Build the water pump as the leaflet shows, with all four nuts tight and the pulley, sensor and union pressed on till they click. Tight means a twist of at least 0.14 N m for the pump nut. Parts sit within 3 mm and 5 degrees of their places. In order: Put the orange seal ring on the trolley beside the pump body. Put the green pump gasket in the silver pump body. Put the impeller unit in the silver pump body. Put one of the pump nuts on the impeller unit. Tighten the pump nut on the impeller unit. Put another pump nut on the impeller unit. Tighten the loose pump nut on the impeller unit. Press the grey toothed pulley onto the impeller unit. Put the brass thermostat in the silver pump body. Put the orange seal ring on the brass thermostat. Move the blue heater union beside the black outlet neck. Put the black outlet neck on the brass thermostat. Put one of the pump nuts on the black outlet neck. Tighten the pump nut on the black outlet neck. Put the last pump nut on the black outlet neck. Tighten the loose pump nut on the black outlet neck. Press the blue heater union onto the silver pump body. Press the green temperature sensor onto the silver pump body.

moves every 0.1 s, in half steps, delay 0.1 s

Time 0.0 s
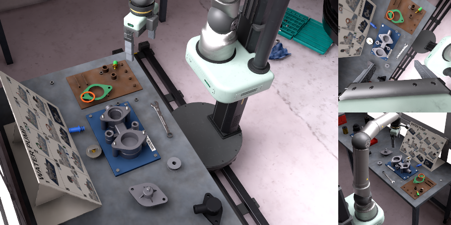C551 R498709481502600494549505587110e559651551

hold
B500505500
B500517500
B500533500
B500546500
B500551500
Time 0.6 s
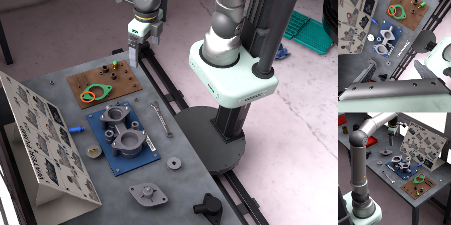C551 R503709472502600493549505587110e562651544

B500549500
B500540500
B500527500
hold
hold
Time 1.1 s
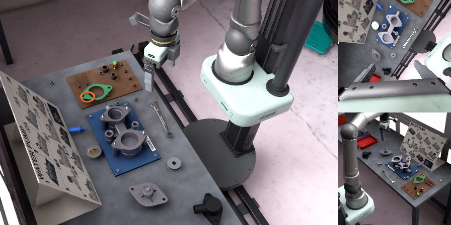C551 R513709453502600494549504587110e573651523

hold
hold
hold
hold
hold
R484512510498494506460
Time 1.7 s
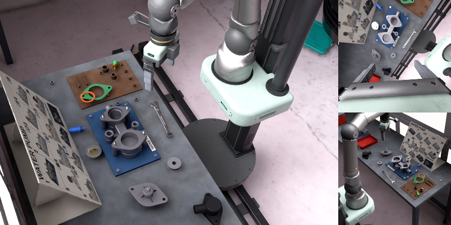C551 R512709453502600494549505587110e573651523

R464524525495488512460
R444538539495482519463
R429548548494476526500
R423552553494472526500
R420556556497472526500
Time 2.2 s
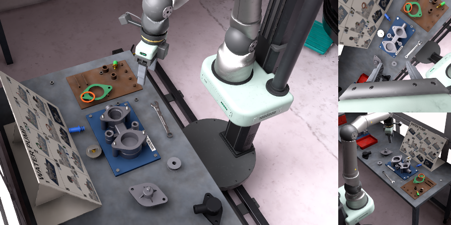C551 R501717461489599489535514593064e575650527

R421558554501474521500
R424558554504474517500
R427562554508474509500
R430562556510474503500
R431564555513474497500
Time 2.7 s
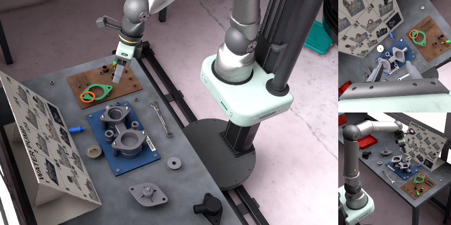C551 R481732474476596485509517598064e569651526

R434566555516474493500
R437568554519474487500
R439570556520476482500
R442574551517478483500
R452576543513480485500
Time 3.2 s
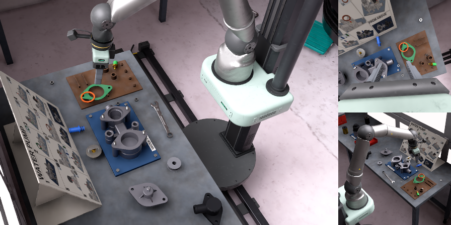C551 R461752491488599496483502598064e547659519

R466574532509486489500
R479574519505492494500
R490572512504496498500
R495568506503498500500
R497550503
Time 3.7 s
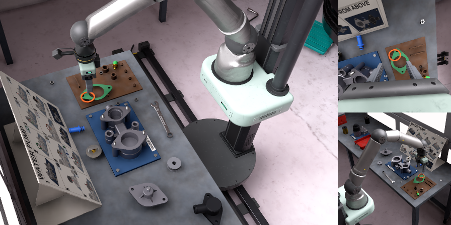C551 R452773499498600503471496596064e530670516

R499532502
R500516500
R500506500
R500502500
hold
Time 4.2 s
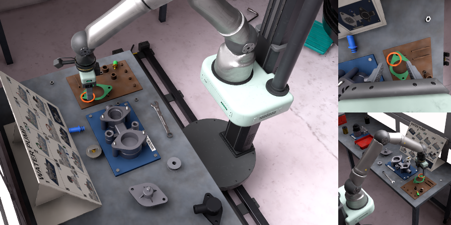C551 R452782500498600504471496595064e527673515

hold
hold
R498516499497500497500
R496530499
R494536501497500497500
R497530497496500499500
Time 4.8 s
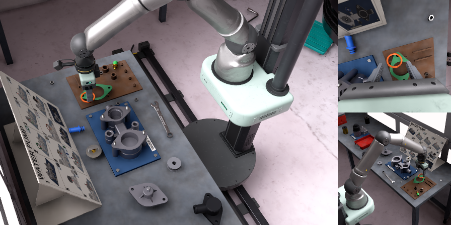C551 R452785500499600503471497596064e525675515

R498522499
R500512500
hold
R500502500
hold
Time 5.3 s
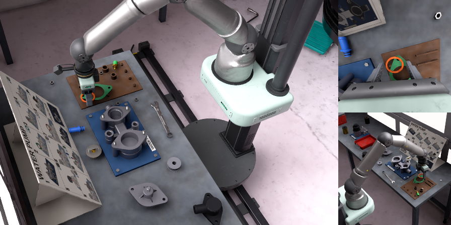C551 R451790499500600501471499596064e522677515

R500502500500500500460
R500500500500500500460
R500500500500500500460
hold
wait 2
R500500500500500500490
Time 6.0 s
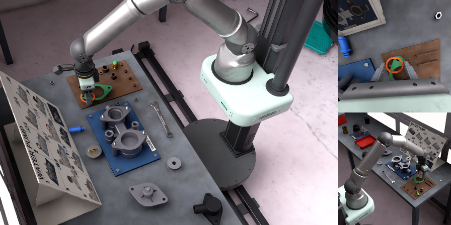C551 R451790499500600501471499596050e522677515

R500500500500500500490
R500496500500500500490
R500482500
R500468500
R500462500
R500462500
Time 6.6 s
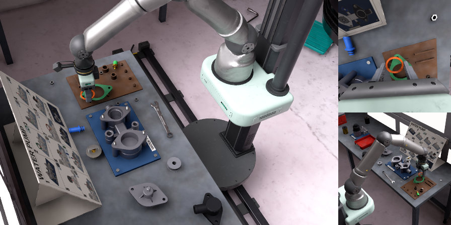C551 R451786499500600501471499596050e524676515

R500474500
R500486500
hold
R500498500
hold
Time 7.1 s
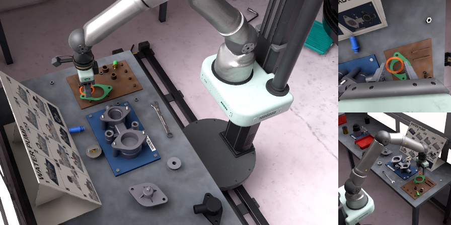C551 R451781499500600501471499596050e526674516

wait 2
R490502484
R481506463
R469520440
R460532426
R464536431
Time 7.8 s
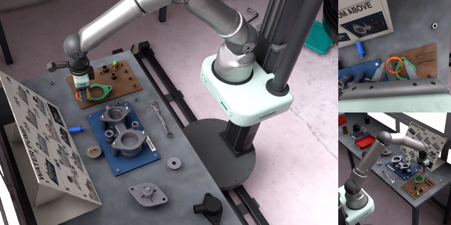C551 R448782494500600501471499596050e522678512

R474530450
R485528474
R493530489
R498526496
R500522500
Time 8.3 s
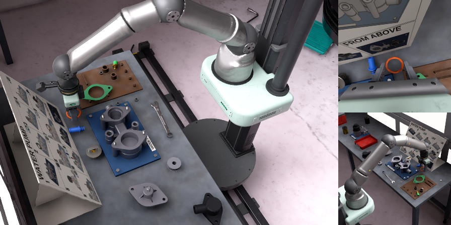C551 R441791480500600501471499596050e516689506

R500516500
R500508500
hold
hold
hold
R500500500498500499500
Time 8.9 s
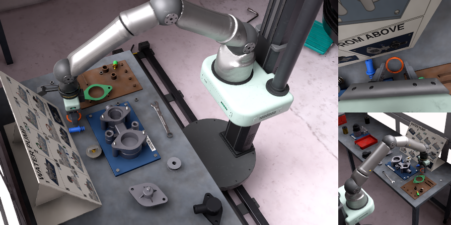C551 R441795480500600501471499596050e515690505

R500500500498500499515
R500500500500500500514
hold
hold
R500488500
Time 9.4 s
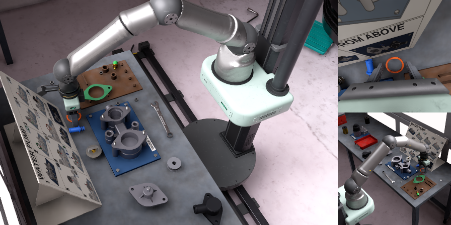C551 R441795480500600500471500596064e515690505

R500468500
R511454512
R531452531
R550456549500500500460
R564470561500500500460
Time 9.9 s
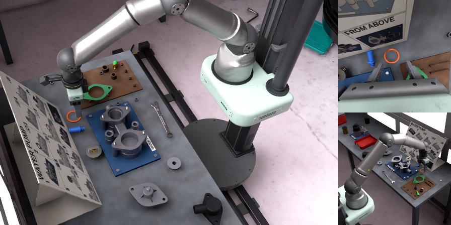C551 R446785485500600500471500596064e519683508

R567482563500500500468
R561488555
R542496537
R519508518
R503512505
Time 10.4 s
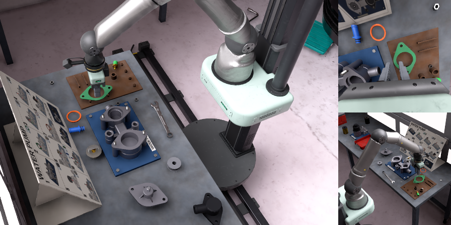C551 R460781498499600500471500596023e531669516

R500508500
R500504500
hold
hold
hold
R501520498
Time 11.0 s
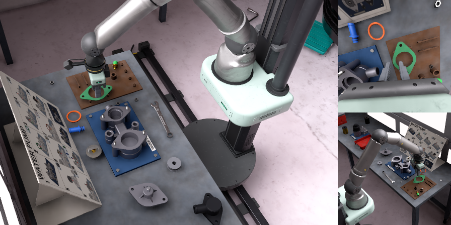C551 R460783499500600500471500596023e530670516

R501538498
R500536497500498500500
R501524498
R500514500
R500508500
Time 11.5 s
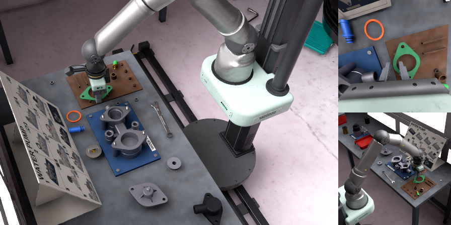C551 R461790498500600500470500595023e527673515

hold
hold
R500500500500500500477
hold
hold
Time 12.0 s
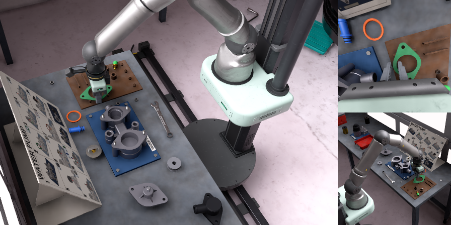C551 R461791498500600500470500595010e527673515

hold
R500496500
R500482500
R500468500
R500462500
R500462500
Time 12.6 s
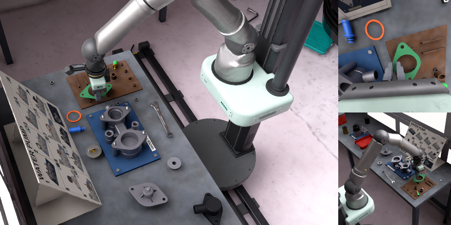C551 R461788498500600500470500595010e529671516

R499472502
R500486500
R500496500
R500498500
hold
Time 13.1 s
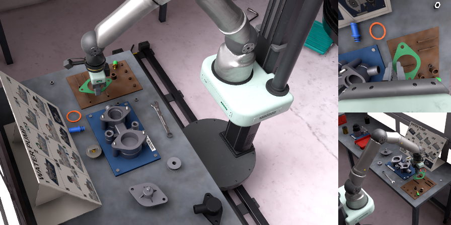C551 R461781498500600500470500595010e531669517

hold
hold
R500478500
R501454496
R508438481496500505500
R517436460493500512500
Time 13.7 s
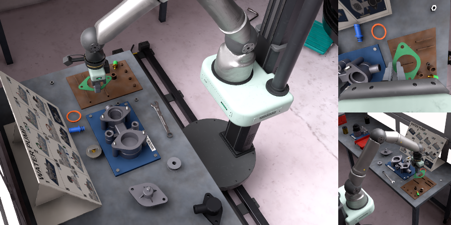C551 R461776498499600500470500595010e534667517

R531448435486500520500
R539468415484500526500
R544480406484502526500
R548484405486502520500
R548488407491500511500
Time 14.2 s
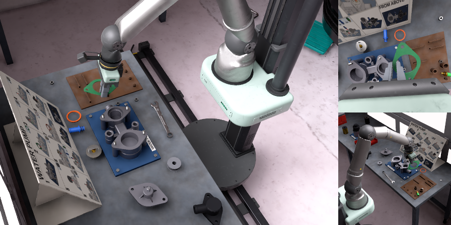C551 R468765482483598490470505595010e550658518

R550492409
R552498408505500491500
R555502411511500480500
R557504412515500476500
R556506417517500473500
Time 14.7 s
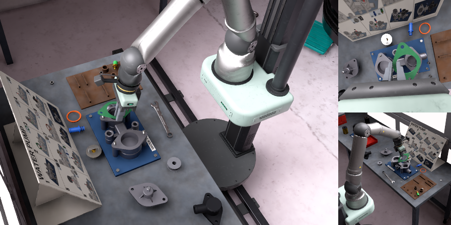C551 R484763454483598488470506595010e555659509

R545520433515500476500
R530532455508500484500
R515530479504500493500
R505524494
R500514500
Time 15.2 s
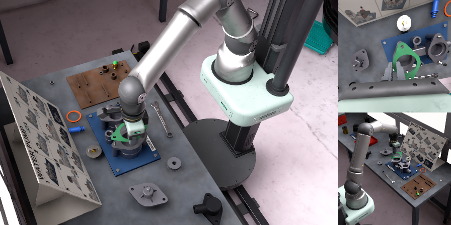C551 R494768438500600500471500596010e549667496

R499506502
hold
R500500500
hold
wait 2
R500508500
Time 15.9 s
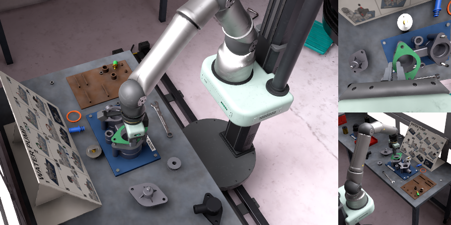C551 R494770438500600500471500596010e549667496

R500516500
R498516499
R500514500
R500516500500502500500
R500520500
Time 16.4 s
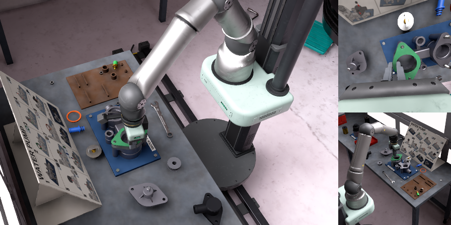C551 R494774438500600500471500596010e548668495

R500518500
R500514500
R500510500
R500506500
hold
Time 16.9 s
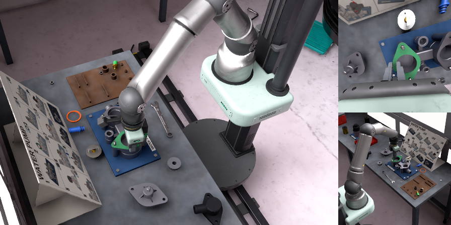C551 R494778438500600500472500596010e547670493

hold
R500504500500500500514
R500504500500500500507
hold
hold
R500488500
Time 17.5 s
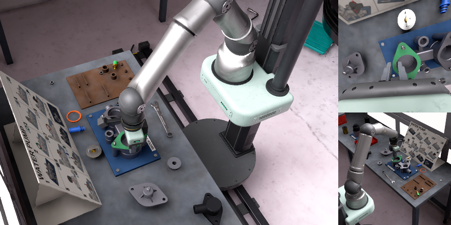C551 R494778438500600500472500596017e547670493

R500468500
R510460482496498505500
R528464450487496515500
R543474426484494526531
R547482417484492529500
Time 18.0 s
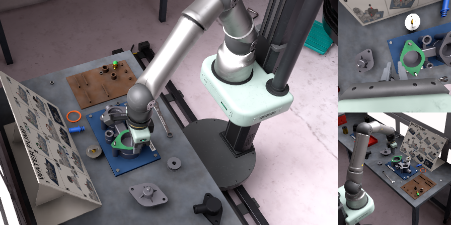C551 R498770431492599493470504595018e551666495

R549492413488492527500
R550496414496494527500
R544502422498494524500
R534510437499494520500
R517516460501498514500
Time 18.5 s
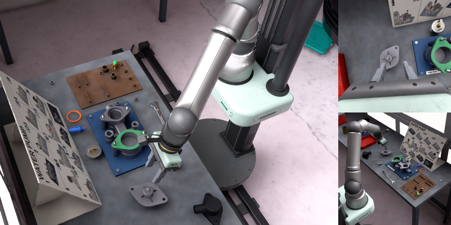C551 R511769408469594485462502593048e566667486

R505516481
R497512495
R496506499
R498504499
hold
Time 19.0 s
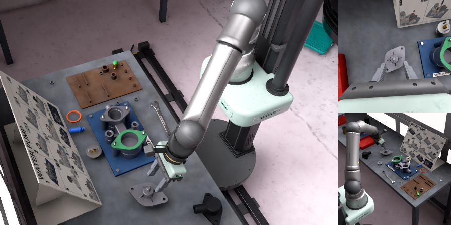C551 R512772404465593486462500592048e569670481

hold
hold
R494516498500498500500
R488532495
R487538494
R489536494
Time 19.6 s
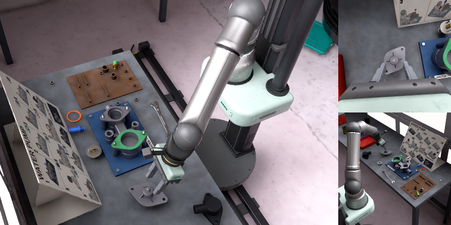C551 R511776404465593486461500592048e568672479

R489528494
R493520496
R496510499
hold
hold
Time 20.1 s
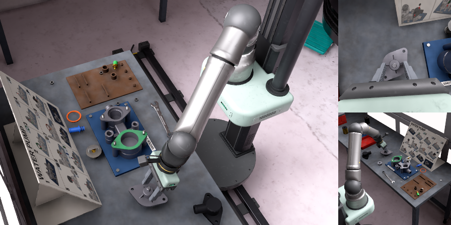C551 R509783403465593486461500592048e566675475

R500502500500500500460
R500502500500500500460
R500500500500500500467
hold
R500498500
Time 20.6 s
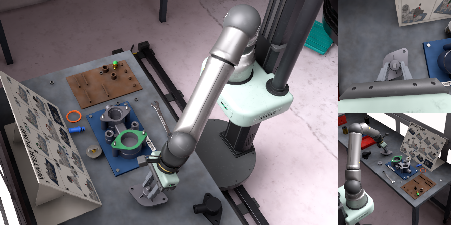C551 R508783403465593485461500592031e566675475

R500484500
R500466500
R500456500
R500458500
R500470500
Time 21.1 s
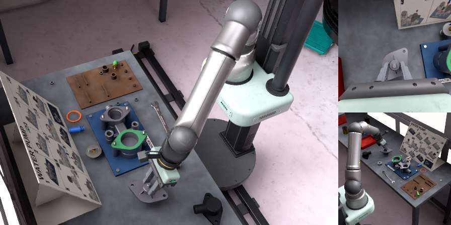C551 R509777403465593486461500592031e566673477

R500482500
hold
R500496500
hold
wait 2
R500476500
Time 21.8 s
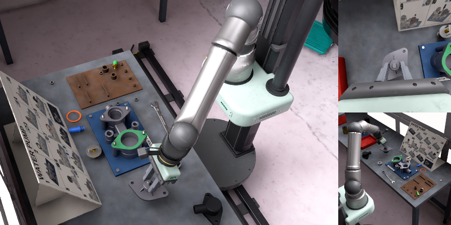C551 R508773403465593485461500592031e566672479

R498456506500496500500
R490446528501486498500
R481450552503474497500
R473466574501464496500
R469482588500456497500
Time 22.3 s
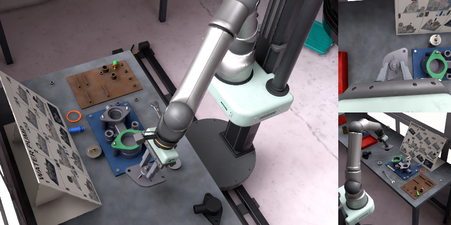C551 R505762411469593482448500585031e565666488

R465490593501454498500
R465490593501454498500
R466490591500452500500
R467490590497454500500
R473500576496462502500
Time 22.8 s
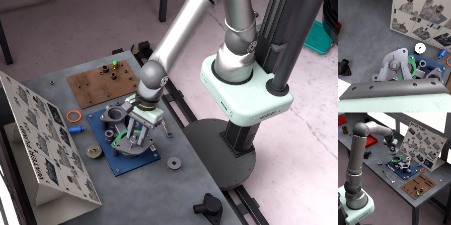C551 R496759436481594470416501554031e557657511

R479512557497472503500
R489516530499484502500
R496516507500494500500
R500510500
R500504500
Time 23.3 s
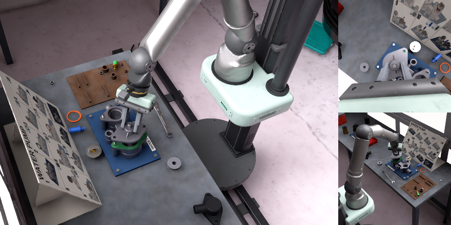C551 R492762446486593465408501538031e553657520

hold
hold
hold
R502506501
R502512501
R500514500
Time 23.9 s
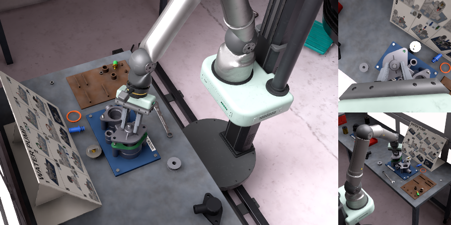C551 R492764446486593465408501539031e552657519

R500512500
R502514501
R502516501
R500516500
R500514500
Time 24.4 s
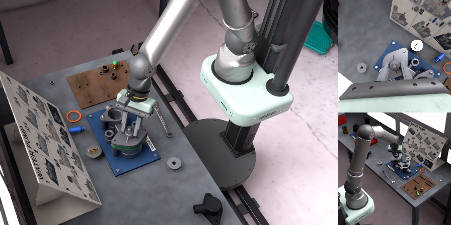C551 R492768446486593465408501539031e550658518

R500510500
hold
hold
R500502500502500501517
hold
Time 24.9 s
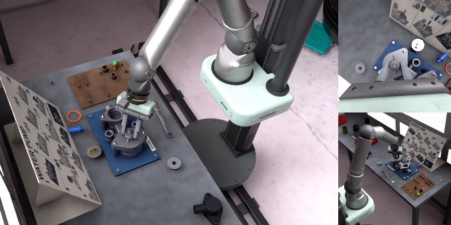C551 R492771446486593465408501539031e548659517

R500502500
hold
R500488500
R500468500
R501466521501508498500
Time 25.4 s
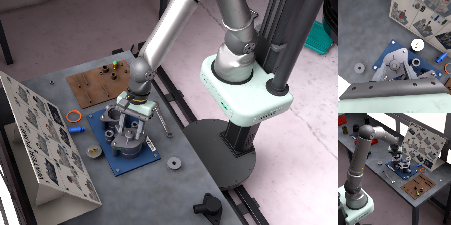C551 R492771446486593466408500539048e549659517

R502482561505522497500
R502498592508532496473
R503510603510538498500
R502518605511538493500
R504522605512538489500
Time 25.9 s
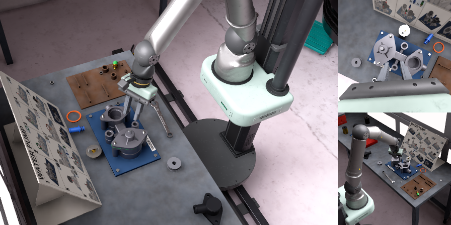C551 R492766461482595473416500555030e559654523

R506528606514538483500
R510530604516536477500
R509534599518534476500
R509540590516532477500
R506550568512524482500
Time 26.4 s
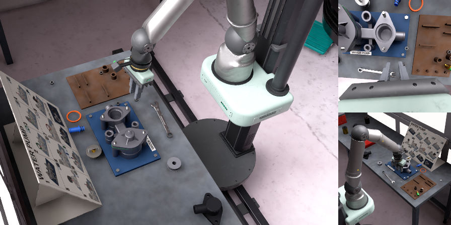C551 R494774493492599493444501583021e558654525

R504558537508512491500
R503552515504504498500
R502534504501502498500
R499518502
hold
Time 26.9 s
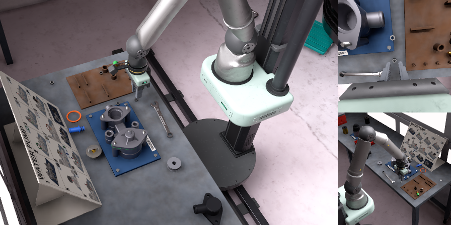C551 R495787503500600500455500589021e548658523

R500502500
hold
hold
hold
R501506498500474500500
R501514498500450500500
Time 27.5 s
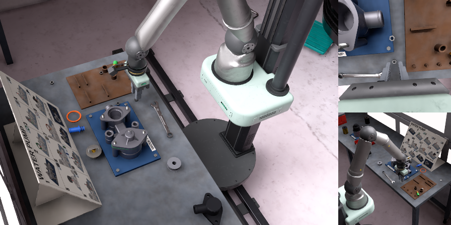C551 R495788503500600500452500588021e547658522

R500520500500440500500
R500522500500438500500
R501520498500460500500
R501516498500484500500
R500510500
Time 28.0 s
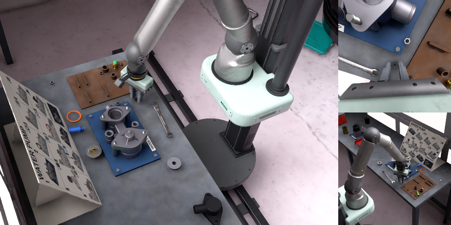C551 R495793503501600500418500558021e542660524

hold
R500502500
R500502500500502500479
hold
hold
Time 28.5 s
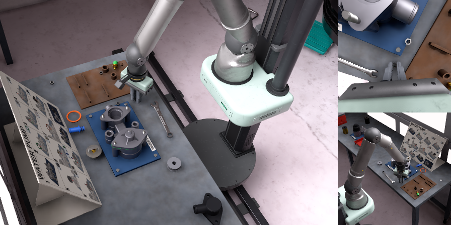C551 R495795503500600500417500556012e541661524

hold
R500496500
R500482500
R500468500
R500462500
R500462500
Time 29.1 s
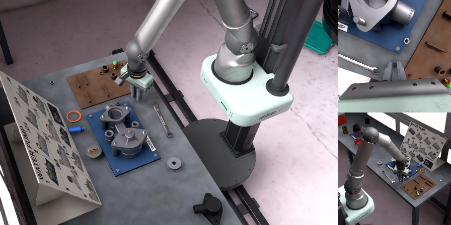C551 R495790503500600500418500557012e544659525

R500474500
R500486500
R498494499
hold
R500500500
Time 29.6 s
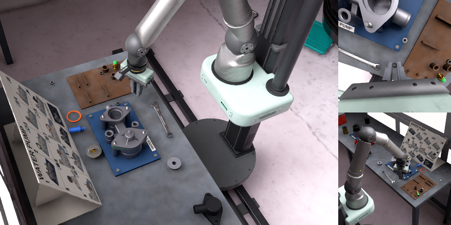C551 R495785503500600500418500557012e549657526

hold
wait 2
R501478498500498500500
R501454496499494502500
R502438481498478506500
R503436461496458507500
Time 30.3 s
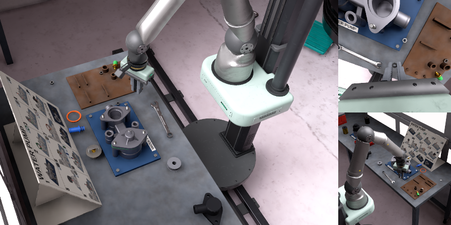C551 R495781502500600500417500556012e552655528

R505452444495438512500
R506472433496424515500
R507484428499418517500
R509488427500418516500
R510490428504418511500
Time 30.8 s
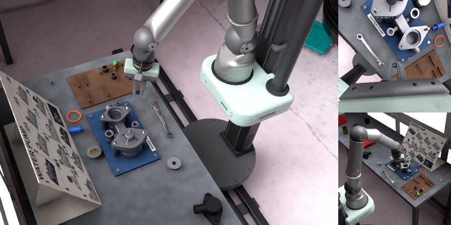C551 R497768487490599494401490497012e561652528

R510492428508418509500
R512494429512418505500
R513496431514418499500
R513500431512418495500
R514502433512420492500
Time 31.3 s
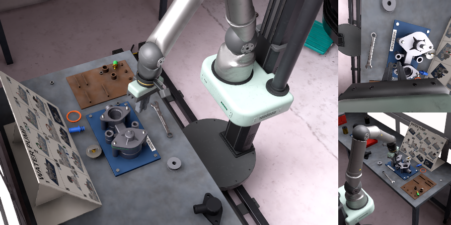C551 R500766467490599493434488426012e556655524

R511508439513428490500
R511514449510440490500
R507520469504464495500
R502522491
R500516500
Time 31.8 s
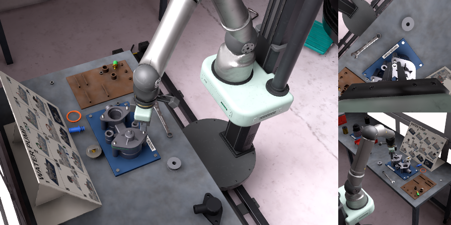C551 R503769452500600500487500401012e544661517

R500506500500500500500
R502502501
hold
hold
hold
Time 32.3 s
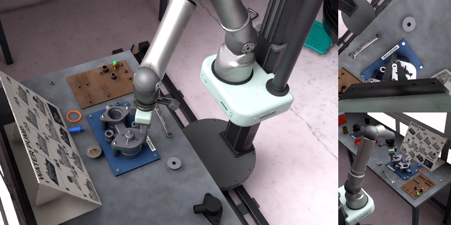C551 R503771452500600500488500401012e543662516

hold
R500506500
R500510500
R498512499
R498510499
R500506500
hold
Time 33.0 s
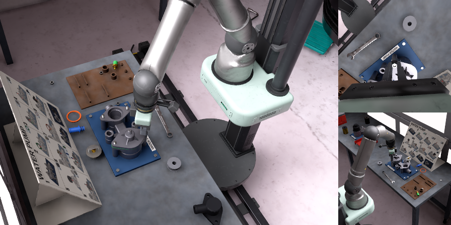C551 R503774452500600500488500401012e542663515

hold
R500502500500528500500
R500502500500558500500
R500502500500580500500
R500502500500594500500
R500502500500600500500
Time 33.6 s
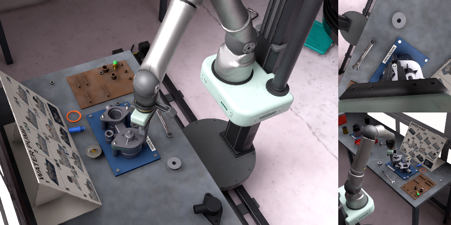C551 R503774452500600500452500412012e544662514

R500502500500600500500
R498502499500600500500
R498502499500600500500
R498502499500600500500
R498502499500602500500
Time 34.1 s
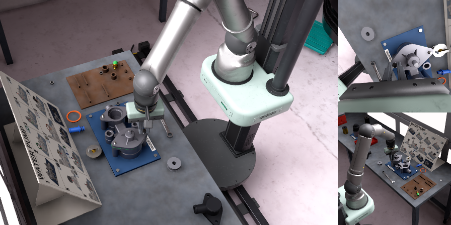C551 R503774452500600500401500489012e549661509

R498502499500602500500
R498502499500600500500
R498500499500600500500
R498500499499600502500
R498500499499600502500
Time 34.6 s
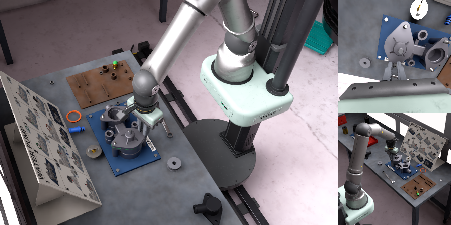C551 R503774452500600501427500569012e553661505

R498500499500602500500
R498500499500600500500
R498500499499600502500
R498500499499600502500
R500500500500600500500
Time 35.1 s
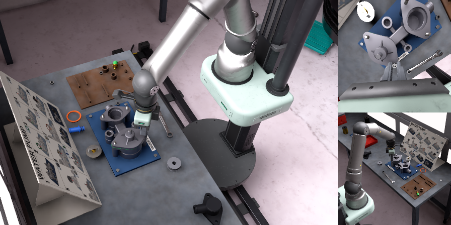C551 R503774452500600500525500597012e557661501

R500500500500600500500
R500500500500600500500e522504477
R500500500500600500500
R500500500502598501500
R500500500500584500500
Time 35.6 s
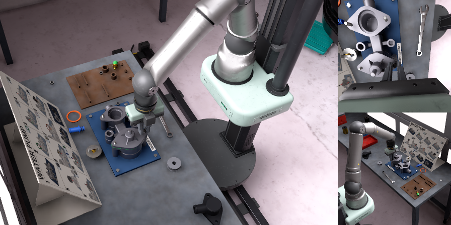C551 R503774452500600500594500534012e562662495

R500500500500566500500
R500500500502538501500
hold
hold
R500500500500500500514
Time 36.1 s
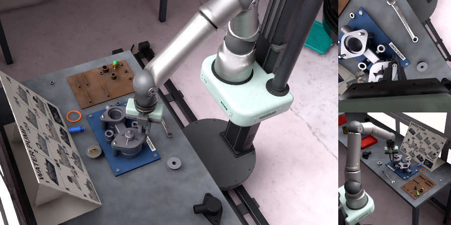C551 R503774452500600500599500485012e565663492

R500500500500500500508
hold
hold
R500500500500496500500
R500500500500472500500
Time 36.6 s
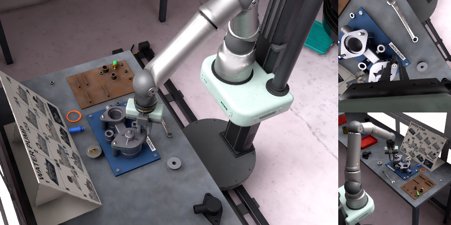C551 R503774452500600500599500484020e565663492

R498500499500444500500
R500500500500420500500
R500500500500406500500
R500500500500400500500
R500500500500400500500
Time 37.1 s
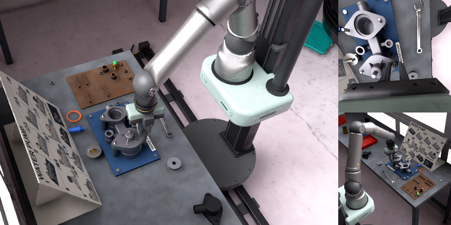C551 R503774452500600500591500541020e562662496

R500500500500400500500
R500500500500398500500
R500500500500398500500
R500500500501400498500
R500500500501400498500
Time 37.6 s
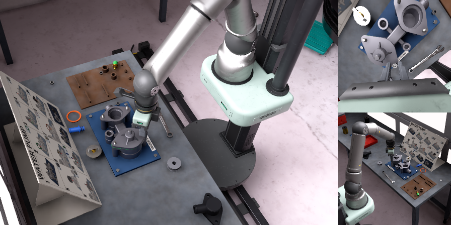C551 R503774452499600500516500599020e558661501

R500500500500400500500
R500500500498398499500
R500500500500398500500
R499500502500400500500
R500500500500400500500
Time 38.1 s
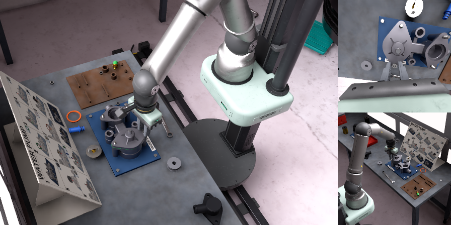C551 R503774452500600500427500569020e553661505

R500500500500398500500
R500500500500398500500
R500500500500400500500
R500500500500400500500
R500500500500400500500
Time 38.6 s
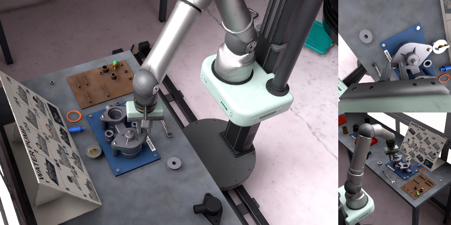C551 R503774452500600500402500479020e548661509

R500500500500398500500
R500500500500398500500
R500500500500400500500
R500500500500400500500
R500500500500402500500
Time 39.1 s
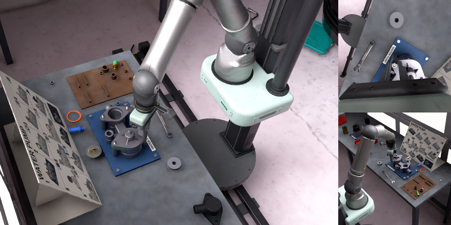C551 R503774452500600500454500411020e543662514

R500500500500414500500
R500500500500432500500
R500500500500458500500
R500500500500480500480
hold
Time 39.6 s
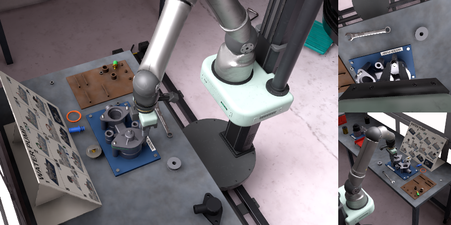C551 R503774452500600500531500405020e539664518

hold
R500500500500500500500
R500500500500504500500
R500500500500528500500
R500500500500556500500
R500500500500580500500
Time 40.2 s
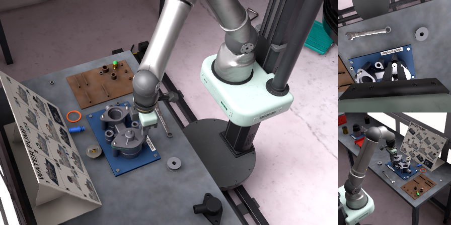C551 R503774452500600500527500404012e539664517

R500500500500596500500
R500500500500600500500
R501500498500602500500
R501500498500602500500
R501500498500600500500
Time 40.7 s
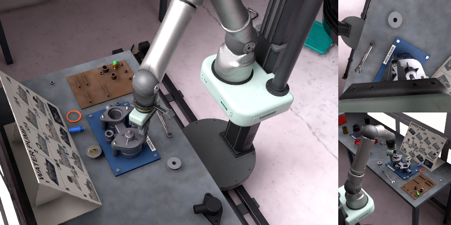C551 R503774452500600500442500418012e544662513

R501500498500602500500
R501500498500602500500
R500500497500602500500
R500500497500602500500
R498500499500602500500
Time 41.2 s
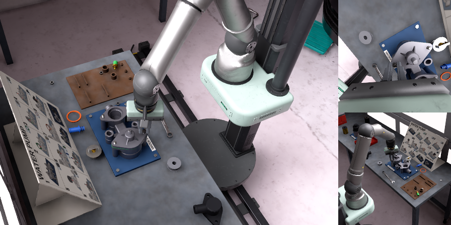C551 R503774452500600500400500493012e549661508

R498500499500602500500
R498500499500602500500
R498500499500600500500
R498500499499600502500
R498500499499602502500
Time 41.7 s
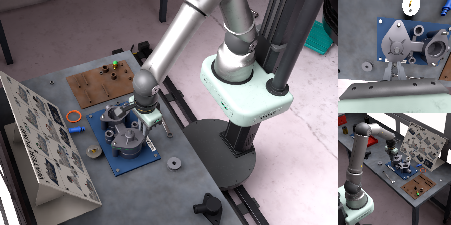C551 R504774452500600500439500579012e554661504

R498500499500602500500
R498500499500602500500
R498500499500602500500
R497500500500602500500
R497500500500602500500e522504477
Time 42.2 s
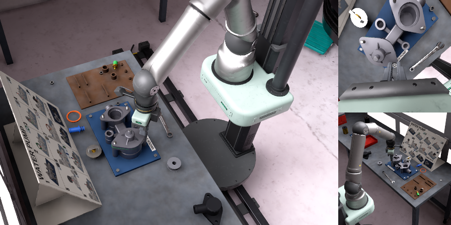C551 R504774452501600500541500591012e558661500

R497500500502602501500
R499500502502602501500
R499500502500600500500
R499500502500586500500
R499500502502568501500
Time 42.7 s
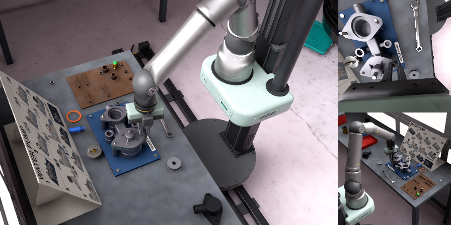C551 R503774452500600500597500526012e563662494

R500500500502538501500
R500500500500512500500
hold
hold
R499500502500500500514
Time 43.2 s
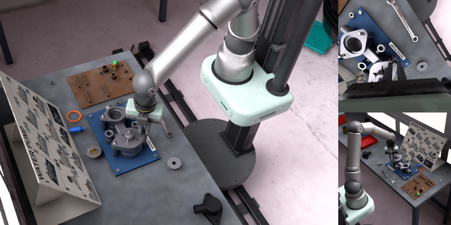C551 R503774452500600500599500484012e565663492

R499500502500500500508
R500500500
hold
R501500498500484500500
R500500500500458500500
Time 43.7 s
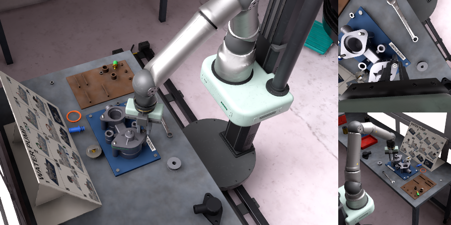C551 R503774452500600500599500484020e565663492

R500500500500432500500
R499500502500412500500
R500500500500402500500
R500500500500398500500
R500500500500398500500
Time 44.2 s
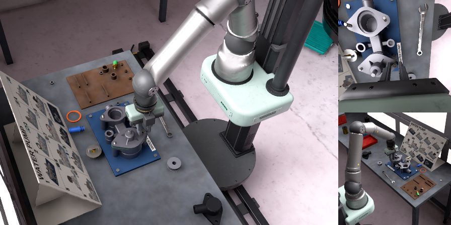C551 R503774452500600500587500550020e562662496

R500500500500400500500
R500500500500400500500
R500500500500400500500
R500500500500398500500
R500500500500398500500
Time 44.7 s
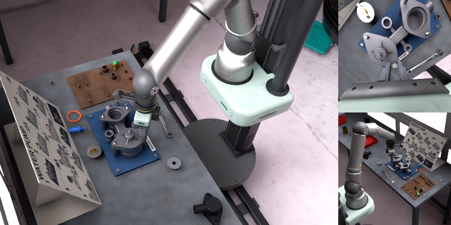C551 R503774452500600500507500600020e557661501

R500500500500400500500
R500500500500400500500
R500500500500398500500
R500500500500400500500
R500500500501400498500
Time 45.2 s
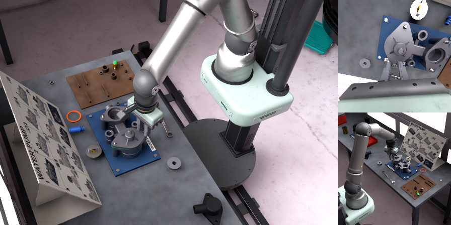C551 R503774452500600500428500569020e553661505

R500500500500400500500
R500500500500398500500
R502500501500398500500
R500502500500400500500
R500500500500400500500
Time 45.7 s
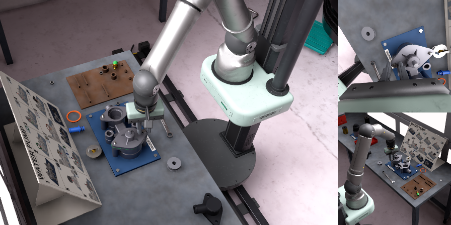C551 R503774452500600500402500478020e548661510

R500500500500398500500
R500500500500398500500
R500500500500400500500
R500500500500400500500
R500500500500408500500
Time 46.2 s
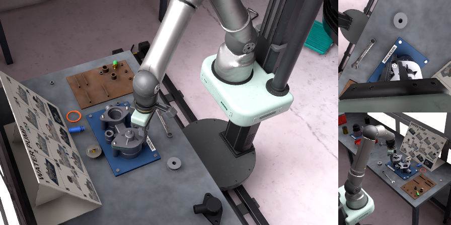C551 R503774452500600500473500404020e542663514

R500500500500422500500
R500500500500444500500
R500500500500470500500
R500500500498488499500
hold
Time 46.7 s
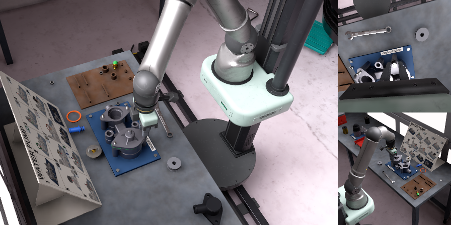C551 R503774452500600500534500406020e539664518

hold
hold
R500500500500502500480
hold
hold
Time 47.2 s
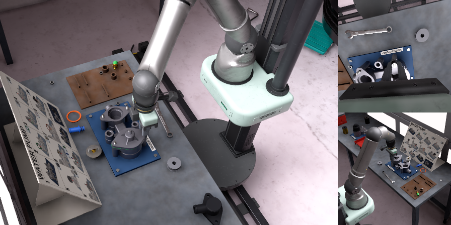C551 R503774452500600500536500407015e538664518

hold
R500500500500514500500
R500500500500542500500
R500500500500568500500
R500500500500588500500
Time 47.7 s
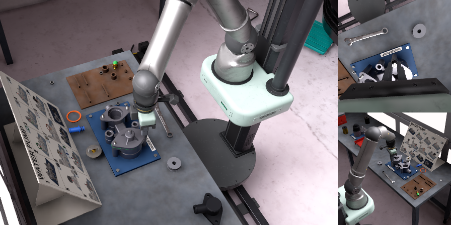C551 R503774452500600500514500401012e539664517

R500500500500600500500
R500500500500602500500
R500500500500602500500
R500500500501602498500
R500500500501602498500
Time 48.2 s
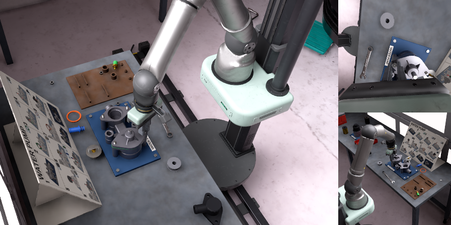C551 R503774452500600500427500431012e545662513

R500500500500600500500
R500500500500600500500
R498500499500602500500
R498500499500602500500
R498500499500602500500
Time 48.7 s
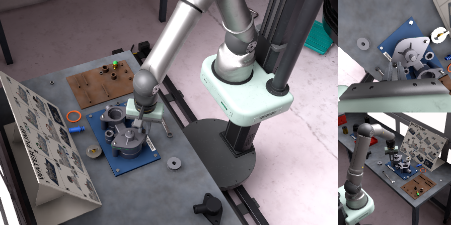C551 R503774452500600500402500522012e550661508

R498500499500602500500
R498500499500602500500
R498500499500602500500
R498500499500602500500
R498500499500602500500
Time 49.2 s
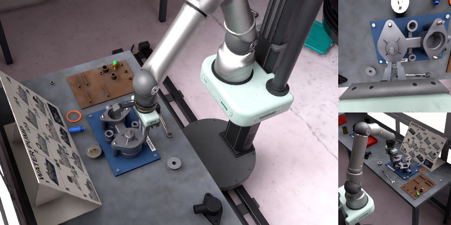C551 R503774452500600500464500593012e554661504

R498500499500602500500
R498500499500602500500
R498500499500602500500
R498500499502602501500
R498500499502602501500
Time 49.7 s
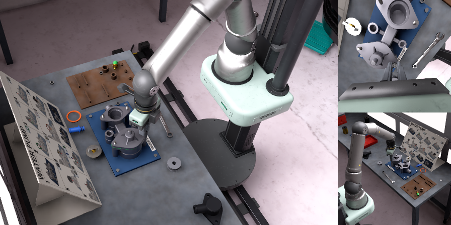C551 R503774452500600500558500581012e558661499

R499500502500600500500e522504477
R499500502500600500500
R500500500500594500500
R500500500502580501500
R500500500502554501500
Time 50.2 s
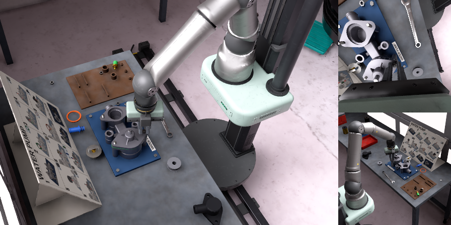C551 R503774452500600500600500502012e564662494

R500500500500524500500
hold
hold
R500500500500498500515
R500500500500498500508
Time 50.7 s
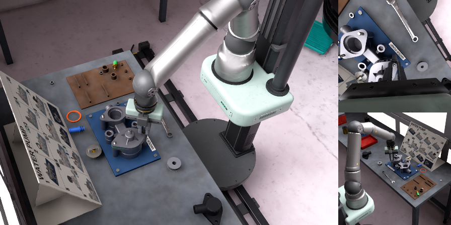C551 R503774452500600500599500484012e565663492

R500500500500500500500
hold
R500500500500496500500
R500500500500472500500
R500500500500444500500
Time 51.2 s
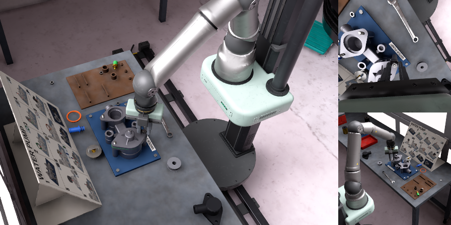C551 R503774452500600500599500489020e565663492

R500500500500420500500
R500500500500406500500
R499500502500400500500
R500500500500400500500
R500500500500400500500
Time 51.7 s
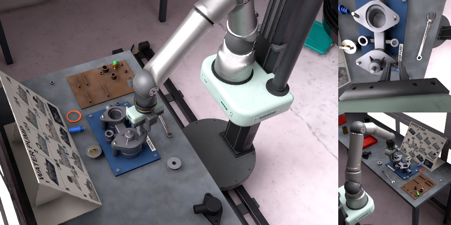C551 R503774452500600500581500558020e561662496

R500500500500398500500
R500500500500398500500
R500500500500400500500
R500500500501400498500
R500500500501398498500
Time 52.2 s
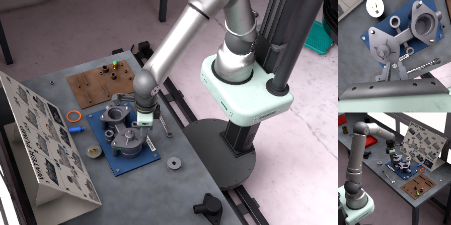C551 R503774452499600500497500600020e557661501

R500500500500398500500
R500500500500400500500
R500500500500400500500
R500500500500400500500
R500500500500398500500
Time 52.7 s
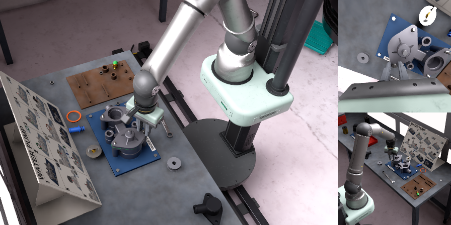C551 R503774452500600500411500545020e552661506

R500502500500398500500
R500500500500400500500
R500500500500400500500
R500500500500400500500
R500500500500400500500
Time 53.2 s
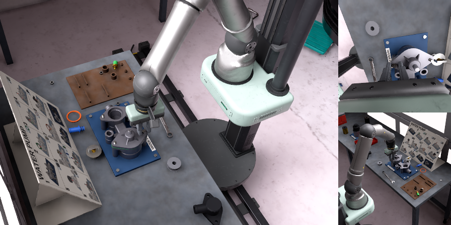C551 R503774452500600500413500451020e547661510

R500500500500398500500
R500500500500398500500
R500500500500400500500
R500500500500402500500
R500500500500414500500
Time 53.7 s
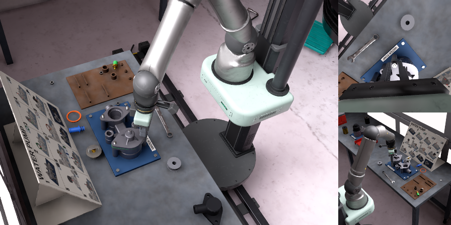C551 R503774452500600500491500400020e542663515

R500500500500432500500
R500500500500458500500
R500500500500480500500
hold
hold
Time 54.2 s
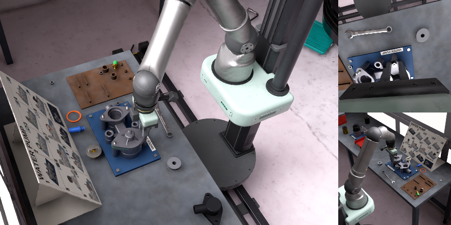C551 R503774452500600500536500407020e538664518

R500500500500500500480
hold
hold
hold
R500500500500506500500
R500500500500530500500
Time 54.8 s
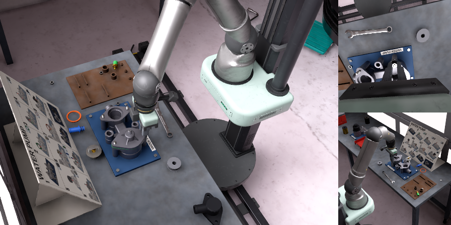C551 R503774452500600500536500407012e538664518

R500500500500556500500
R500500500500580500500
R500500500500594500500
R500500500500600500500
R500500500500602500500
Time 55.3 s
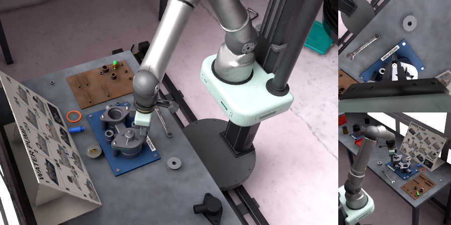C551 R503774452500600500478500402012e542663515

R500500500500602500500
R500500500500602500500
R500500500500602500500
R500500500500602500500
R500500500500602500500
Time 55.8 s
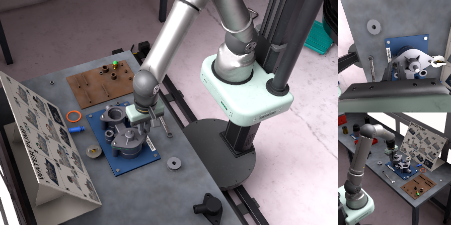C551 R503774452500600500407500464012e547661510

R500500500500600500500
R498500499500600500500
R498500499500602500500
R498500499500602500500
R498500499500602500500
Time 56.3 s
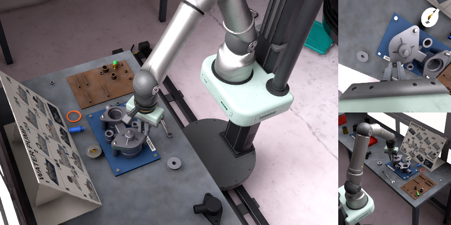C551 R503774452500600500413500549012e552661506

R498500499500602500500
R498500499500602500500
R498500499500602500500
R498500499500602500500
R498500499500602500500
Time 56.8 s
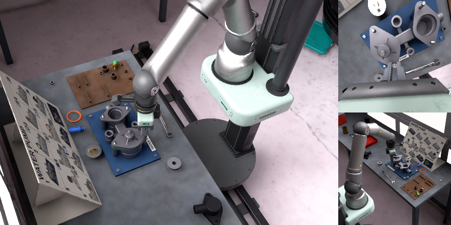C551 R503774452500600500503500600012e556661501

R500500500500602500500
R500500500500602500500
R500500500500602500500e522506477
R500500500500600500500
R500500500500598500500
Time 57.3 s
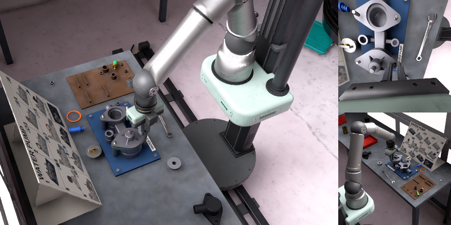C551 R503774452500600500585500553012e561662496

R500500500500586500500
R500500500500568500500
R500500500500538500500
R500500500501512498500
hold
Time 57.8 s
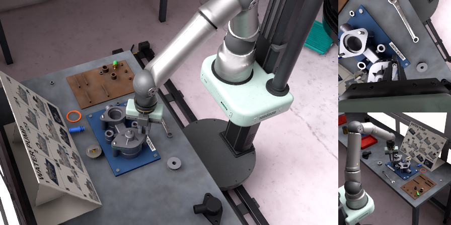C551 R503774452500600499599500487012e565663492

R500500500500500500500
hold
R500500500500500500515
R500500500500500500508
hold
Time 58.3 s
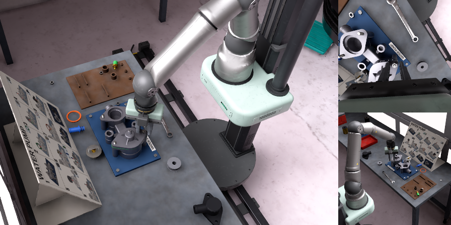C551 R503774452500600500599500485026e565663492

hold
R500500500500496500500
R500500500500472500500
R500500500500444500500
R500500500500420500500
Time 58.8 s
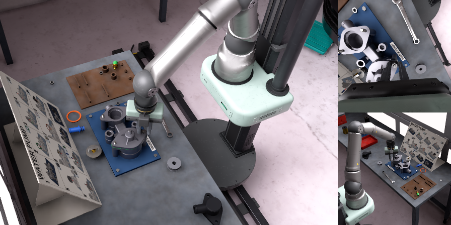C551 R503774452500600500600500494020e565663493

R500500500500406500500
R500500500500400500500
R500500500500398500500
R500500500500400500500
R500500500500400500500
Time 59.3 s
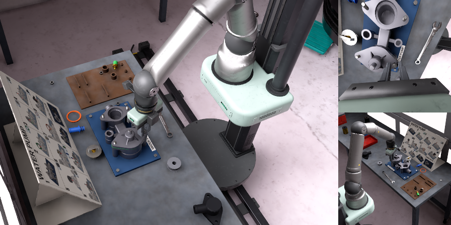C551 R503775452500600500561500579020e560662497

R500500500500398500500
R500500500500398500500
R500500500500400500500
R500500500500400500500
R499500502500400500500
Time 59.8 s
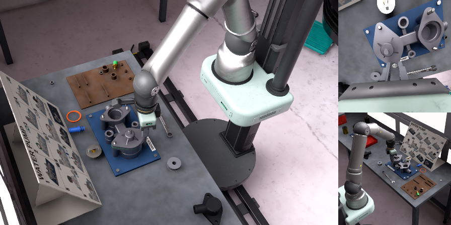C551 R503774452500600500478500597020e556661502

R500500500500400500500
R500500500501398498500
R500500500501398498500
R500500500500400500500
R500500500499400502500
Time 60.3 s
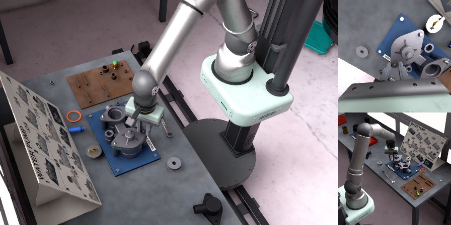C551 R503774452500600500404500527020e551661506

R500500500500400500500
R500500500500400500500
R500500500500398500500
R500500500500398500500
R498500499500400500500
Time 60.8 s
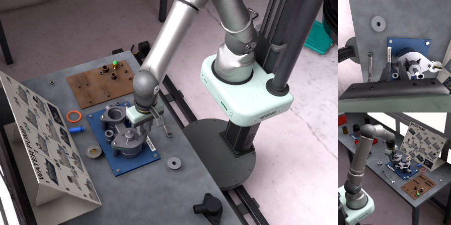C551 R503774452500600500424500435020e546662511

R500500500500400500500
R500500500500398500500
R500500500500402500500
R500500500500414500500
R500500500500432500500
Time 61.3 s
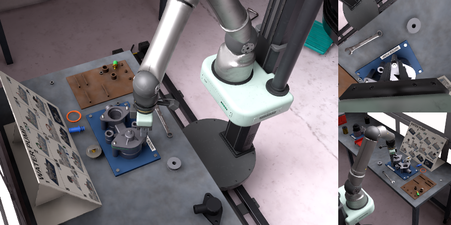C551 R503774452500600500509500400020e540663516

R500502500500458500500
R500500500500480500500
hold
hold
R500500500500500500480
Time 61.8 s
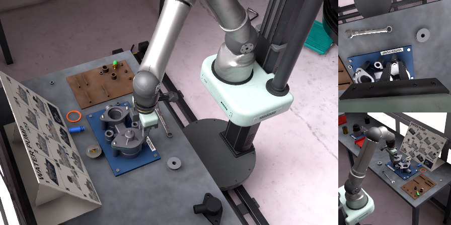C551 R503774452500600500536500407020e538664518

hold
hold
hold
R500500500500506500500
R500500500500528500500
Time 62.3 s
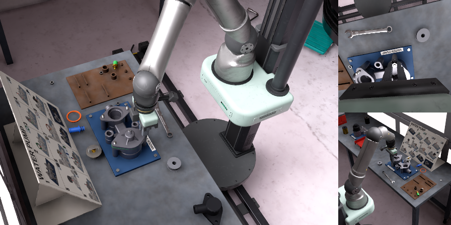C551 R503774452500600500536500407012e538664518

R500500500500556500500
R500500500500580500500
R500500500500594500500
R500500500500600500500
R500500500500602500500
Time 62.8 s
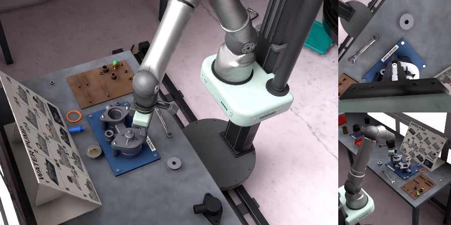C551 R503774452500600500469500405012e542663515

R501500498500602500500
R501500498500602500500
R501500498500602500500
R500500500500602500500
R498500499500602500500
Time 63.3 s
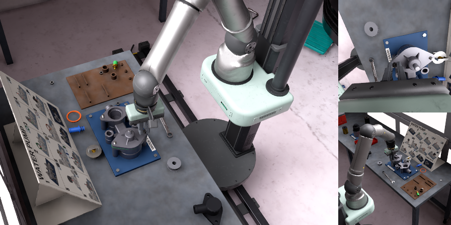C551 R503774452500600500404500473012e547662510

R498500499500602500500
R498500499500602500500
R498500499500602500500
R498500499500602500500
R498500499500600500500
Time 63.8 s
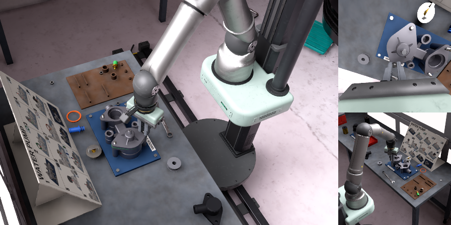C551 R503774452500600500425500566012e552661506

R498500499500602500500
R498500499500602500500
R498500499500602500500
R498500499502602501500
R498500499502602501500
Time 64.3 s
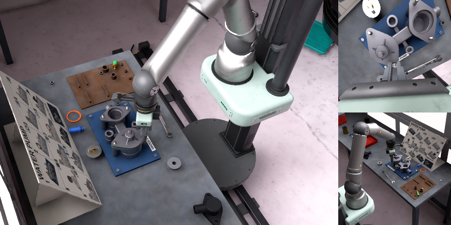C551 R504775452501600500513500599012e556661501

R497500500500602500500e521504478
R497500500500600500500
R497500500502600501500
R499500502502602501500
R499500502499600502500
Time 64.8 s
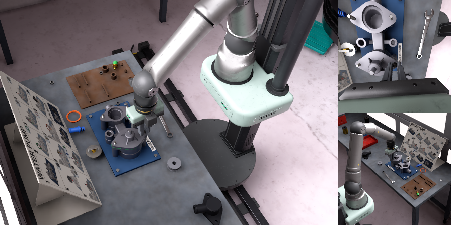C551 R503775452501600500589499545012e561662496

R499500502500588500500
R500500500502570501500
R500500500502540501500
R500500500500514500500
hold
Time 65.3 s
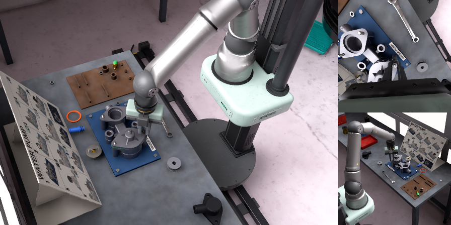C551 R503775452500600500599500485013e565663492

hold
R500500500500502500514
R500500500500502500507
R500500500500500500500
hold
R499488502
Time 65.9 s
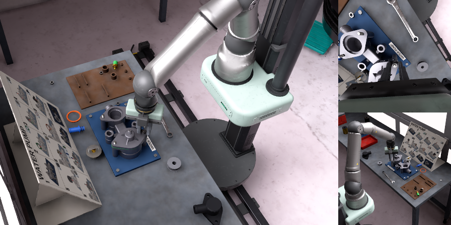C551 R503775452500600500599500485020e565663492

R497468503500498500500
R489460517497478503500
R475470539494448511500
R464482556494428516504
R460492561496420517500
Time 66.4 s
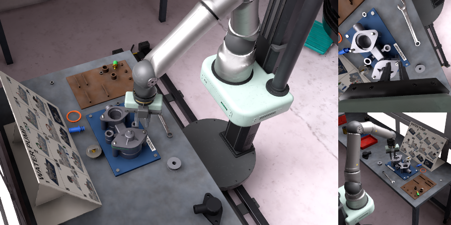C551 R500768456496600497600504504020e566659499

R459498562500416516500
R459498565504416514497
R461500566508416509500
R464504566512416505500
R464508566514416499500
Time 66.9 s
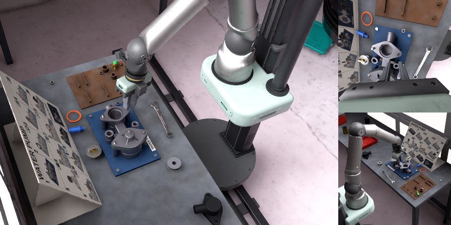C551 R489767474488599491566514574021e562655512

R465510567515416494500
R469522563515422491500
R473538555512432489500
R480556540508450491500
R489566522504472495500
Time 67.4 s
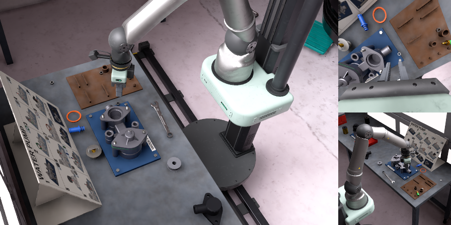C551 R480772491498600498497502600021e550659515

R498558509503488500500
R499540502
R500522500
R500512500
hold
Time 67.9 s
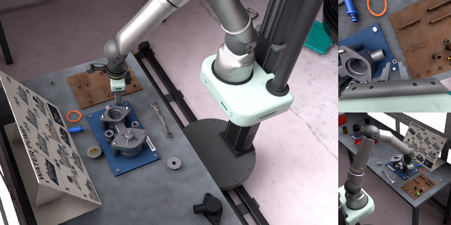C551 R479785495500600500483500599021e542664512

hold
hold
hold
R501516498500496500500
R501532498500494500500
R501530498
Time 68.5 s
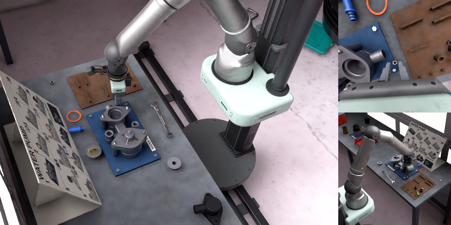C551 R479788494500600500482500598021e541664512

R500520500500498500500
R502512501
R500506500
hold
R500500500500500500479
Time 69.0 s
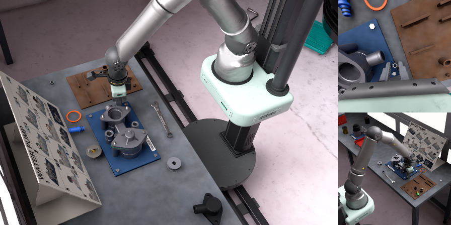C551 R479792494500600500480500598021e538667511

hold
hold
hold
R498496499
R498482499
R500468500
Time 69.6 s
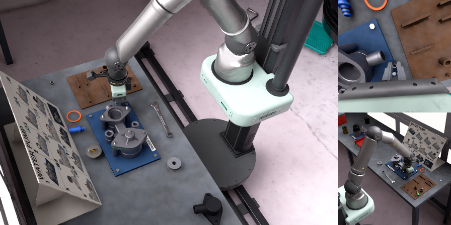C551 R479792494500600500480500598012e538667511

R502462501
R499464502
R500474500
R500486500
R500494500
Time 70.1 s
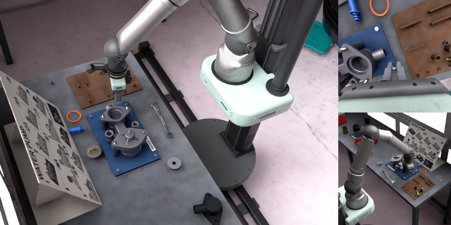C551 R479783494500600500480500598012e543663513

hold
hold
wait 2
R500476500
R499452494499494502500
R501442480496472505500
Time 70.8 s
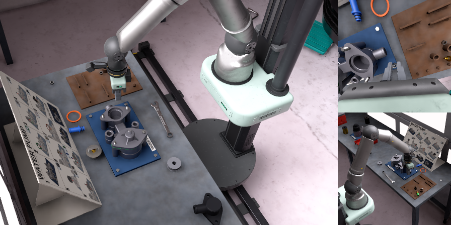C551 R479780494500600500480500598012e544662514

R499446463496448507500
R498460452497432513500
R497480443497422516500
R497490443499418517500
R496490442500418518500
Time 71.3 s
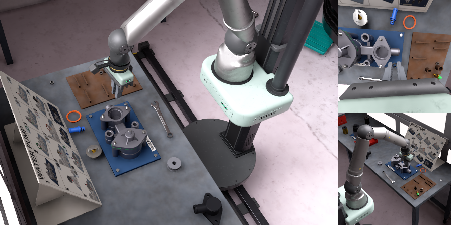C551 R479768484492600495435498576012e551658518

R499490442502418517500
R500492440506418515500
R500494443511418512500
R503496443512418510500
R502498444513418506500
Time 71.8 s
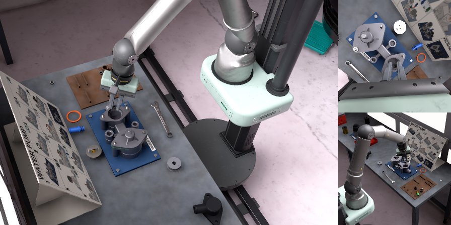C551 R478766467484598489401484505012e550658517

R502498444516418503500
R503500446517418498500
R506500445517418496500e465526474
R503502446515418494500e463530472
R505504447514418493500e459534474
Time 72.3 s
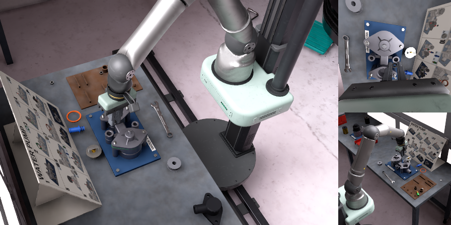C551 R479766452490599493428488431012e541664512

R504510451510426490500e458538476
R503516459508436491500
R502522476505462494500
R501522493501488498500
R501516498
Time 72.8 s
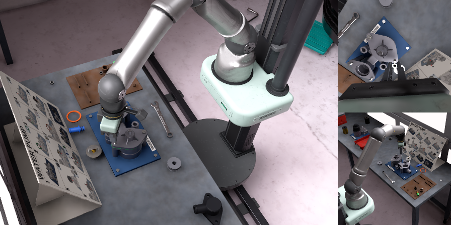C551 R480769441500600500481500402012e531673506

R500508500
hold
hold
hold
R500506500
R500510500
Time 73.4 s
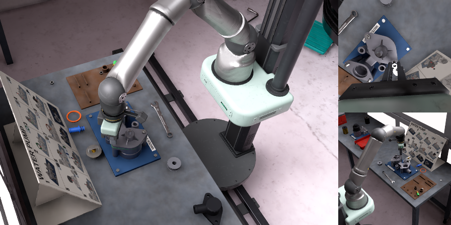C551 R480771440500600500482500402012e531674505

R500512500
R503510500
R500508500
hold
R498502499
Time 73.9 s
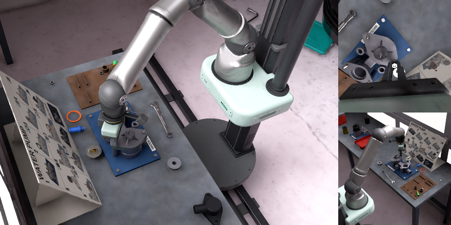C551 R481774440500600500482500402012e530675505

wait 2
R500502500500526500500
R500500500500558500500
R500500500500580500500
R500500500500592500500
R500500500500598500500
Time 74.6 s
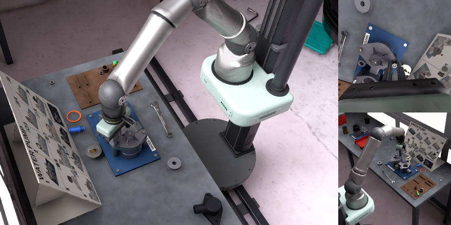C551 R481774440500600500439500421012e532674503

R500500500500600500500
R500500500500600500500
R500500500500600500500
R500500500500600500500
R500500500500600500500
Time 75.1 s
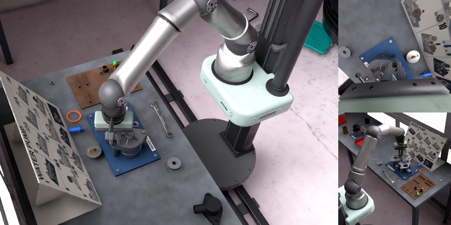C551 R481774440500600500400500505012e537673497

R500500500501600498500
R500500500500598500500
R500500500500598500500
R500500500500600500500
R500500500500600500500
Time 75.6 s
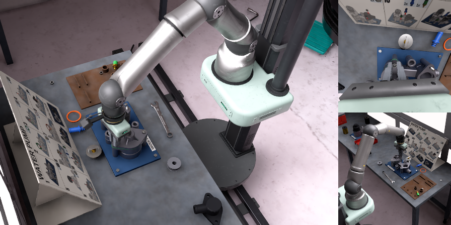C551 R481774440500600500447500585012e542673492

R500500500500600500500e523506472
R500500500500600500500
R500500500500600500500
R500500500500600500500
R500500500500600500500
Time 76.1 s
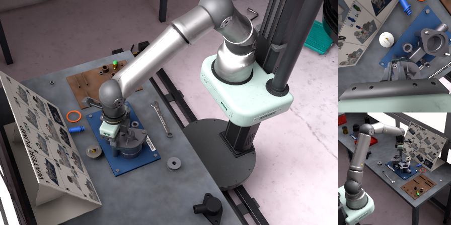C551 R481774440500600500540500592012e548674485

R500500500500600500500
R500500500501598498500
R500500500501598498500
R500500500500598500500
R500500500502586501500
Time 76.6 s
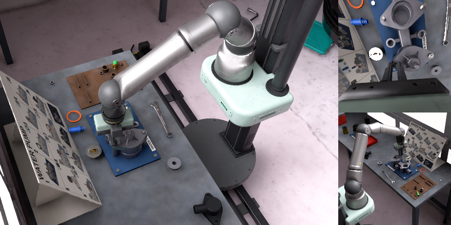C551 R481774440500600500598500520012e553677479

R500500500502566501500
R500500500500538500500
hold
hold
R500500500500500500514
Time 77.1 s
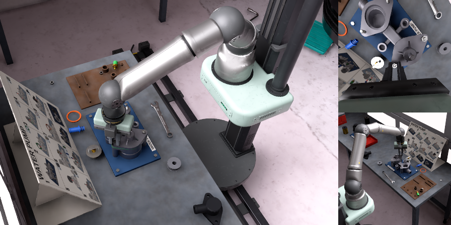C551 R481774440500600500598500479012e555679476

R500500500500500500508
hold
hold
R500500500500494500500
R500500500500472500500
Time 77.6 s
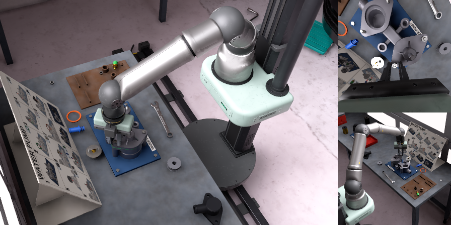C551 R481774440500600500598500479020e555679476

R500500500500446500500
R499500502500422500500
R500500500500406500500
R500498500500400500500
R500500500500398500500
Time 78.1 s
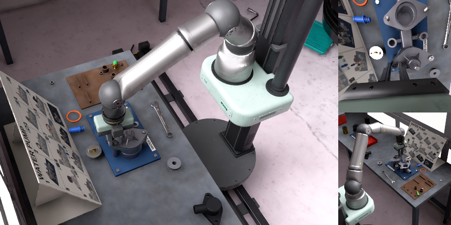C551 R481774440500600500589500545020e552677480

R500500500500398500500
R500500500500400500500
R500500500500400500500e484494516
R500498500500398500500
R500500500500398500500
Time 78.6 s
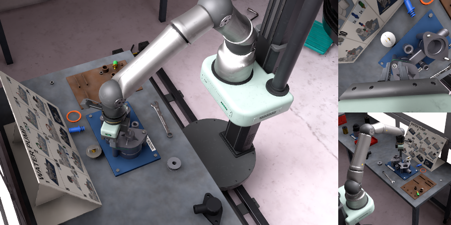C551 R481774440500600500513500599020e547674486

R499500502500400500500
R500500500501400498500
R500500500501400498500
R500500500500400500500
R500500500500398500500
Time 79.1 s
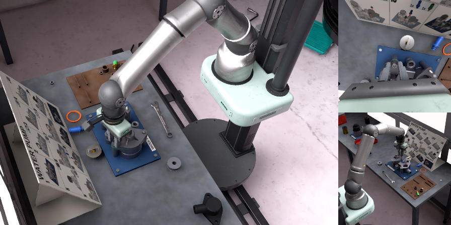C551 R481774440500600500432500573020e542673492

R500500500500398500500
R500500500500400500500
R500500500500400500500
R500500500500398500500
R500500500500400500500
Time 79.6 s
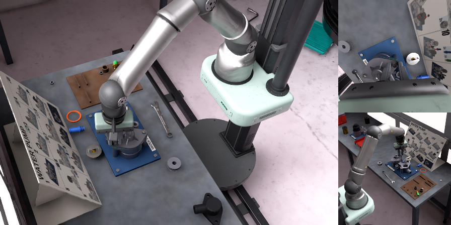C551 R481774440500600500403500474020e537673498

R500500500500400500500
R500500500500400500500
R499500502500400500500
R500500500500398500500e484506516
R500500500500402500500
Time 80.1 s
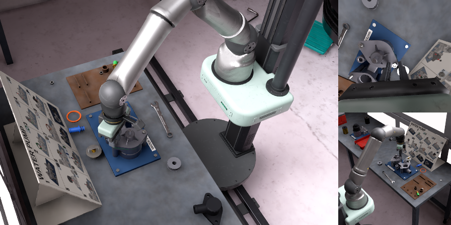C551 R481774440500600500467500406020e531674504

R500500500500414500500
R499500502500432500500
R500500500500458500500
R501500498500480500500
hold
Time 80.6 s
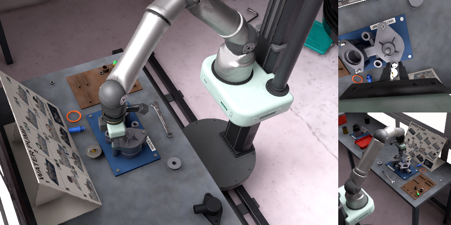C551 R481774440500600500529500404020e527676507

hold
R500500500498500499480
hold
R500500500500500500500
hold
R500500500500506500500
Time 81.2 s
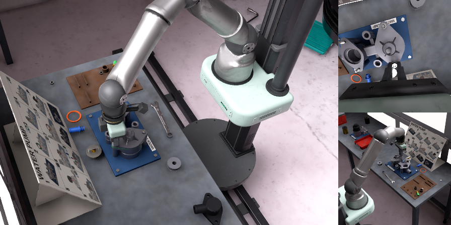C551 R481774440500600500531500405012e527676508

R500500500500528500500
R500500500500556500500
R500500500500580500500
R500500500500594500500
R500500500501600498500
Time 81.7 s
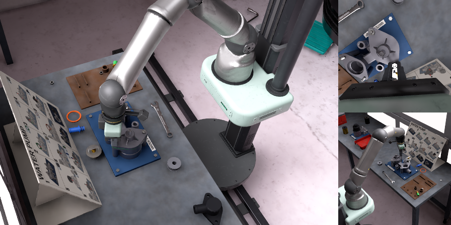C551 R481774440500600500492500400012e529675505

R500500500501602498500
R500500500500602500500
R500500500502602501500
R500500500502602501500
R500500500500602500500
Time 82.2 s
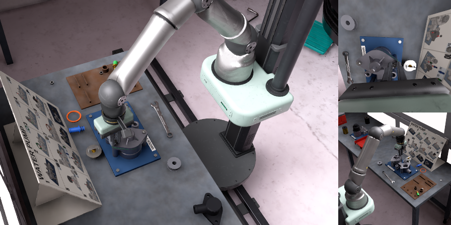C551 R481774440500600500413500451012e535673500

R500500500500602500500
R500500500500602500500
R500500500500600500500
R500500500500600500500
R500500500500602500500
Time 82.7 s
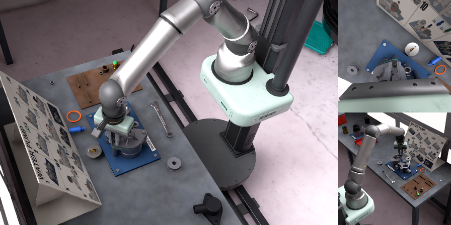C551 R481774440500600500411500546012e540673494

R500500500500602500500
R500500500500602500500e522504474
R500500500500602500500
R500500500500602500500
R500500500500602500500
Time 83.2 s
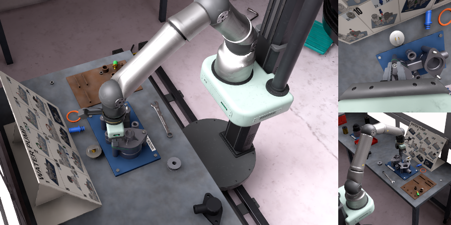C551 R481774440500600500489500599012e546674488

R500500500500602500500
R500500500500600500500
R500500500500600500500
R500500500500602500500
R500500500500602500500
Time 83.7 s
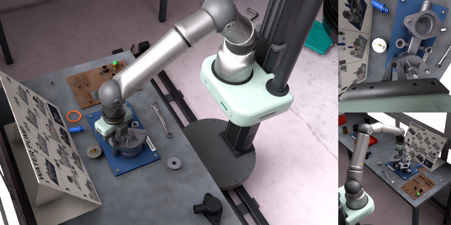C551 R481774440500600500576500564012e551676482

R500500500500600500500
R500500500500586500500
R500500500500568500500
R500500500500538500500e511508483
R500500500500512500500
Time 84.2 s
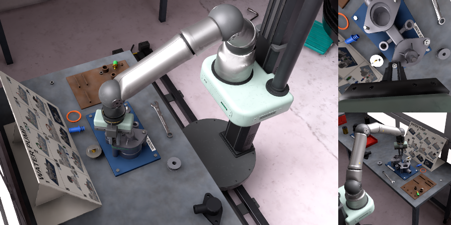C551 R481774440500600499599500484012e555678477

hold
hold
R500500500500500500515
R500500500500500500508
hold
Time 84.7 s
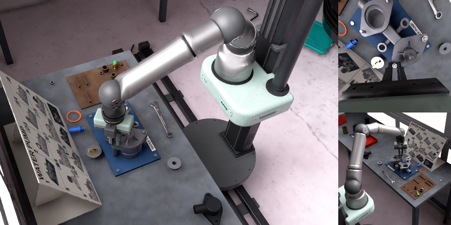C551 R481774440500600499598500479012e556679476

hold
R500500500500484500500
R500500500500458500500
R500500500500432500500
R500500500500412500500
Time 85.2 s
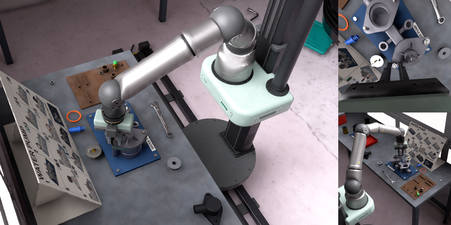C551 R481774440500600500599500488020e555678477

R500498500500402500500
R500498500500400500500
R500500500500400500500
R500500500500398500500
R500500500500398500500
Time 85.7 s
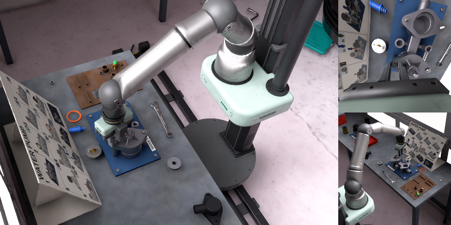C551 R481774440500600500573500569020e550675483

R500500500500400500500
R500500500500400500500
R500500500500398500500
R500500500500400500500
R500500500500400500500
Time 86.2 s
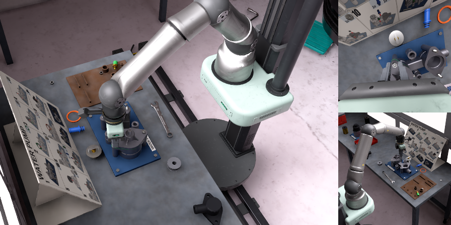C551 R481774440500600500473500596020e545673489

R500500500500398500500
R500500500500398500500
R500500500500400500500
R500500500500400500500
R500500500500400500500
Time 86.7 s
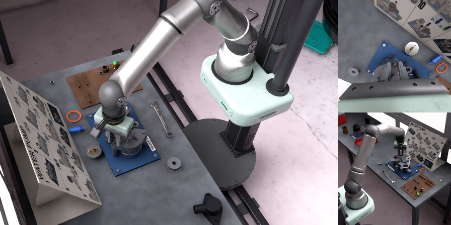C551 R481774440500600500409500541020e539673495

R500500500500400500500
R500500500500400500500e484504516
R500500500500398500500
R500502500500398500500
R499502502500400500500
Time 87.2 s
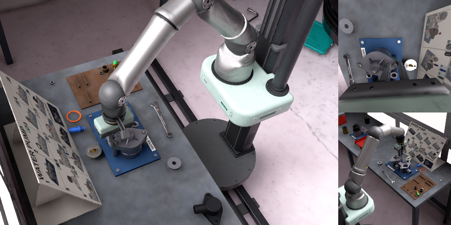C551 R481774440500600500420500439020e534674500

R500500500500400500500
R500498500500398500500
R500500500500406500500
R500500500500422500500
R500500500500446500500
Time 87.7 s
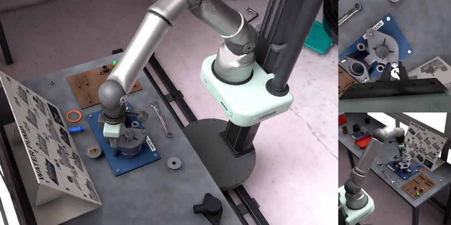C551 R481774440500600500503500400020e529675506

R500500500500472500500
R500500500500488500500
hold
hold
R500500500500500500480
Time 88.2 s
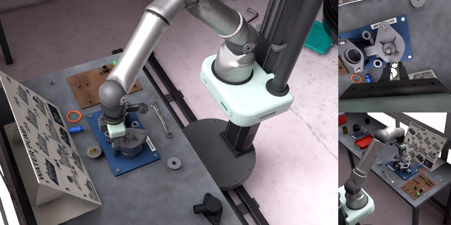C551 R481774440500600500531500405020e527676508

hold
hold
hold
R500500500500504500500
R500500500500528500500
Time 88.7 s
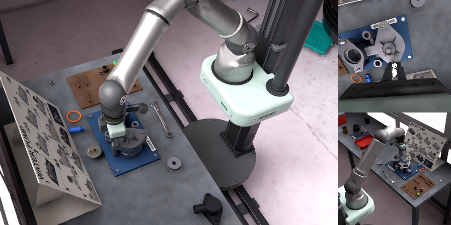C551 R481774440500600500530500405012e527676508

R500500500500556500500
R500500500500580500500
R500500500500596500500
R500500500500600500500
R500500500500602500500
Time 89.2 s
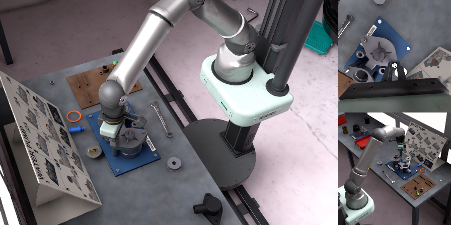C551 R481774440500600500464500407012e530675504

R500500500500602500500
R500500500500602500500
R500500500500602500500
R500500500500602500500e523498472
R500500500500602500500
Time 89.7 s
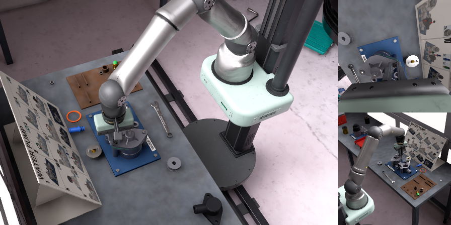C551 R481774440500600500402500479012e536673499

R498500499500602500500
R498500499500602500500
R498500499500600500500
R498500499500600500500
R498500499500602500500
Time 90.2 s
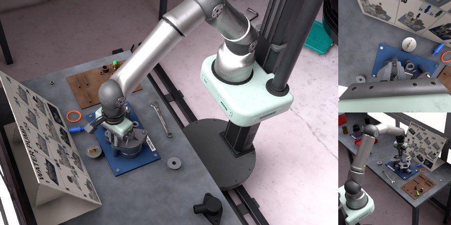C551 R481774440500600500428500570012e541673493

R498500499500602500500
R498500499500602500500
R498500499500602500500
R498500499500602500500
R498500499500600500500
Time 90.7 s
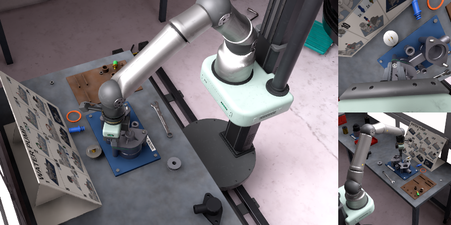C551 R481774440500600500519500598012e546674487

R500500500500600500500
R500500500502602501500
R500500500502602501500
R500500500500602500500e521512471
R500500500500600500500
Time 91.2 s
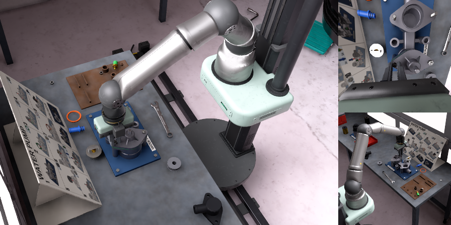C551 R481774440500600500592500539012e551676481

R500500500500586500500
R500500500500568500500
R500500500500538500500
R500500500500512500500
hold
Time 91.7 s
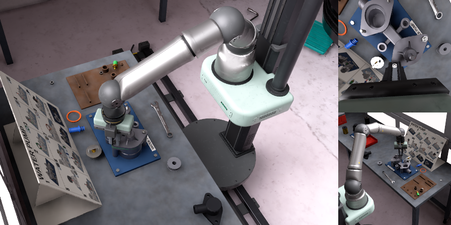C551 R481774440500600500598500479012e555679476

hold
R500500500500500500514
R500500500500500500508
hold
hold
hold
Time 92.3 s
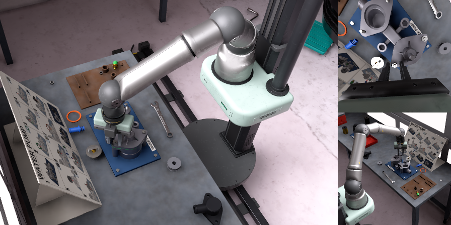C551 R481774440500600499598500479026e555679476

R500500500500500500504
hold
hold
R500500500500484500500
R500500500500458500500
R500500500500432500500
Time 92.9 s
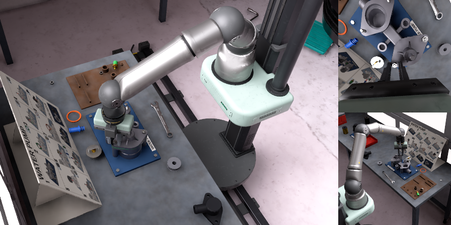C551 R481774440500600500599500484020e555678476

R499500502500412500500
R500500500500402500500
R500500500500400500500
R500500500500398500500
R500500500500398500500
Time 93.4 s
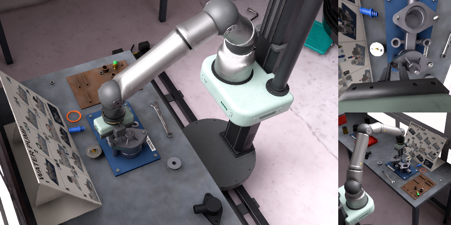C551 R481774440500600500579500561020e551676482

R500500500500400500500
R500500500500400500500
R500498500500400500500
R500500500500400500500
R500500500500398500500
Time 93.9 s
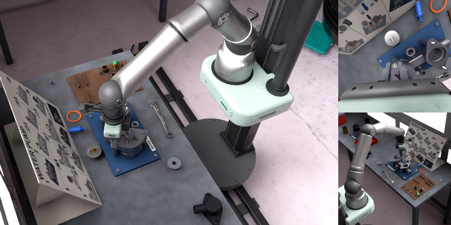C551 R481774440500600500493500600020e545674488

R500500500500398500500
R500500500500400500500e484500516
R500500500500400500500
R500500500500400500500
R499500502500400500500
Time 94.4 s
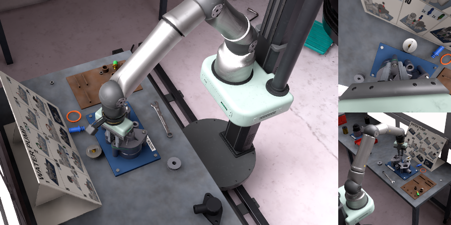C551 R481774440500600500413500550020e541673494

R500500500500398500500
R500500500500398500500
R500500500500400500500
R500500500500400500500
R500500500500400500500
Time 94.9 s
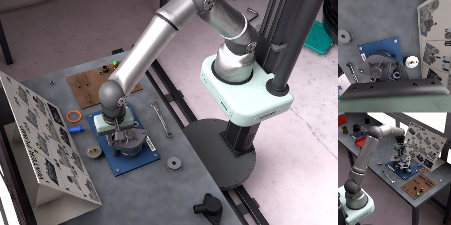C551 R481774440500600500410500456020e535673500

R500502500500398500500
R501500498500398500500
R500500500500400500500
R500500500500408500500
R500500500500422500500
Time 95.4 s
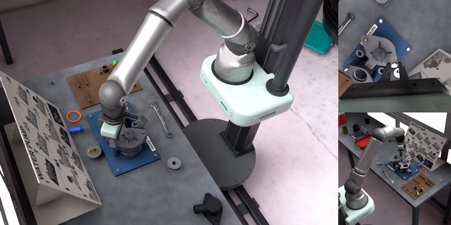C551 R481774440500600500486500401020e529675505

R500500500500444500500
R500500500500470500500
R500500500500488500500
R500500500
hold
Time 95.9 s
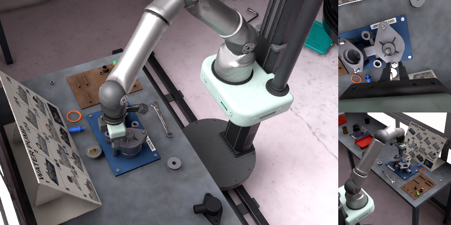C551 R481774440500600500530500405020e526676508

R500500500500500500480
hold
hold
hold
R500500500500506500500
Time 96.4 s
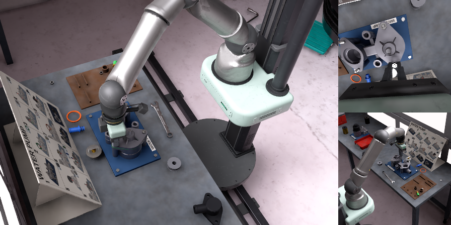C551 R481774440500600500531500405012e526676508

R500500500500530500500
R500500500500556500500e517494483
R500500500500578500500
R500500500500594500500
R500500500500602500500
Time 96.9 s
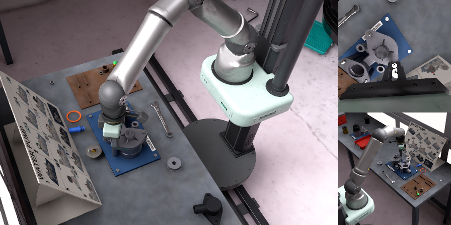C551 R481774440500600500483500402012e529675505

R500500500500602500500
R500500500500602500500
R500500500501602498500
R500500500501600498500
R500500500500600500500
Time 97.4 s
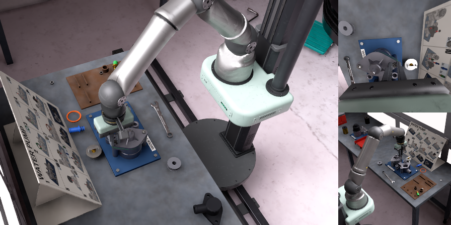C551 R481774440500600500412500452012e535674500

R500500500500602500500
R500500500502602501500
R500500500503602500500
R500500500500602500500
R498500499500602500500
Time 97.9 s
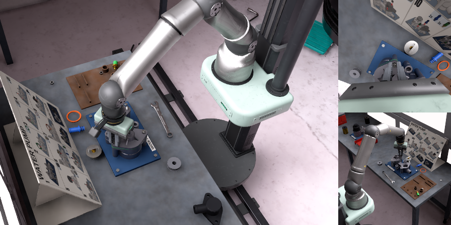C551 R481774440500600500411500546012e540673494

R498500499500602500500
R498500499500602500500
R498500499500600500500
R498500499500602500500e523504472
R498500499502602501500
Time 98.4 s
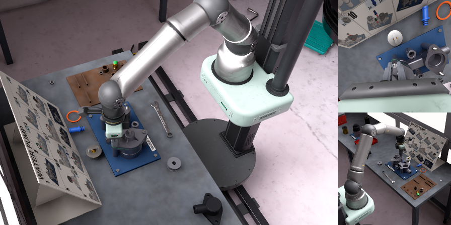C551 R481774440501600500499500600012e545674488

R500500500502602501500
R500500500499602502500
R500500500499602502500
R500500500500600500500
R500500500500600500500
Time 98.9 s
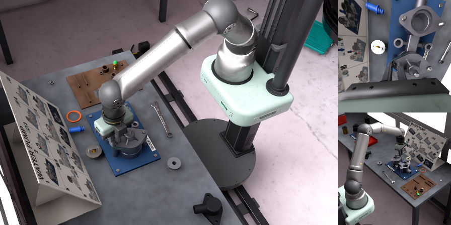C551 R481774440500600500577500564012e551676482

R500500500502600501500
R500500500502586501500
R500500500500568500500
R500500500500538500500
R500500500500512500500
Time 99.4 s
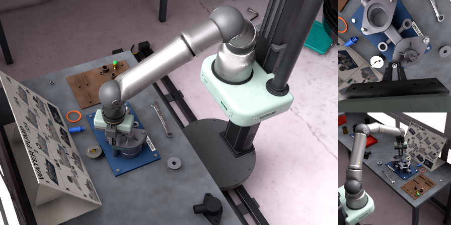C551 R481774440500600500598500481012e555678476

hold
hold
R500500500500500500514
R500500500500500500508
hold
hold
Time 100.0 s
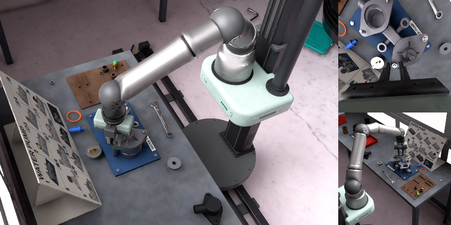C551 R481774440500600500598500479020e555679476

R500500500500484500500
R500500500500458500500
R500500500500432500500
R500500500500412500500
R500500500500402500500
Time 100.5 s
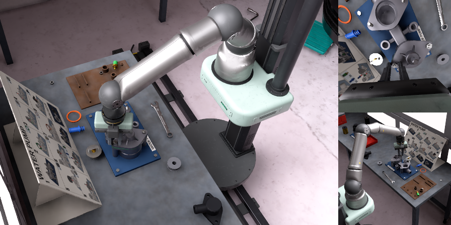C551 R481775440500600500600500509020e554678478

R500500500500400500500
R500500500500400500500
R499498502500398500500
R499500502500398500500e485496519
R500500500500400500500
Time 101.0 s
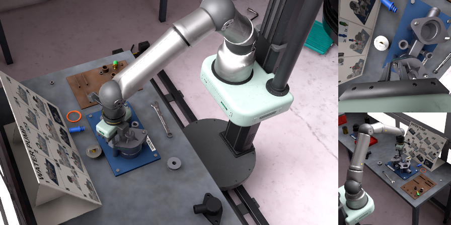C551 R481774440500600500549500587020e548675485

R501500498500400500500
R500498500500398500500
R500500500500398500500
R500500500500400500500
R500500500500400500500
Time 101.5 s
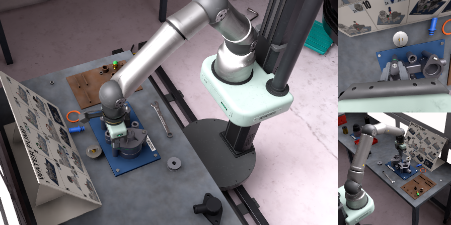C551 R481774440500600500455500589020e544673490

R500500500500400500500
R500500500500400500500
R500500500500398500500
R500500500500398500500
R500500500500400500500
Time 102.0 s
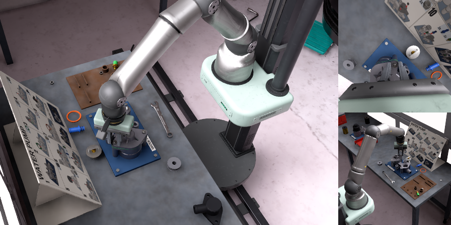C551 R481774440500600500401500513020e538673496

R500500500500400500500
R500500500500400500500
R500502500500400500500
R500502500500398500500
R500500500500398500500e484504516
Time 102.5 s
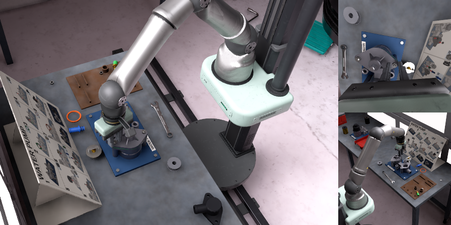C551 R481775440500600500433500425020e532674502

R500498500500400500500
R501500498500408500500
R500502500500422500500
R500500500500444500500
R500500500500470500500
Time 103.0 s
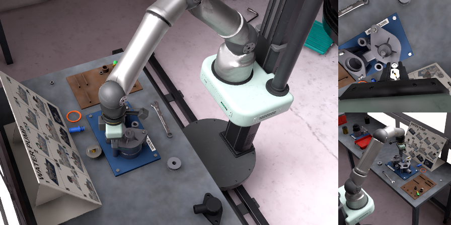C551 R481775440500600500517500401020e528676506

R500500500500488500500
R500500500
hold
R500500500500500500480
hold
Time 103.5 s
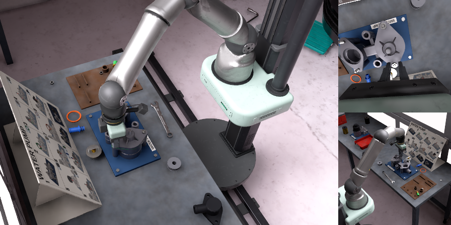C551 R481775440500600500531500405020e527676507

hold
hold
R500500500500506500500
R500500500500530500500
R500500500500556500500
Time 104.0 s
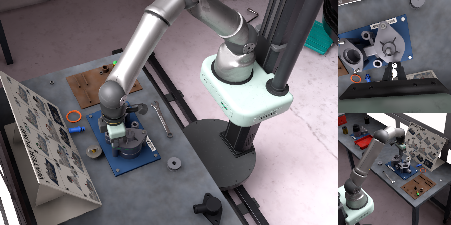C551 R481775440500600500531500405012e527676507

R500500500500578500500
R500500500500594500500
R500500500500602500500
R500500500500602500500
R500500500500602500500
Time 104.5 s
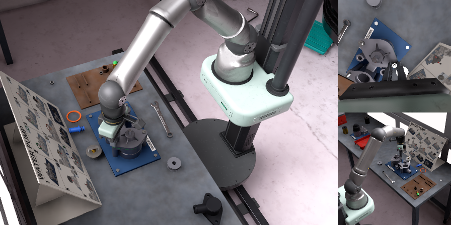C551 R481775440500600500454500411012e531675503

R500500500500602500500
R501500498500602500500
R501500498502602501500
R500500500500600500500
R498500499500600500500
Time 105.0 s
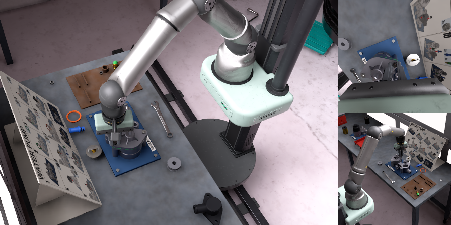C551 R481775441500600500401500489012e537673497

R498500499500602500500
R498500499500602500500
R498500499500602500500
R498500499500602500500
R498500499500602500500e523504472
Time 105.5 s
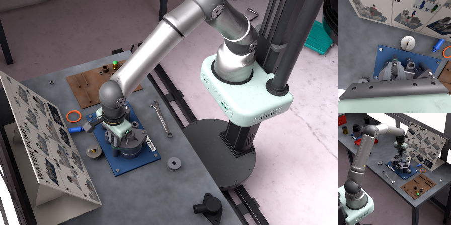C551 R481775440500600500435500576012e542673492

R498500499500602500500
R498500499500602500500
R498500499500600500500
R498500499502602501500
R498500499502602501500
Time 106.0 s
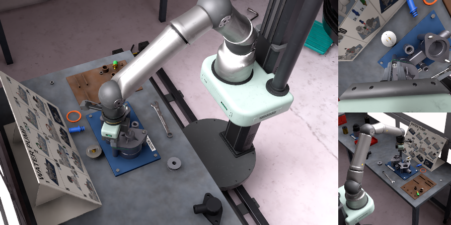C551 R481775440501600500518500598012e547675485

R500500500500602500500
R500500500500602500500
R500500500500600500500
R500500500500598500500
R500500500502588501500
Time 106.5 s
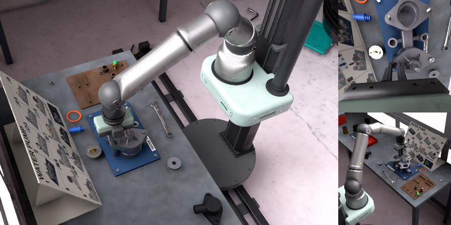C551 R481775440500600500595500530012e552677479

R500500500502570501500
R500500500500540500500
R499500502500514500500
hold
hold
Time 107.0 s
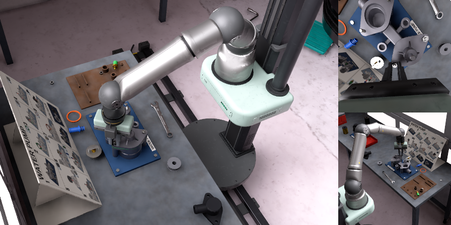C551 R481775440500600500598500480013e555679476

hold
R500500500500502500514
R500500500500502500507
hold
hold
R500496500
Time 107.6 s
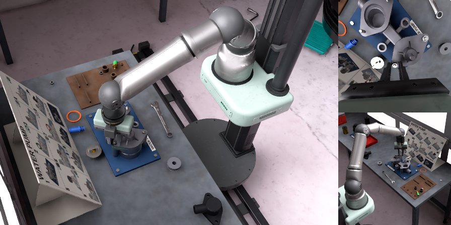C551 R481775440500600500598500479020e555679476

R500478500
R503458500500496500500
R511440499497484503500
R521434499495468506540
R536456501492446509540
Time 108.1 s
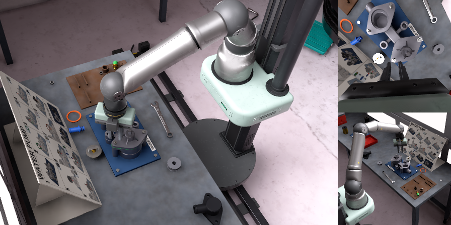C551 R482766440499600499599501484020e558675479

R544488497490428512520
R549504497492422516500
R551508498493422518500
R551512498495420519500
R551514498498420522500
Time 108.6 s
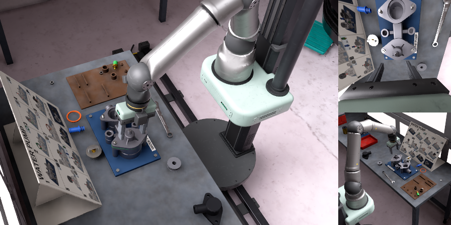C551 R495762440489598486583517553061e566662493

R552514496499422523500
R554514498502422523500
R551516501505422522500
R552518499505424522500
R552520499508424522500
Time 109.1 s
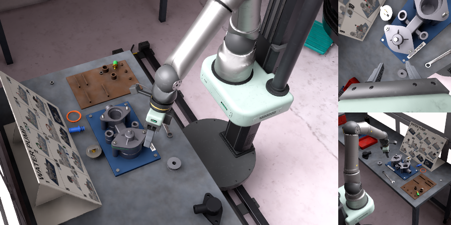C551 R508766439483596477526527593061e570656504

R554520501509422523500
R555520499512422523500
R554522501512424523500
R552524499512424523500
R550526500512428520500
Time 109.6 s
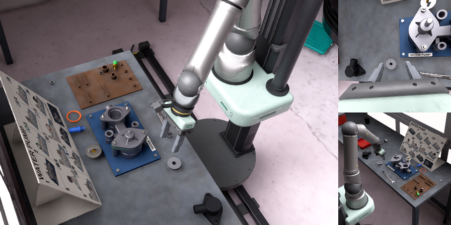C551 R523772439481594472450515585061e573654509

R538538492510444516500
R520550488505462512500
R507542488503480505500
R499524494
R497512497
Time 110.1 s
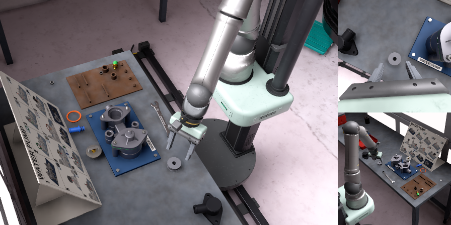C551 R532783437481594470416500554061e570656504

hold
R498502499
hold
hold
hold
R498516496
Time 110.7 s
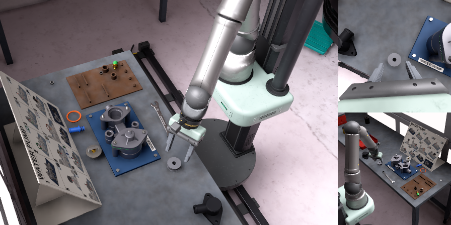C551 R531784437481594470416500554061e569657502

R495532491
R493536489
R493532489
R495524491
R497518495
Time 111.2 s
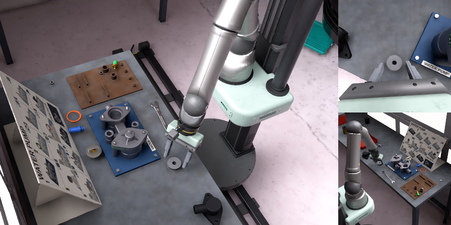C551 R530791435481594470416500554061e566661496

R498510499
R500504497
hold
hold
R500500500500500500460
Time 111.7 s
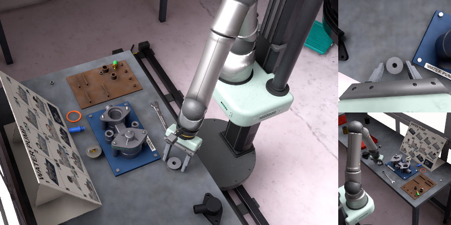C551 R529794434481594470416500554061e565662493

R500500500500500500460
R500500500500500500460
R500500500500500500490
R500498500500500500490
R500484500500500500490
R500466500
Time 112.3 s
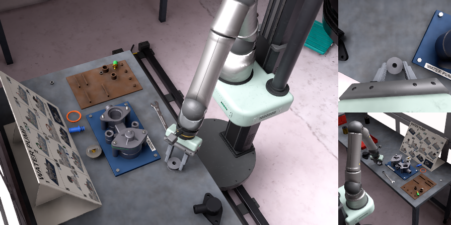C551 R529794434481594470416500554044e565662493

R500460500
R500462500
R500474500
R500486500
R498494499
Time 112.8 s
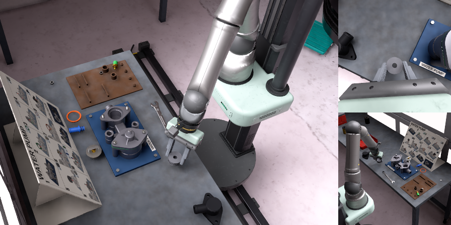C551 R529785434481594470416500554044e568658500

R500496500
hold
hold
hold
R500480500
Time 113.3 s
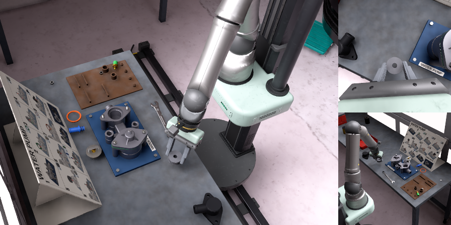C551 R529784434481594470416500554044e568658501

R499458502
R491438505
R478432508500502500500
R454436514500506500500e513486534
R434446521500510500500e502492523
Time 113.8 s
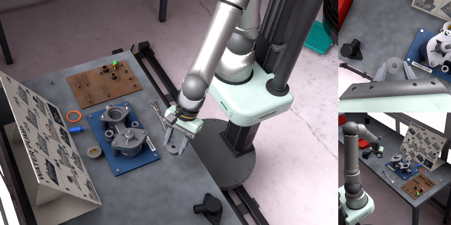C551 R526770435481594470417500555044e571654509

R419462526500512500500
R408474530502512501500
R405478530502512501500
R409480531499512502500
R424490526499510502500
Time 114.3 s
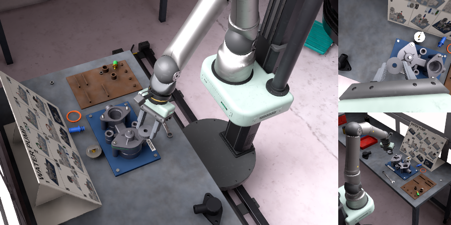C551 R502760443477594473423500564044e568654512

R443500518499508502500
R471510510
R491512505
R500508500
R501506498
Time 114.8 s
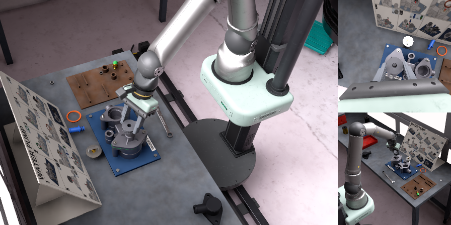C551 R492761446476593473426500568044e562655511

hold
hold
hold
R500506500
R500512500
R500516500
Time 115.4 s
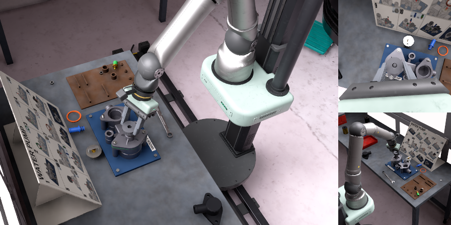C551 R492763446476593473426500568044e562656511

R500514500
R500518500
R500518500
R500514500
R500512500
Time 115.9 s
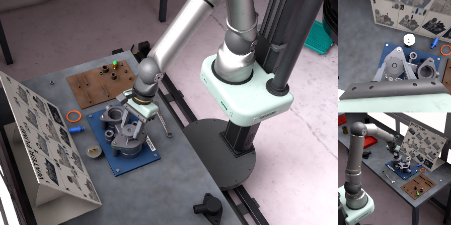C551 R492767446476593473426500567044e560657509

R500510500
R498510499
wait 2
R498504499
R498500499
R498498499
R498496499
hold
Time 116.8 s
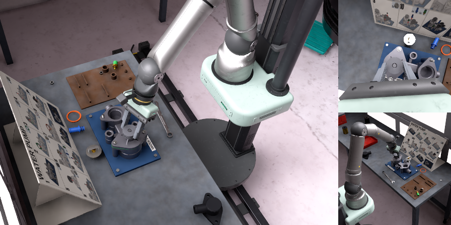C551 R492768446476593473426500568044e560657509

hold
R498496499500500500516
hold
hold
hold
R500488500
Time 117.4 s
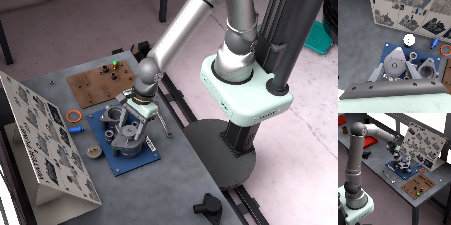C551 R492767446476593473426500567060e560657509

R500468500
R483460502503484500500
R455468504507456501500
R434484505508434499490
R425496506507424498500
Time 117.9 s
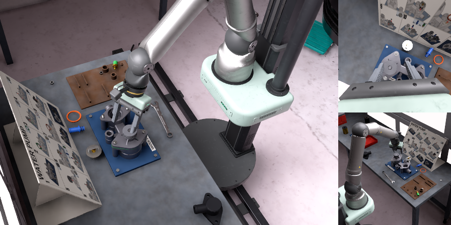C551 R485760446482594472413498549060e558657512

R422506506503422500500
R424512507498422499500
R431520505494426495500
R439534499491432495500
R456546490491448498500
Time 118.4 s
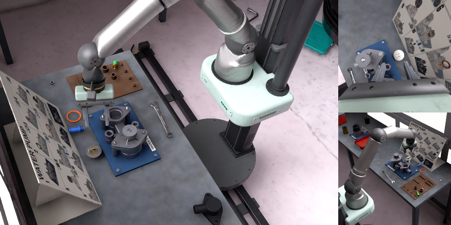C551 R465763448507594467402500479050e532669513

R481556482493472499500
R498552480497490500500
R503536487
R504520493500500500500
hold
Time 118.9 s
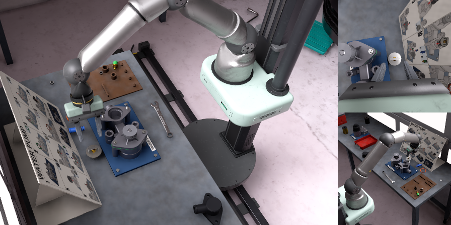C551 R461775444515593466408500460050e519681512

R501504498
hold
hold
hold
R502516494
R503530490
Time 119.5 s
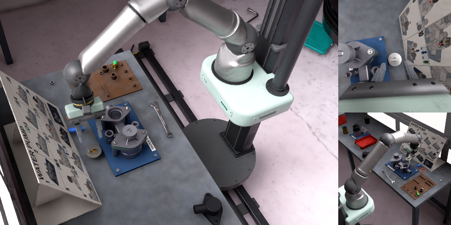C551 R462776444515593466408500460050e519682511

R505534488
R506530489
R505524491e499508489
R502516494e500506490
R500508497
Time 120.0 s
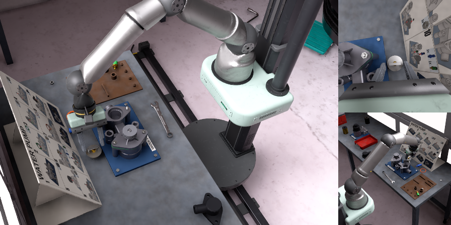C551 R463784441515593466408500460050e517685509

R500504500
hold
R501500498500500500460
R500500500500500500460
R500500500500500500465
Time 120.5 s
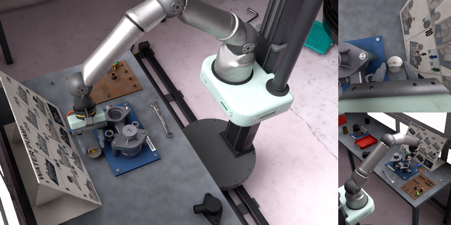C551 R463785440515593466408500460035e517686508

hold
R500498500
R500484500
R500466500
R500458500
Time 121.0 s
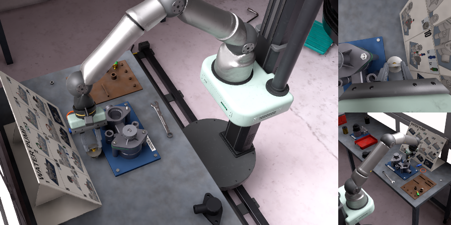C551 R463783440515593466408500460033e517685508

R500462500
R500474500
R500486500
R500494500
hold
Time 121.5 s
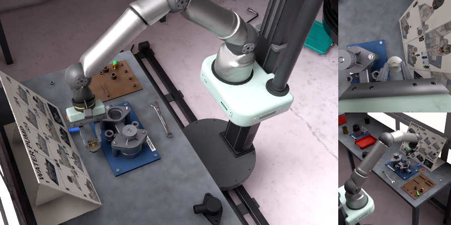C551 R463775440515593466408500460033e520682509

hold
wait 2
R500480500
R500458503500504500500
R507442516504522501500
R514440530508540499500
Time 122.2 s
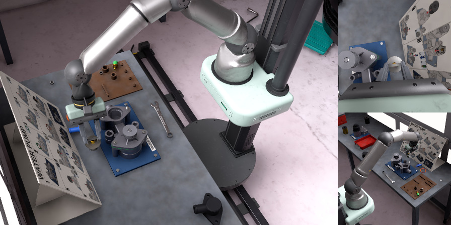C551 R463771441514593466408500461033e522680510

R522456542511556499500
R525478552513570500500
R528488554510574500500
R528490554506574502500
R527492556502576504500
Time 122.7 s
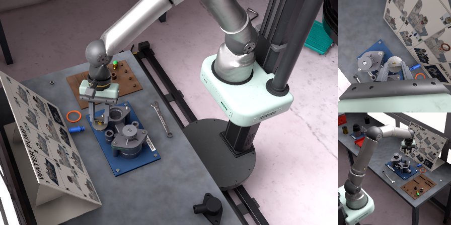C551 R468761451498596471400501510033e540665513

R527490556499576504500
R527490556496576505500
R526496553494572508500
R522518542494558508500
R516540528493540505500
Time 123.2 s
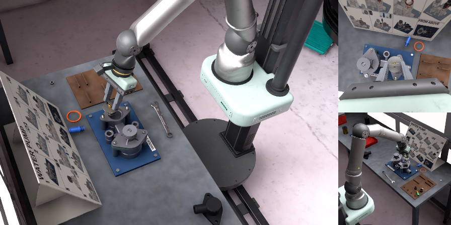C551 R476759468473594480437499578033e559655517

R506554515496522502500
R502554507
R500542500
R500522500
R500510500
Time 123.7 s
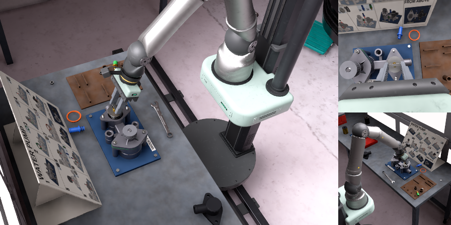C551 R478771472467593483454500589033e557656513

hold
hold
R502500501
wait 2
R501506498
R501512498
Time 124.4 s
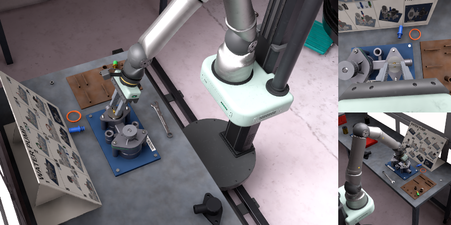C551 R478773472467593483454500589033e557657513

R502516501
R502514501
R500508500
hold
R500504500
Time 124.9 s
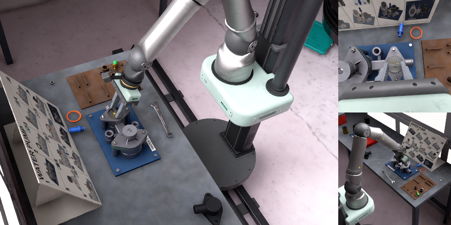C551 R479776472467593483454500589033e555658512

hold
hold
R500504500500500500514
R500504500500500500513
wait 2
R499488502
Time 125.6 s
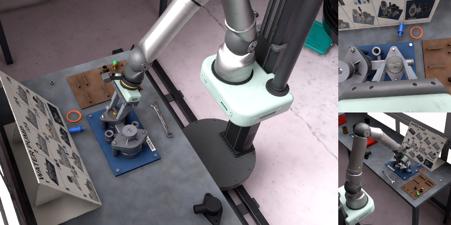C551 R479776472467593483454500589046e555658512

R499466502
R482456503501500498500
R448464509504500493500
R419480516509502486518
R407496519510502482500e429538473
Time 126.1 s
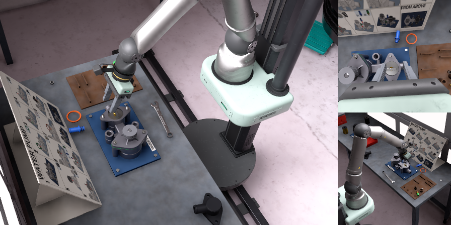C551 R471768474471594485454500589046e555657514

R404508519511500478500e413554467
R403516521513500472500
R413528521514500473500
R430544515512500476500
R453554510508500484500
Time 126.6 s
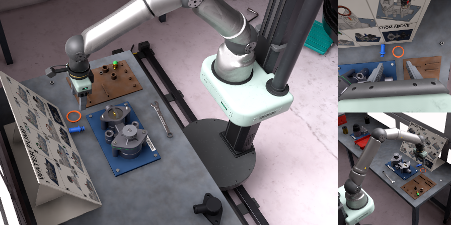C551 R446773479494600497454500589064e530674506

R475562505504500493500
R492554501501500498500
R497538500
R500520500
R500508500
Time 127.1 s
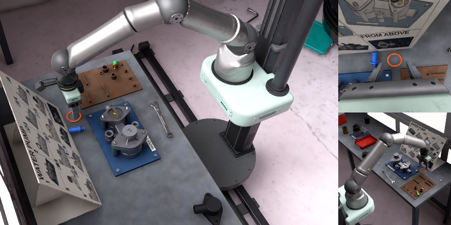C551 R441786480500600500454500589064e519687503

R500504500
hold
hold
hold
R501518498
R501536498
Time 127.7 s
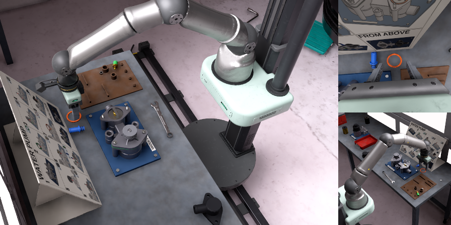C551 R441787480500600500454500589064e518687503

R500536500
R502526501
R500516500
hold
R500500500
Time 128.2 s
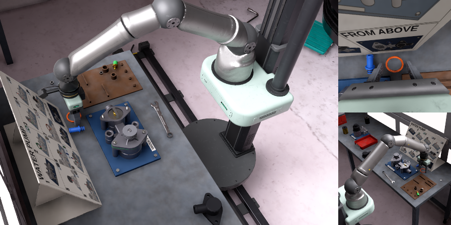C551 R441794480500600500454500589064e516691502

R500500500500500500460
R500500500500500500460
R500500500500500500460
R500500500500500500490
R500498500500500500490
R500484500500500500490
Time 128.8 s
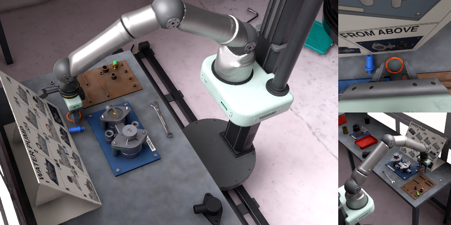C551 R441795480500600500454500589050e516691502

R500468500
R500460500
R500462500
R500474500
R500486500
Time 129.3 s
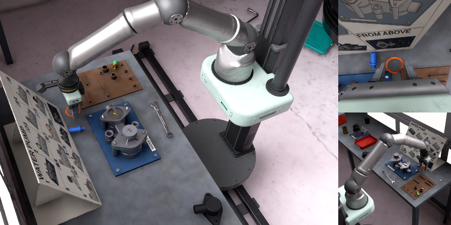C551 R441787480500600500454500589050e518687503

hold
R500498500
hold
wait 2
R501478498
R507454498
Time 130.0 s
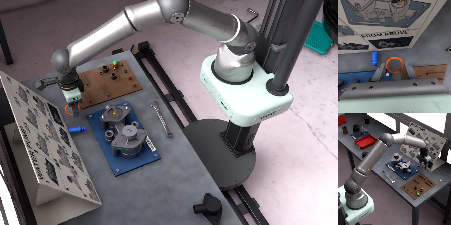C551 R441785480500600500454500589050e519686503

R525440495498500506500
R546440489495500512500
R571450483493500515500
R589470480492500516500
R599482478494500511500
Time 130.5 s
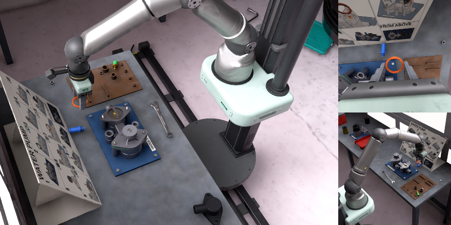C551 R451771478492600496454500589050e532672506

R600488476497500503500
R591498481
R577504486
R545514490501500496500
R514518496
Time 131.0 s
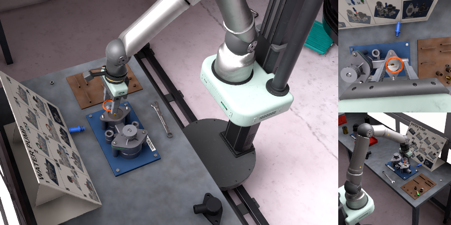C551 R476769472487599493454500589050e551660509

R500516500
hold
R500502500
hold
hold
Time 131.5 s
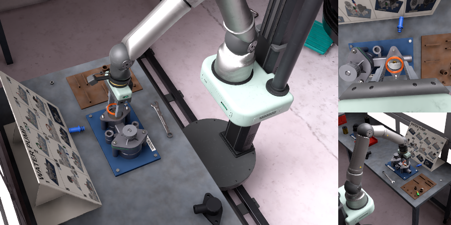C551 R478772472488599494454500589050e551661509

hold
R500512500
R502522501
R500524500
R500520500
R502512501
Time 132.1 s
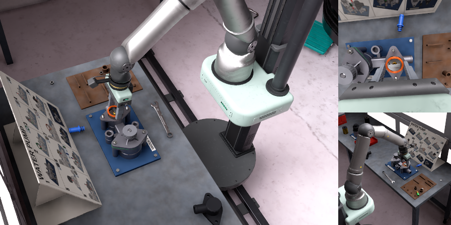C551 R478775472489599494454500589050e549662507

R504504501
R504502501
R504502501502500501514
R502500501502500501508
R502500501500500500500
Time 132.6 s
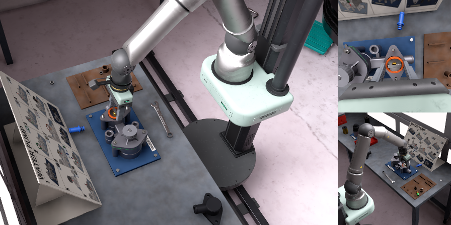C551 R479777472488599494454500589050e549662507

hold
hold
hold
R500478500
R494456498
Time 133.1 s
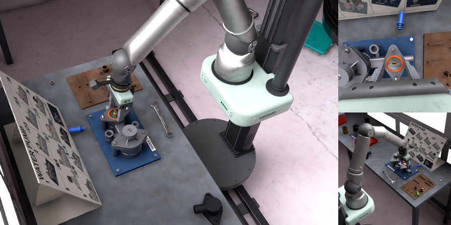C551 R479777472488599494454500589058e549662507

R465454492496508505500
R433466484496514507472
R408484479496520507500
R401504475496522507500
R407522478498520506500
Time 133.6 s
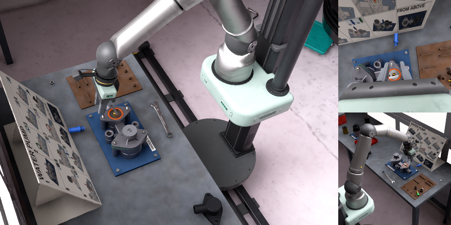C551 R463768468482598493465500594030e546664506

R422536482499516504500
R443550487500510503500e456550466
R467558493e466542472
R485544496
R493528499
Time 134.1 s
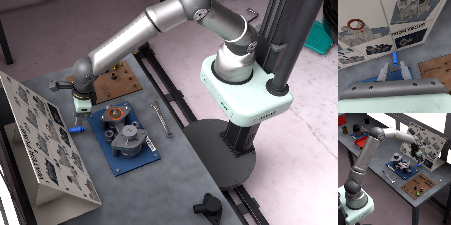C551 R447779464480598495475500597030e533677496

R497514500
R498506499
R500502500
hold
hold
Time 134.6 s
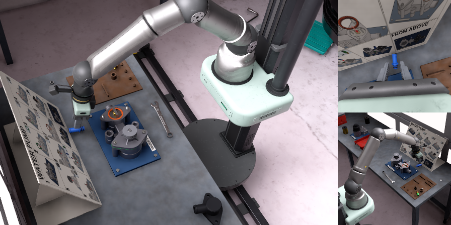C551 R446783464479598495475500597030e531679495

hold
R496518499
R494534498500500497500
R494538498
R493532499
R493528499
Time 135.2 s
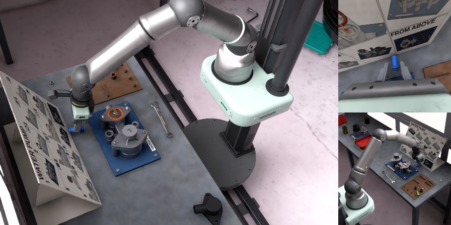C551 R445788464481598495475500597030e528682494

R494524498
R498514499
R500506500
hold
hold
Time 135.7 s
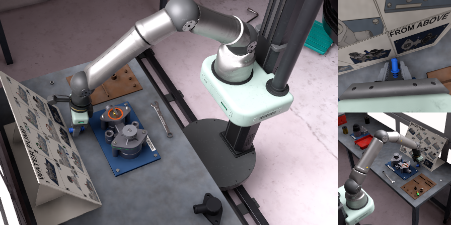C551 R444794464480598495475500597030e526685493

R498500499500500500470
hold
hold
hold
hold
hold
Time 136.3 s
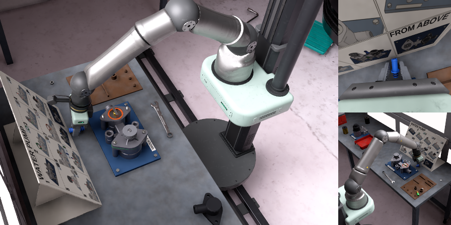C551 R444794464480598495475500597015e526686493

R500498500
R500484500
R500468500
R502460501
R500462500
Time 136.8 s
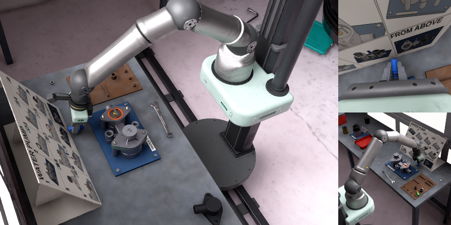C551 R444790464480598495475500597015e527684494

R500474500
R500488500
R500494500
hold
hold
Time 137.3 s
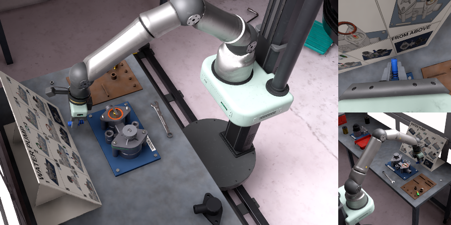C551 R444784464480598495475500597015e529681495

hold
hold
R500478500
R500454500
R504432498500502500500
R511424493500506500500
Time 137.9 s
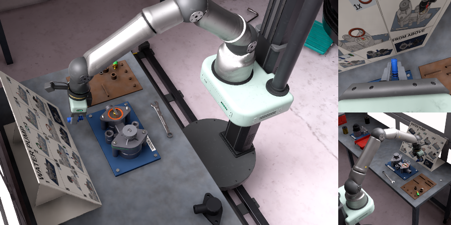C551 R444779464480598495475500597015e530679496

R528424484498514499500
R549434475498522496500
R570456462498532493500
R585478453496538492500
R592494449495542493500
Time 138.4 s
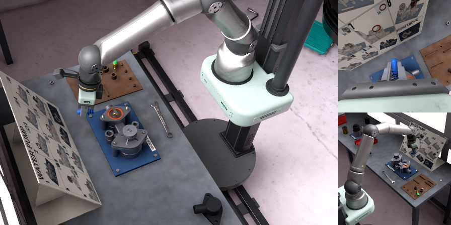C551 R455761458482598496492502600015e542671496

R593500450497544495500
R593502450498542493500
R593504450498542493500
R593504450498544493500
R593502450498544496500
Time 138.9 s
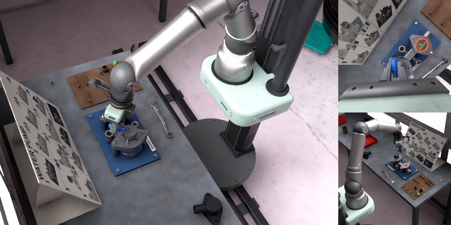C551 R484760443487599500537505593015e557666491

R593502450498544496500
R595504451499544494500
R593504450499544494500
R592504449499544494500e550506477
R594506448501542496500e552508475
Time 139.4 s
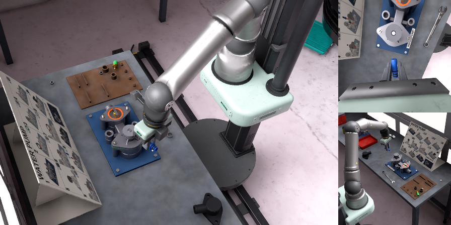C551 R510761429492600503572503569015e571665487

R593508450500542497500
R584518455500540497500
R570528462500534497500
R549532473501522498500
R530528483501514498500
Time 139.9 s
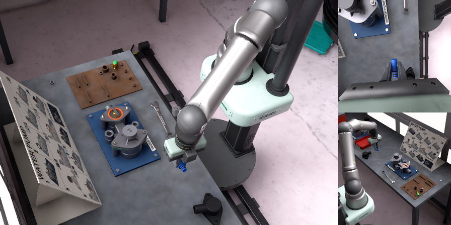C551 R532766417496600506592501539015e583668480

R519526490501510498500
R515526491500506500500
R512528495500504500500
R509528495500504500500
R507528495500504500500
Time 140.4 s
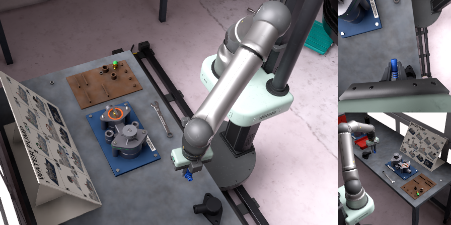C551 R537774415497600507595500532015e585672476

R505528497
R504530498498502499500
R504528498
R503530500500502500500
R500530500
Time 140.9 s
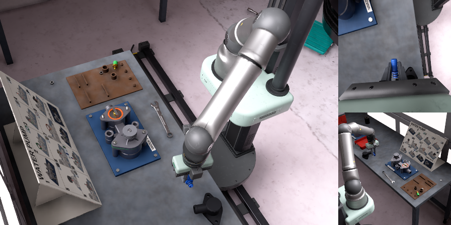C551 R539781414498600506595500530015e585675472

R500530500
R500530500
R500530500
R500528500
R500526500
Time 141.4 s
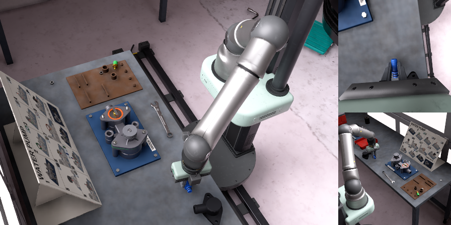C551 R539790414498600507596500530015e584678469

R500522500
R500514500
R500506500
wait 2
R500504500500500500514
hold
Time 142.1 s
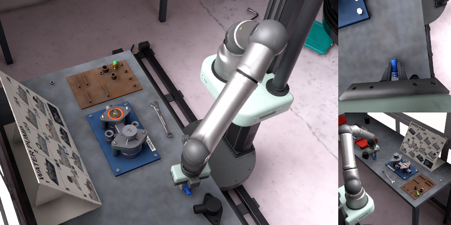C551 R539794414498600507596500530015e584681467

hold
hold
R501488498
R501468498
R504450495499488502500
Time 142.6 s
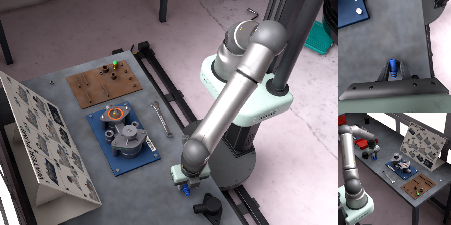C551 R539794414498600507596500529029e584680467

R513440490496468502500
R521448487493450505533
R527468483494432508500
R531484479494422511500
R531490479494420511500
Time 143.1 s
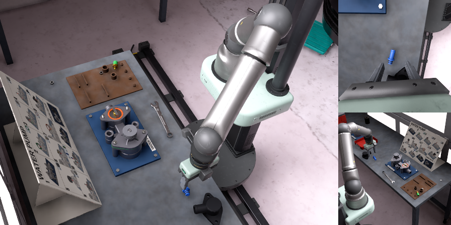C551 R543781411493600501578505562062e586672475

R532490480495420512500
R532490480497422516500
R534490481499422517500
R532492480502422520500
R531494479502422523500
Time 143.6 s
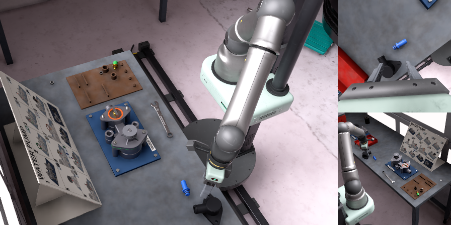C551 R552778405484598488511514598062e587667481

R533494478504422524500
R531494481505426525500
R530496483505430525500
R523502485505446519500
R506510489504474511500
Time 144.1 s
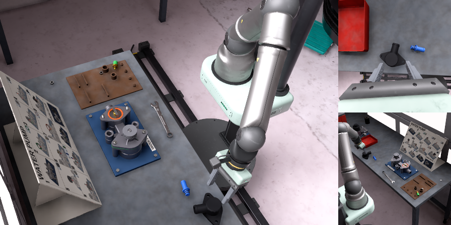C551 R561776400475594476440504580062e590666484

R498514493502492504500
R498508496
R498502499
R500502500
hold
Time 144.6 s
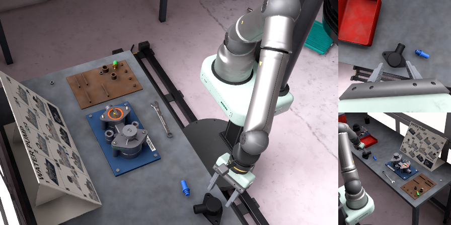C551 R562779398473593474430500572062e591667482

hold
hold
R495516496
R492532494
R491538492500502500500
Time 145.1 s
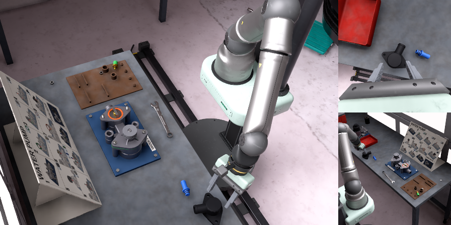C551 R561781397473593474430500572062e591668481

R491532492
R492526494
R495520493
R497512497
R498506499
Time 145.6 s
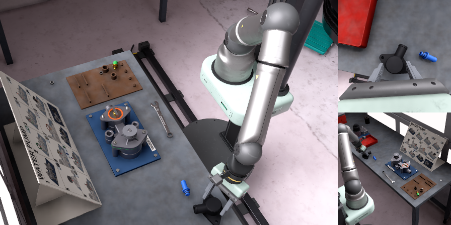C551 R559789395473593474431500572062e591672475

hold
hold
R500500500500500500460
R500500500500500500460
R500500500500500500460
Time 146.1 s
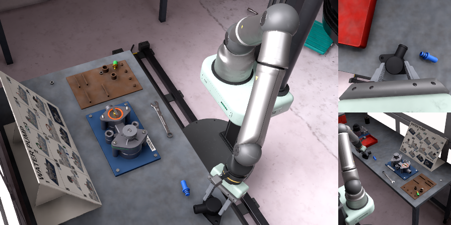C551 R559789395473593474431500572048e591673475

R500500500500500500490
R500496500500500500490
R500482500500500500490
R500468500
R500460500
R500462500
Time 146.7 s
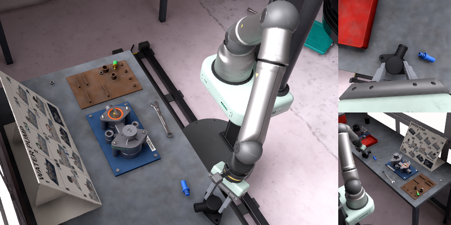C551 R559785395473593474431500572048e590671477

R500472500
R500486500
hold
R500498500
R500498500
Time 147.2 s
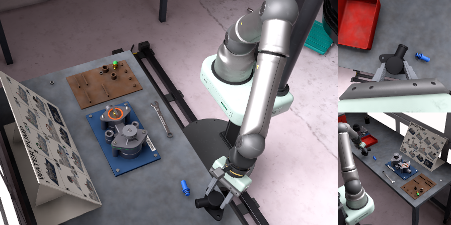C551 R559779395473593474431500572048e590668480

hold
hold
hold
R500478500
R500454500
R496436505501502498500
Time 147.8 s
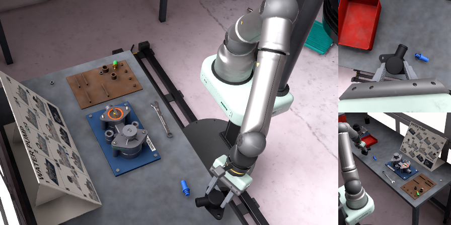C551 R559776395473593474431500572048e590668481

R488428511501506498500
R470428527500512497500
R454438543501520496500
R440460557502528494500
R431480568504534495500
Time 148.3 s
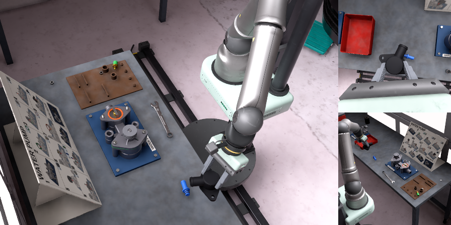C551 R551758403473594478440501580048e587660492

R425490573504536495500
R423492574504536495500
R423496574503536497500
R425496573501536498500
R425496573503536500500
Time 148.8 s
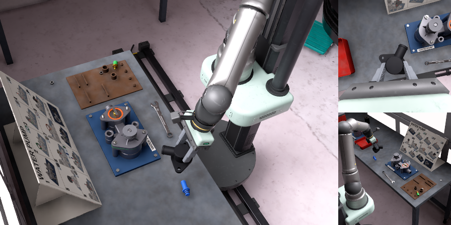C551 R530755423471595490471501596048e582657500

R425494573503536500500
R425494573503538500500
R425494573502536501500
R425494573503536503500e490500500
R423494574502536504500
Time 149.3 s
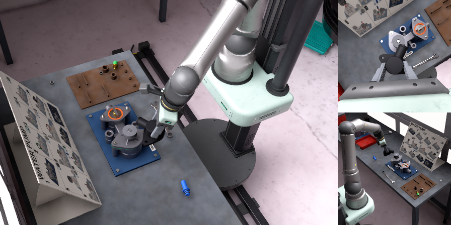C551 R509754443470595502506499600048e577655504

R425494573502536504500
R423494574503536505500
R425494573502536507500
R429498571501534508500
R439514558502528507500
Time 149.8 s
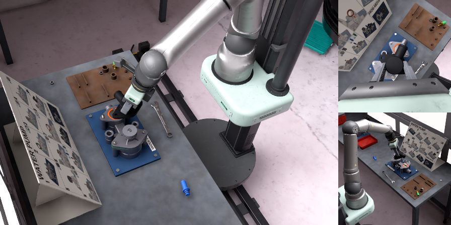C551 R488753464469594515540499592048e572656502

R453530544501522506500
R473546527500514503500
R490550512
R497540500
R500524500
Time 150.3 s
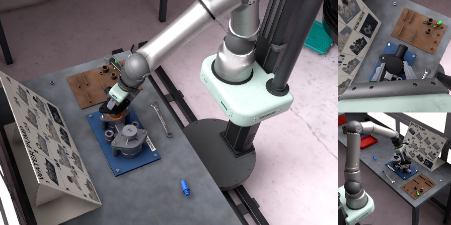C551 R479762472468593520553500585048e566661496

R502512501
hold
R500502500
hold
hold
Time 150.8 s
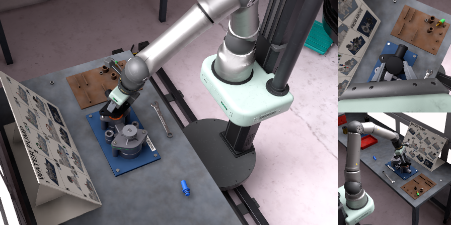C551 R479766472468593520553500585048e565662494

hold
R501506498
R501514498
R500518500
R500518500
R500518500
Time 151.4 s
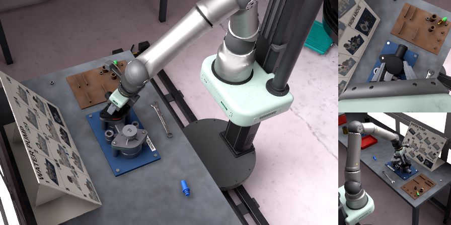C551 R479769472468593520553500585048e565663493

R500516500
R500512500
R500506500
hold
hold
R500504500500500500514
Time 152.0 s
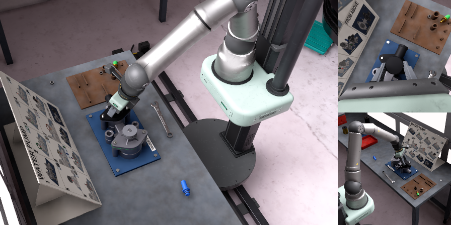C551 R479772472468593520553500585048e564664491

R500504500500500500509
hold
hold
R500486500
R500464500
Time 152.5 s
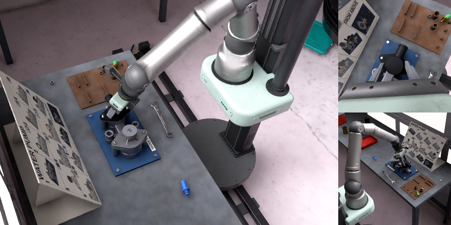C551 R479772472468593520553500585057e564664491

R497450513497494500500
R489446532496482499500
R479462557493470496500
R469490578491458498500
R465512593491450498464
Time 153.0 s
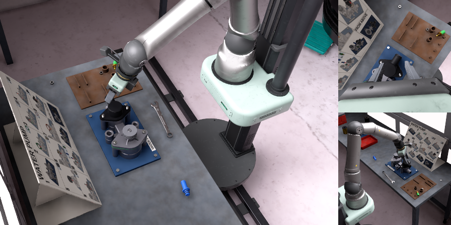C551 R475761481467594510537503593057e565657504

R467518597493450496500
R468520595498450493500
R471526595505450488500
R471530598510452482500
R474534601515452476500
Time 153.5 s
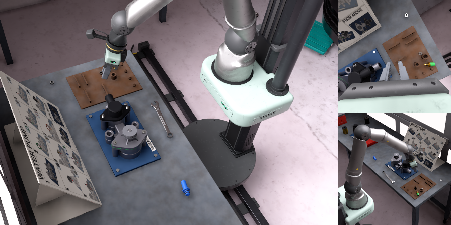C551 R466767508474596494491504600021e555655521

R475536596514454473500
R476540592513456472500
R483550574509466476500
R490560544506480487500
R496556517504490495500
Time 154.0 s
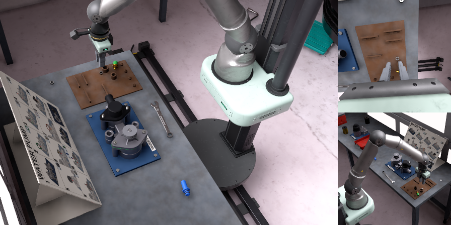C551 R460779531499600499455500589021e535664528

R499540507
R500522503
R500510500500500500500
hold
hold
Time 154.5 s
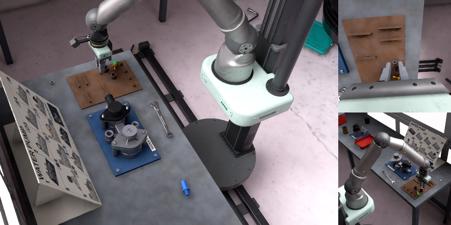C551 R460787533500600500452500588021e528669528

R500500500
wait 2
R497516497500496500503
R494532495500492500500
R495530496500492500495e482516493
R497520500
R500512500
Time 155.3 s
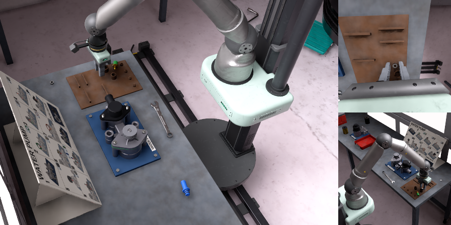C551 R459792532500600500448500586019e525671527

R500506500
hold
R500500500500500500481
hold
hold
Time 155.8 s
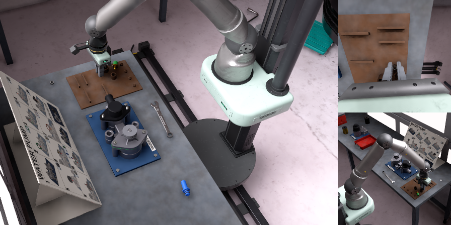C551 R459793532500600500448500585012e524672527

hold
R498498499
R493490496
R489480494
R493466496
R498458499
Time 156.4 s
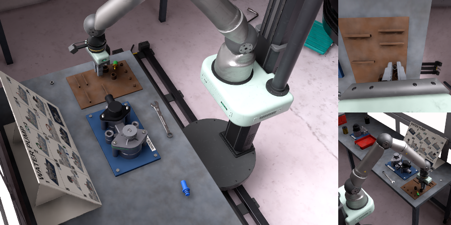C551 R458792532500600500448500585012e525672527

R500466500
R500480500
R500492500
R500496500
hold
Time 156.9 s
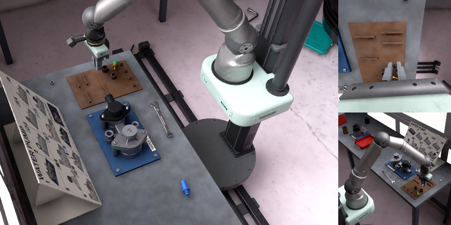C551 R457784531500600500448500585012e528669527

hold
hold
R500478500
R501454496499498502500
R510436482498484506500
R518432463498468512500
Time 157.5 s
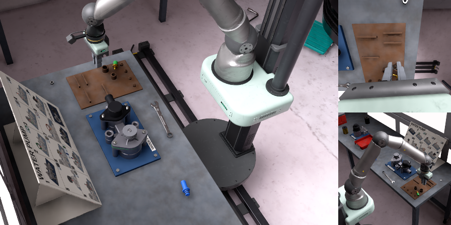C551 R457778531499600500447500585012e531667527

R531446437499450523500
R539464415500432528500
R545474408504426527500
R548480407509426523500
R551484407513424513500
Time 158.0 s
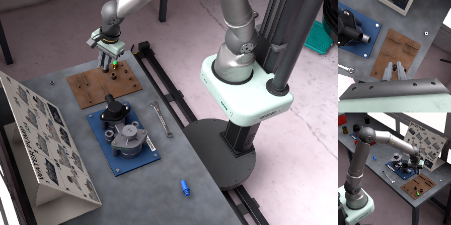C551 R465766515482598495417488554012e551656529

R554486407517424501500
R555492408519424490500
R558496411519426480500
R553502420516430474500
R547510430512440476500
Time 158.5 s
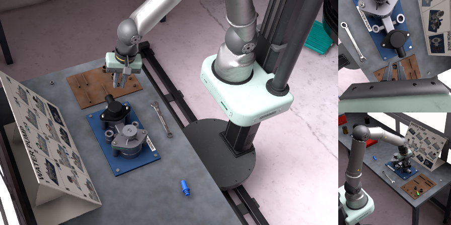C551 R482762487486599496404486474012e556654525

R531528456507462482500
R515542479502482491500
R504540493500494497500
R501528498
R500516500
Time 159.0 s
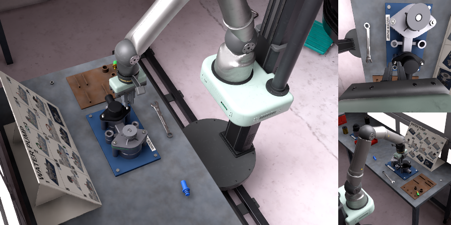C551 R489769476500600500417500445012e548658520

hold
R500502500
hold
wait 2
R500504500
R500510500
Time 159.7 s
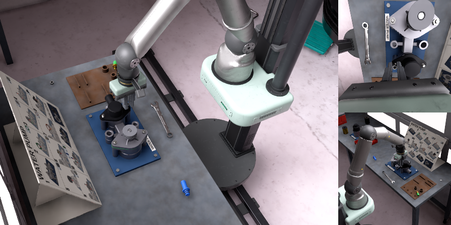C551 R489772476500600500417500445012e547659519

R500512500
R500510500
R500506500
hold
hold
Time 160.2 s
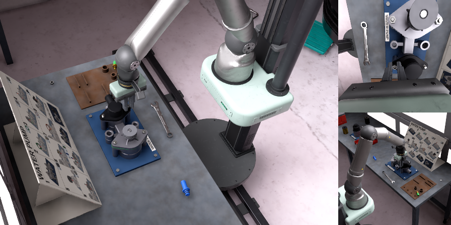C551 R489774476500600500417500445012e546659518

R498504499500498500514
R498504499500498500506
R498502499
hold
hold
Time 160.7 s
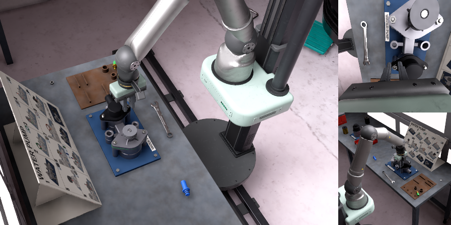C551 R489775476500600500417500444018e546660518

hold
R499498502500488500500
R496494507500468500500
R498492509500448500500
R501494506500430500500
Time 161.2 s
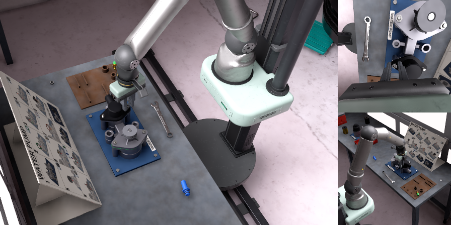C551 R489774477500600500428500431018e546659519

R502496501500422500500
R498500499500422500500
R498504499500428500500
R498506499500438500500
R497504500500456500500e496502502
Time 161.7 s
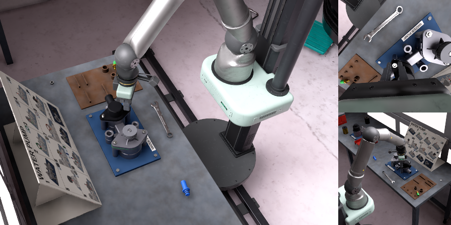C551 R489774477500600500490500401018e544660523

R497502500500476500500
R500500500500490500482
hold
hold
hold
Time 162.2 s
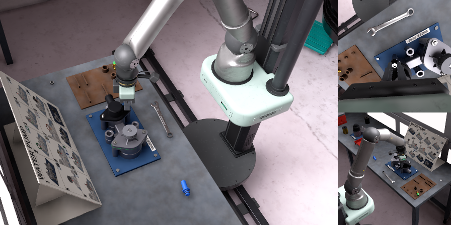C551 R488774477500600500507500400012e543660524

R500500500500516500500
R500500500500544500500
R500500500500570500500
R500500500500588500500
R500500500500598500500
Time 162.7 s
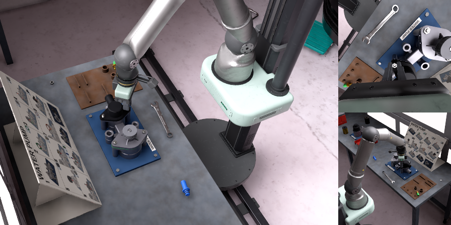C551 R488774477500600500467500405012e544660522

R500500500500600500500
R501500498500602500500
R501500498500602500500
R500500500500602500500
R498500499500602500500
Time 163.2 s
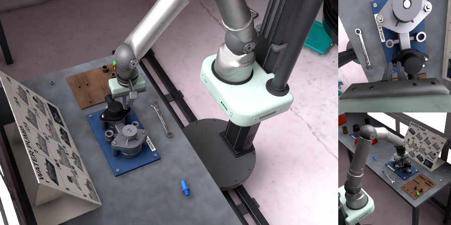C551 R488774477500600500403500474012e547659518

R498500499500602500500
R498500499500602500500
R498500499500600500500
R498500499500602500500
R498500499500602500500
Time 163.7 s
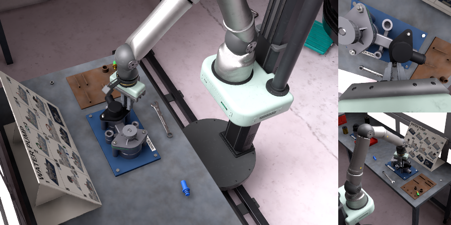C551 R488774477500600500425500566012e550659513

R498500499500602500500
R498500499500602500500
R498500499500602500500
R498500499500600500500e515504476
R498500499500602500500
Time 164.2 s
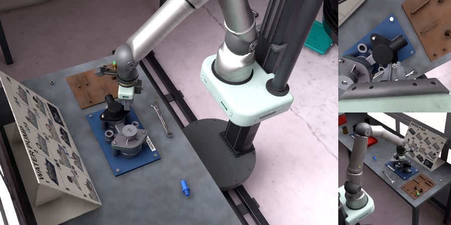C551 R488774477501600500513500599012e553660508

R498500499500602500500
R497500500499602502500
R497500500502602501500
R499500502502602501500
R500500500500602500500
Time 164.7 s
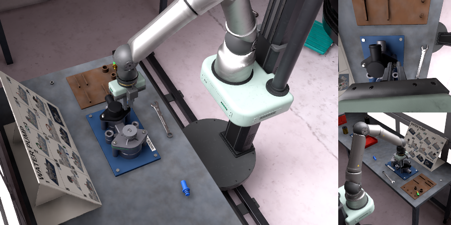C551 R488774477501600500585499552012e556661501

R500500500500602500500
R500500500502592501500
R500500500502578501500
R500500500500554500500
R500500500500524500500
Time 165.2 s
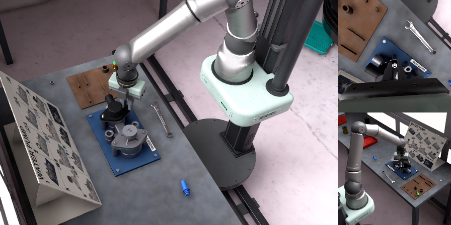C551 R488774477500600500592500461012e560663495

hold
hold
R500500500500500500515
R500500500500500500506
hold
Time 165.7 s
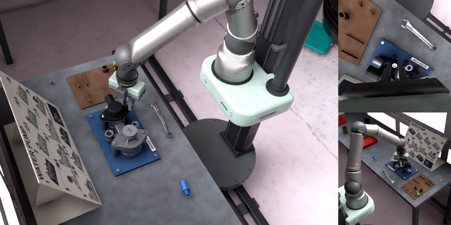C551 R488774477500600500590500455027e560663494

hold
R500500500500494500500
R502496501500472500500
R502494501500444500500
R502494501500420500500
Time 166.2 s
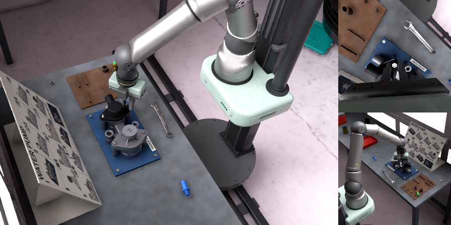C551 R489774477500600500595500470018e560663495

R502496501500406500500
R502498501500402500500
R500498500500400500500
R500498500500398500500
R500500500500398500500
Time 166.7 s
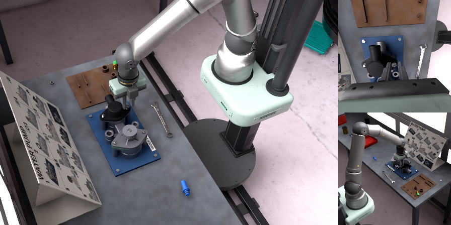C551 R489773478500600500582500557018e557661502

R500500500500400500500
R500500500500400500500
R500500500500400500500e490498512
R500500500500398500500
R500500500500398500500
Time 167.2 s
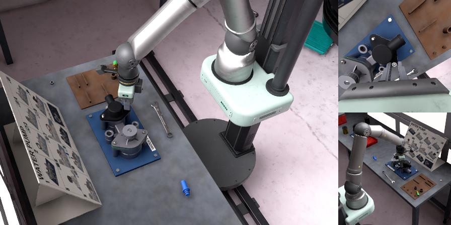C551 R489773477499600500498500600018e554659508

R500500500501400498500
R500500500501400498500
R500500500500398500500
R500500500500398500500
R500500500500400500500
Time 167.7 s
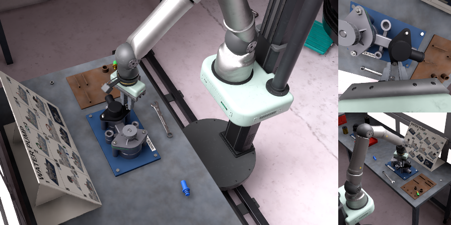C551 R489773478500600500422500562018e551659512

R500500500500400500500
R500500500500400500500
R500500500500400500500
R500500500500398500500
R500500500500398500500
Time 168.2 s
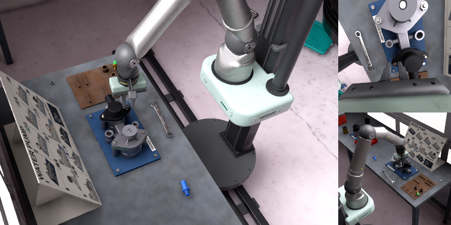C551 R489773478500600500408500461018e548659517

R500500500500400500500
R500502500500400500500
R500504500500402500500
R498506499500414500500e488504508
R497506497500432500500
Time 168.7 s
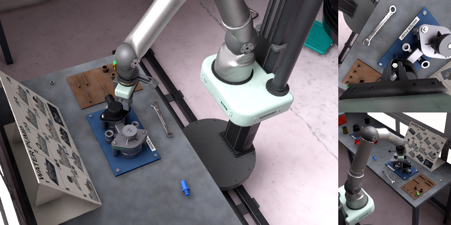C551 R489773477500600500478500402018e545659522

R498504499500458500500
R499502502500480500482
R500500500500492500500
hold
hold
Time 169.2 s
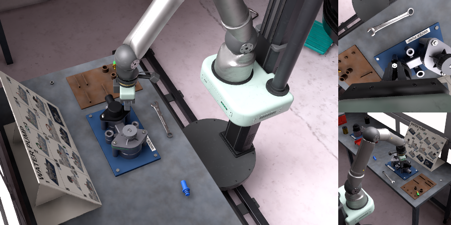C551 R488774477500600500507500400012e543660523

R500500500500506500500
R500500500500530500500
R500500500500556500500
R500500500500580500500
R500500500500594500500
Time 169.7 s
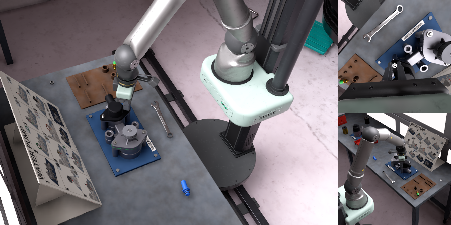C551 R488774477500600500476500403012e544660522

R500500500500600500500
R500500500500602500500
R500500500500602500500
R500500500500602500500
R500500500500602500500
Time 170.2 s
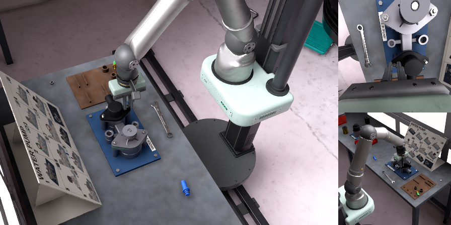C551 R488774477500600500406500465012e547659517

R498500499500600500500
R498500499500602500500
R498500499500602500500
R498500499500602500500
R498500499500602500500e515502476
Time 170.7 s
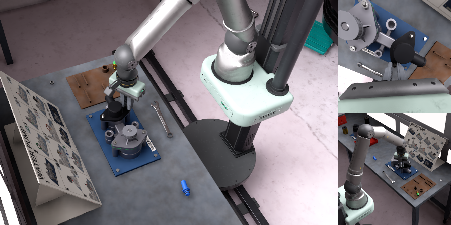C551 R488774477500600500419500558012e550659513

R498500499500602500500
R498500499500602500500
R498500499500602500500
R498500499502602501500
R498500499502600501500
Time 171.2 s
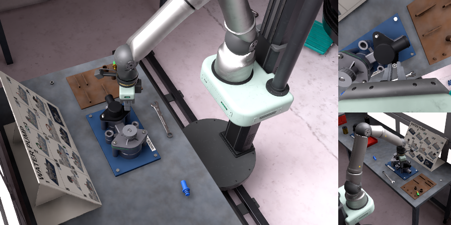C551 R488774477501600500504500600012e553660507

R498500499499600502500
R498500499499602502500
R500500500500602500500
R500500500500602500500
R500500500500602500500
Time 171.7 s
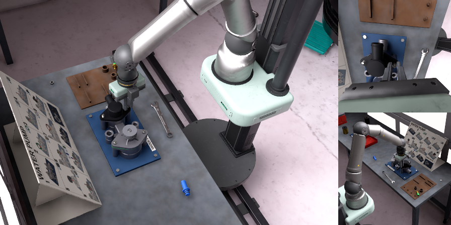C551 R488774477500600500585500552012e556661501

R500500500500602500500
R500500500500600500500e517512467
R500500500500586500500
R500500500502568501500
R500500500502538501500
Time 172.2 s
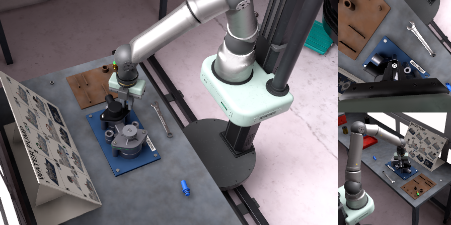C551 R488774477500600500594500466012e560664494

R500500500500512500500
hold
hold
R500500500500498500514
R500500500500500500506
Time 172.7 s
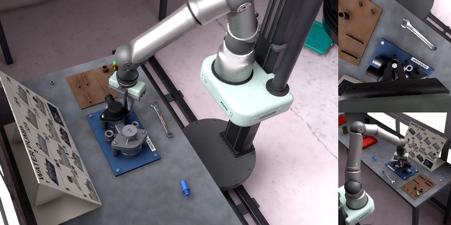C551 R488774477500600500590500456013e561664492

R500500500500500500500
hold
R500498500500484500500
R502496501500458500500
R502494501500432500500
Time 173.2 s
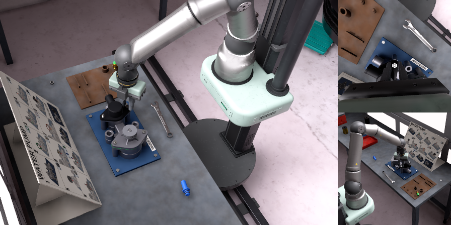C551 R488774477500600500592500460018e561664493

R502496501500412500500
R500498500500402500500
R500498500500400500500
R500500500500400500500
R500500500500400500500
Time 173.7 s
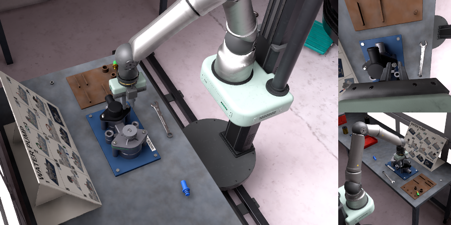C551 R489773477500600500587500549018e558661500

R500500500500398500500
R500500500500398500500
R500500500500400500500
R500498500500400500500
R502498501500400500500
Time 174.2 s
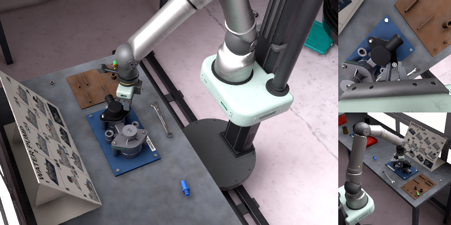C551 R489773477500600500508500600018e555660506

R500500500500400500500
R500500500500398500500
R500500500500398500500
R500500500500400500500
R500500500500400500500
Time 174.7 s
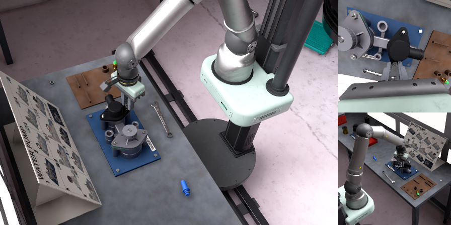C551 R489773477500600500422500562018e552659512

R500500500500400500500
R500500500500398500500
R500500500500398500500
R500500500500400500500e494500511
R500500500500400500500
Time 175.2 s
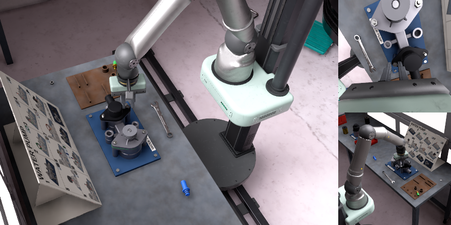C551 R489773478500600500405500470018e548659517

R500500500500400500500
R499500502500398500500
R500502500500398500500
R498504499500408500500
R498506499500422500500
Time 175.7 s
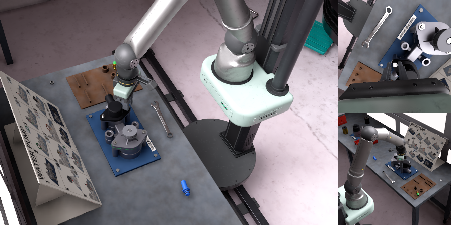C551 R489773477500600500471500404018e546659521

R498504499499444502500
R500502500499470502500
R500500500500488500482
hold
hold
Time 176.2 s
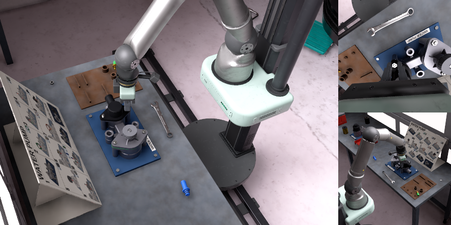C551 R488774477500600500507500400012e544660523

hold
R500500500500516500500
R500500500500542500500
R500500500500568500500
R500500500500590500500
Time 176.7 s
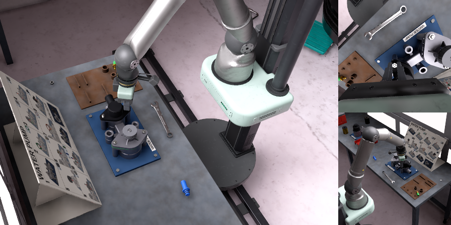C551 R488774477500600500485500401012e544660522

R500500500500600500500
R500500500500602500500
R500500500500600500500
R500500500500600500500
R500500500500602500500
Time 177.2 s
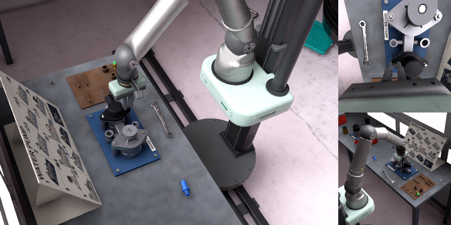C551 R488774477500600500410500456012e547659518

R500500500500602500500
R498500499500602500500e513500475
R498500499500602500500
R498500499500602500500
R498500499500602500500
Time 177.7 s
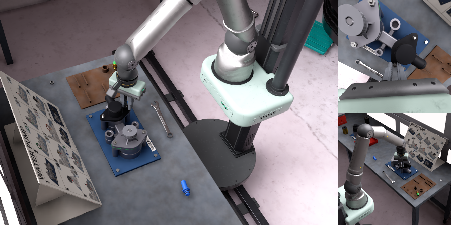C551 R488774477500600500409500541012e550659512

R498500499500602500500
R498500499500602500500
R498500499500602500500
R498500499500600500500
R498500499500600500500
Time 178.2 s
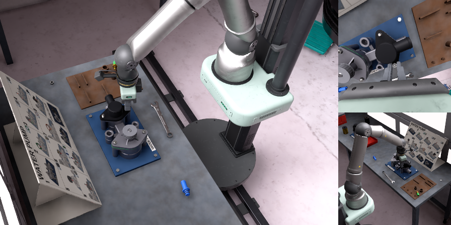C551 R488774477500600500494500600012e553660507

R498500499500602500500
R500500500500602500500
R500500500500602500500
R500500500502602501500
R500500500502602501500e517510470
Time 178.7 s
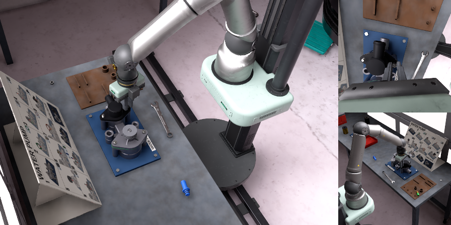C551 R488774477500600500580500560012e556661501

R500500500500602500500
R500500500500602500500
R500500500500594500500
R500500500500578500500
R500500500500552500500
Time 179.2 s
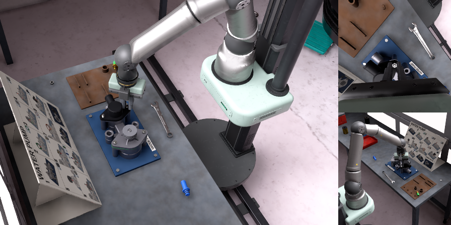C551 R488774477500600500596500471012e560664494

R500500500500524500500
hold
hold
R500500500500498500514
R500500500500498500506
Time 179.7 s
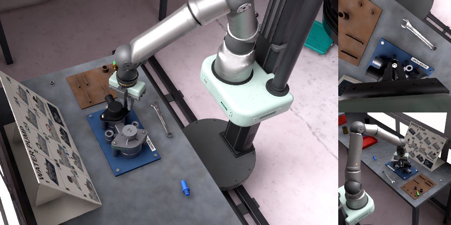C551 R488774477500600500590500455015e561664492

R500500500500496500500
R500498500500472500500
R502496501500444500500
R502496501500422500500
R502498501500406500500
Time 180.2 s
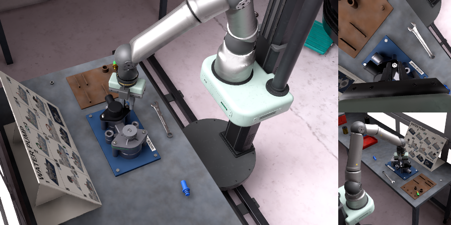C551 R489774477500600500599500484018e561663494

R500498500500400500500
R500498500500398500500
R500500500500398500500
R500500500500400500500
R500500500500400500500
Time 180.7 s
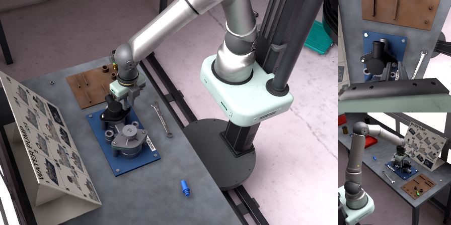C551 R489774477500600500569500573018e557661502

R500500500500400500500
R500500500500400500500
R500500500500398500500
R500500500500398500500e493496515
R502500501500400500500
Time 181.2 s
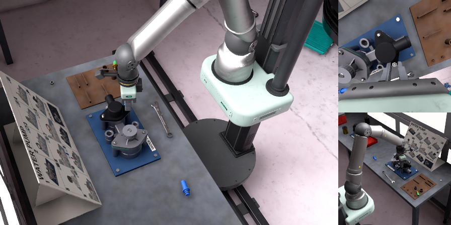C551 R489774477500600500478500598018e554660508

R500500500500400500500
R499500502500398500500
R500498500500398500500
R500498500500400500500
R500500500500400500500
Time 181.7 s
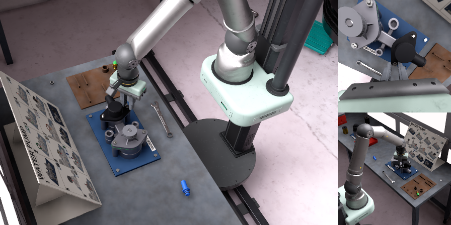C551 R489773477500600500407500537018e551659512

R500500500500400500500
R500500500500400500500
R500500500500398500500
R500500500500398500500
R500500500500400500500
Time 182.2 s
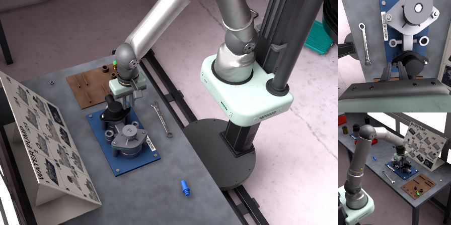C551 R489774477500600500412500452018e548659517

R498500499500400500500
R498502499500402500500e491502511
R498504499500414500500
R498504499500432500500
R499504502500458500500
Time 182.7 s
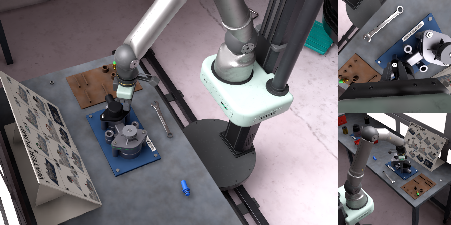C551 R488774477500600500492500400018e545660521

R500502500500480500482
hold
hold
hold
R500500500500504500500
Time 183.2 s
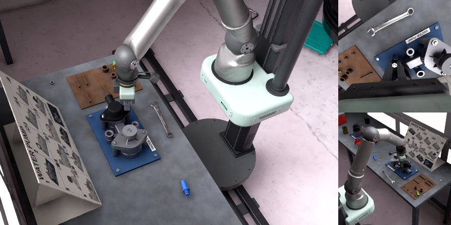C551 R488774477500600500506500400012e544660522

R500500500500528500500
R500500500500556500500
R500500500500580500500
R500500500500596500500
R500500500500600500500
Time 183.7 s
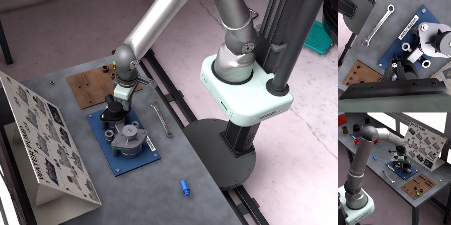C551 R488774477500600500459500409012e545660520

R500500500500600500500
R500500500500602500500
R500500500500602500500
R498500499500602500500
R498500499500602500500
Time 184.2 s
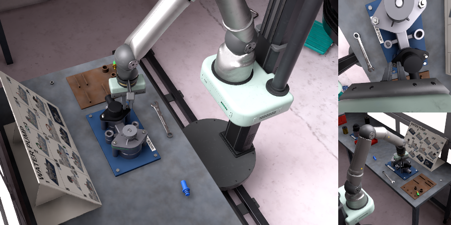C551 R488774477500600500401500484012e548659516

R498500499500602500500
R498500499500602500500
R498500499500602500500e515502476
R498500499500602500500
R498500499500600500500
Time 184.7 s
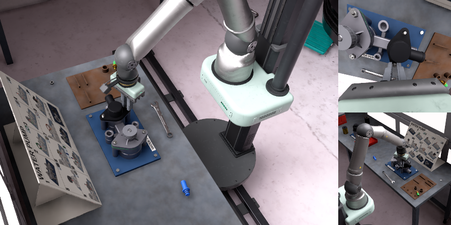C551 R488774477500600500432500573012e551660510

R498500499500600500500
R498500499500602500500
R498500499500602500500
R498500499502602501500
R498500499500602500500
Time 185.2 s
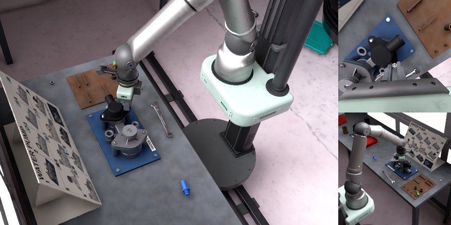C551 R488775477500600500523500597012e554660505

R498500499500602500500
R500500500500602500500
R500500500500602500500
R500500500500602500500e517510467
R500500500500602500500
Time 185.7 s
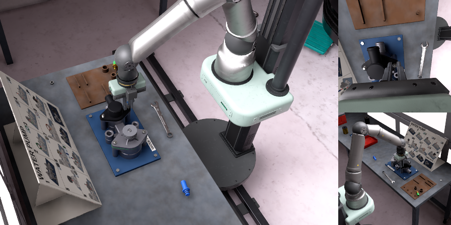C551 R488775477500600500590500544012e558662499

R500500500500598500500
R500500500500586500500
R500500500500568500500
R500500500501538498500
hold
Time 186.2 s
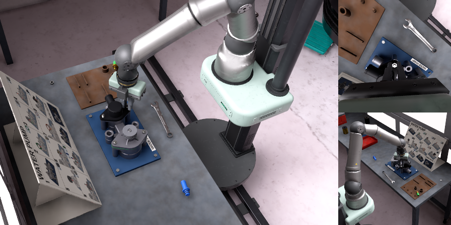C551 R488775477500600499591500458012e562664491

R500500500500502500500
hold
R500500500500500500514
R500500500500498500506
hold
R500500500500500500500
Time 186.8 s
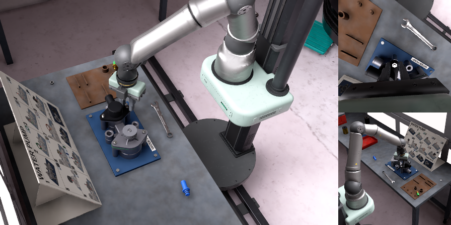C551 R488775477500600500590500456018e562665491

R500500500500496500500
R500498500500472500500
R502496501500444500500
R503496503500422500500
R502498501500406500500
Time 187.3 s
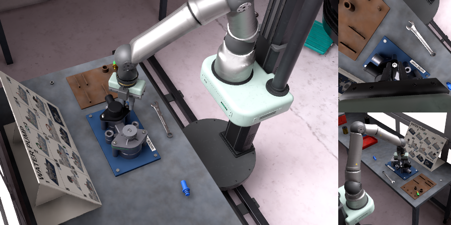C551 R488774477500600500595500470018e561664493

R500500500500400500500
R500500500500400500500
R500498500500400500500
R500500500500398500500
R500500500500398500500
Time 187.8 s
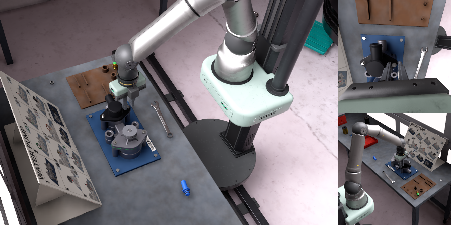C551 R489774478500600500576500565018e557661501

R500500500500400500500
R500500500500400500500
R500498500500400500500
R500498500500400500500
R500500500500398500500
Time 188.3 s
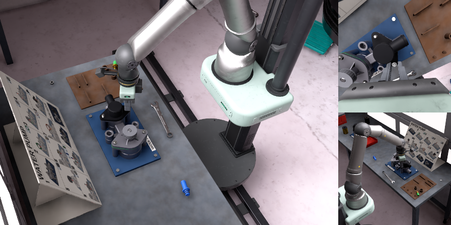C551 R489774478500600500489500599018e554660507

R500502500500398500500
R500500500500400500500
R500500500500400500500e491500511
R500500500500400500500
R500500500500398500500
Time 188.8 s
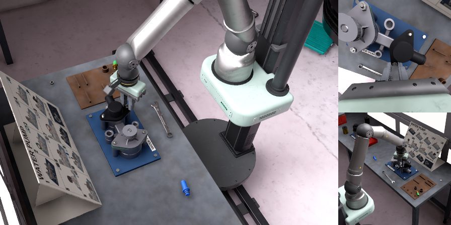C551 R489774478500600500411500546018e551659512

R500498500500398500500
R500498500500400500500
R500500500500400500500
R500500500500398500500
R500500500500398500500
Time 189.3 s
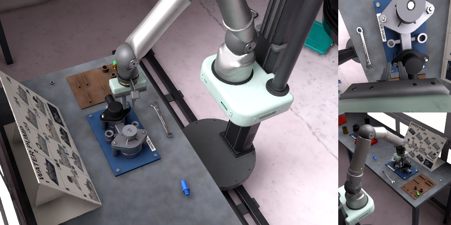C551 R489774477500600500408500461018e548659517

R500502500500400500500
R498502499500402500500
R498502499500414500500
R498504499500432500500
R498502499500458500500
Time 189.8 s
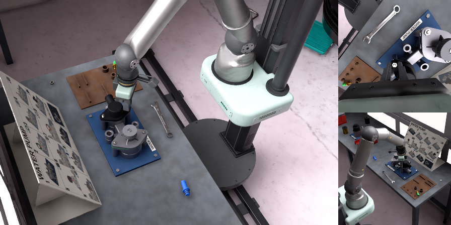C551 R488774477500600500479500402018e545660521

R500500500500480500482
hold
hold
hold
R500500500500504500500
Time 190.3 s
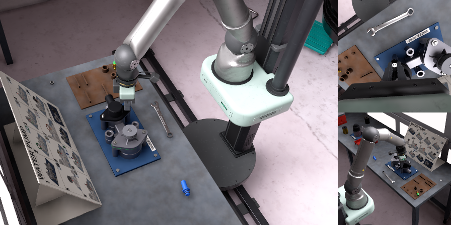C551 R488774477500600500506500400012e544660522

R500500500500528500500
R500500500500556500500
R500500500500578500500
R500500500500592500500
R500500500500598500500e515498476
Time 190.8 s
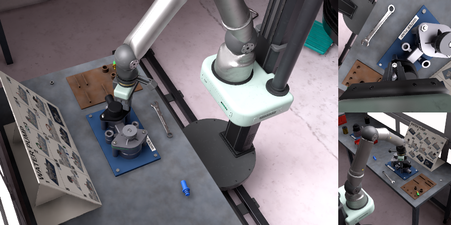C551 R488774477500600500468500405012e545660520

R500500500500600500500
R500500500500600500500
R500500500500600500500
R500500500500600500500
R500500500500600500500
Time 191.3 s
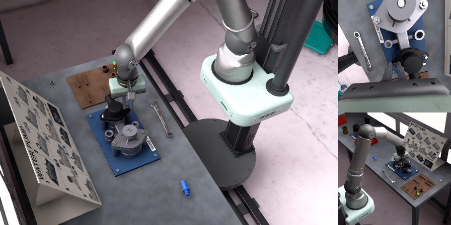C551 R488774477500600500402500481012e549659515

R498500499500598500500
R498500499500598500500
R498500499500600500500
R500500500500600500500
R500500500500600500500
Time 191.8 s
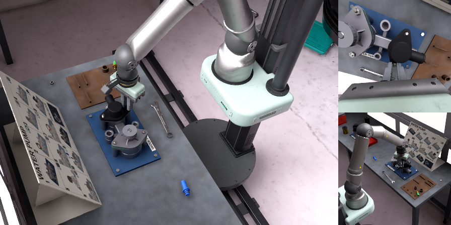C551 R488774477500600500428500570012e551660510

R500500500500600500500
R500500500500600500500
R500500500500600500500e513506475
R500500500500600500500
R500500500500600500500
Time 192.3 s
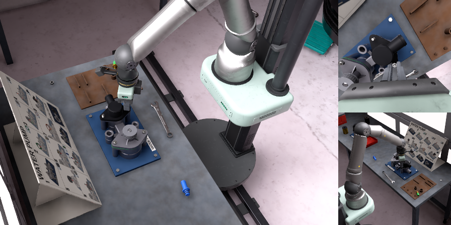C551 R488774477500600500507500600012e555660505

R500502500500598500500
R500502500500598500500
R500502500500600500500
R500500500500598500500
R498500499500584500500
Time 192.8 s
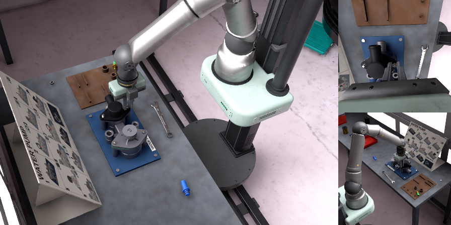C551 R488774477500600500590500543012e558662499

R498500499500568500500
R500500500500540500500
hold
hold
hold
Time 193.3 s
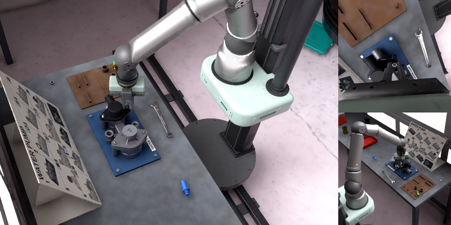C551 R488774477500600500600500503013e560663495

hold
R499502502
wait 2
R499500502502502501515
R499500502502502501505
hold
R490500500499500502500
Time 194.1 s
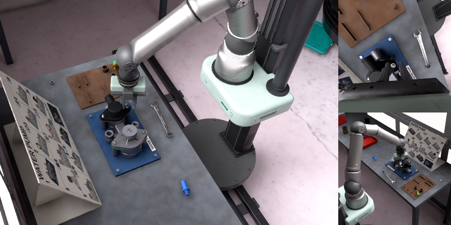C551 R489774477500600500600500503018e560663495

hold
R500496500
R500490500
R500472500
R499456502
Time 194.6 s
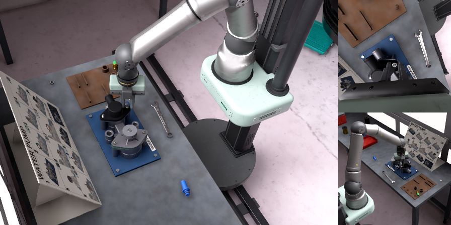C551 R488773478500600500600500503018e560663496

R486438507499494504500
R469434516498486509500
R439460530496472517500
R412492544496460527503
R401506551499456530500
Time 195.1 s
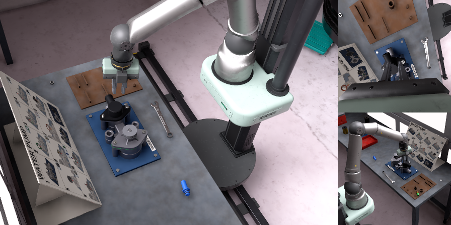C551 R481760481492600498599508515018e562659503

R401508551501456530500
R401512551505456525500
R403516552508456519500
R405518552510456510500
R408522551512458502500
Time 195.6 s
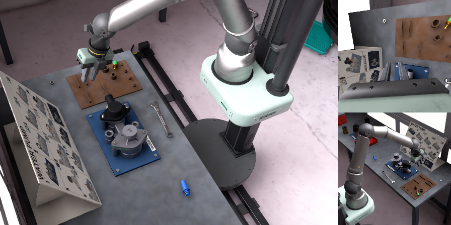C551 R453763495471595492579529554021e549662508

R411526551515458491500e410554506
R414530554516458484500
R415532552517458480500
R418532552515458476500
R429540545511462478500
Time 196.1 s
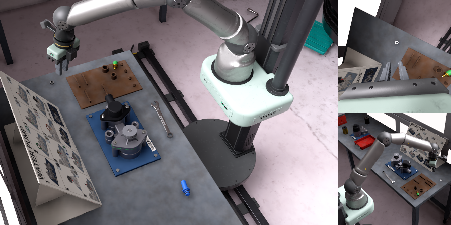C551 R427771511486599496549510587021e522678511

R440548541508468481500
R461558525505480488500
R481564510501490496500
R493546502
R497528500500500500500
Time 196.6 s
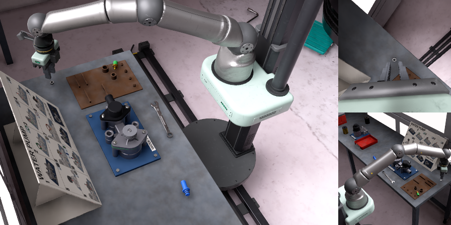C551 R415785519500600500529500596021e503703518

R500514500
R500506500
hold
R501502498
hold
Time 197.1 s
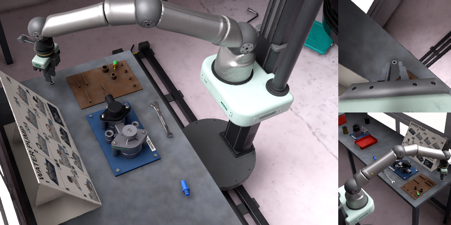C551 R415788519500600500530500595021e502705518

hold
hold
R500514500500492500500
R501530498500486500500
R501530498500490500500
R501520498
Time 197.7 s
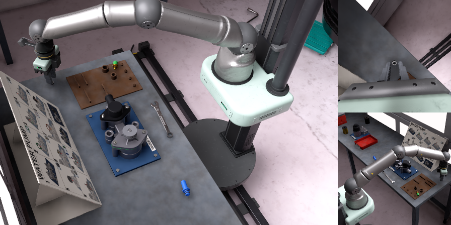C551 R415791519500600500526500597021e502706518

R500510500
R498506499
hold
hold
R500500500500500500479
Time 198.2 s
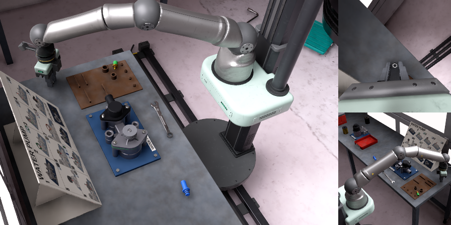C551 R415795518500600500523500597021e501707518

hold
hold
hold
R500496500
R500482500
R500468500
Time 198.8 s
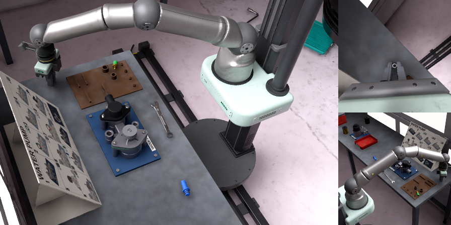C551 R415795518500600500523500597012e501707518

R500462500
R500462500
R502474501
R502486501
R500494500
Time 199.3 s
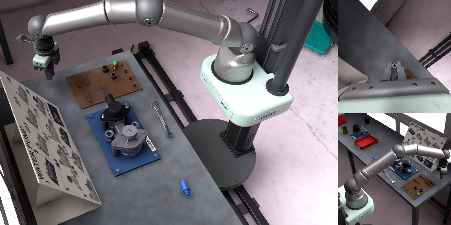C551 R416786518500600500523500597012e503703518

hold
hold
R500500500
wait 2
R500478500
R501454498502496501500
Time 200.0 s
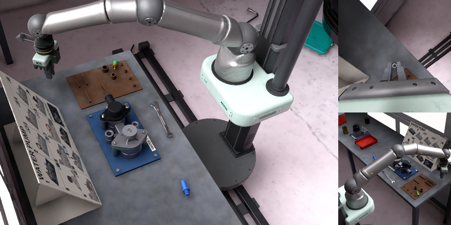C551 R416785518500600500523500597012e503703518

R508434491499484504500
R518430478498468509500
R531442466499446517500
R540462455501428521500
R544476450504422524500
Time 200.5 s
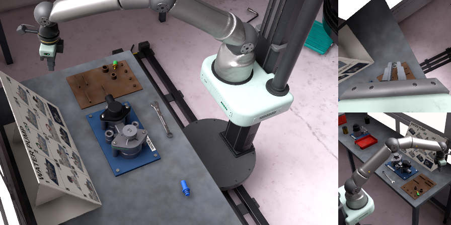C551 R419769514492600498498502600012e512688518

R545482449505422525500
R546484450508422525500e563440503
R545484452514424524500e557450503
R548486449518422520500e549460507
R549488450521422515500
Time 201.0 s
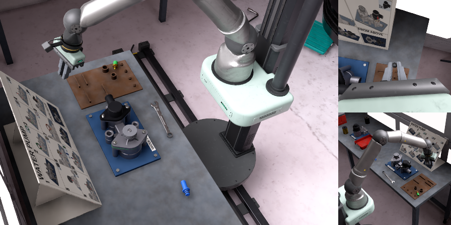C551 R433763498471595491426484565012e529670519

R549490450524422509500
R552492450525422505500
R554494451526422500500
R554496451525422495500
R554498454525422489500
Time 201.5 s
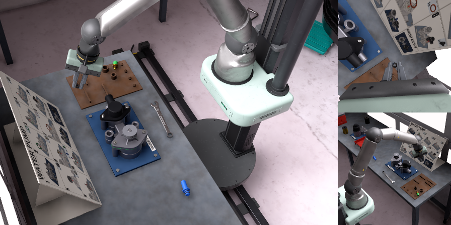C551 R448761485473596491404472491012e538664520

R554498454523424485500
R555500455520424482500
R554502454518422481500
R551508457514426480500
R545518462510436482500
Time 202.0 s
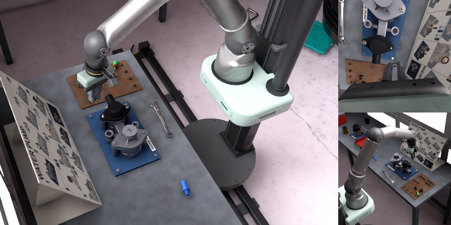C551 R463761472492600497435493424012e537664519

R529534477505458488500
R515546489502482494500
R504540495501494498500
R500528500
R499514502
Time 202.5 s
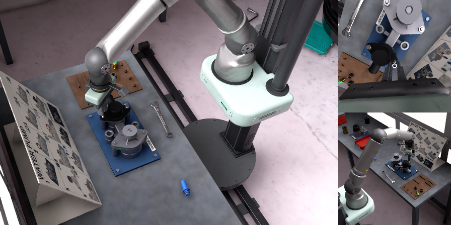C551 R469770467500600500458501409012e532669516

R500506500
hold
hold
hold
R500506500
R500512500
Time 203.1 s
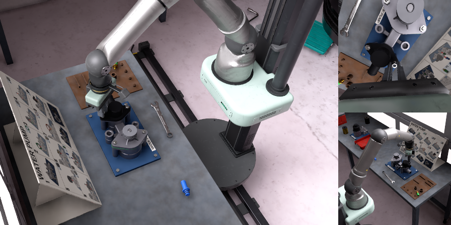C551 R469772467500600500458500409012e531669516

R500512500
R500508500
R500506500
hold
R500504500
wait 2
R500502500500528500500
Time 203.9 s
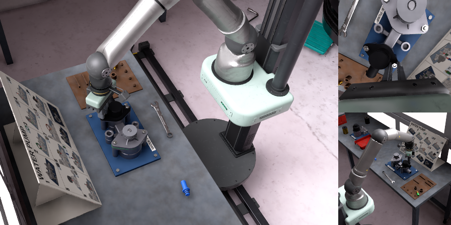C551 R469774467500600500458500409012e530670515

R500502500500558500500
R500502500500580500500
R500502500500594500500
R500502500500598500500
R500502500500600500500
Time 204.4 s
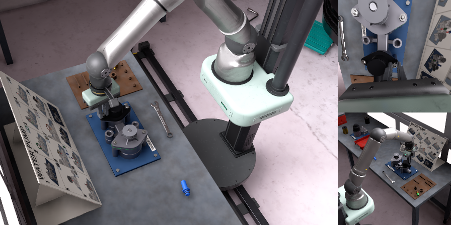C551 R469774467500600500415500447012e533670512

R500502500500600500500e519500471
R500502500500600500500
R500502500500600500500
R500502500500600500500
R500502500500600500500
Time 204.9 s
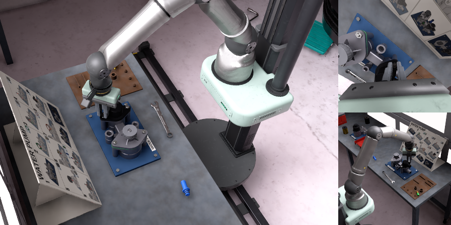C551 R469774467500600500408500540012e537669505

R500502500500600500500
R499502502500600500500
R499502502500598500500
R499502502500598500500
R499502502501600498500
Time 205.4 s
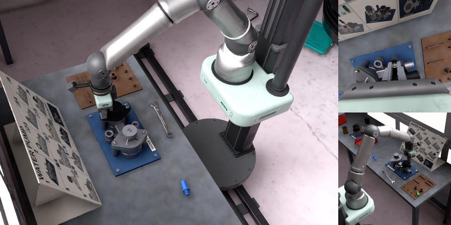C551 R469774467500600499480500598012e541670499

R499502502500600500500
R499502502500600500500
R499502502500600500500e515510466
R499502502502600501500
R499502502503600500500
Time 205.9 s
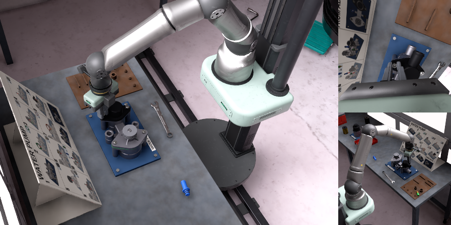C551 R469774467500600499569501572012e545672491

R499502502500600500500
R499502502500600500500
R499502502500598500500
R499502502500584500500
R499500502500566500500
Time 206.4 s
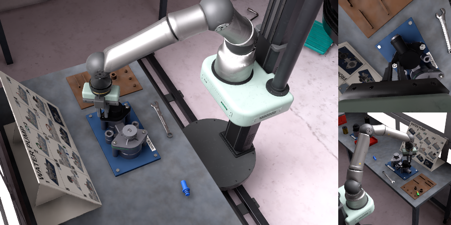C551 R469774467500600499599500485012e548675483

R499500502502538501500
hold
hold
R499500502500500500514
R499500502500500500506
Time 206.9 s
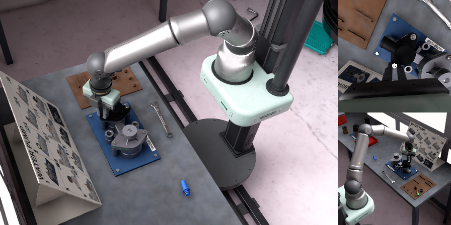C551 R469774467500600500589500455012e550677481

hold
hold
R501500498500494500500
R500498497500470500500
R498494499500444500500
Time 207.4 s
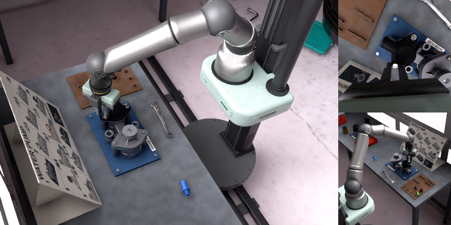C551 R469774467500600500590500456018e550677481

R497494500500422500500
R498496499500406500500
R499496502500400500500
R499498504500398500500
R499500502500398500500e489492522
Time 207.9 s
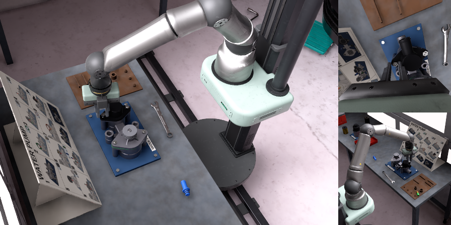C551 R468773467500600500595500530018e546673488

R500500500500400500500
R500500500500400500500
R497500503500400500500
R495500506502398501500
R500500500500398500500
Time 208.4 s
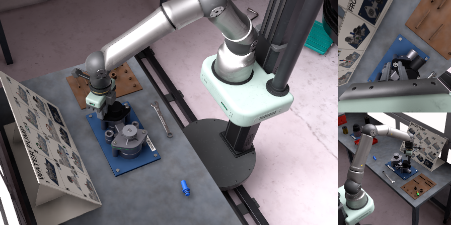C551 R468773467500600500529500596018e543671495

R501500498500398500500
R499500502500398500500
R500498500500400500500
R500500500500400500500
R500500500500398500500
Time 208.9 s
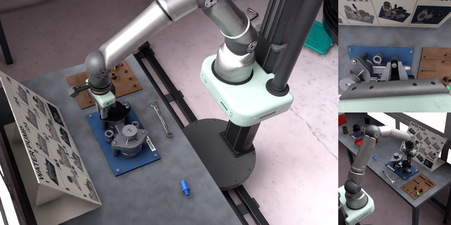C551 R468773467500600500436500577018e539670502

R500500500500398500500
R500500500500400500500
R500500500500400500500
R500500500500400500500
R500500503500400500500e489500517
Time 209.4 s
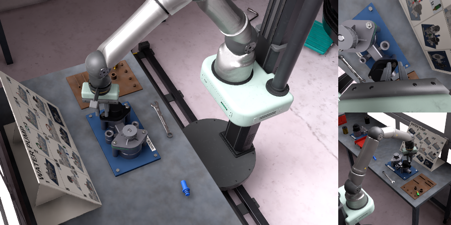C551 R468773467500600500400500500018e535669509

R500500500500398500500
R501500498500398500500
R500502500500400500500
R502504501500402500500
R502506501500414500500
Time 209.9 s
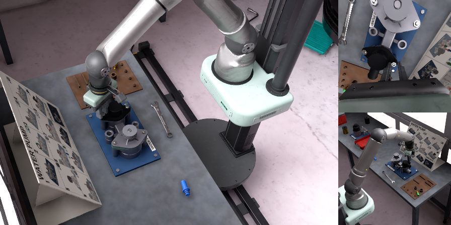C551 R468773467500600500452500412018e531670514

R502506501500432500500
R503504500500458500500
R500502500500480500482
hold
hold
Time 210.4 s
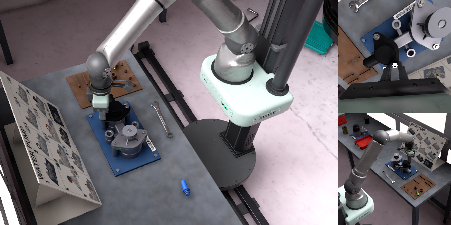C551 R469774467500600500505500400014e529671518

hold
R500500500500506500500
R500500500500528500500
R500500500500556500500
R500500500500580500500
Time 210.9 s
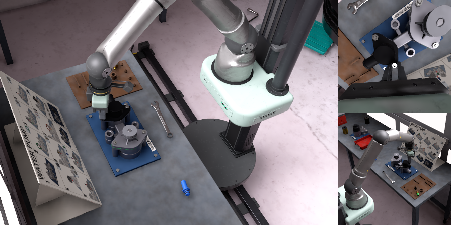C551 R469774467500600500496500400014e529670518

R500500500500594500500
R500500500500600500500
R500500500500602500500
R501500498500602500500
R501500498500602500500
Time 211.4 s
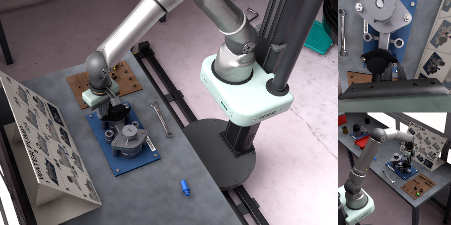C551 R469774468500600500420500440012e533670512

R501500498500602500500
R500500497500602500500e518500468
R500500497500602500500
R500500497502606501500
R497500497500604503500
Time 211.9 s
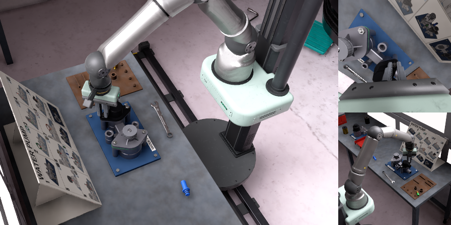C551 R469774468501600500405501532012e537669505

R497500497500602503500
R497500497502602501500
R496500499500602500500
R496500499499602502500
R496500499500602503500
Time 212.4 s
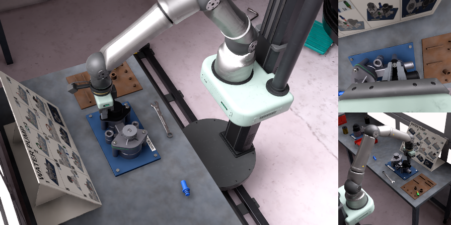C551 R469774467501600500476500597012e541670498

R496500499502602501500
R496500502500602500500
R496500502500602503500
R499500502502602501500
R499500502502602501500e518514466
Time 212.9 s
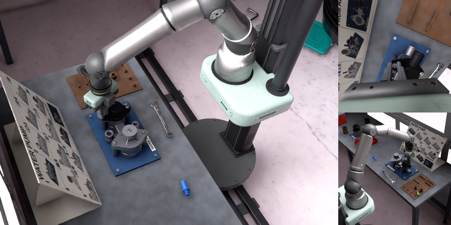C551 R469774467500600500567500574012e544672491

R499500502500602500500
R499500502500602500500
R499500502500598500500
R499500502502586501500
R499500502502568501500
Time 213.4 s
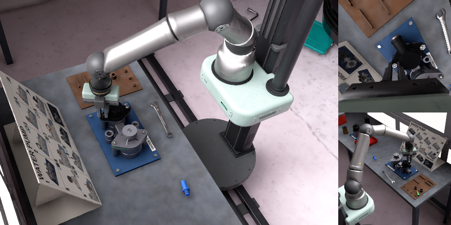C551 R469774467500600499599500486012e548676483

R499500502500540500500
hold
hold
R499500502500498500514
R499500502500498500506
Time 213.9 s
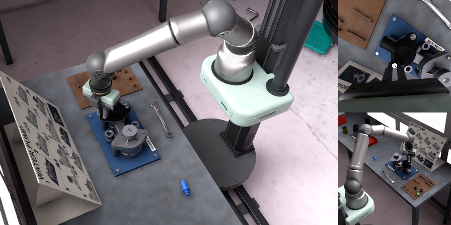C551 R469774467500600500589500454012e550677481

hold
hold
R501500498500496500500
R498498499500472500500
R498496499500444500500
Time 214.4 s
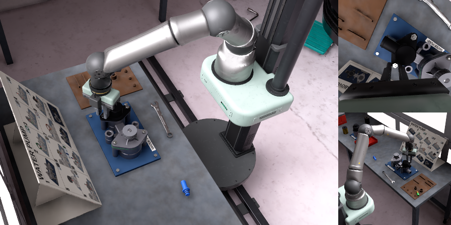C551 R469774467500600500590500456018e550677481

R498494499500420500500
R498496499500406500500
R499498502500400500500
R499498504500400500500e489490522
R499500502500400500500
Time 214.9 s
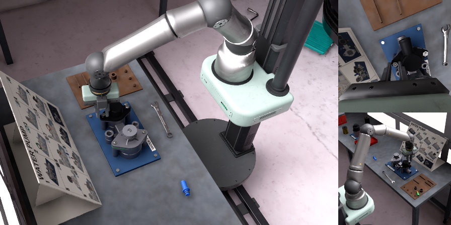C551 R468773467500600500595500530018e546674487

R500500497500398500500
R499498502500398500500
R499500502500398500500
R499500502500400500500
R500500500500400500500
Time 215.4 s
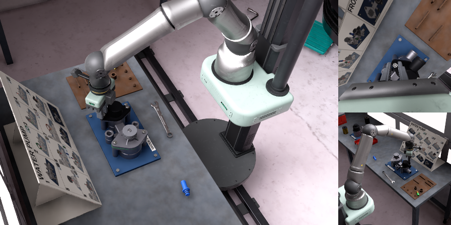C551 R468773467500600500537500593018e543671494

R501500498500398500500
R500500500500398500500
R500500500500400500500
R500500500500400500500
R500500500500400500500
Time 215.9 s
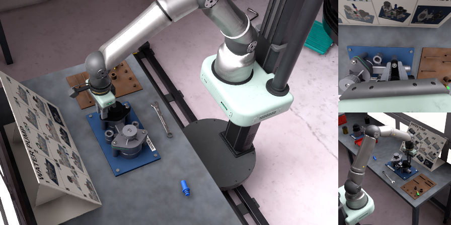C551 R468773467500600500436500577018e539670502

R500500500500398500500
R500500500500398500500
R500500500500400500500
R500500500500400500500e490500518
R500500500500398500500
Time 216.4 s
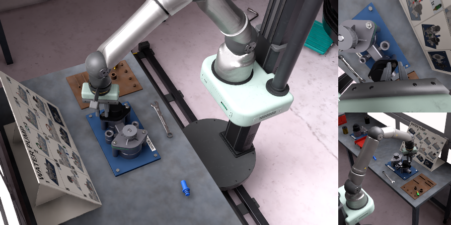C551 R468773467500600500400500490018e535669508

R500500500500400500500
R500500503500400500500
R502502501500398500500
R502502501500402500500
R502504501500414500500
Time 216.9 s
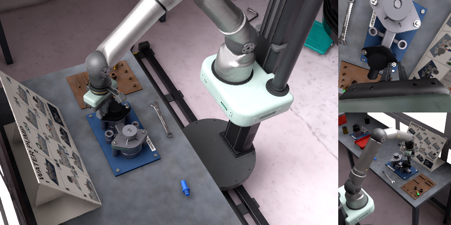C551 R468773467500600500453500412018e531670514

R503506500500432500500
R501504498500458500500
R500500500500480500482
R500500500
hold
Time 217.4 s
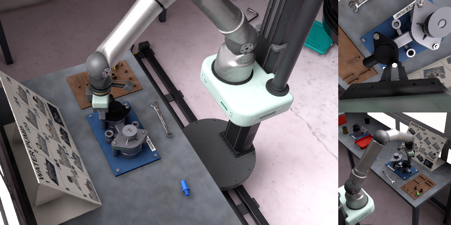C551 R469774467500600500505500400013e529671518

hold
R500500500500506500500
R500500500500528500500
R500500500500556500500
R500500500500580500500
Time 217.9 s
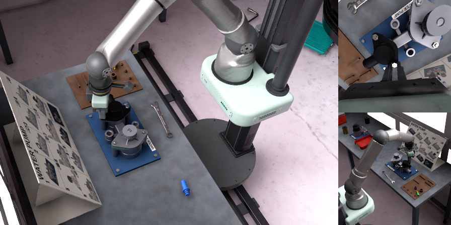C551 R469774467500600500501500400012e529671518

R500500500500594500500
R500500500500600500500
R500500500500602500500
R500500500500602500500e517498470
R500500500500602500500
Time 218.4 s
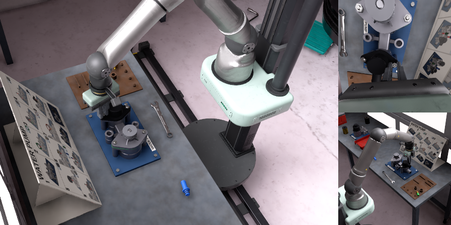C551 R469774467500600500420500440012e533670512

R500500500500602500500
R500500500500602500500
R498500499500602500500
R498500499500602500500
R498500499500602500500
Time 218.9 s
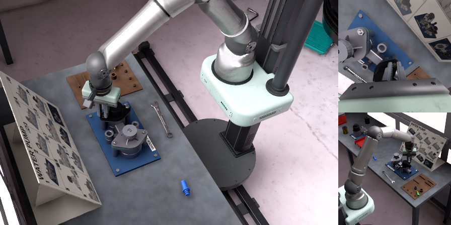C551 R469774467500600500406500533012e537669505

R498500499502602501500
R497500500502602501500
R497500500500602500500
R497500500499602502500
R497500500500600503500e518506468
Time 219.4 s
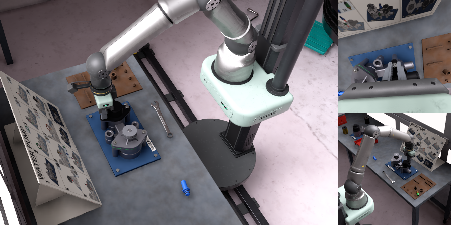C551 R469774467501600500476500597012e540670498

R497500500502600501500
R497500500500602500500
R499500502500602500500
R499500502502602501500
R499500502502602501500
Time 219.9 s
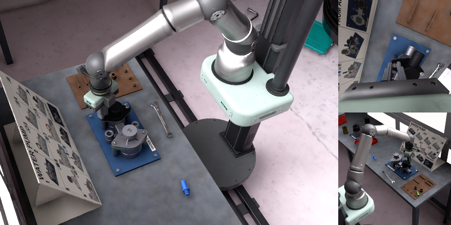C551 R469774467501600500567500574012e545672491

R499500502500602500500
R499500502500602500500
R499500502502600501500
R499500502502586501500e515518469
R499500502500568500500
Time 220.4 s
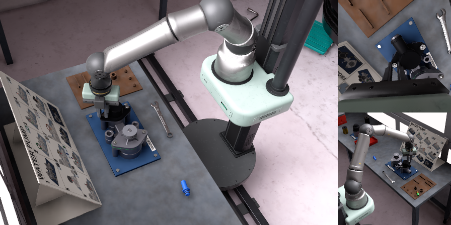C551 R469774467500600499600500495012e548676483

R499500502500540500500
hold
hold
R499500502502498501515
R499500502502498501506
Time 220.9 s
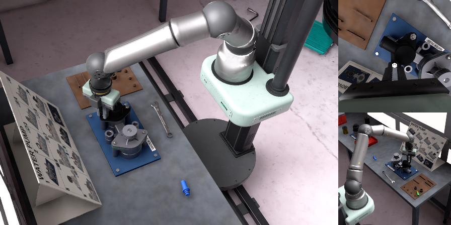C551 R469774467500600499589500454012e550678480

hold
hold
R501500498500496500500
R500500500500472500500
R497498500500444500500
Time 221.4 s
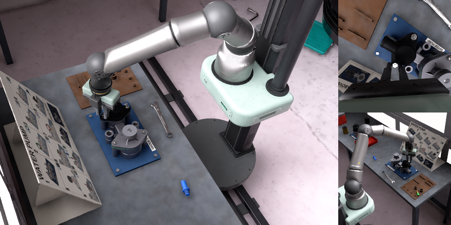C551 R469774467499600500590500456018e550678480

R498496499500420500500
R498494499500406500500
R499496502501400498500
R499498504500400500500
R500500500500400500500
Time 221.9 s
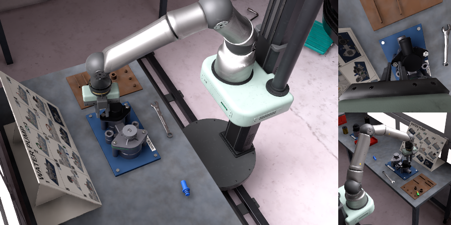C551 R468774467500600500595500530018e547674487

R500500500500398500500
R498500499500398500500
R499500502500400500500
R500500500500400500500e488494521
R500500500500398500500
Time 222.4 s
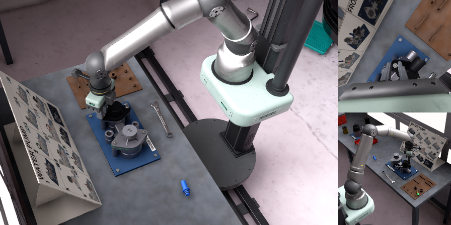C551 R468774467500600500529500596018e543671495

R500500500500398500500
R499500502500400500500
R500500500500400500500
R500500500500400500500
R500500500500398500500
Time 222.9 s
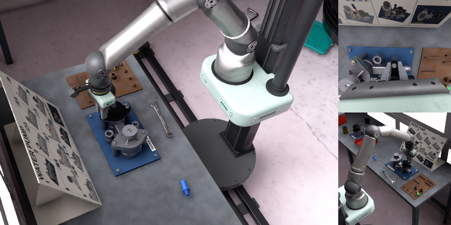C551 R468774467500600500436500577018e539670501

R500500500500398500500
R500500500500400500500
R500498500500400500500
R500498500502400501500e490500515
R500500500500400500500
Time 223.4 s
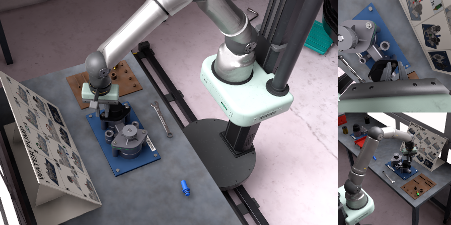C551 R468774467500600500400500500018e535669508

R501500498500398500500
R499502502500398500500
R502502501500400500500
R502502501500402500500
R502502501500414500500
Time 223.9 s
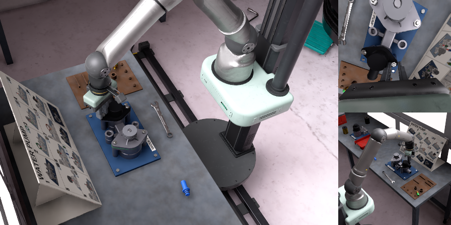C551 R468774467500600500452500412018e531670514

R503504500500432500500
R502504501500458500500
R500502500500480500482
hold
hold
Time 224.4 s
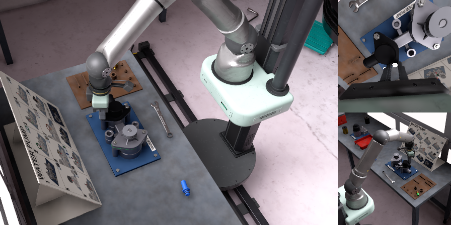C551 R469774467500600500504500400018e529671518

hold
R500500500500504500500
R500500500500528500500
R500500500500556500500
R500500500500580500500
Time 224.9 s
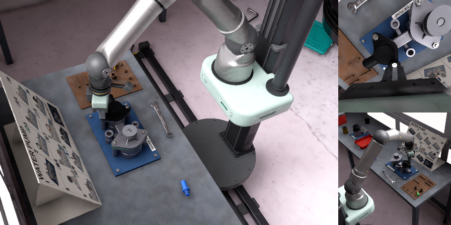C551 R469774467500600500496500400012e529671517

R500500500500596500500
R500500500500600500500
R500500500500602500500e519496471
R500500500500602500500
R500500500500602500500
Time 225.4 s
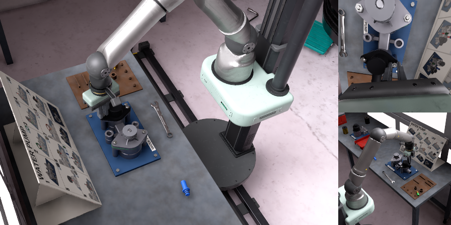C551 R469774467500600500420500440012e533669511

R500500500500602500500
R500500500500602500500
R498500499500602500500
R498500499502602501500
R498500499502602501500
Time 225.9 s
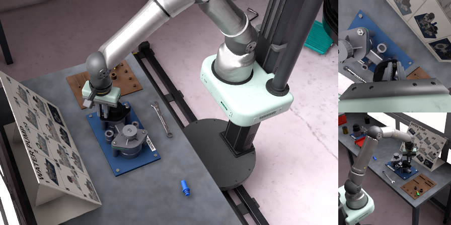C551 R469774467500600499403500524012e537669505

R498500499500602500500
R497500500500600500500
R497500500500602500500
R497500500500602500500e517506470
R497500500500602503500
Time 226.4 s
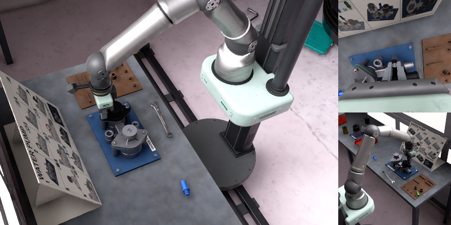C551 R469774467501600500476500597012e541670498

R497500500502602501500
R497500500500602500500
R497500500500602500500
R499500502502602501500
R499500502502602501500
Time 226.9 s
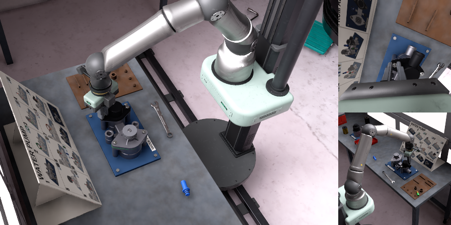C551 R469774467501600500567500574012e545673490

R499500502502602501500
R499500502502600501500
R499500502500598500500e517518467
R499500502500586500500
R499500502502568501500
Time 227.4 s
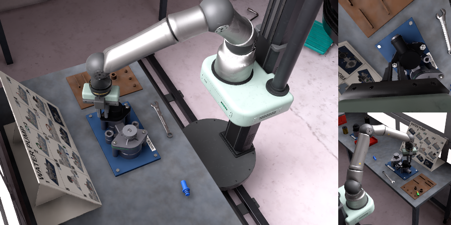C551 R469775467500600500600500495012e549676482

R499500502502540501500
hold
hold
R499500502500500500514
R499500502500500500506
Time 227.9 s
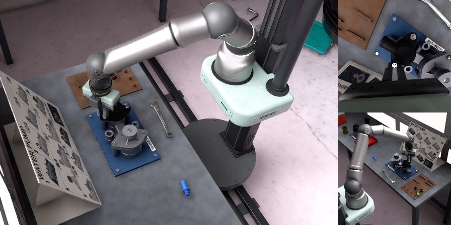C551 R469775467500600500589500455012e550678479

hold
hold
R500500500500494500500
R500498500500472500500
R498496499500444500500
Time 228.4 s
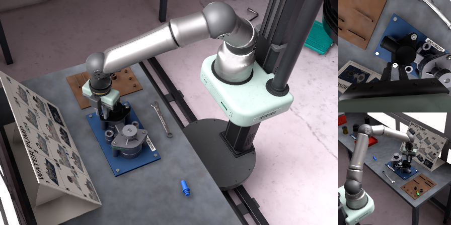C551 R469775467500600500590500456018e550678480

R498498499500420500500
R498498499500406500500
R499498502500400500500
R499498504500400500500
R499498502500398500500
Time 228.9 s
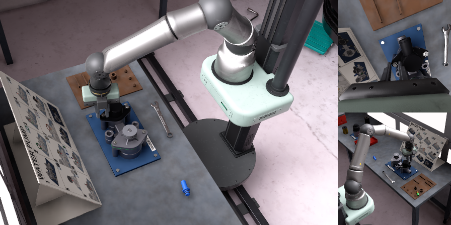C551 R468774467500600500595500530018e547674486

R500500500500398500500
R500500500500400500500
R500500500500400500500
R501500498500398500500
R500500500500400500500
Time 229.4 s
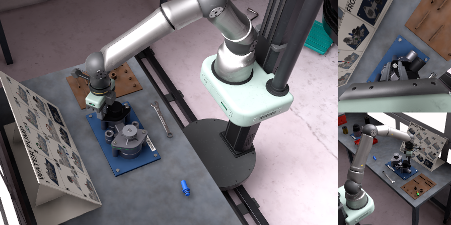C551 R468774467500600500528500596018e543671494

R500500500500400500500e489496520
R500500500500398500500
R500500500500398500500
R499500502500400500500
R500500500500400500500
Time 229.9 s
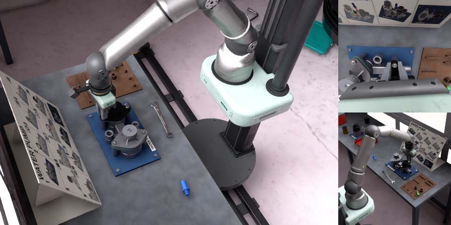C551 R468774467500600500444500583018e539670501

R500500500500400500500
R500500500500400500500
R500500500500400500500
R500500500500398500500
R499500502500398500500
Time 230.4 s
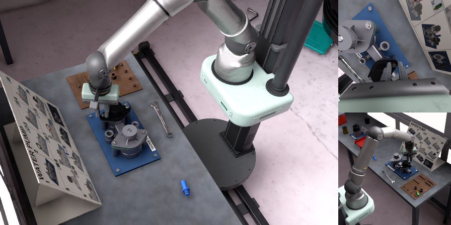C551 R468774467500600500400500491018e535669508

R500500500500400500500
R501500498500400500500e489500517
R503500500500398500500
R502502501500402500500
R500502503500414500500
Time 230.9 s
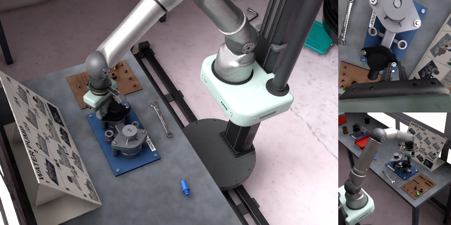C551 R468774467500600500444500417018e531670514

R502502501500432500500
R503502500500458500500
R501502498500480500482
hold
hold
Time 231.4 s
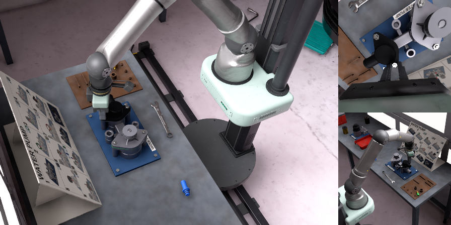C551 R469774467500600500505500400016e529670518

hold
R499500502500504500500
R499500502500528500500
R499500502500556500500
R499500502500580500500
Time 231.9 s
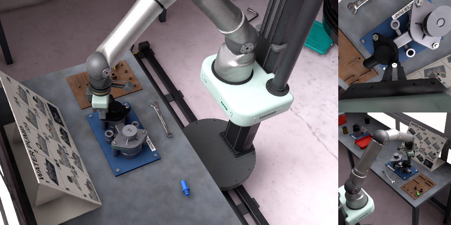C551 R469774467500600500496500400012e529670517

R499500502500596500500
R499500502502602501500
R499500502502602501500
R499500502500602500500
R499500502500602500500
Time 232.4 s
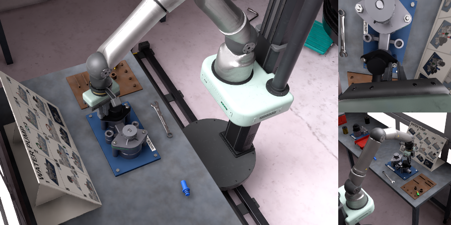C551 R469774467500600500426500432012e533669511

R499500502500602500500
R499500502500602500500e518502468
R499500502501602498500
R499500502503602500500
R499500502502602501500
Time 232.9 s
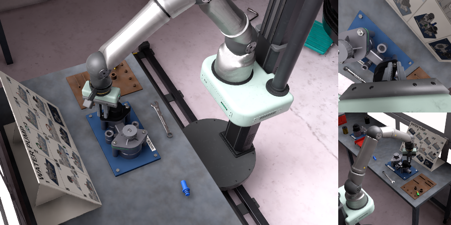C551 R469774467500600499403500524012e537670504

R499500502500602500500
R499500502500602500500
R499500502500602500500
R499500502502602501500
R499500502502602501500
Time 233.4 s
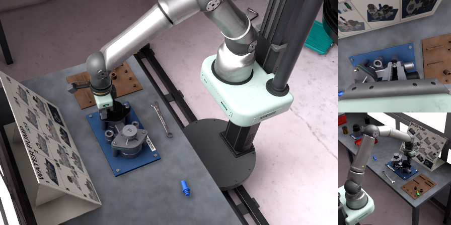C551 R469774467500600499476501597012e541670498

R499500502500602500500
R500500500500602500500
R500500500500600500500
R500500500500600500500
R500500500500602500500e515514466
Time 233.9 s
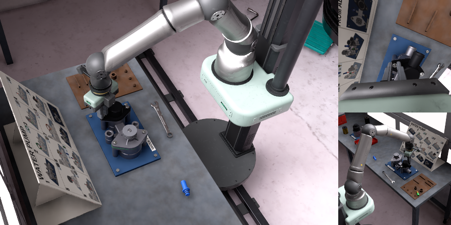C551 R469774467500600500567500574012e545672491

R500500500500602500500
R500500500500602500500
R500502500500600500500
R498502499502586501500
R498502496500570503500
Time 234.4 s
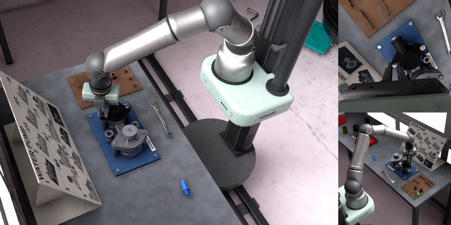C551 R469774468501600500599499487012e548676483

R497500495501544506500
R499500502500516503500
hold
hold
hold
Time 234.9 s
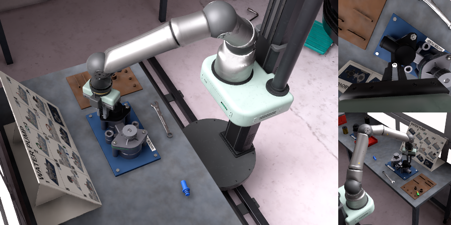C551 R469774467499600500589500455013e550678480

hold
R500500500501500498515
R500500500501500498505
hold
R500500500
R500488500
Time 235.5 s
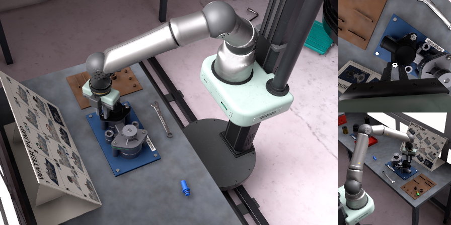C551 R469774467500600500589500455018e550678480

R500466500
R504442498499500502500
R507424495497498503500
R525430482494490508500
R552452462487482513500
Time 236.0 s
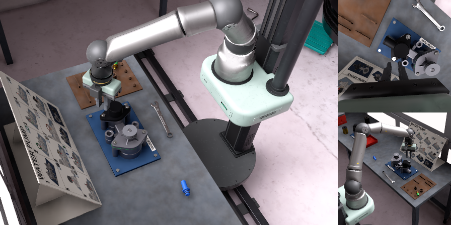C551 R470761466498600498590501456018e554673483

R573478449482476519512e578448541
R582500441481472523500
R588512438479470522500
R588518438476468517500
R591522437471468510500
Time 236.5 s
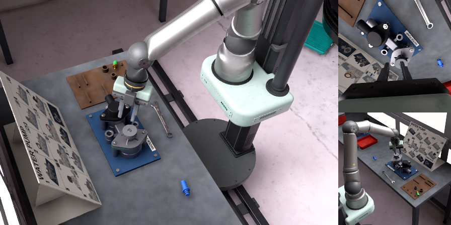C551 R492758451483596478597513479030e573659496

R592524436466468500500
R596526437461466491500
R598528435456464484500
R598528435451464481500e463510488
R595528436447464480500e458524460
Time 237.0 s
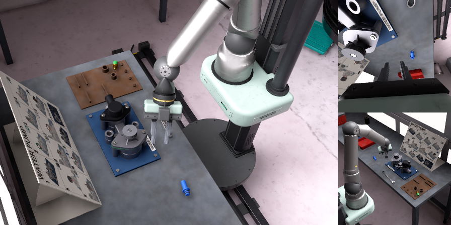C551 R518766434500582442600505508030e571655508

R581534440449470484500
R558542449461482488500
R537552458474490491500
R522560467485494496500
R512554473
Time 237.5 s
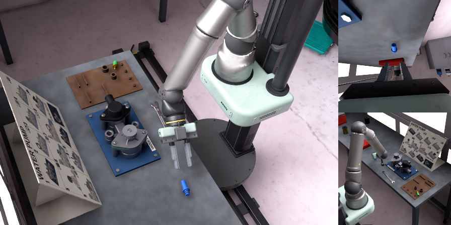C551 R536778420522556420596500527030e560664493

R506538484
R502522491
R501512496498500499500
hold
hold
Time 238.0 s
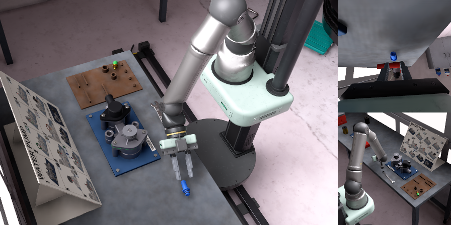C551 R537785417523555419596500528030e556671484

hold
hold
R498512496502500501500
R499522492503500503500
R502526488
R503524490
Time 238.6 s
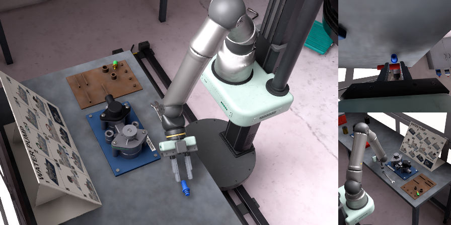C551 R537788416523556420596500528030e555673482

R502522491
R502514494
R503508497
R501504498
Re505502494
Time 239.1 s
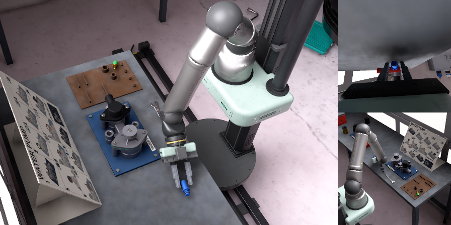C551 R538793414523556420596500528030e554677479

R500502500500500500470
hold
hold
hold
R497498500
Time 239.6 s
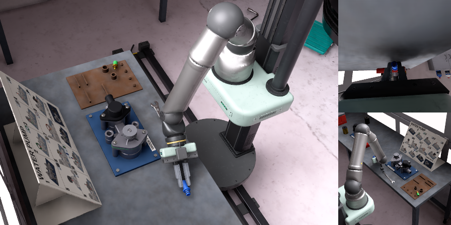C551 R538793414523555420596500528014e555677478

R497484500
R500468500
R500460500
R500462500
R500474500
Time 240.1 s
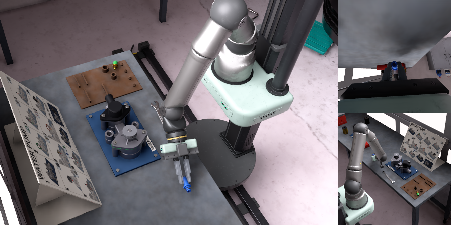C551 R538786414523556420596500528014e557673482

R500486500
R498494499
R500496500
hold
hold
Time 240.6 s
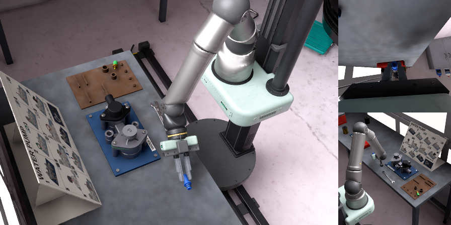C551 R538783414523556420596500528014e558670485

hold
R500478500
R497452500500500503500
R487434510501494514500
R472428518500486528500
R450438532498474553500
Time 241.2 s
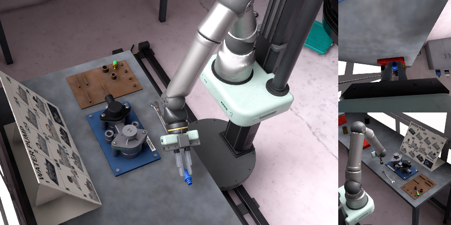C551 R537776414522556420596503528014e561664492

R432456542500462572500
R425468547503458581500
R424472549506456580500
R424472549508454579500
R422474547510452579500e509490523
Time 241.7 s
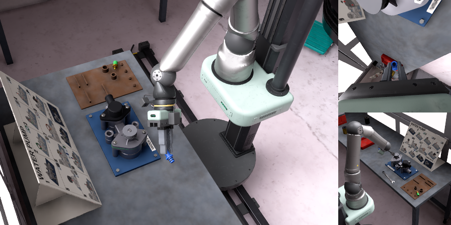C551 R519761426507567426558558558014e566657505

R424474549514450577500
R424472549519450575500
R421472549520448573500
R422472547523446573500
R422476550527448571500
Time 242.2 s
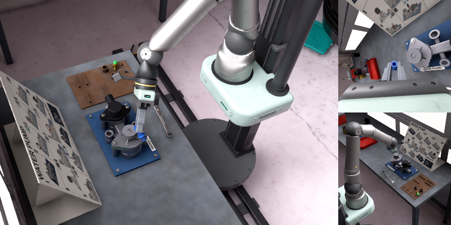C551 R497754439488575435475561575014e567654511

R425480550529448568500
R433502543528452560500
R442528535526460550500
R461548525519474534500
R480560515512486517500
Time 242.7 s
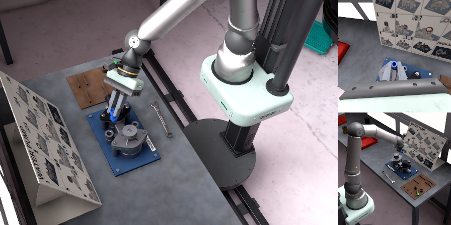C551 R477753452470578445419510558014e563655513

R491566505504494508500e467520470
R497564500500498503500
R500548500
R500530503
R500516500
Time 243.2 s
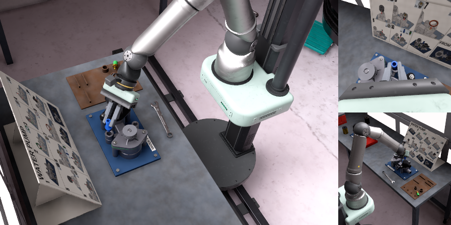C551 R474769453467578446415500553014e555660506

R501508498
hold
hold
hold
R500506500
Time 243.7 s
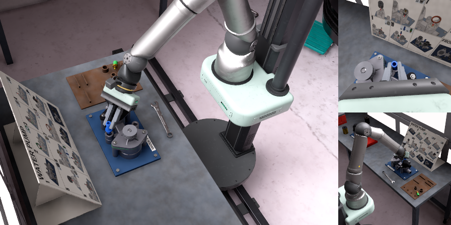C551 R475771453467578446415500553014e554661505

R500514500
R503516500
R503516500
R500516500
R500522500
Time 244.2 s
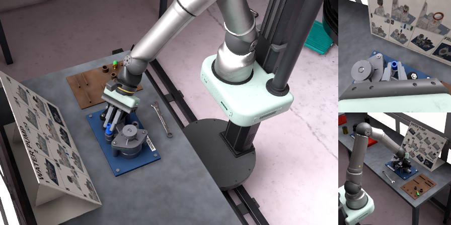C551 R475774454467577446415500553014e552662504

R500518500
R500512500
R501512498
R501514498
hold
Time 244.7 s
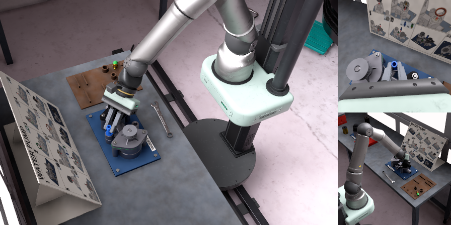C551 R475777454466577446415500553014e550663503

hold
R501506498
R501500498
R501498498
hold
R501496498
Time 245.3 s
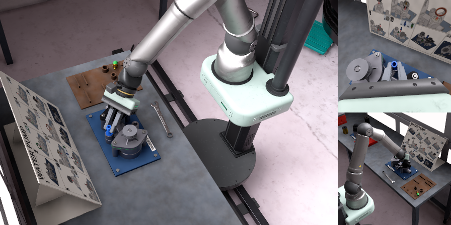C551 R475777454466577446415500553014e551663503

hold
hold
R501496498500500500514
R501496498500500500511
hold
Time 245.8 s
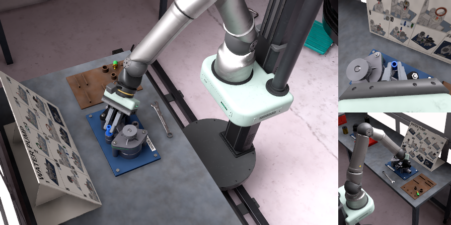C551 R475777454466577446415500553016e551663503

hold
R500490500
R500468500
R500448510501504496500
R498436524502514491500
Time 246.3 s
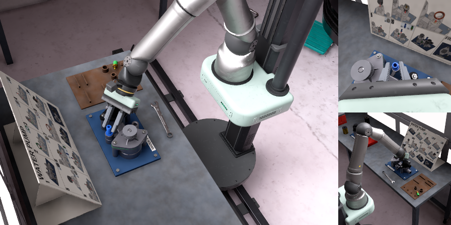C551 R475773453467577446415500553025e553661505

R498444550501530483500
R495468581500552472500
R493490603501566467497
R495496610501570470507
R495498613499572470500e523494498
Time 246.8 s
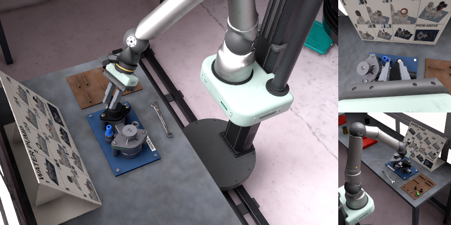C551 R474762468465583457436512576025e562655512

R495498613494574472500e515498494
R496500608489574473500e504500498
R496502608482574472500e493502502
R496504606476572470500e477504502
R498504602470568467500e463508504
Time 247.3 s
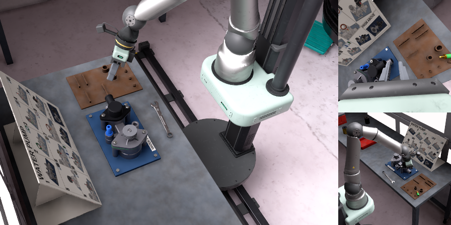C551 R473761498467591475504527596022e565654513

R498506600462566464500
R499508595458564460500
R500508591456558453500
R500508588454556449500
R500512585455554447500
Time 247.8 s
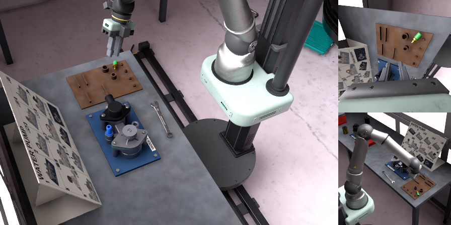C551 R472762528483589458575539554022e547660515

R502514582458550444500
R502528567465540448500
R500550541473528460500e414570538
R501562514485518474500e437560520
R499566494495508488500e459544505
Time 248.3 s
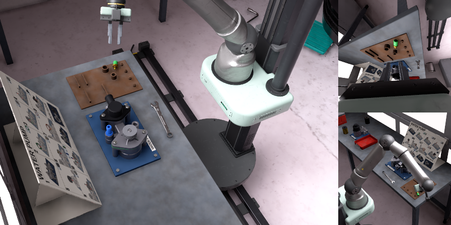C551 R472770548500574433600506506022e519678527

R500554487498502496500e476530498
R500536490e485518496
R501520496
R501510496
hold
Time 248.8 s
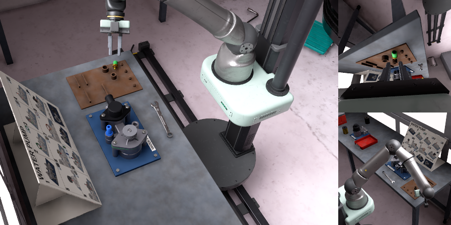C551 R472782546502572430600500502022e512685527

R500500500
hold
hold
hold
R501514493
R500528487
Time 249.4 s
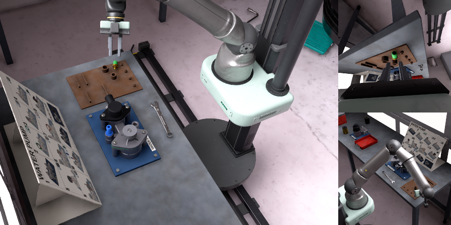C551 R472783546502572431600500502022e512686527

R500530490
R501522496
R498514499
R497508500
R497504500
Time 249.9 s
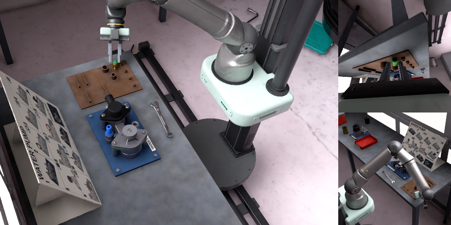C551 R472789544502572431600500502022e509689527

R497502500
R497506500
R498510499
R500508500
R500504500
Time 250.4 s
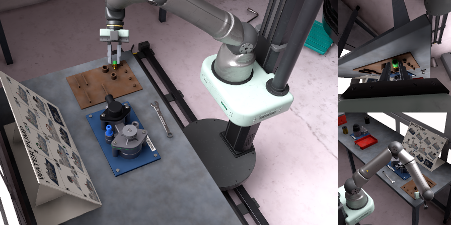C551 R471791544502572431600500502022e509690527

R500502500
hold
R500500500500500500478
hold
hold
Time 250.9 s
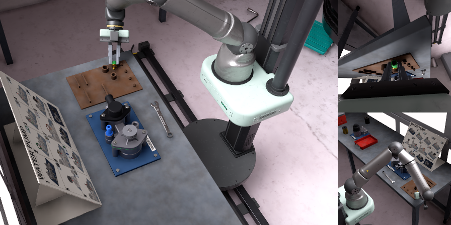C551 R472791544502572431600500502016e508690527

hold
R500498500
R500484500
R500468500
R500460500e516480493
R500462500
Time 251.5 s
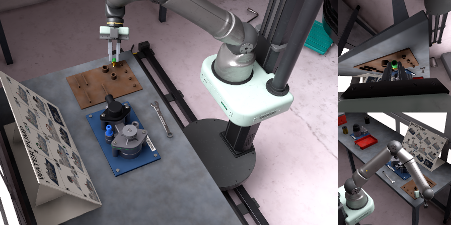C551 R471788544502572431600500502016e510688527

R501474498
R500486500
R500494500
hold
hold
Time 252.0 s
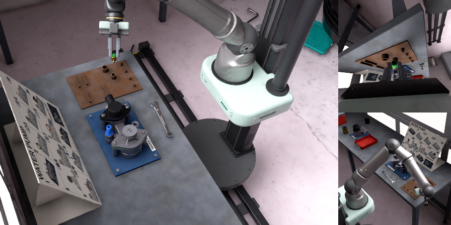C551 R472781544502572431600500502016e513684526

R500500500
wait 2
R500478500
R500456497500498503500
R504440483500488516500
R511438465500476528500
R519456443500462544500e560448477
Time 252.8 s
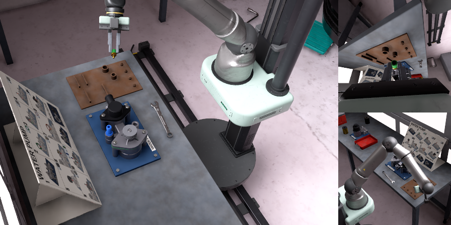C551 R472773542501572431600505506016e518678525

R521480427503452557500e563452474
R523492418504446561500e563454480
R525494419505444563500e563458487
R523496418506446565500e563462490
R525496419507446563500
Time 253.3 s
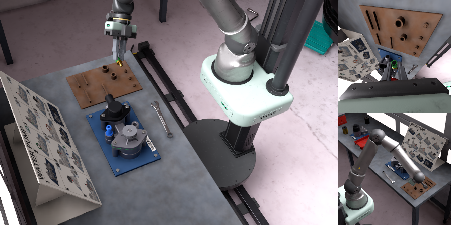C551 R478767523494572431571551548016e536665520

R525496419509446562500
R522496420512446561500
R525496419513446563500
R525496419513444563500
R524496421514444561500
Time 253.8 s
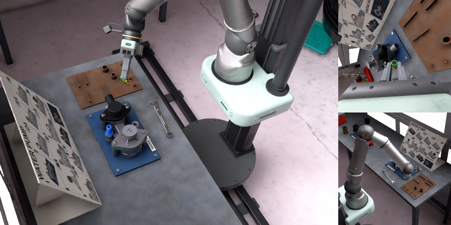C551 R485766500485572433499568573016e552657520

R522496420516446562500
R523494418516446562500
R525494419517446561500
R524496421519448562500
R523502425520450558500
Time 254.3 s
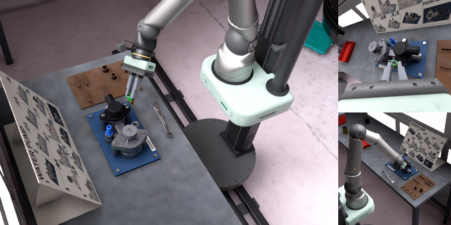C551 R491764477478571434429535561016e562653521

R517520444515464541500
R511538468508478525500e485514459
R503534487503490513500
R501522496
R500512500
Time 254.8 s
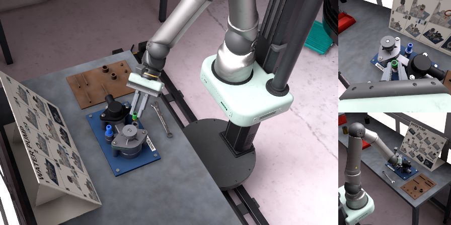C551 R495770464473570434408500539016e562655514

R500506500500500500500
hold
hold
hold
R500506500499500502500
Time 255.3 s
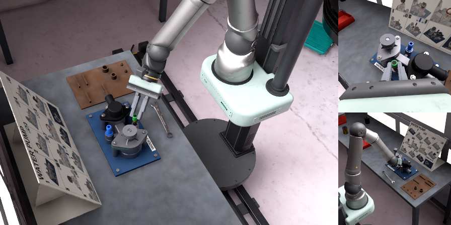C551 R496772464472570434408500539016e561656512

R500512500496500502500
R499516502
R499516502
R500518500
R501516498
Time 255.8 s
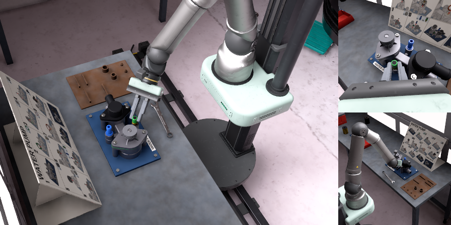C551 R495776465472569433408500539016e558657509

R500514500
R498514499
R498510499
hold
hold
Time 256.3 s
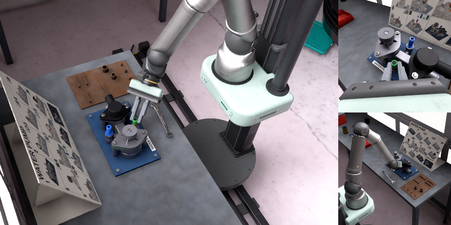C551 R496778465472568432408500539016e556659507

R498504496
R498500496
R498498496
R498496496
hold
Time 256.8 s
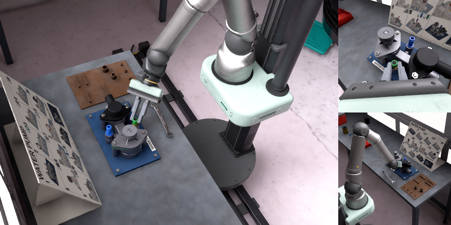C551 R496778465472569433408500539016e557659507

hold
R498496496500500500515
R498496496500500500513
hold
hold
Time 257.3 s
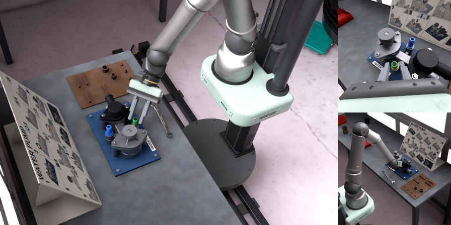C551 R496777464472569433408500539029e557658508

R500488500
R500468500
R500446500503500500540
R497428500510502498540
R497430500518502497524
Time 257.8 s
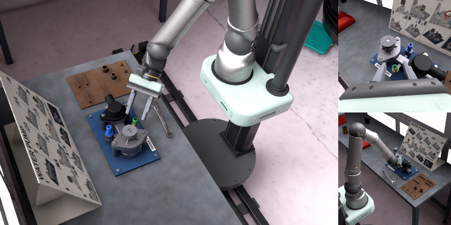C551 R496769464472571435408500539062e562655514

R494446501523502498500
R493458499525504498500
R493460499525504498500
R493458499525504498500
R492458501528504497500
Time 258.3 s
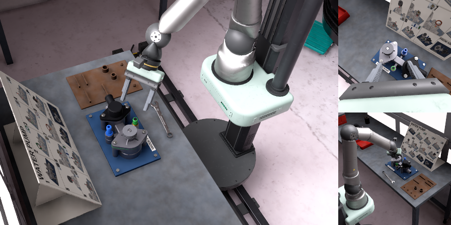C551 R494754464472583452409493540070e574650525

R490454502534504497500
R491454505534506497500
R493468505525504498500
R495482503514502499500
R497492500507502501500
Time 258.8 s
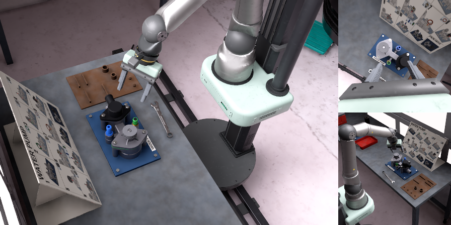C551 R492743465473593475410484540070e576650524

R500496500
R500498500501500498500
hold
hold
hold
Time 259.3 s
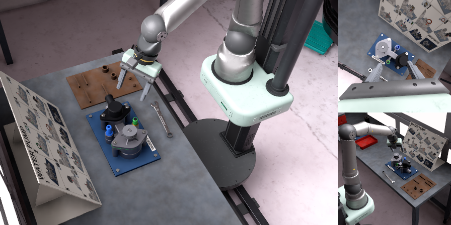C551 R492742465473594479410483541070e576650523

hold
hold
hold
hold
hold
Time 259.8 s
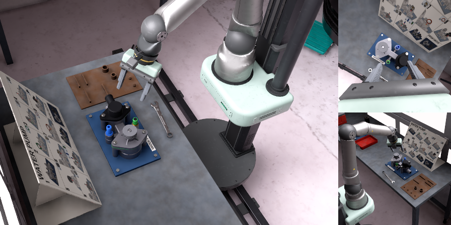C551 R492742465473594479410483541070e576650523

hold
hold
hold
hold
hold
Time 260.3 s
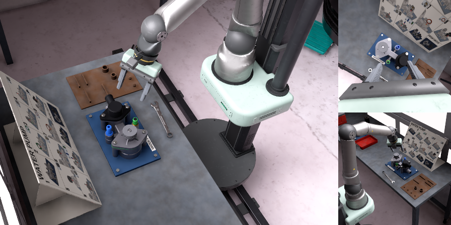C551 R492742465473594479410483541070e576650523

done
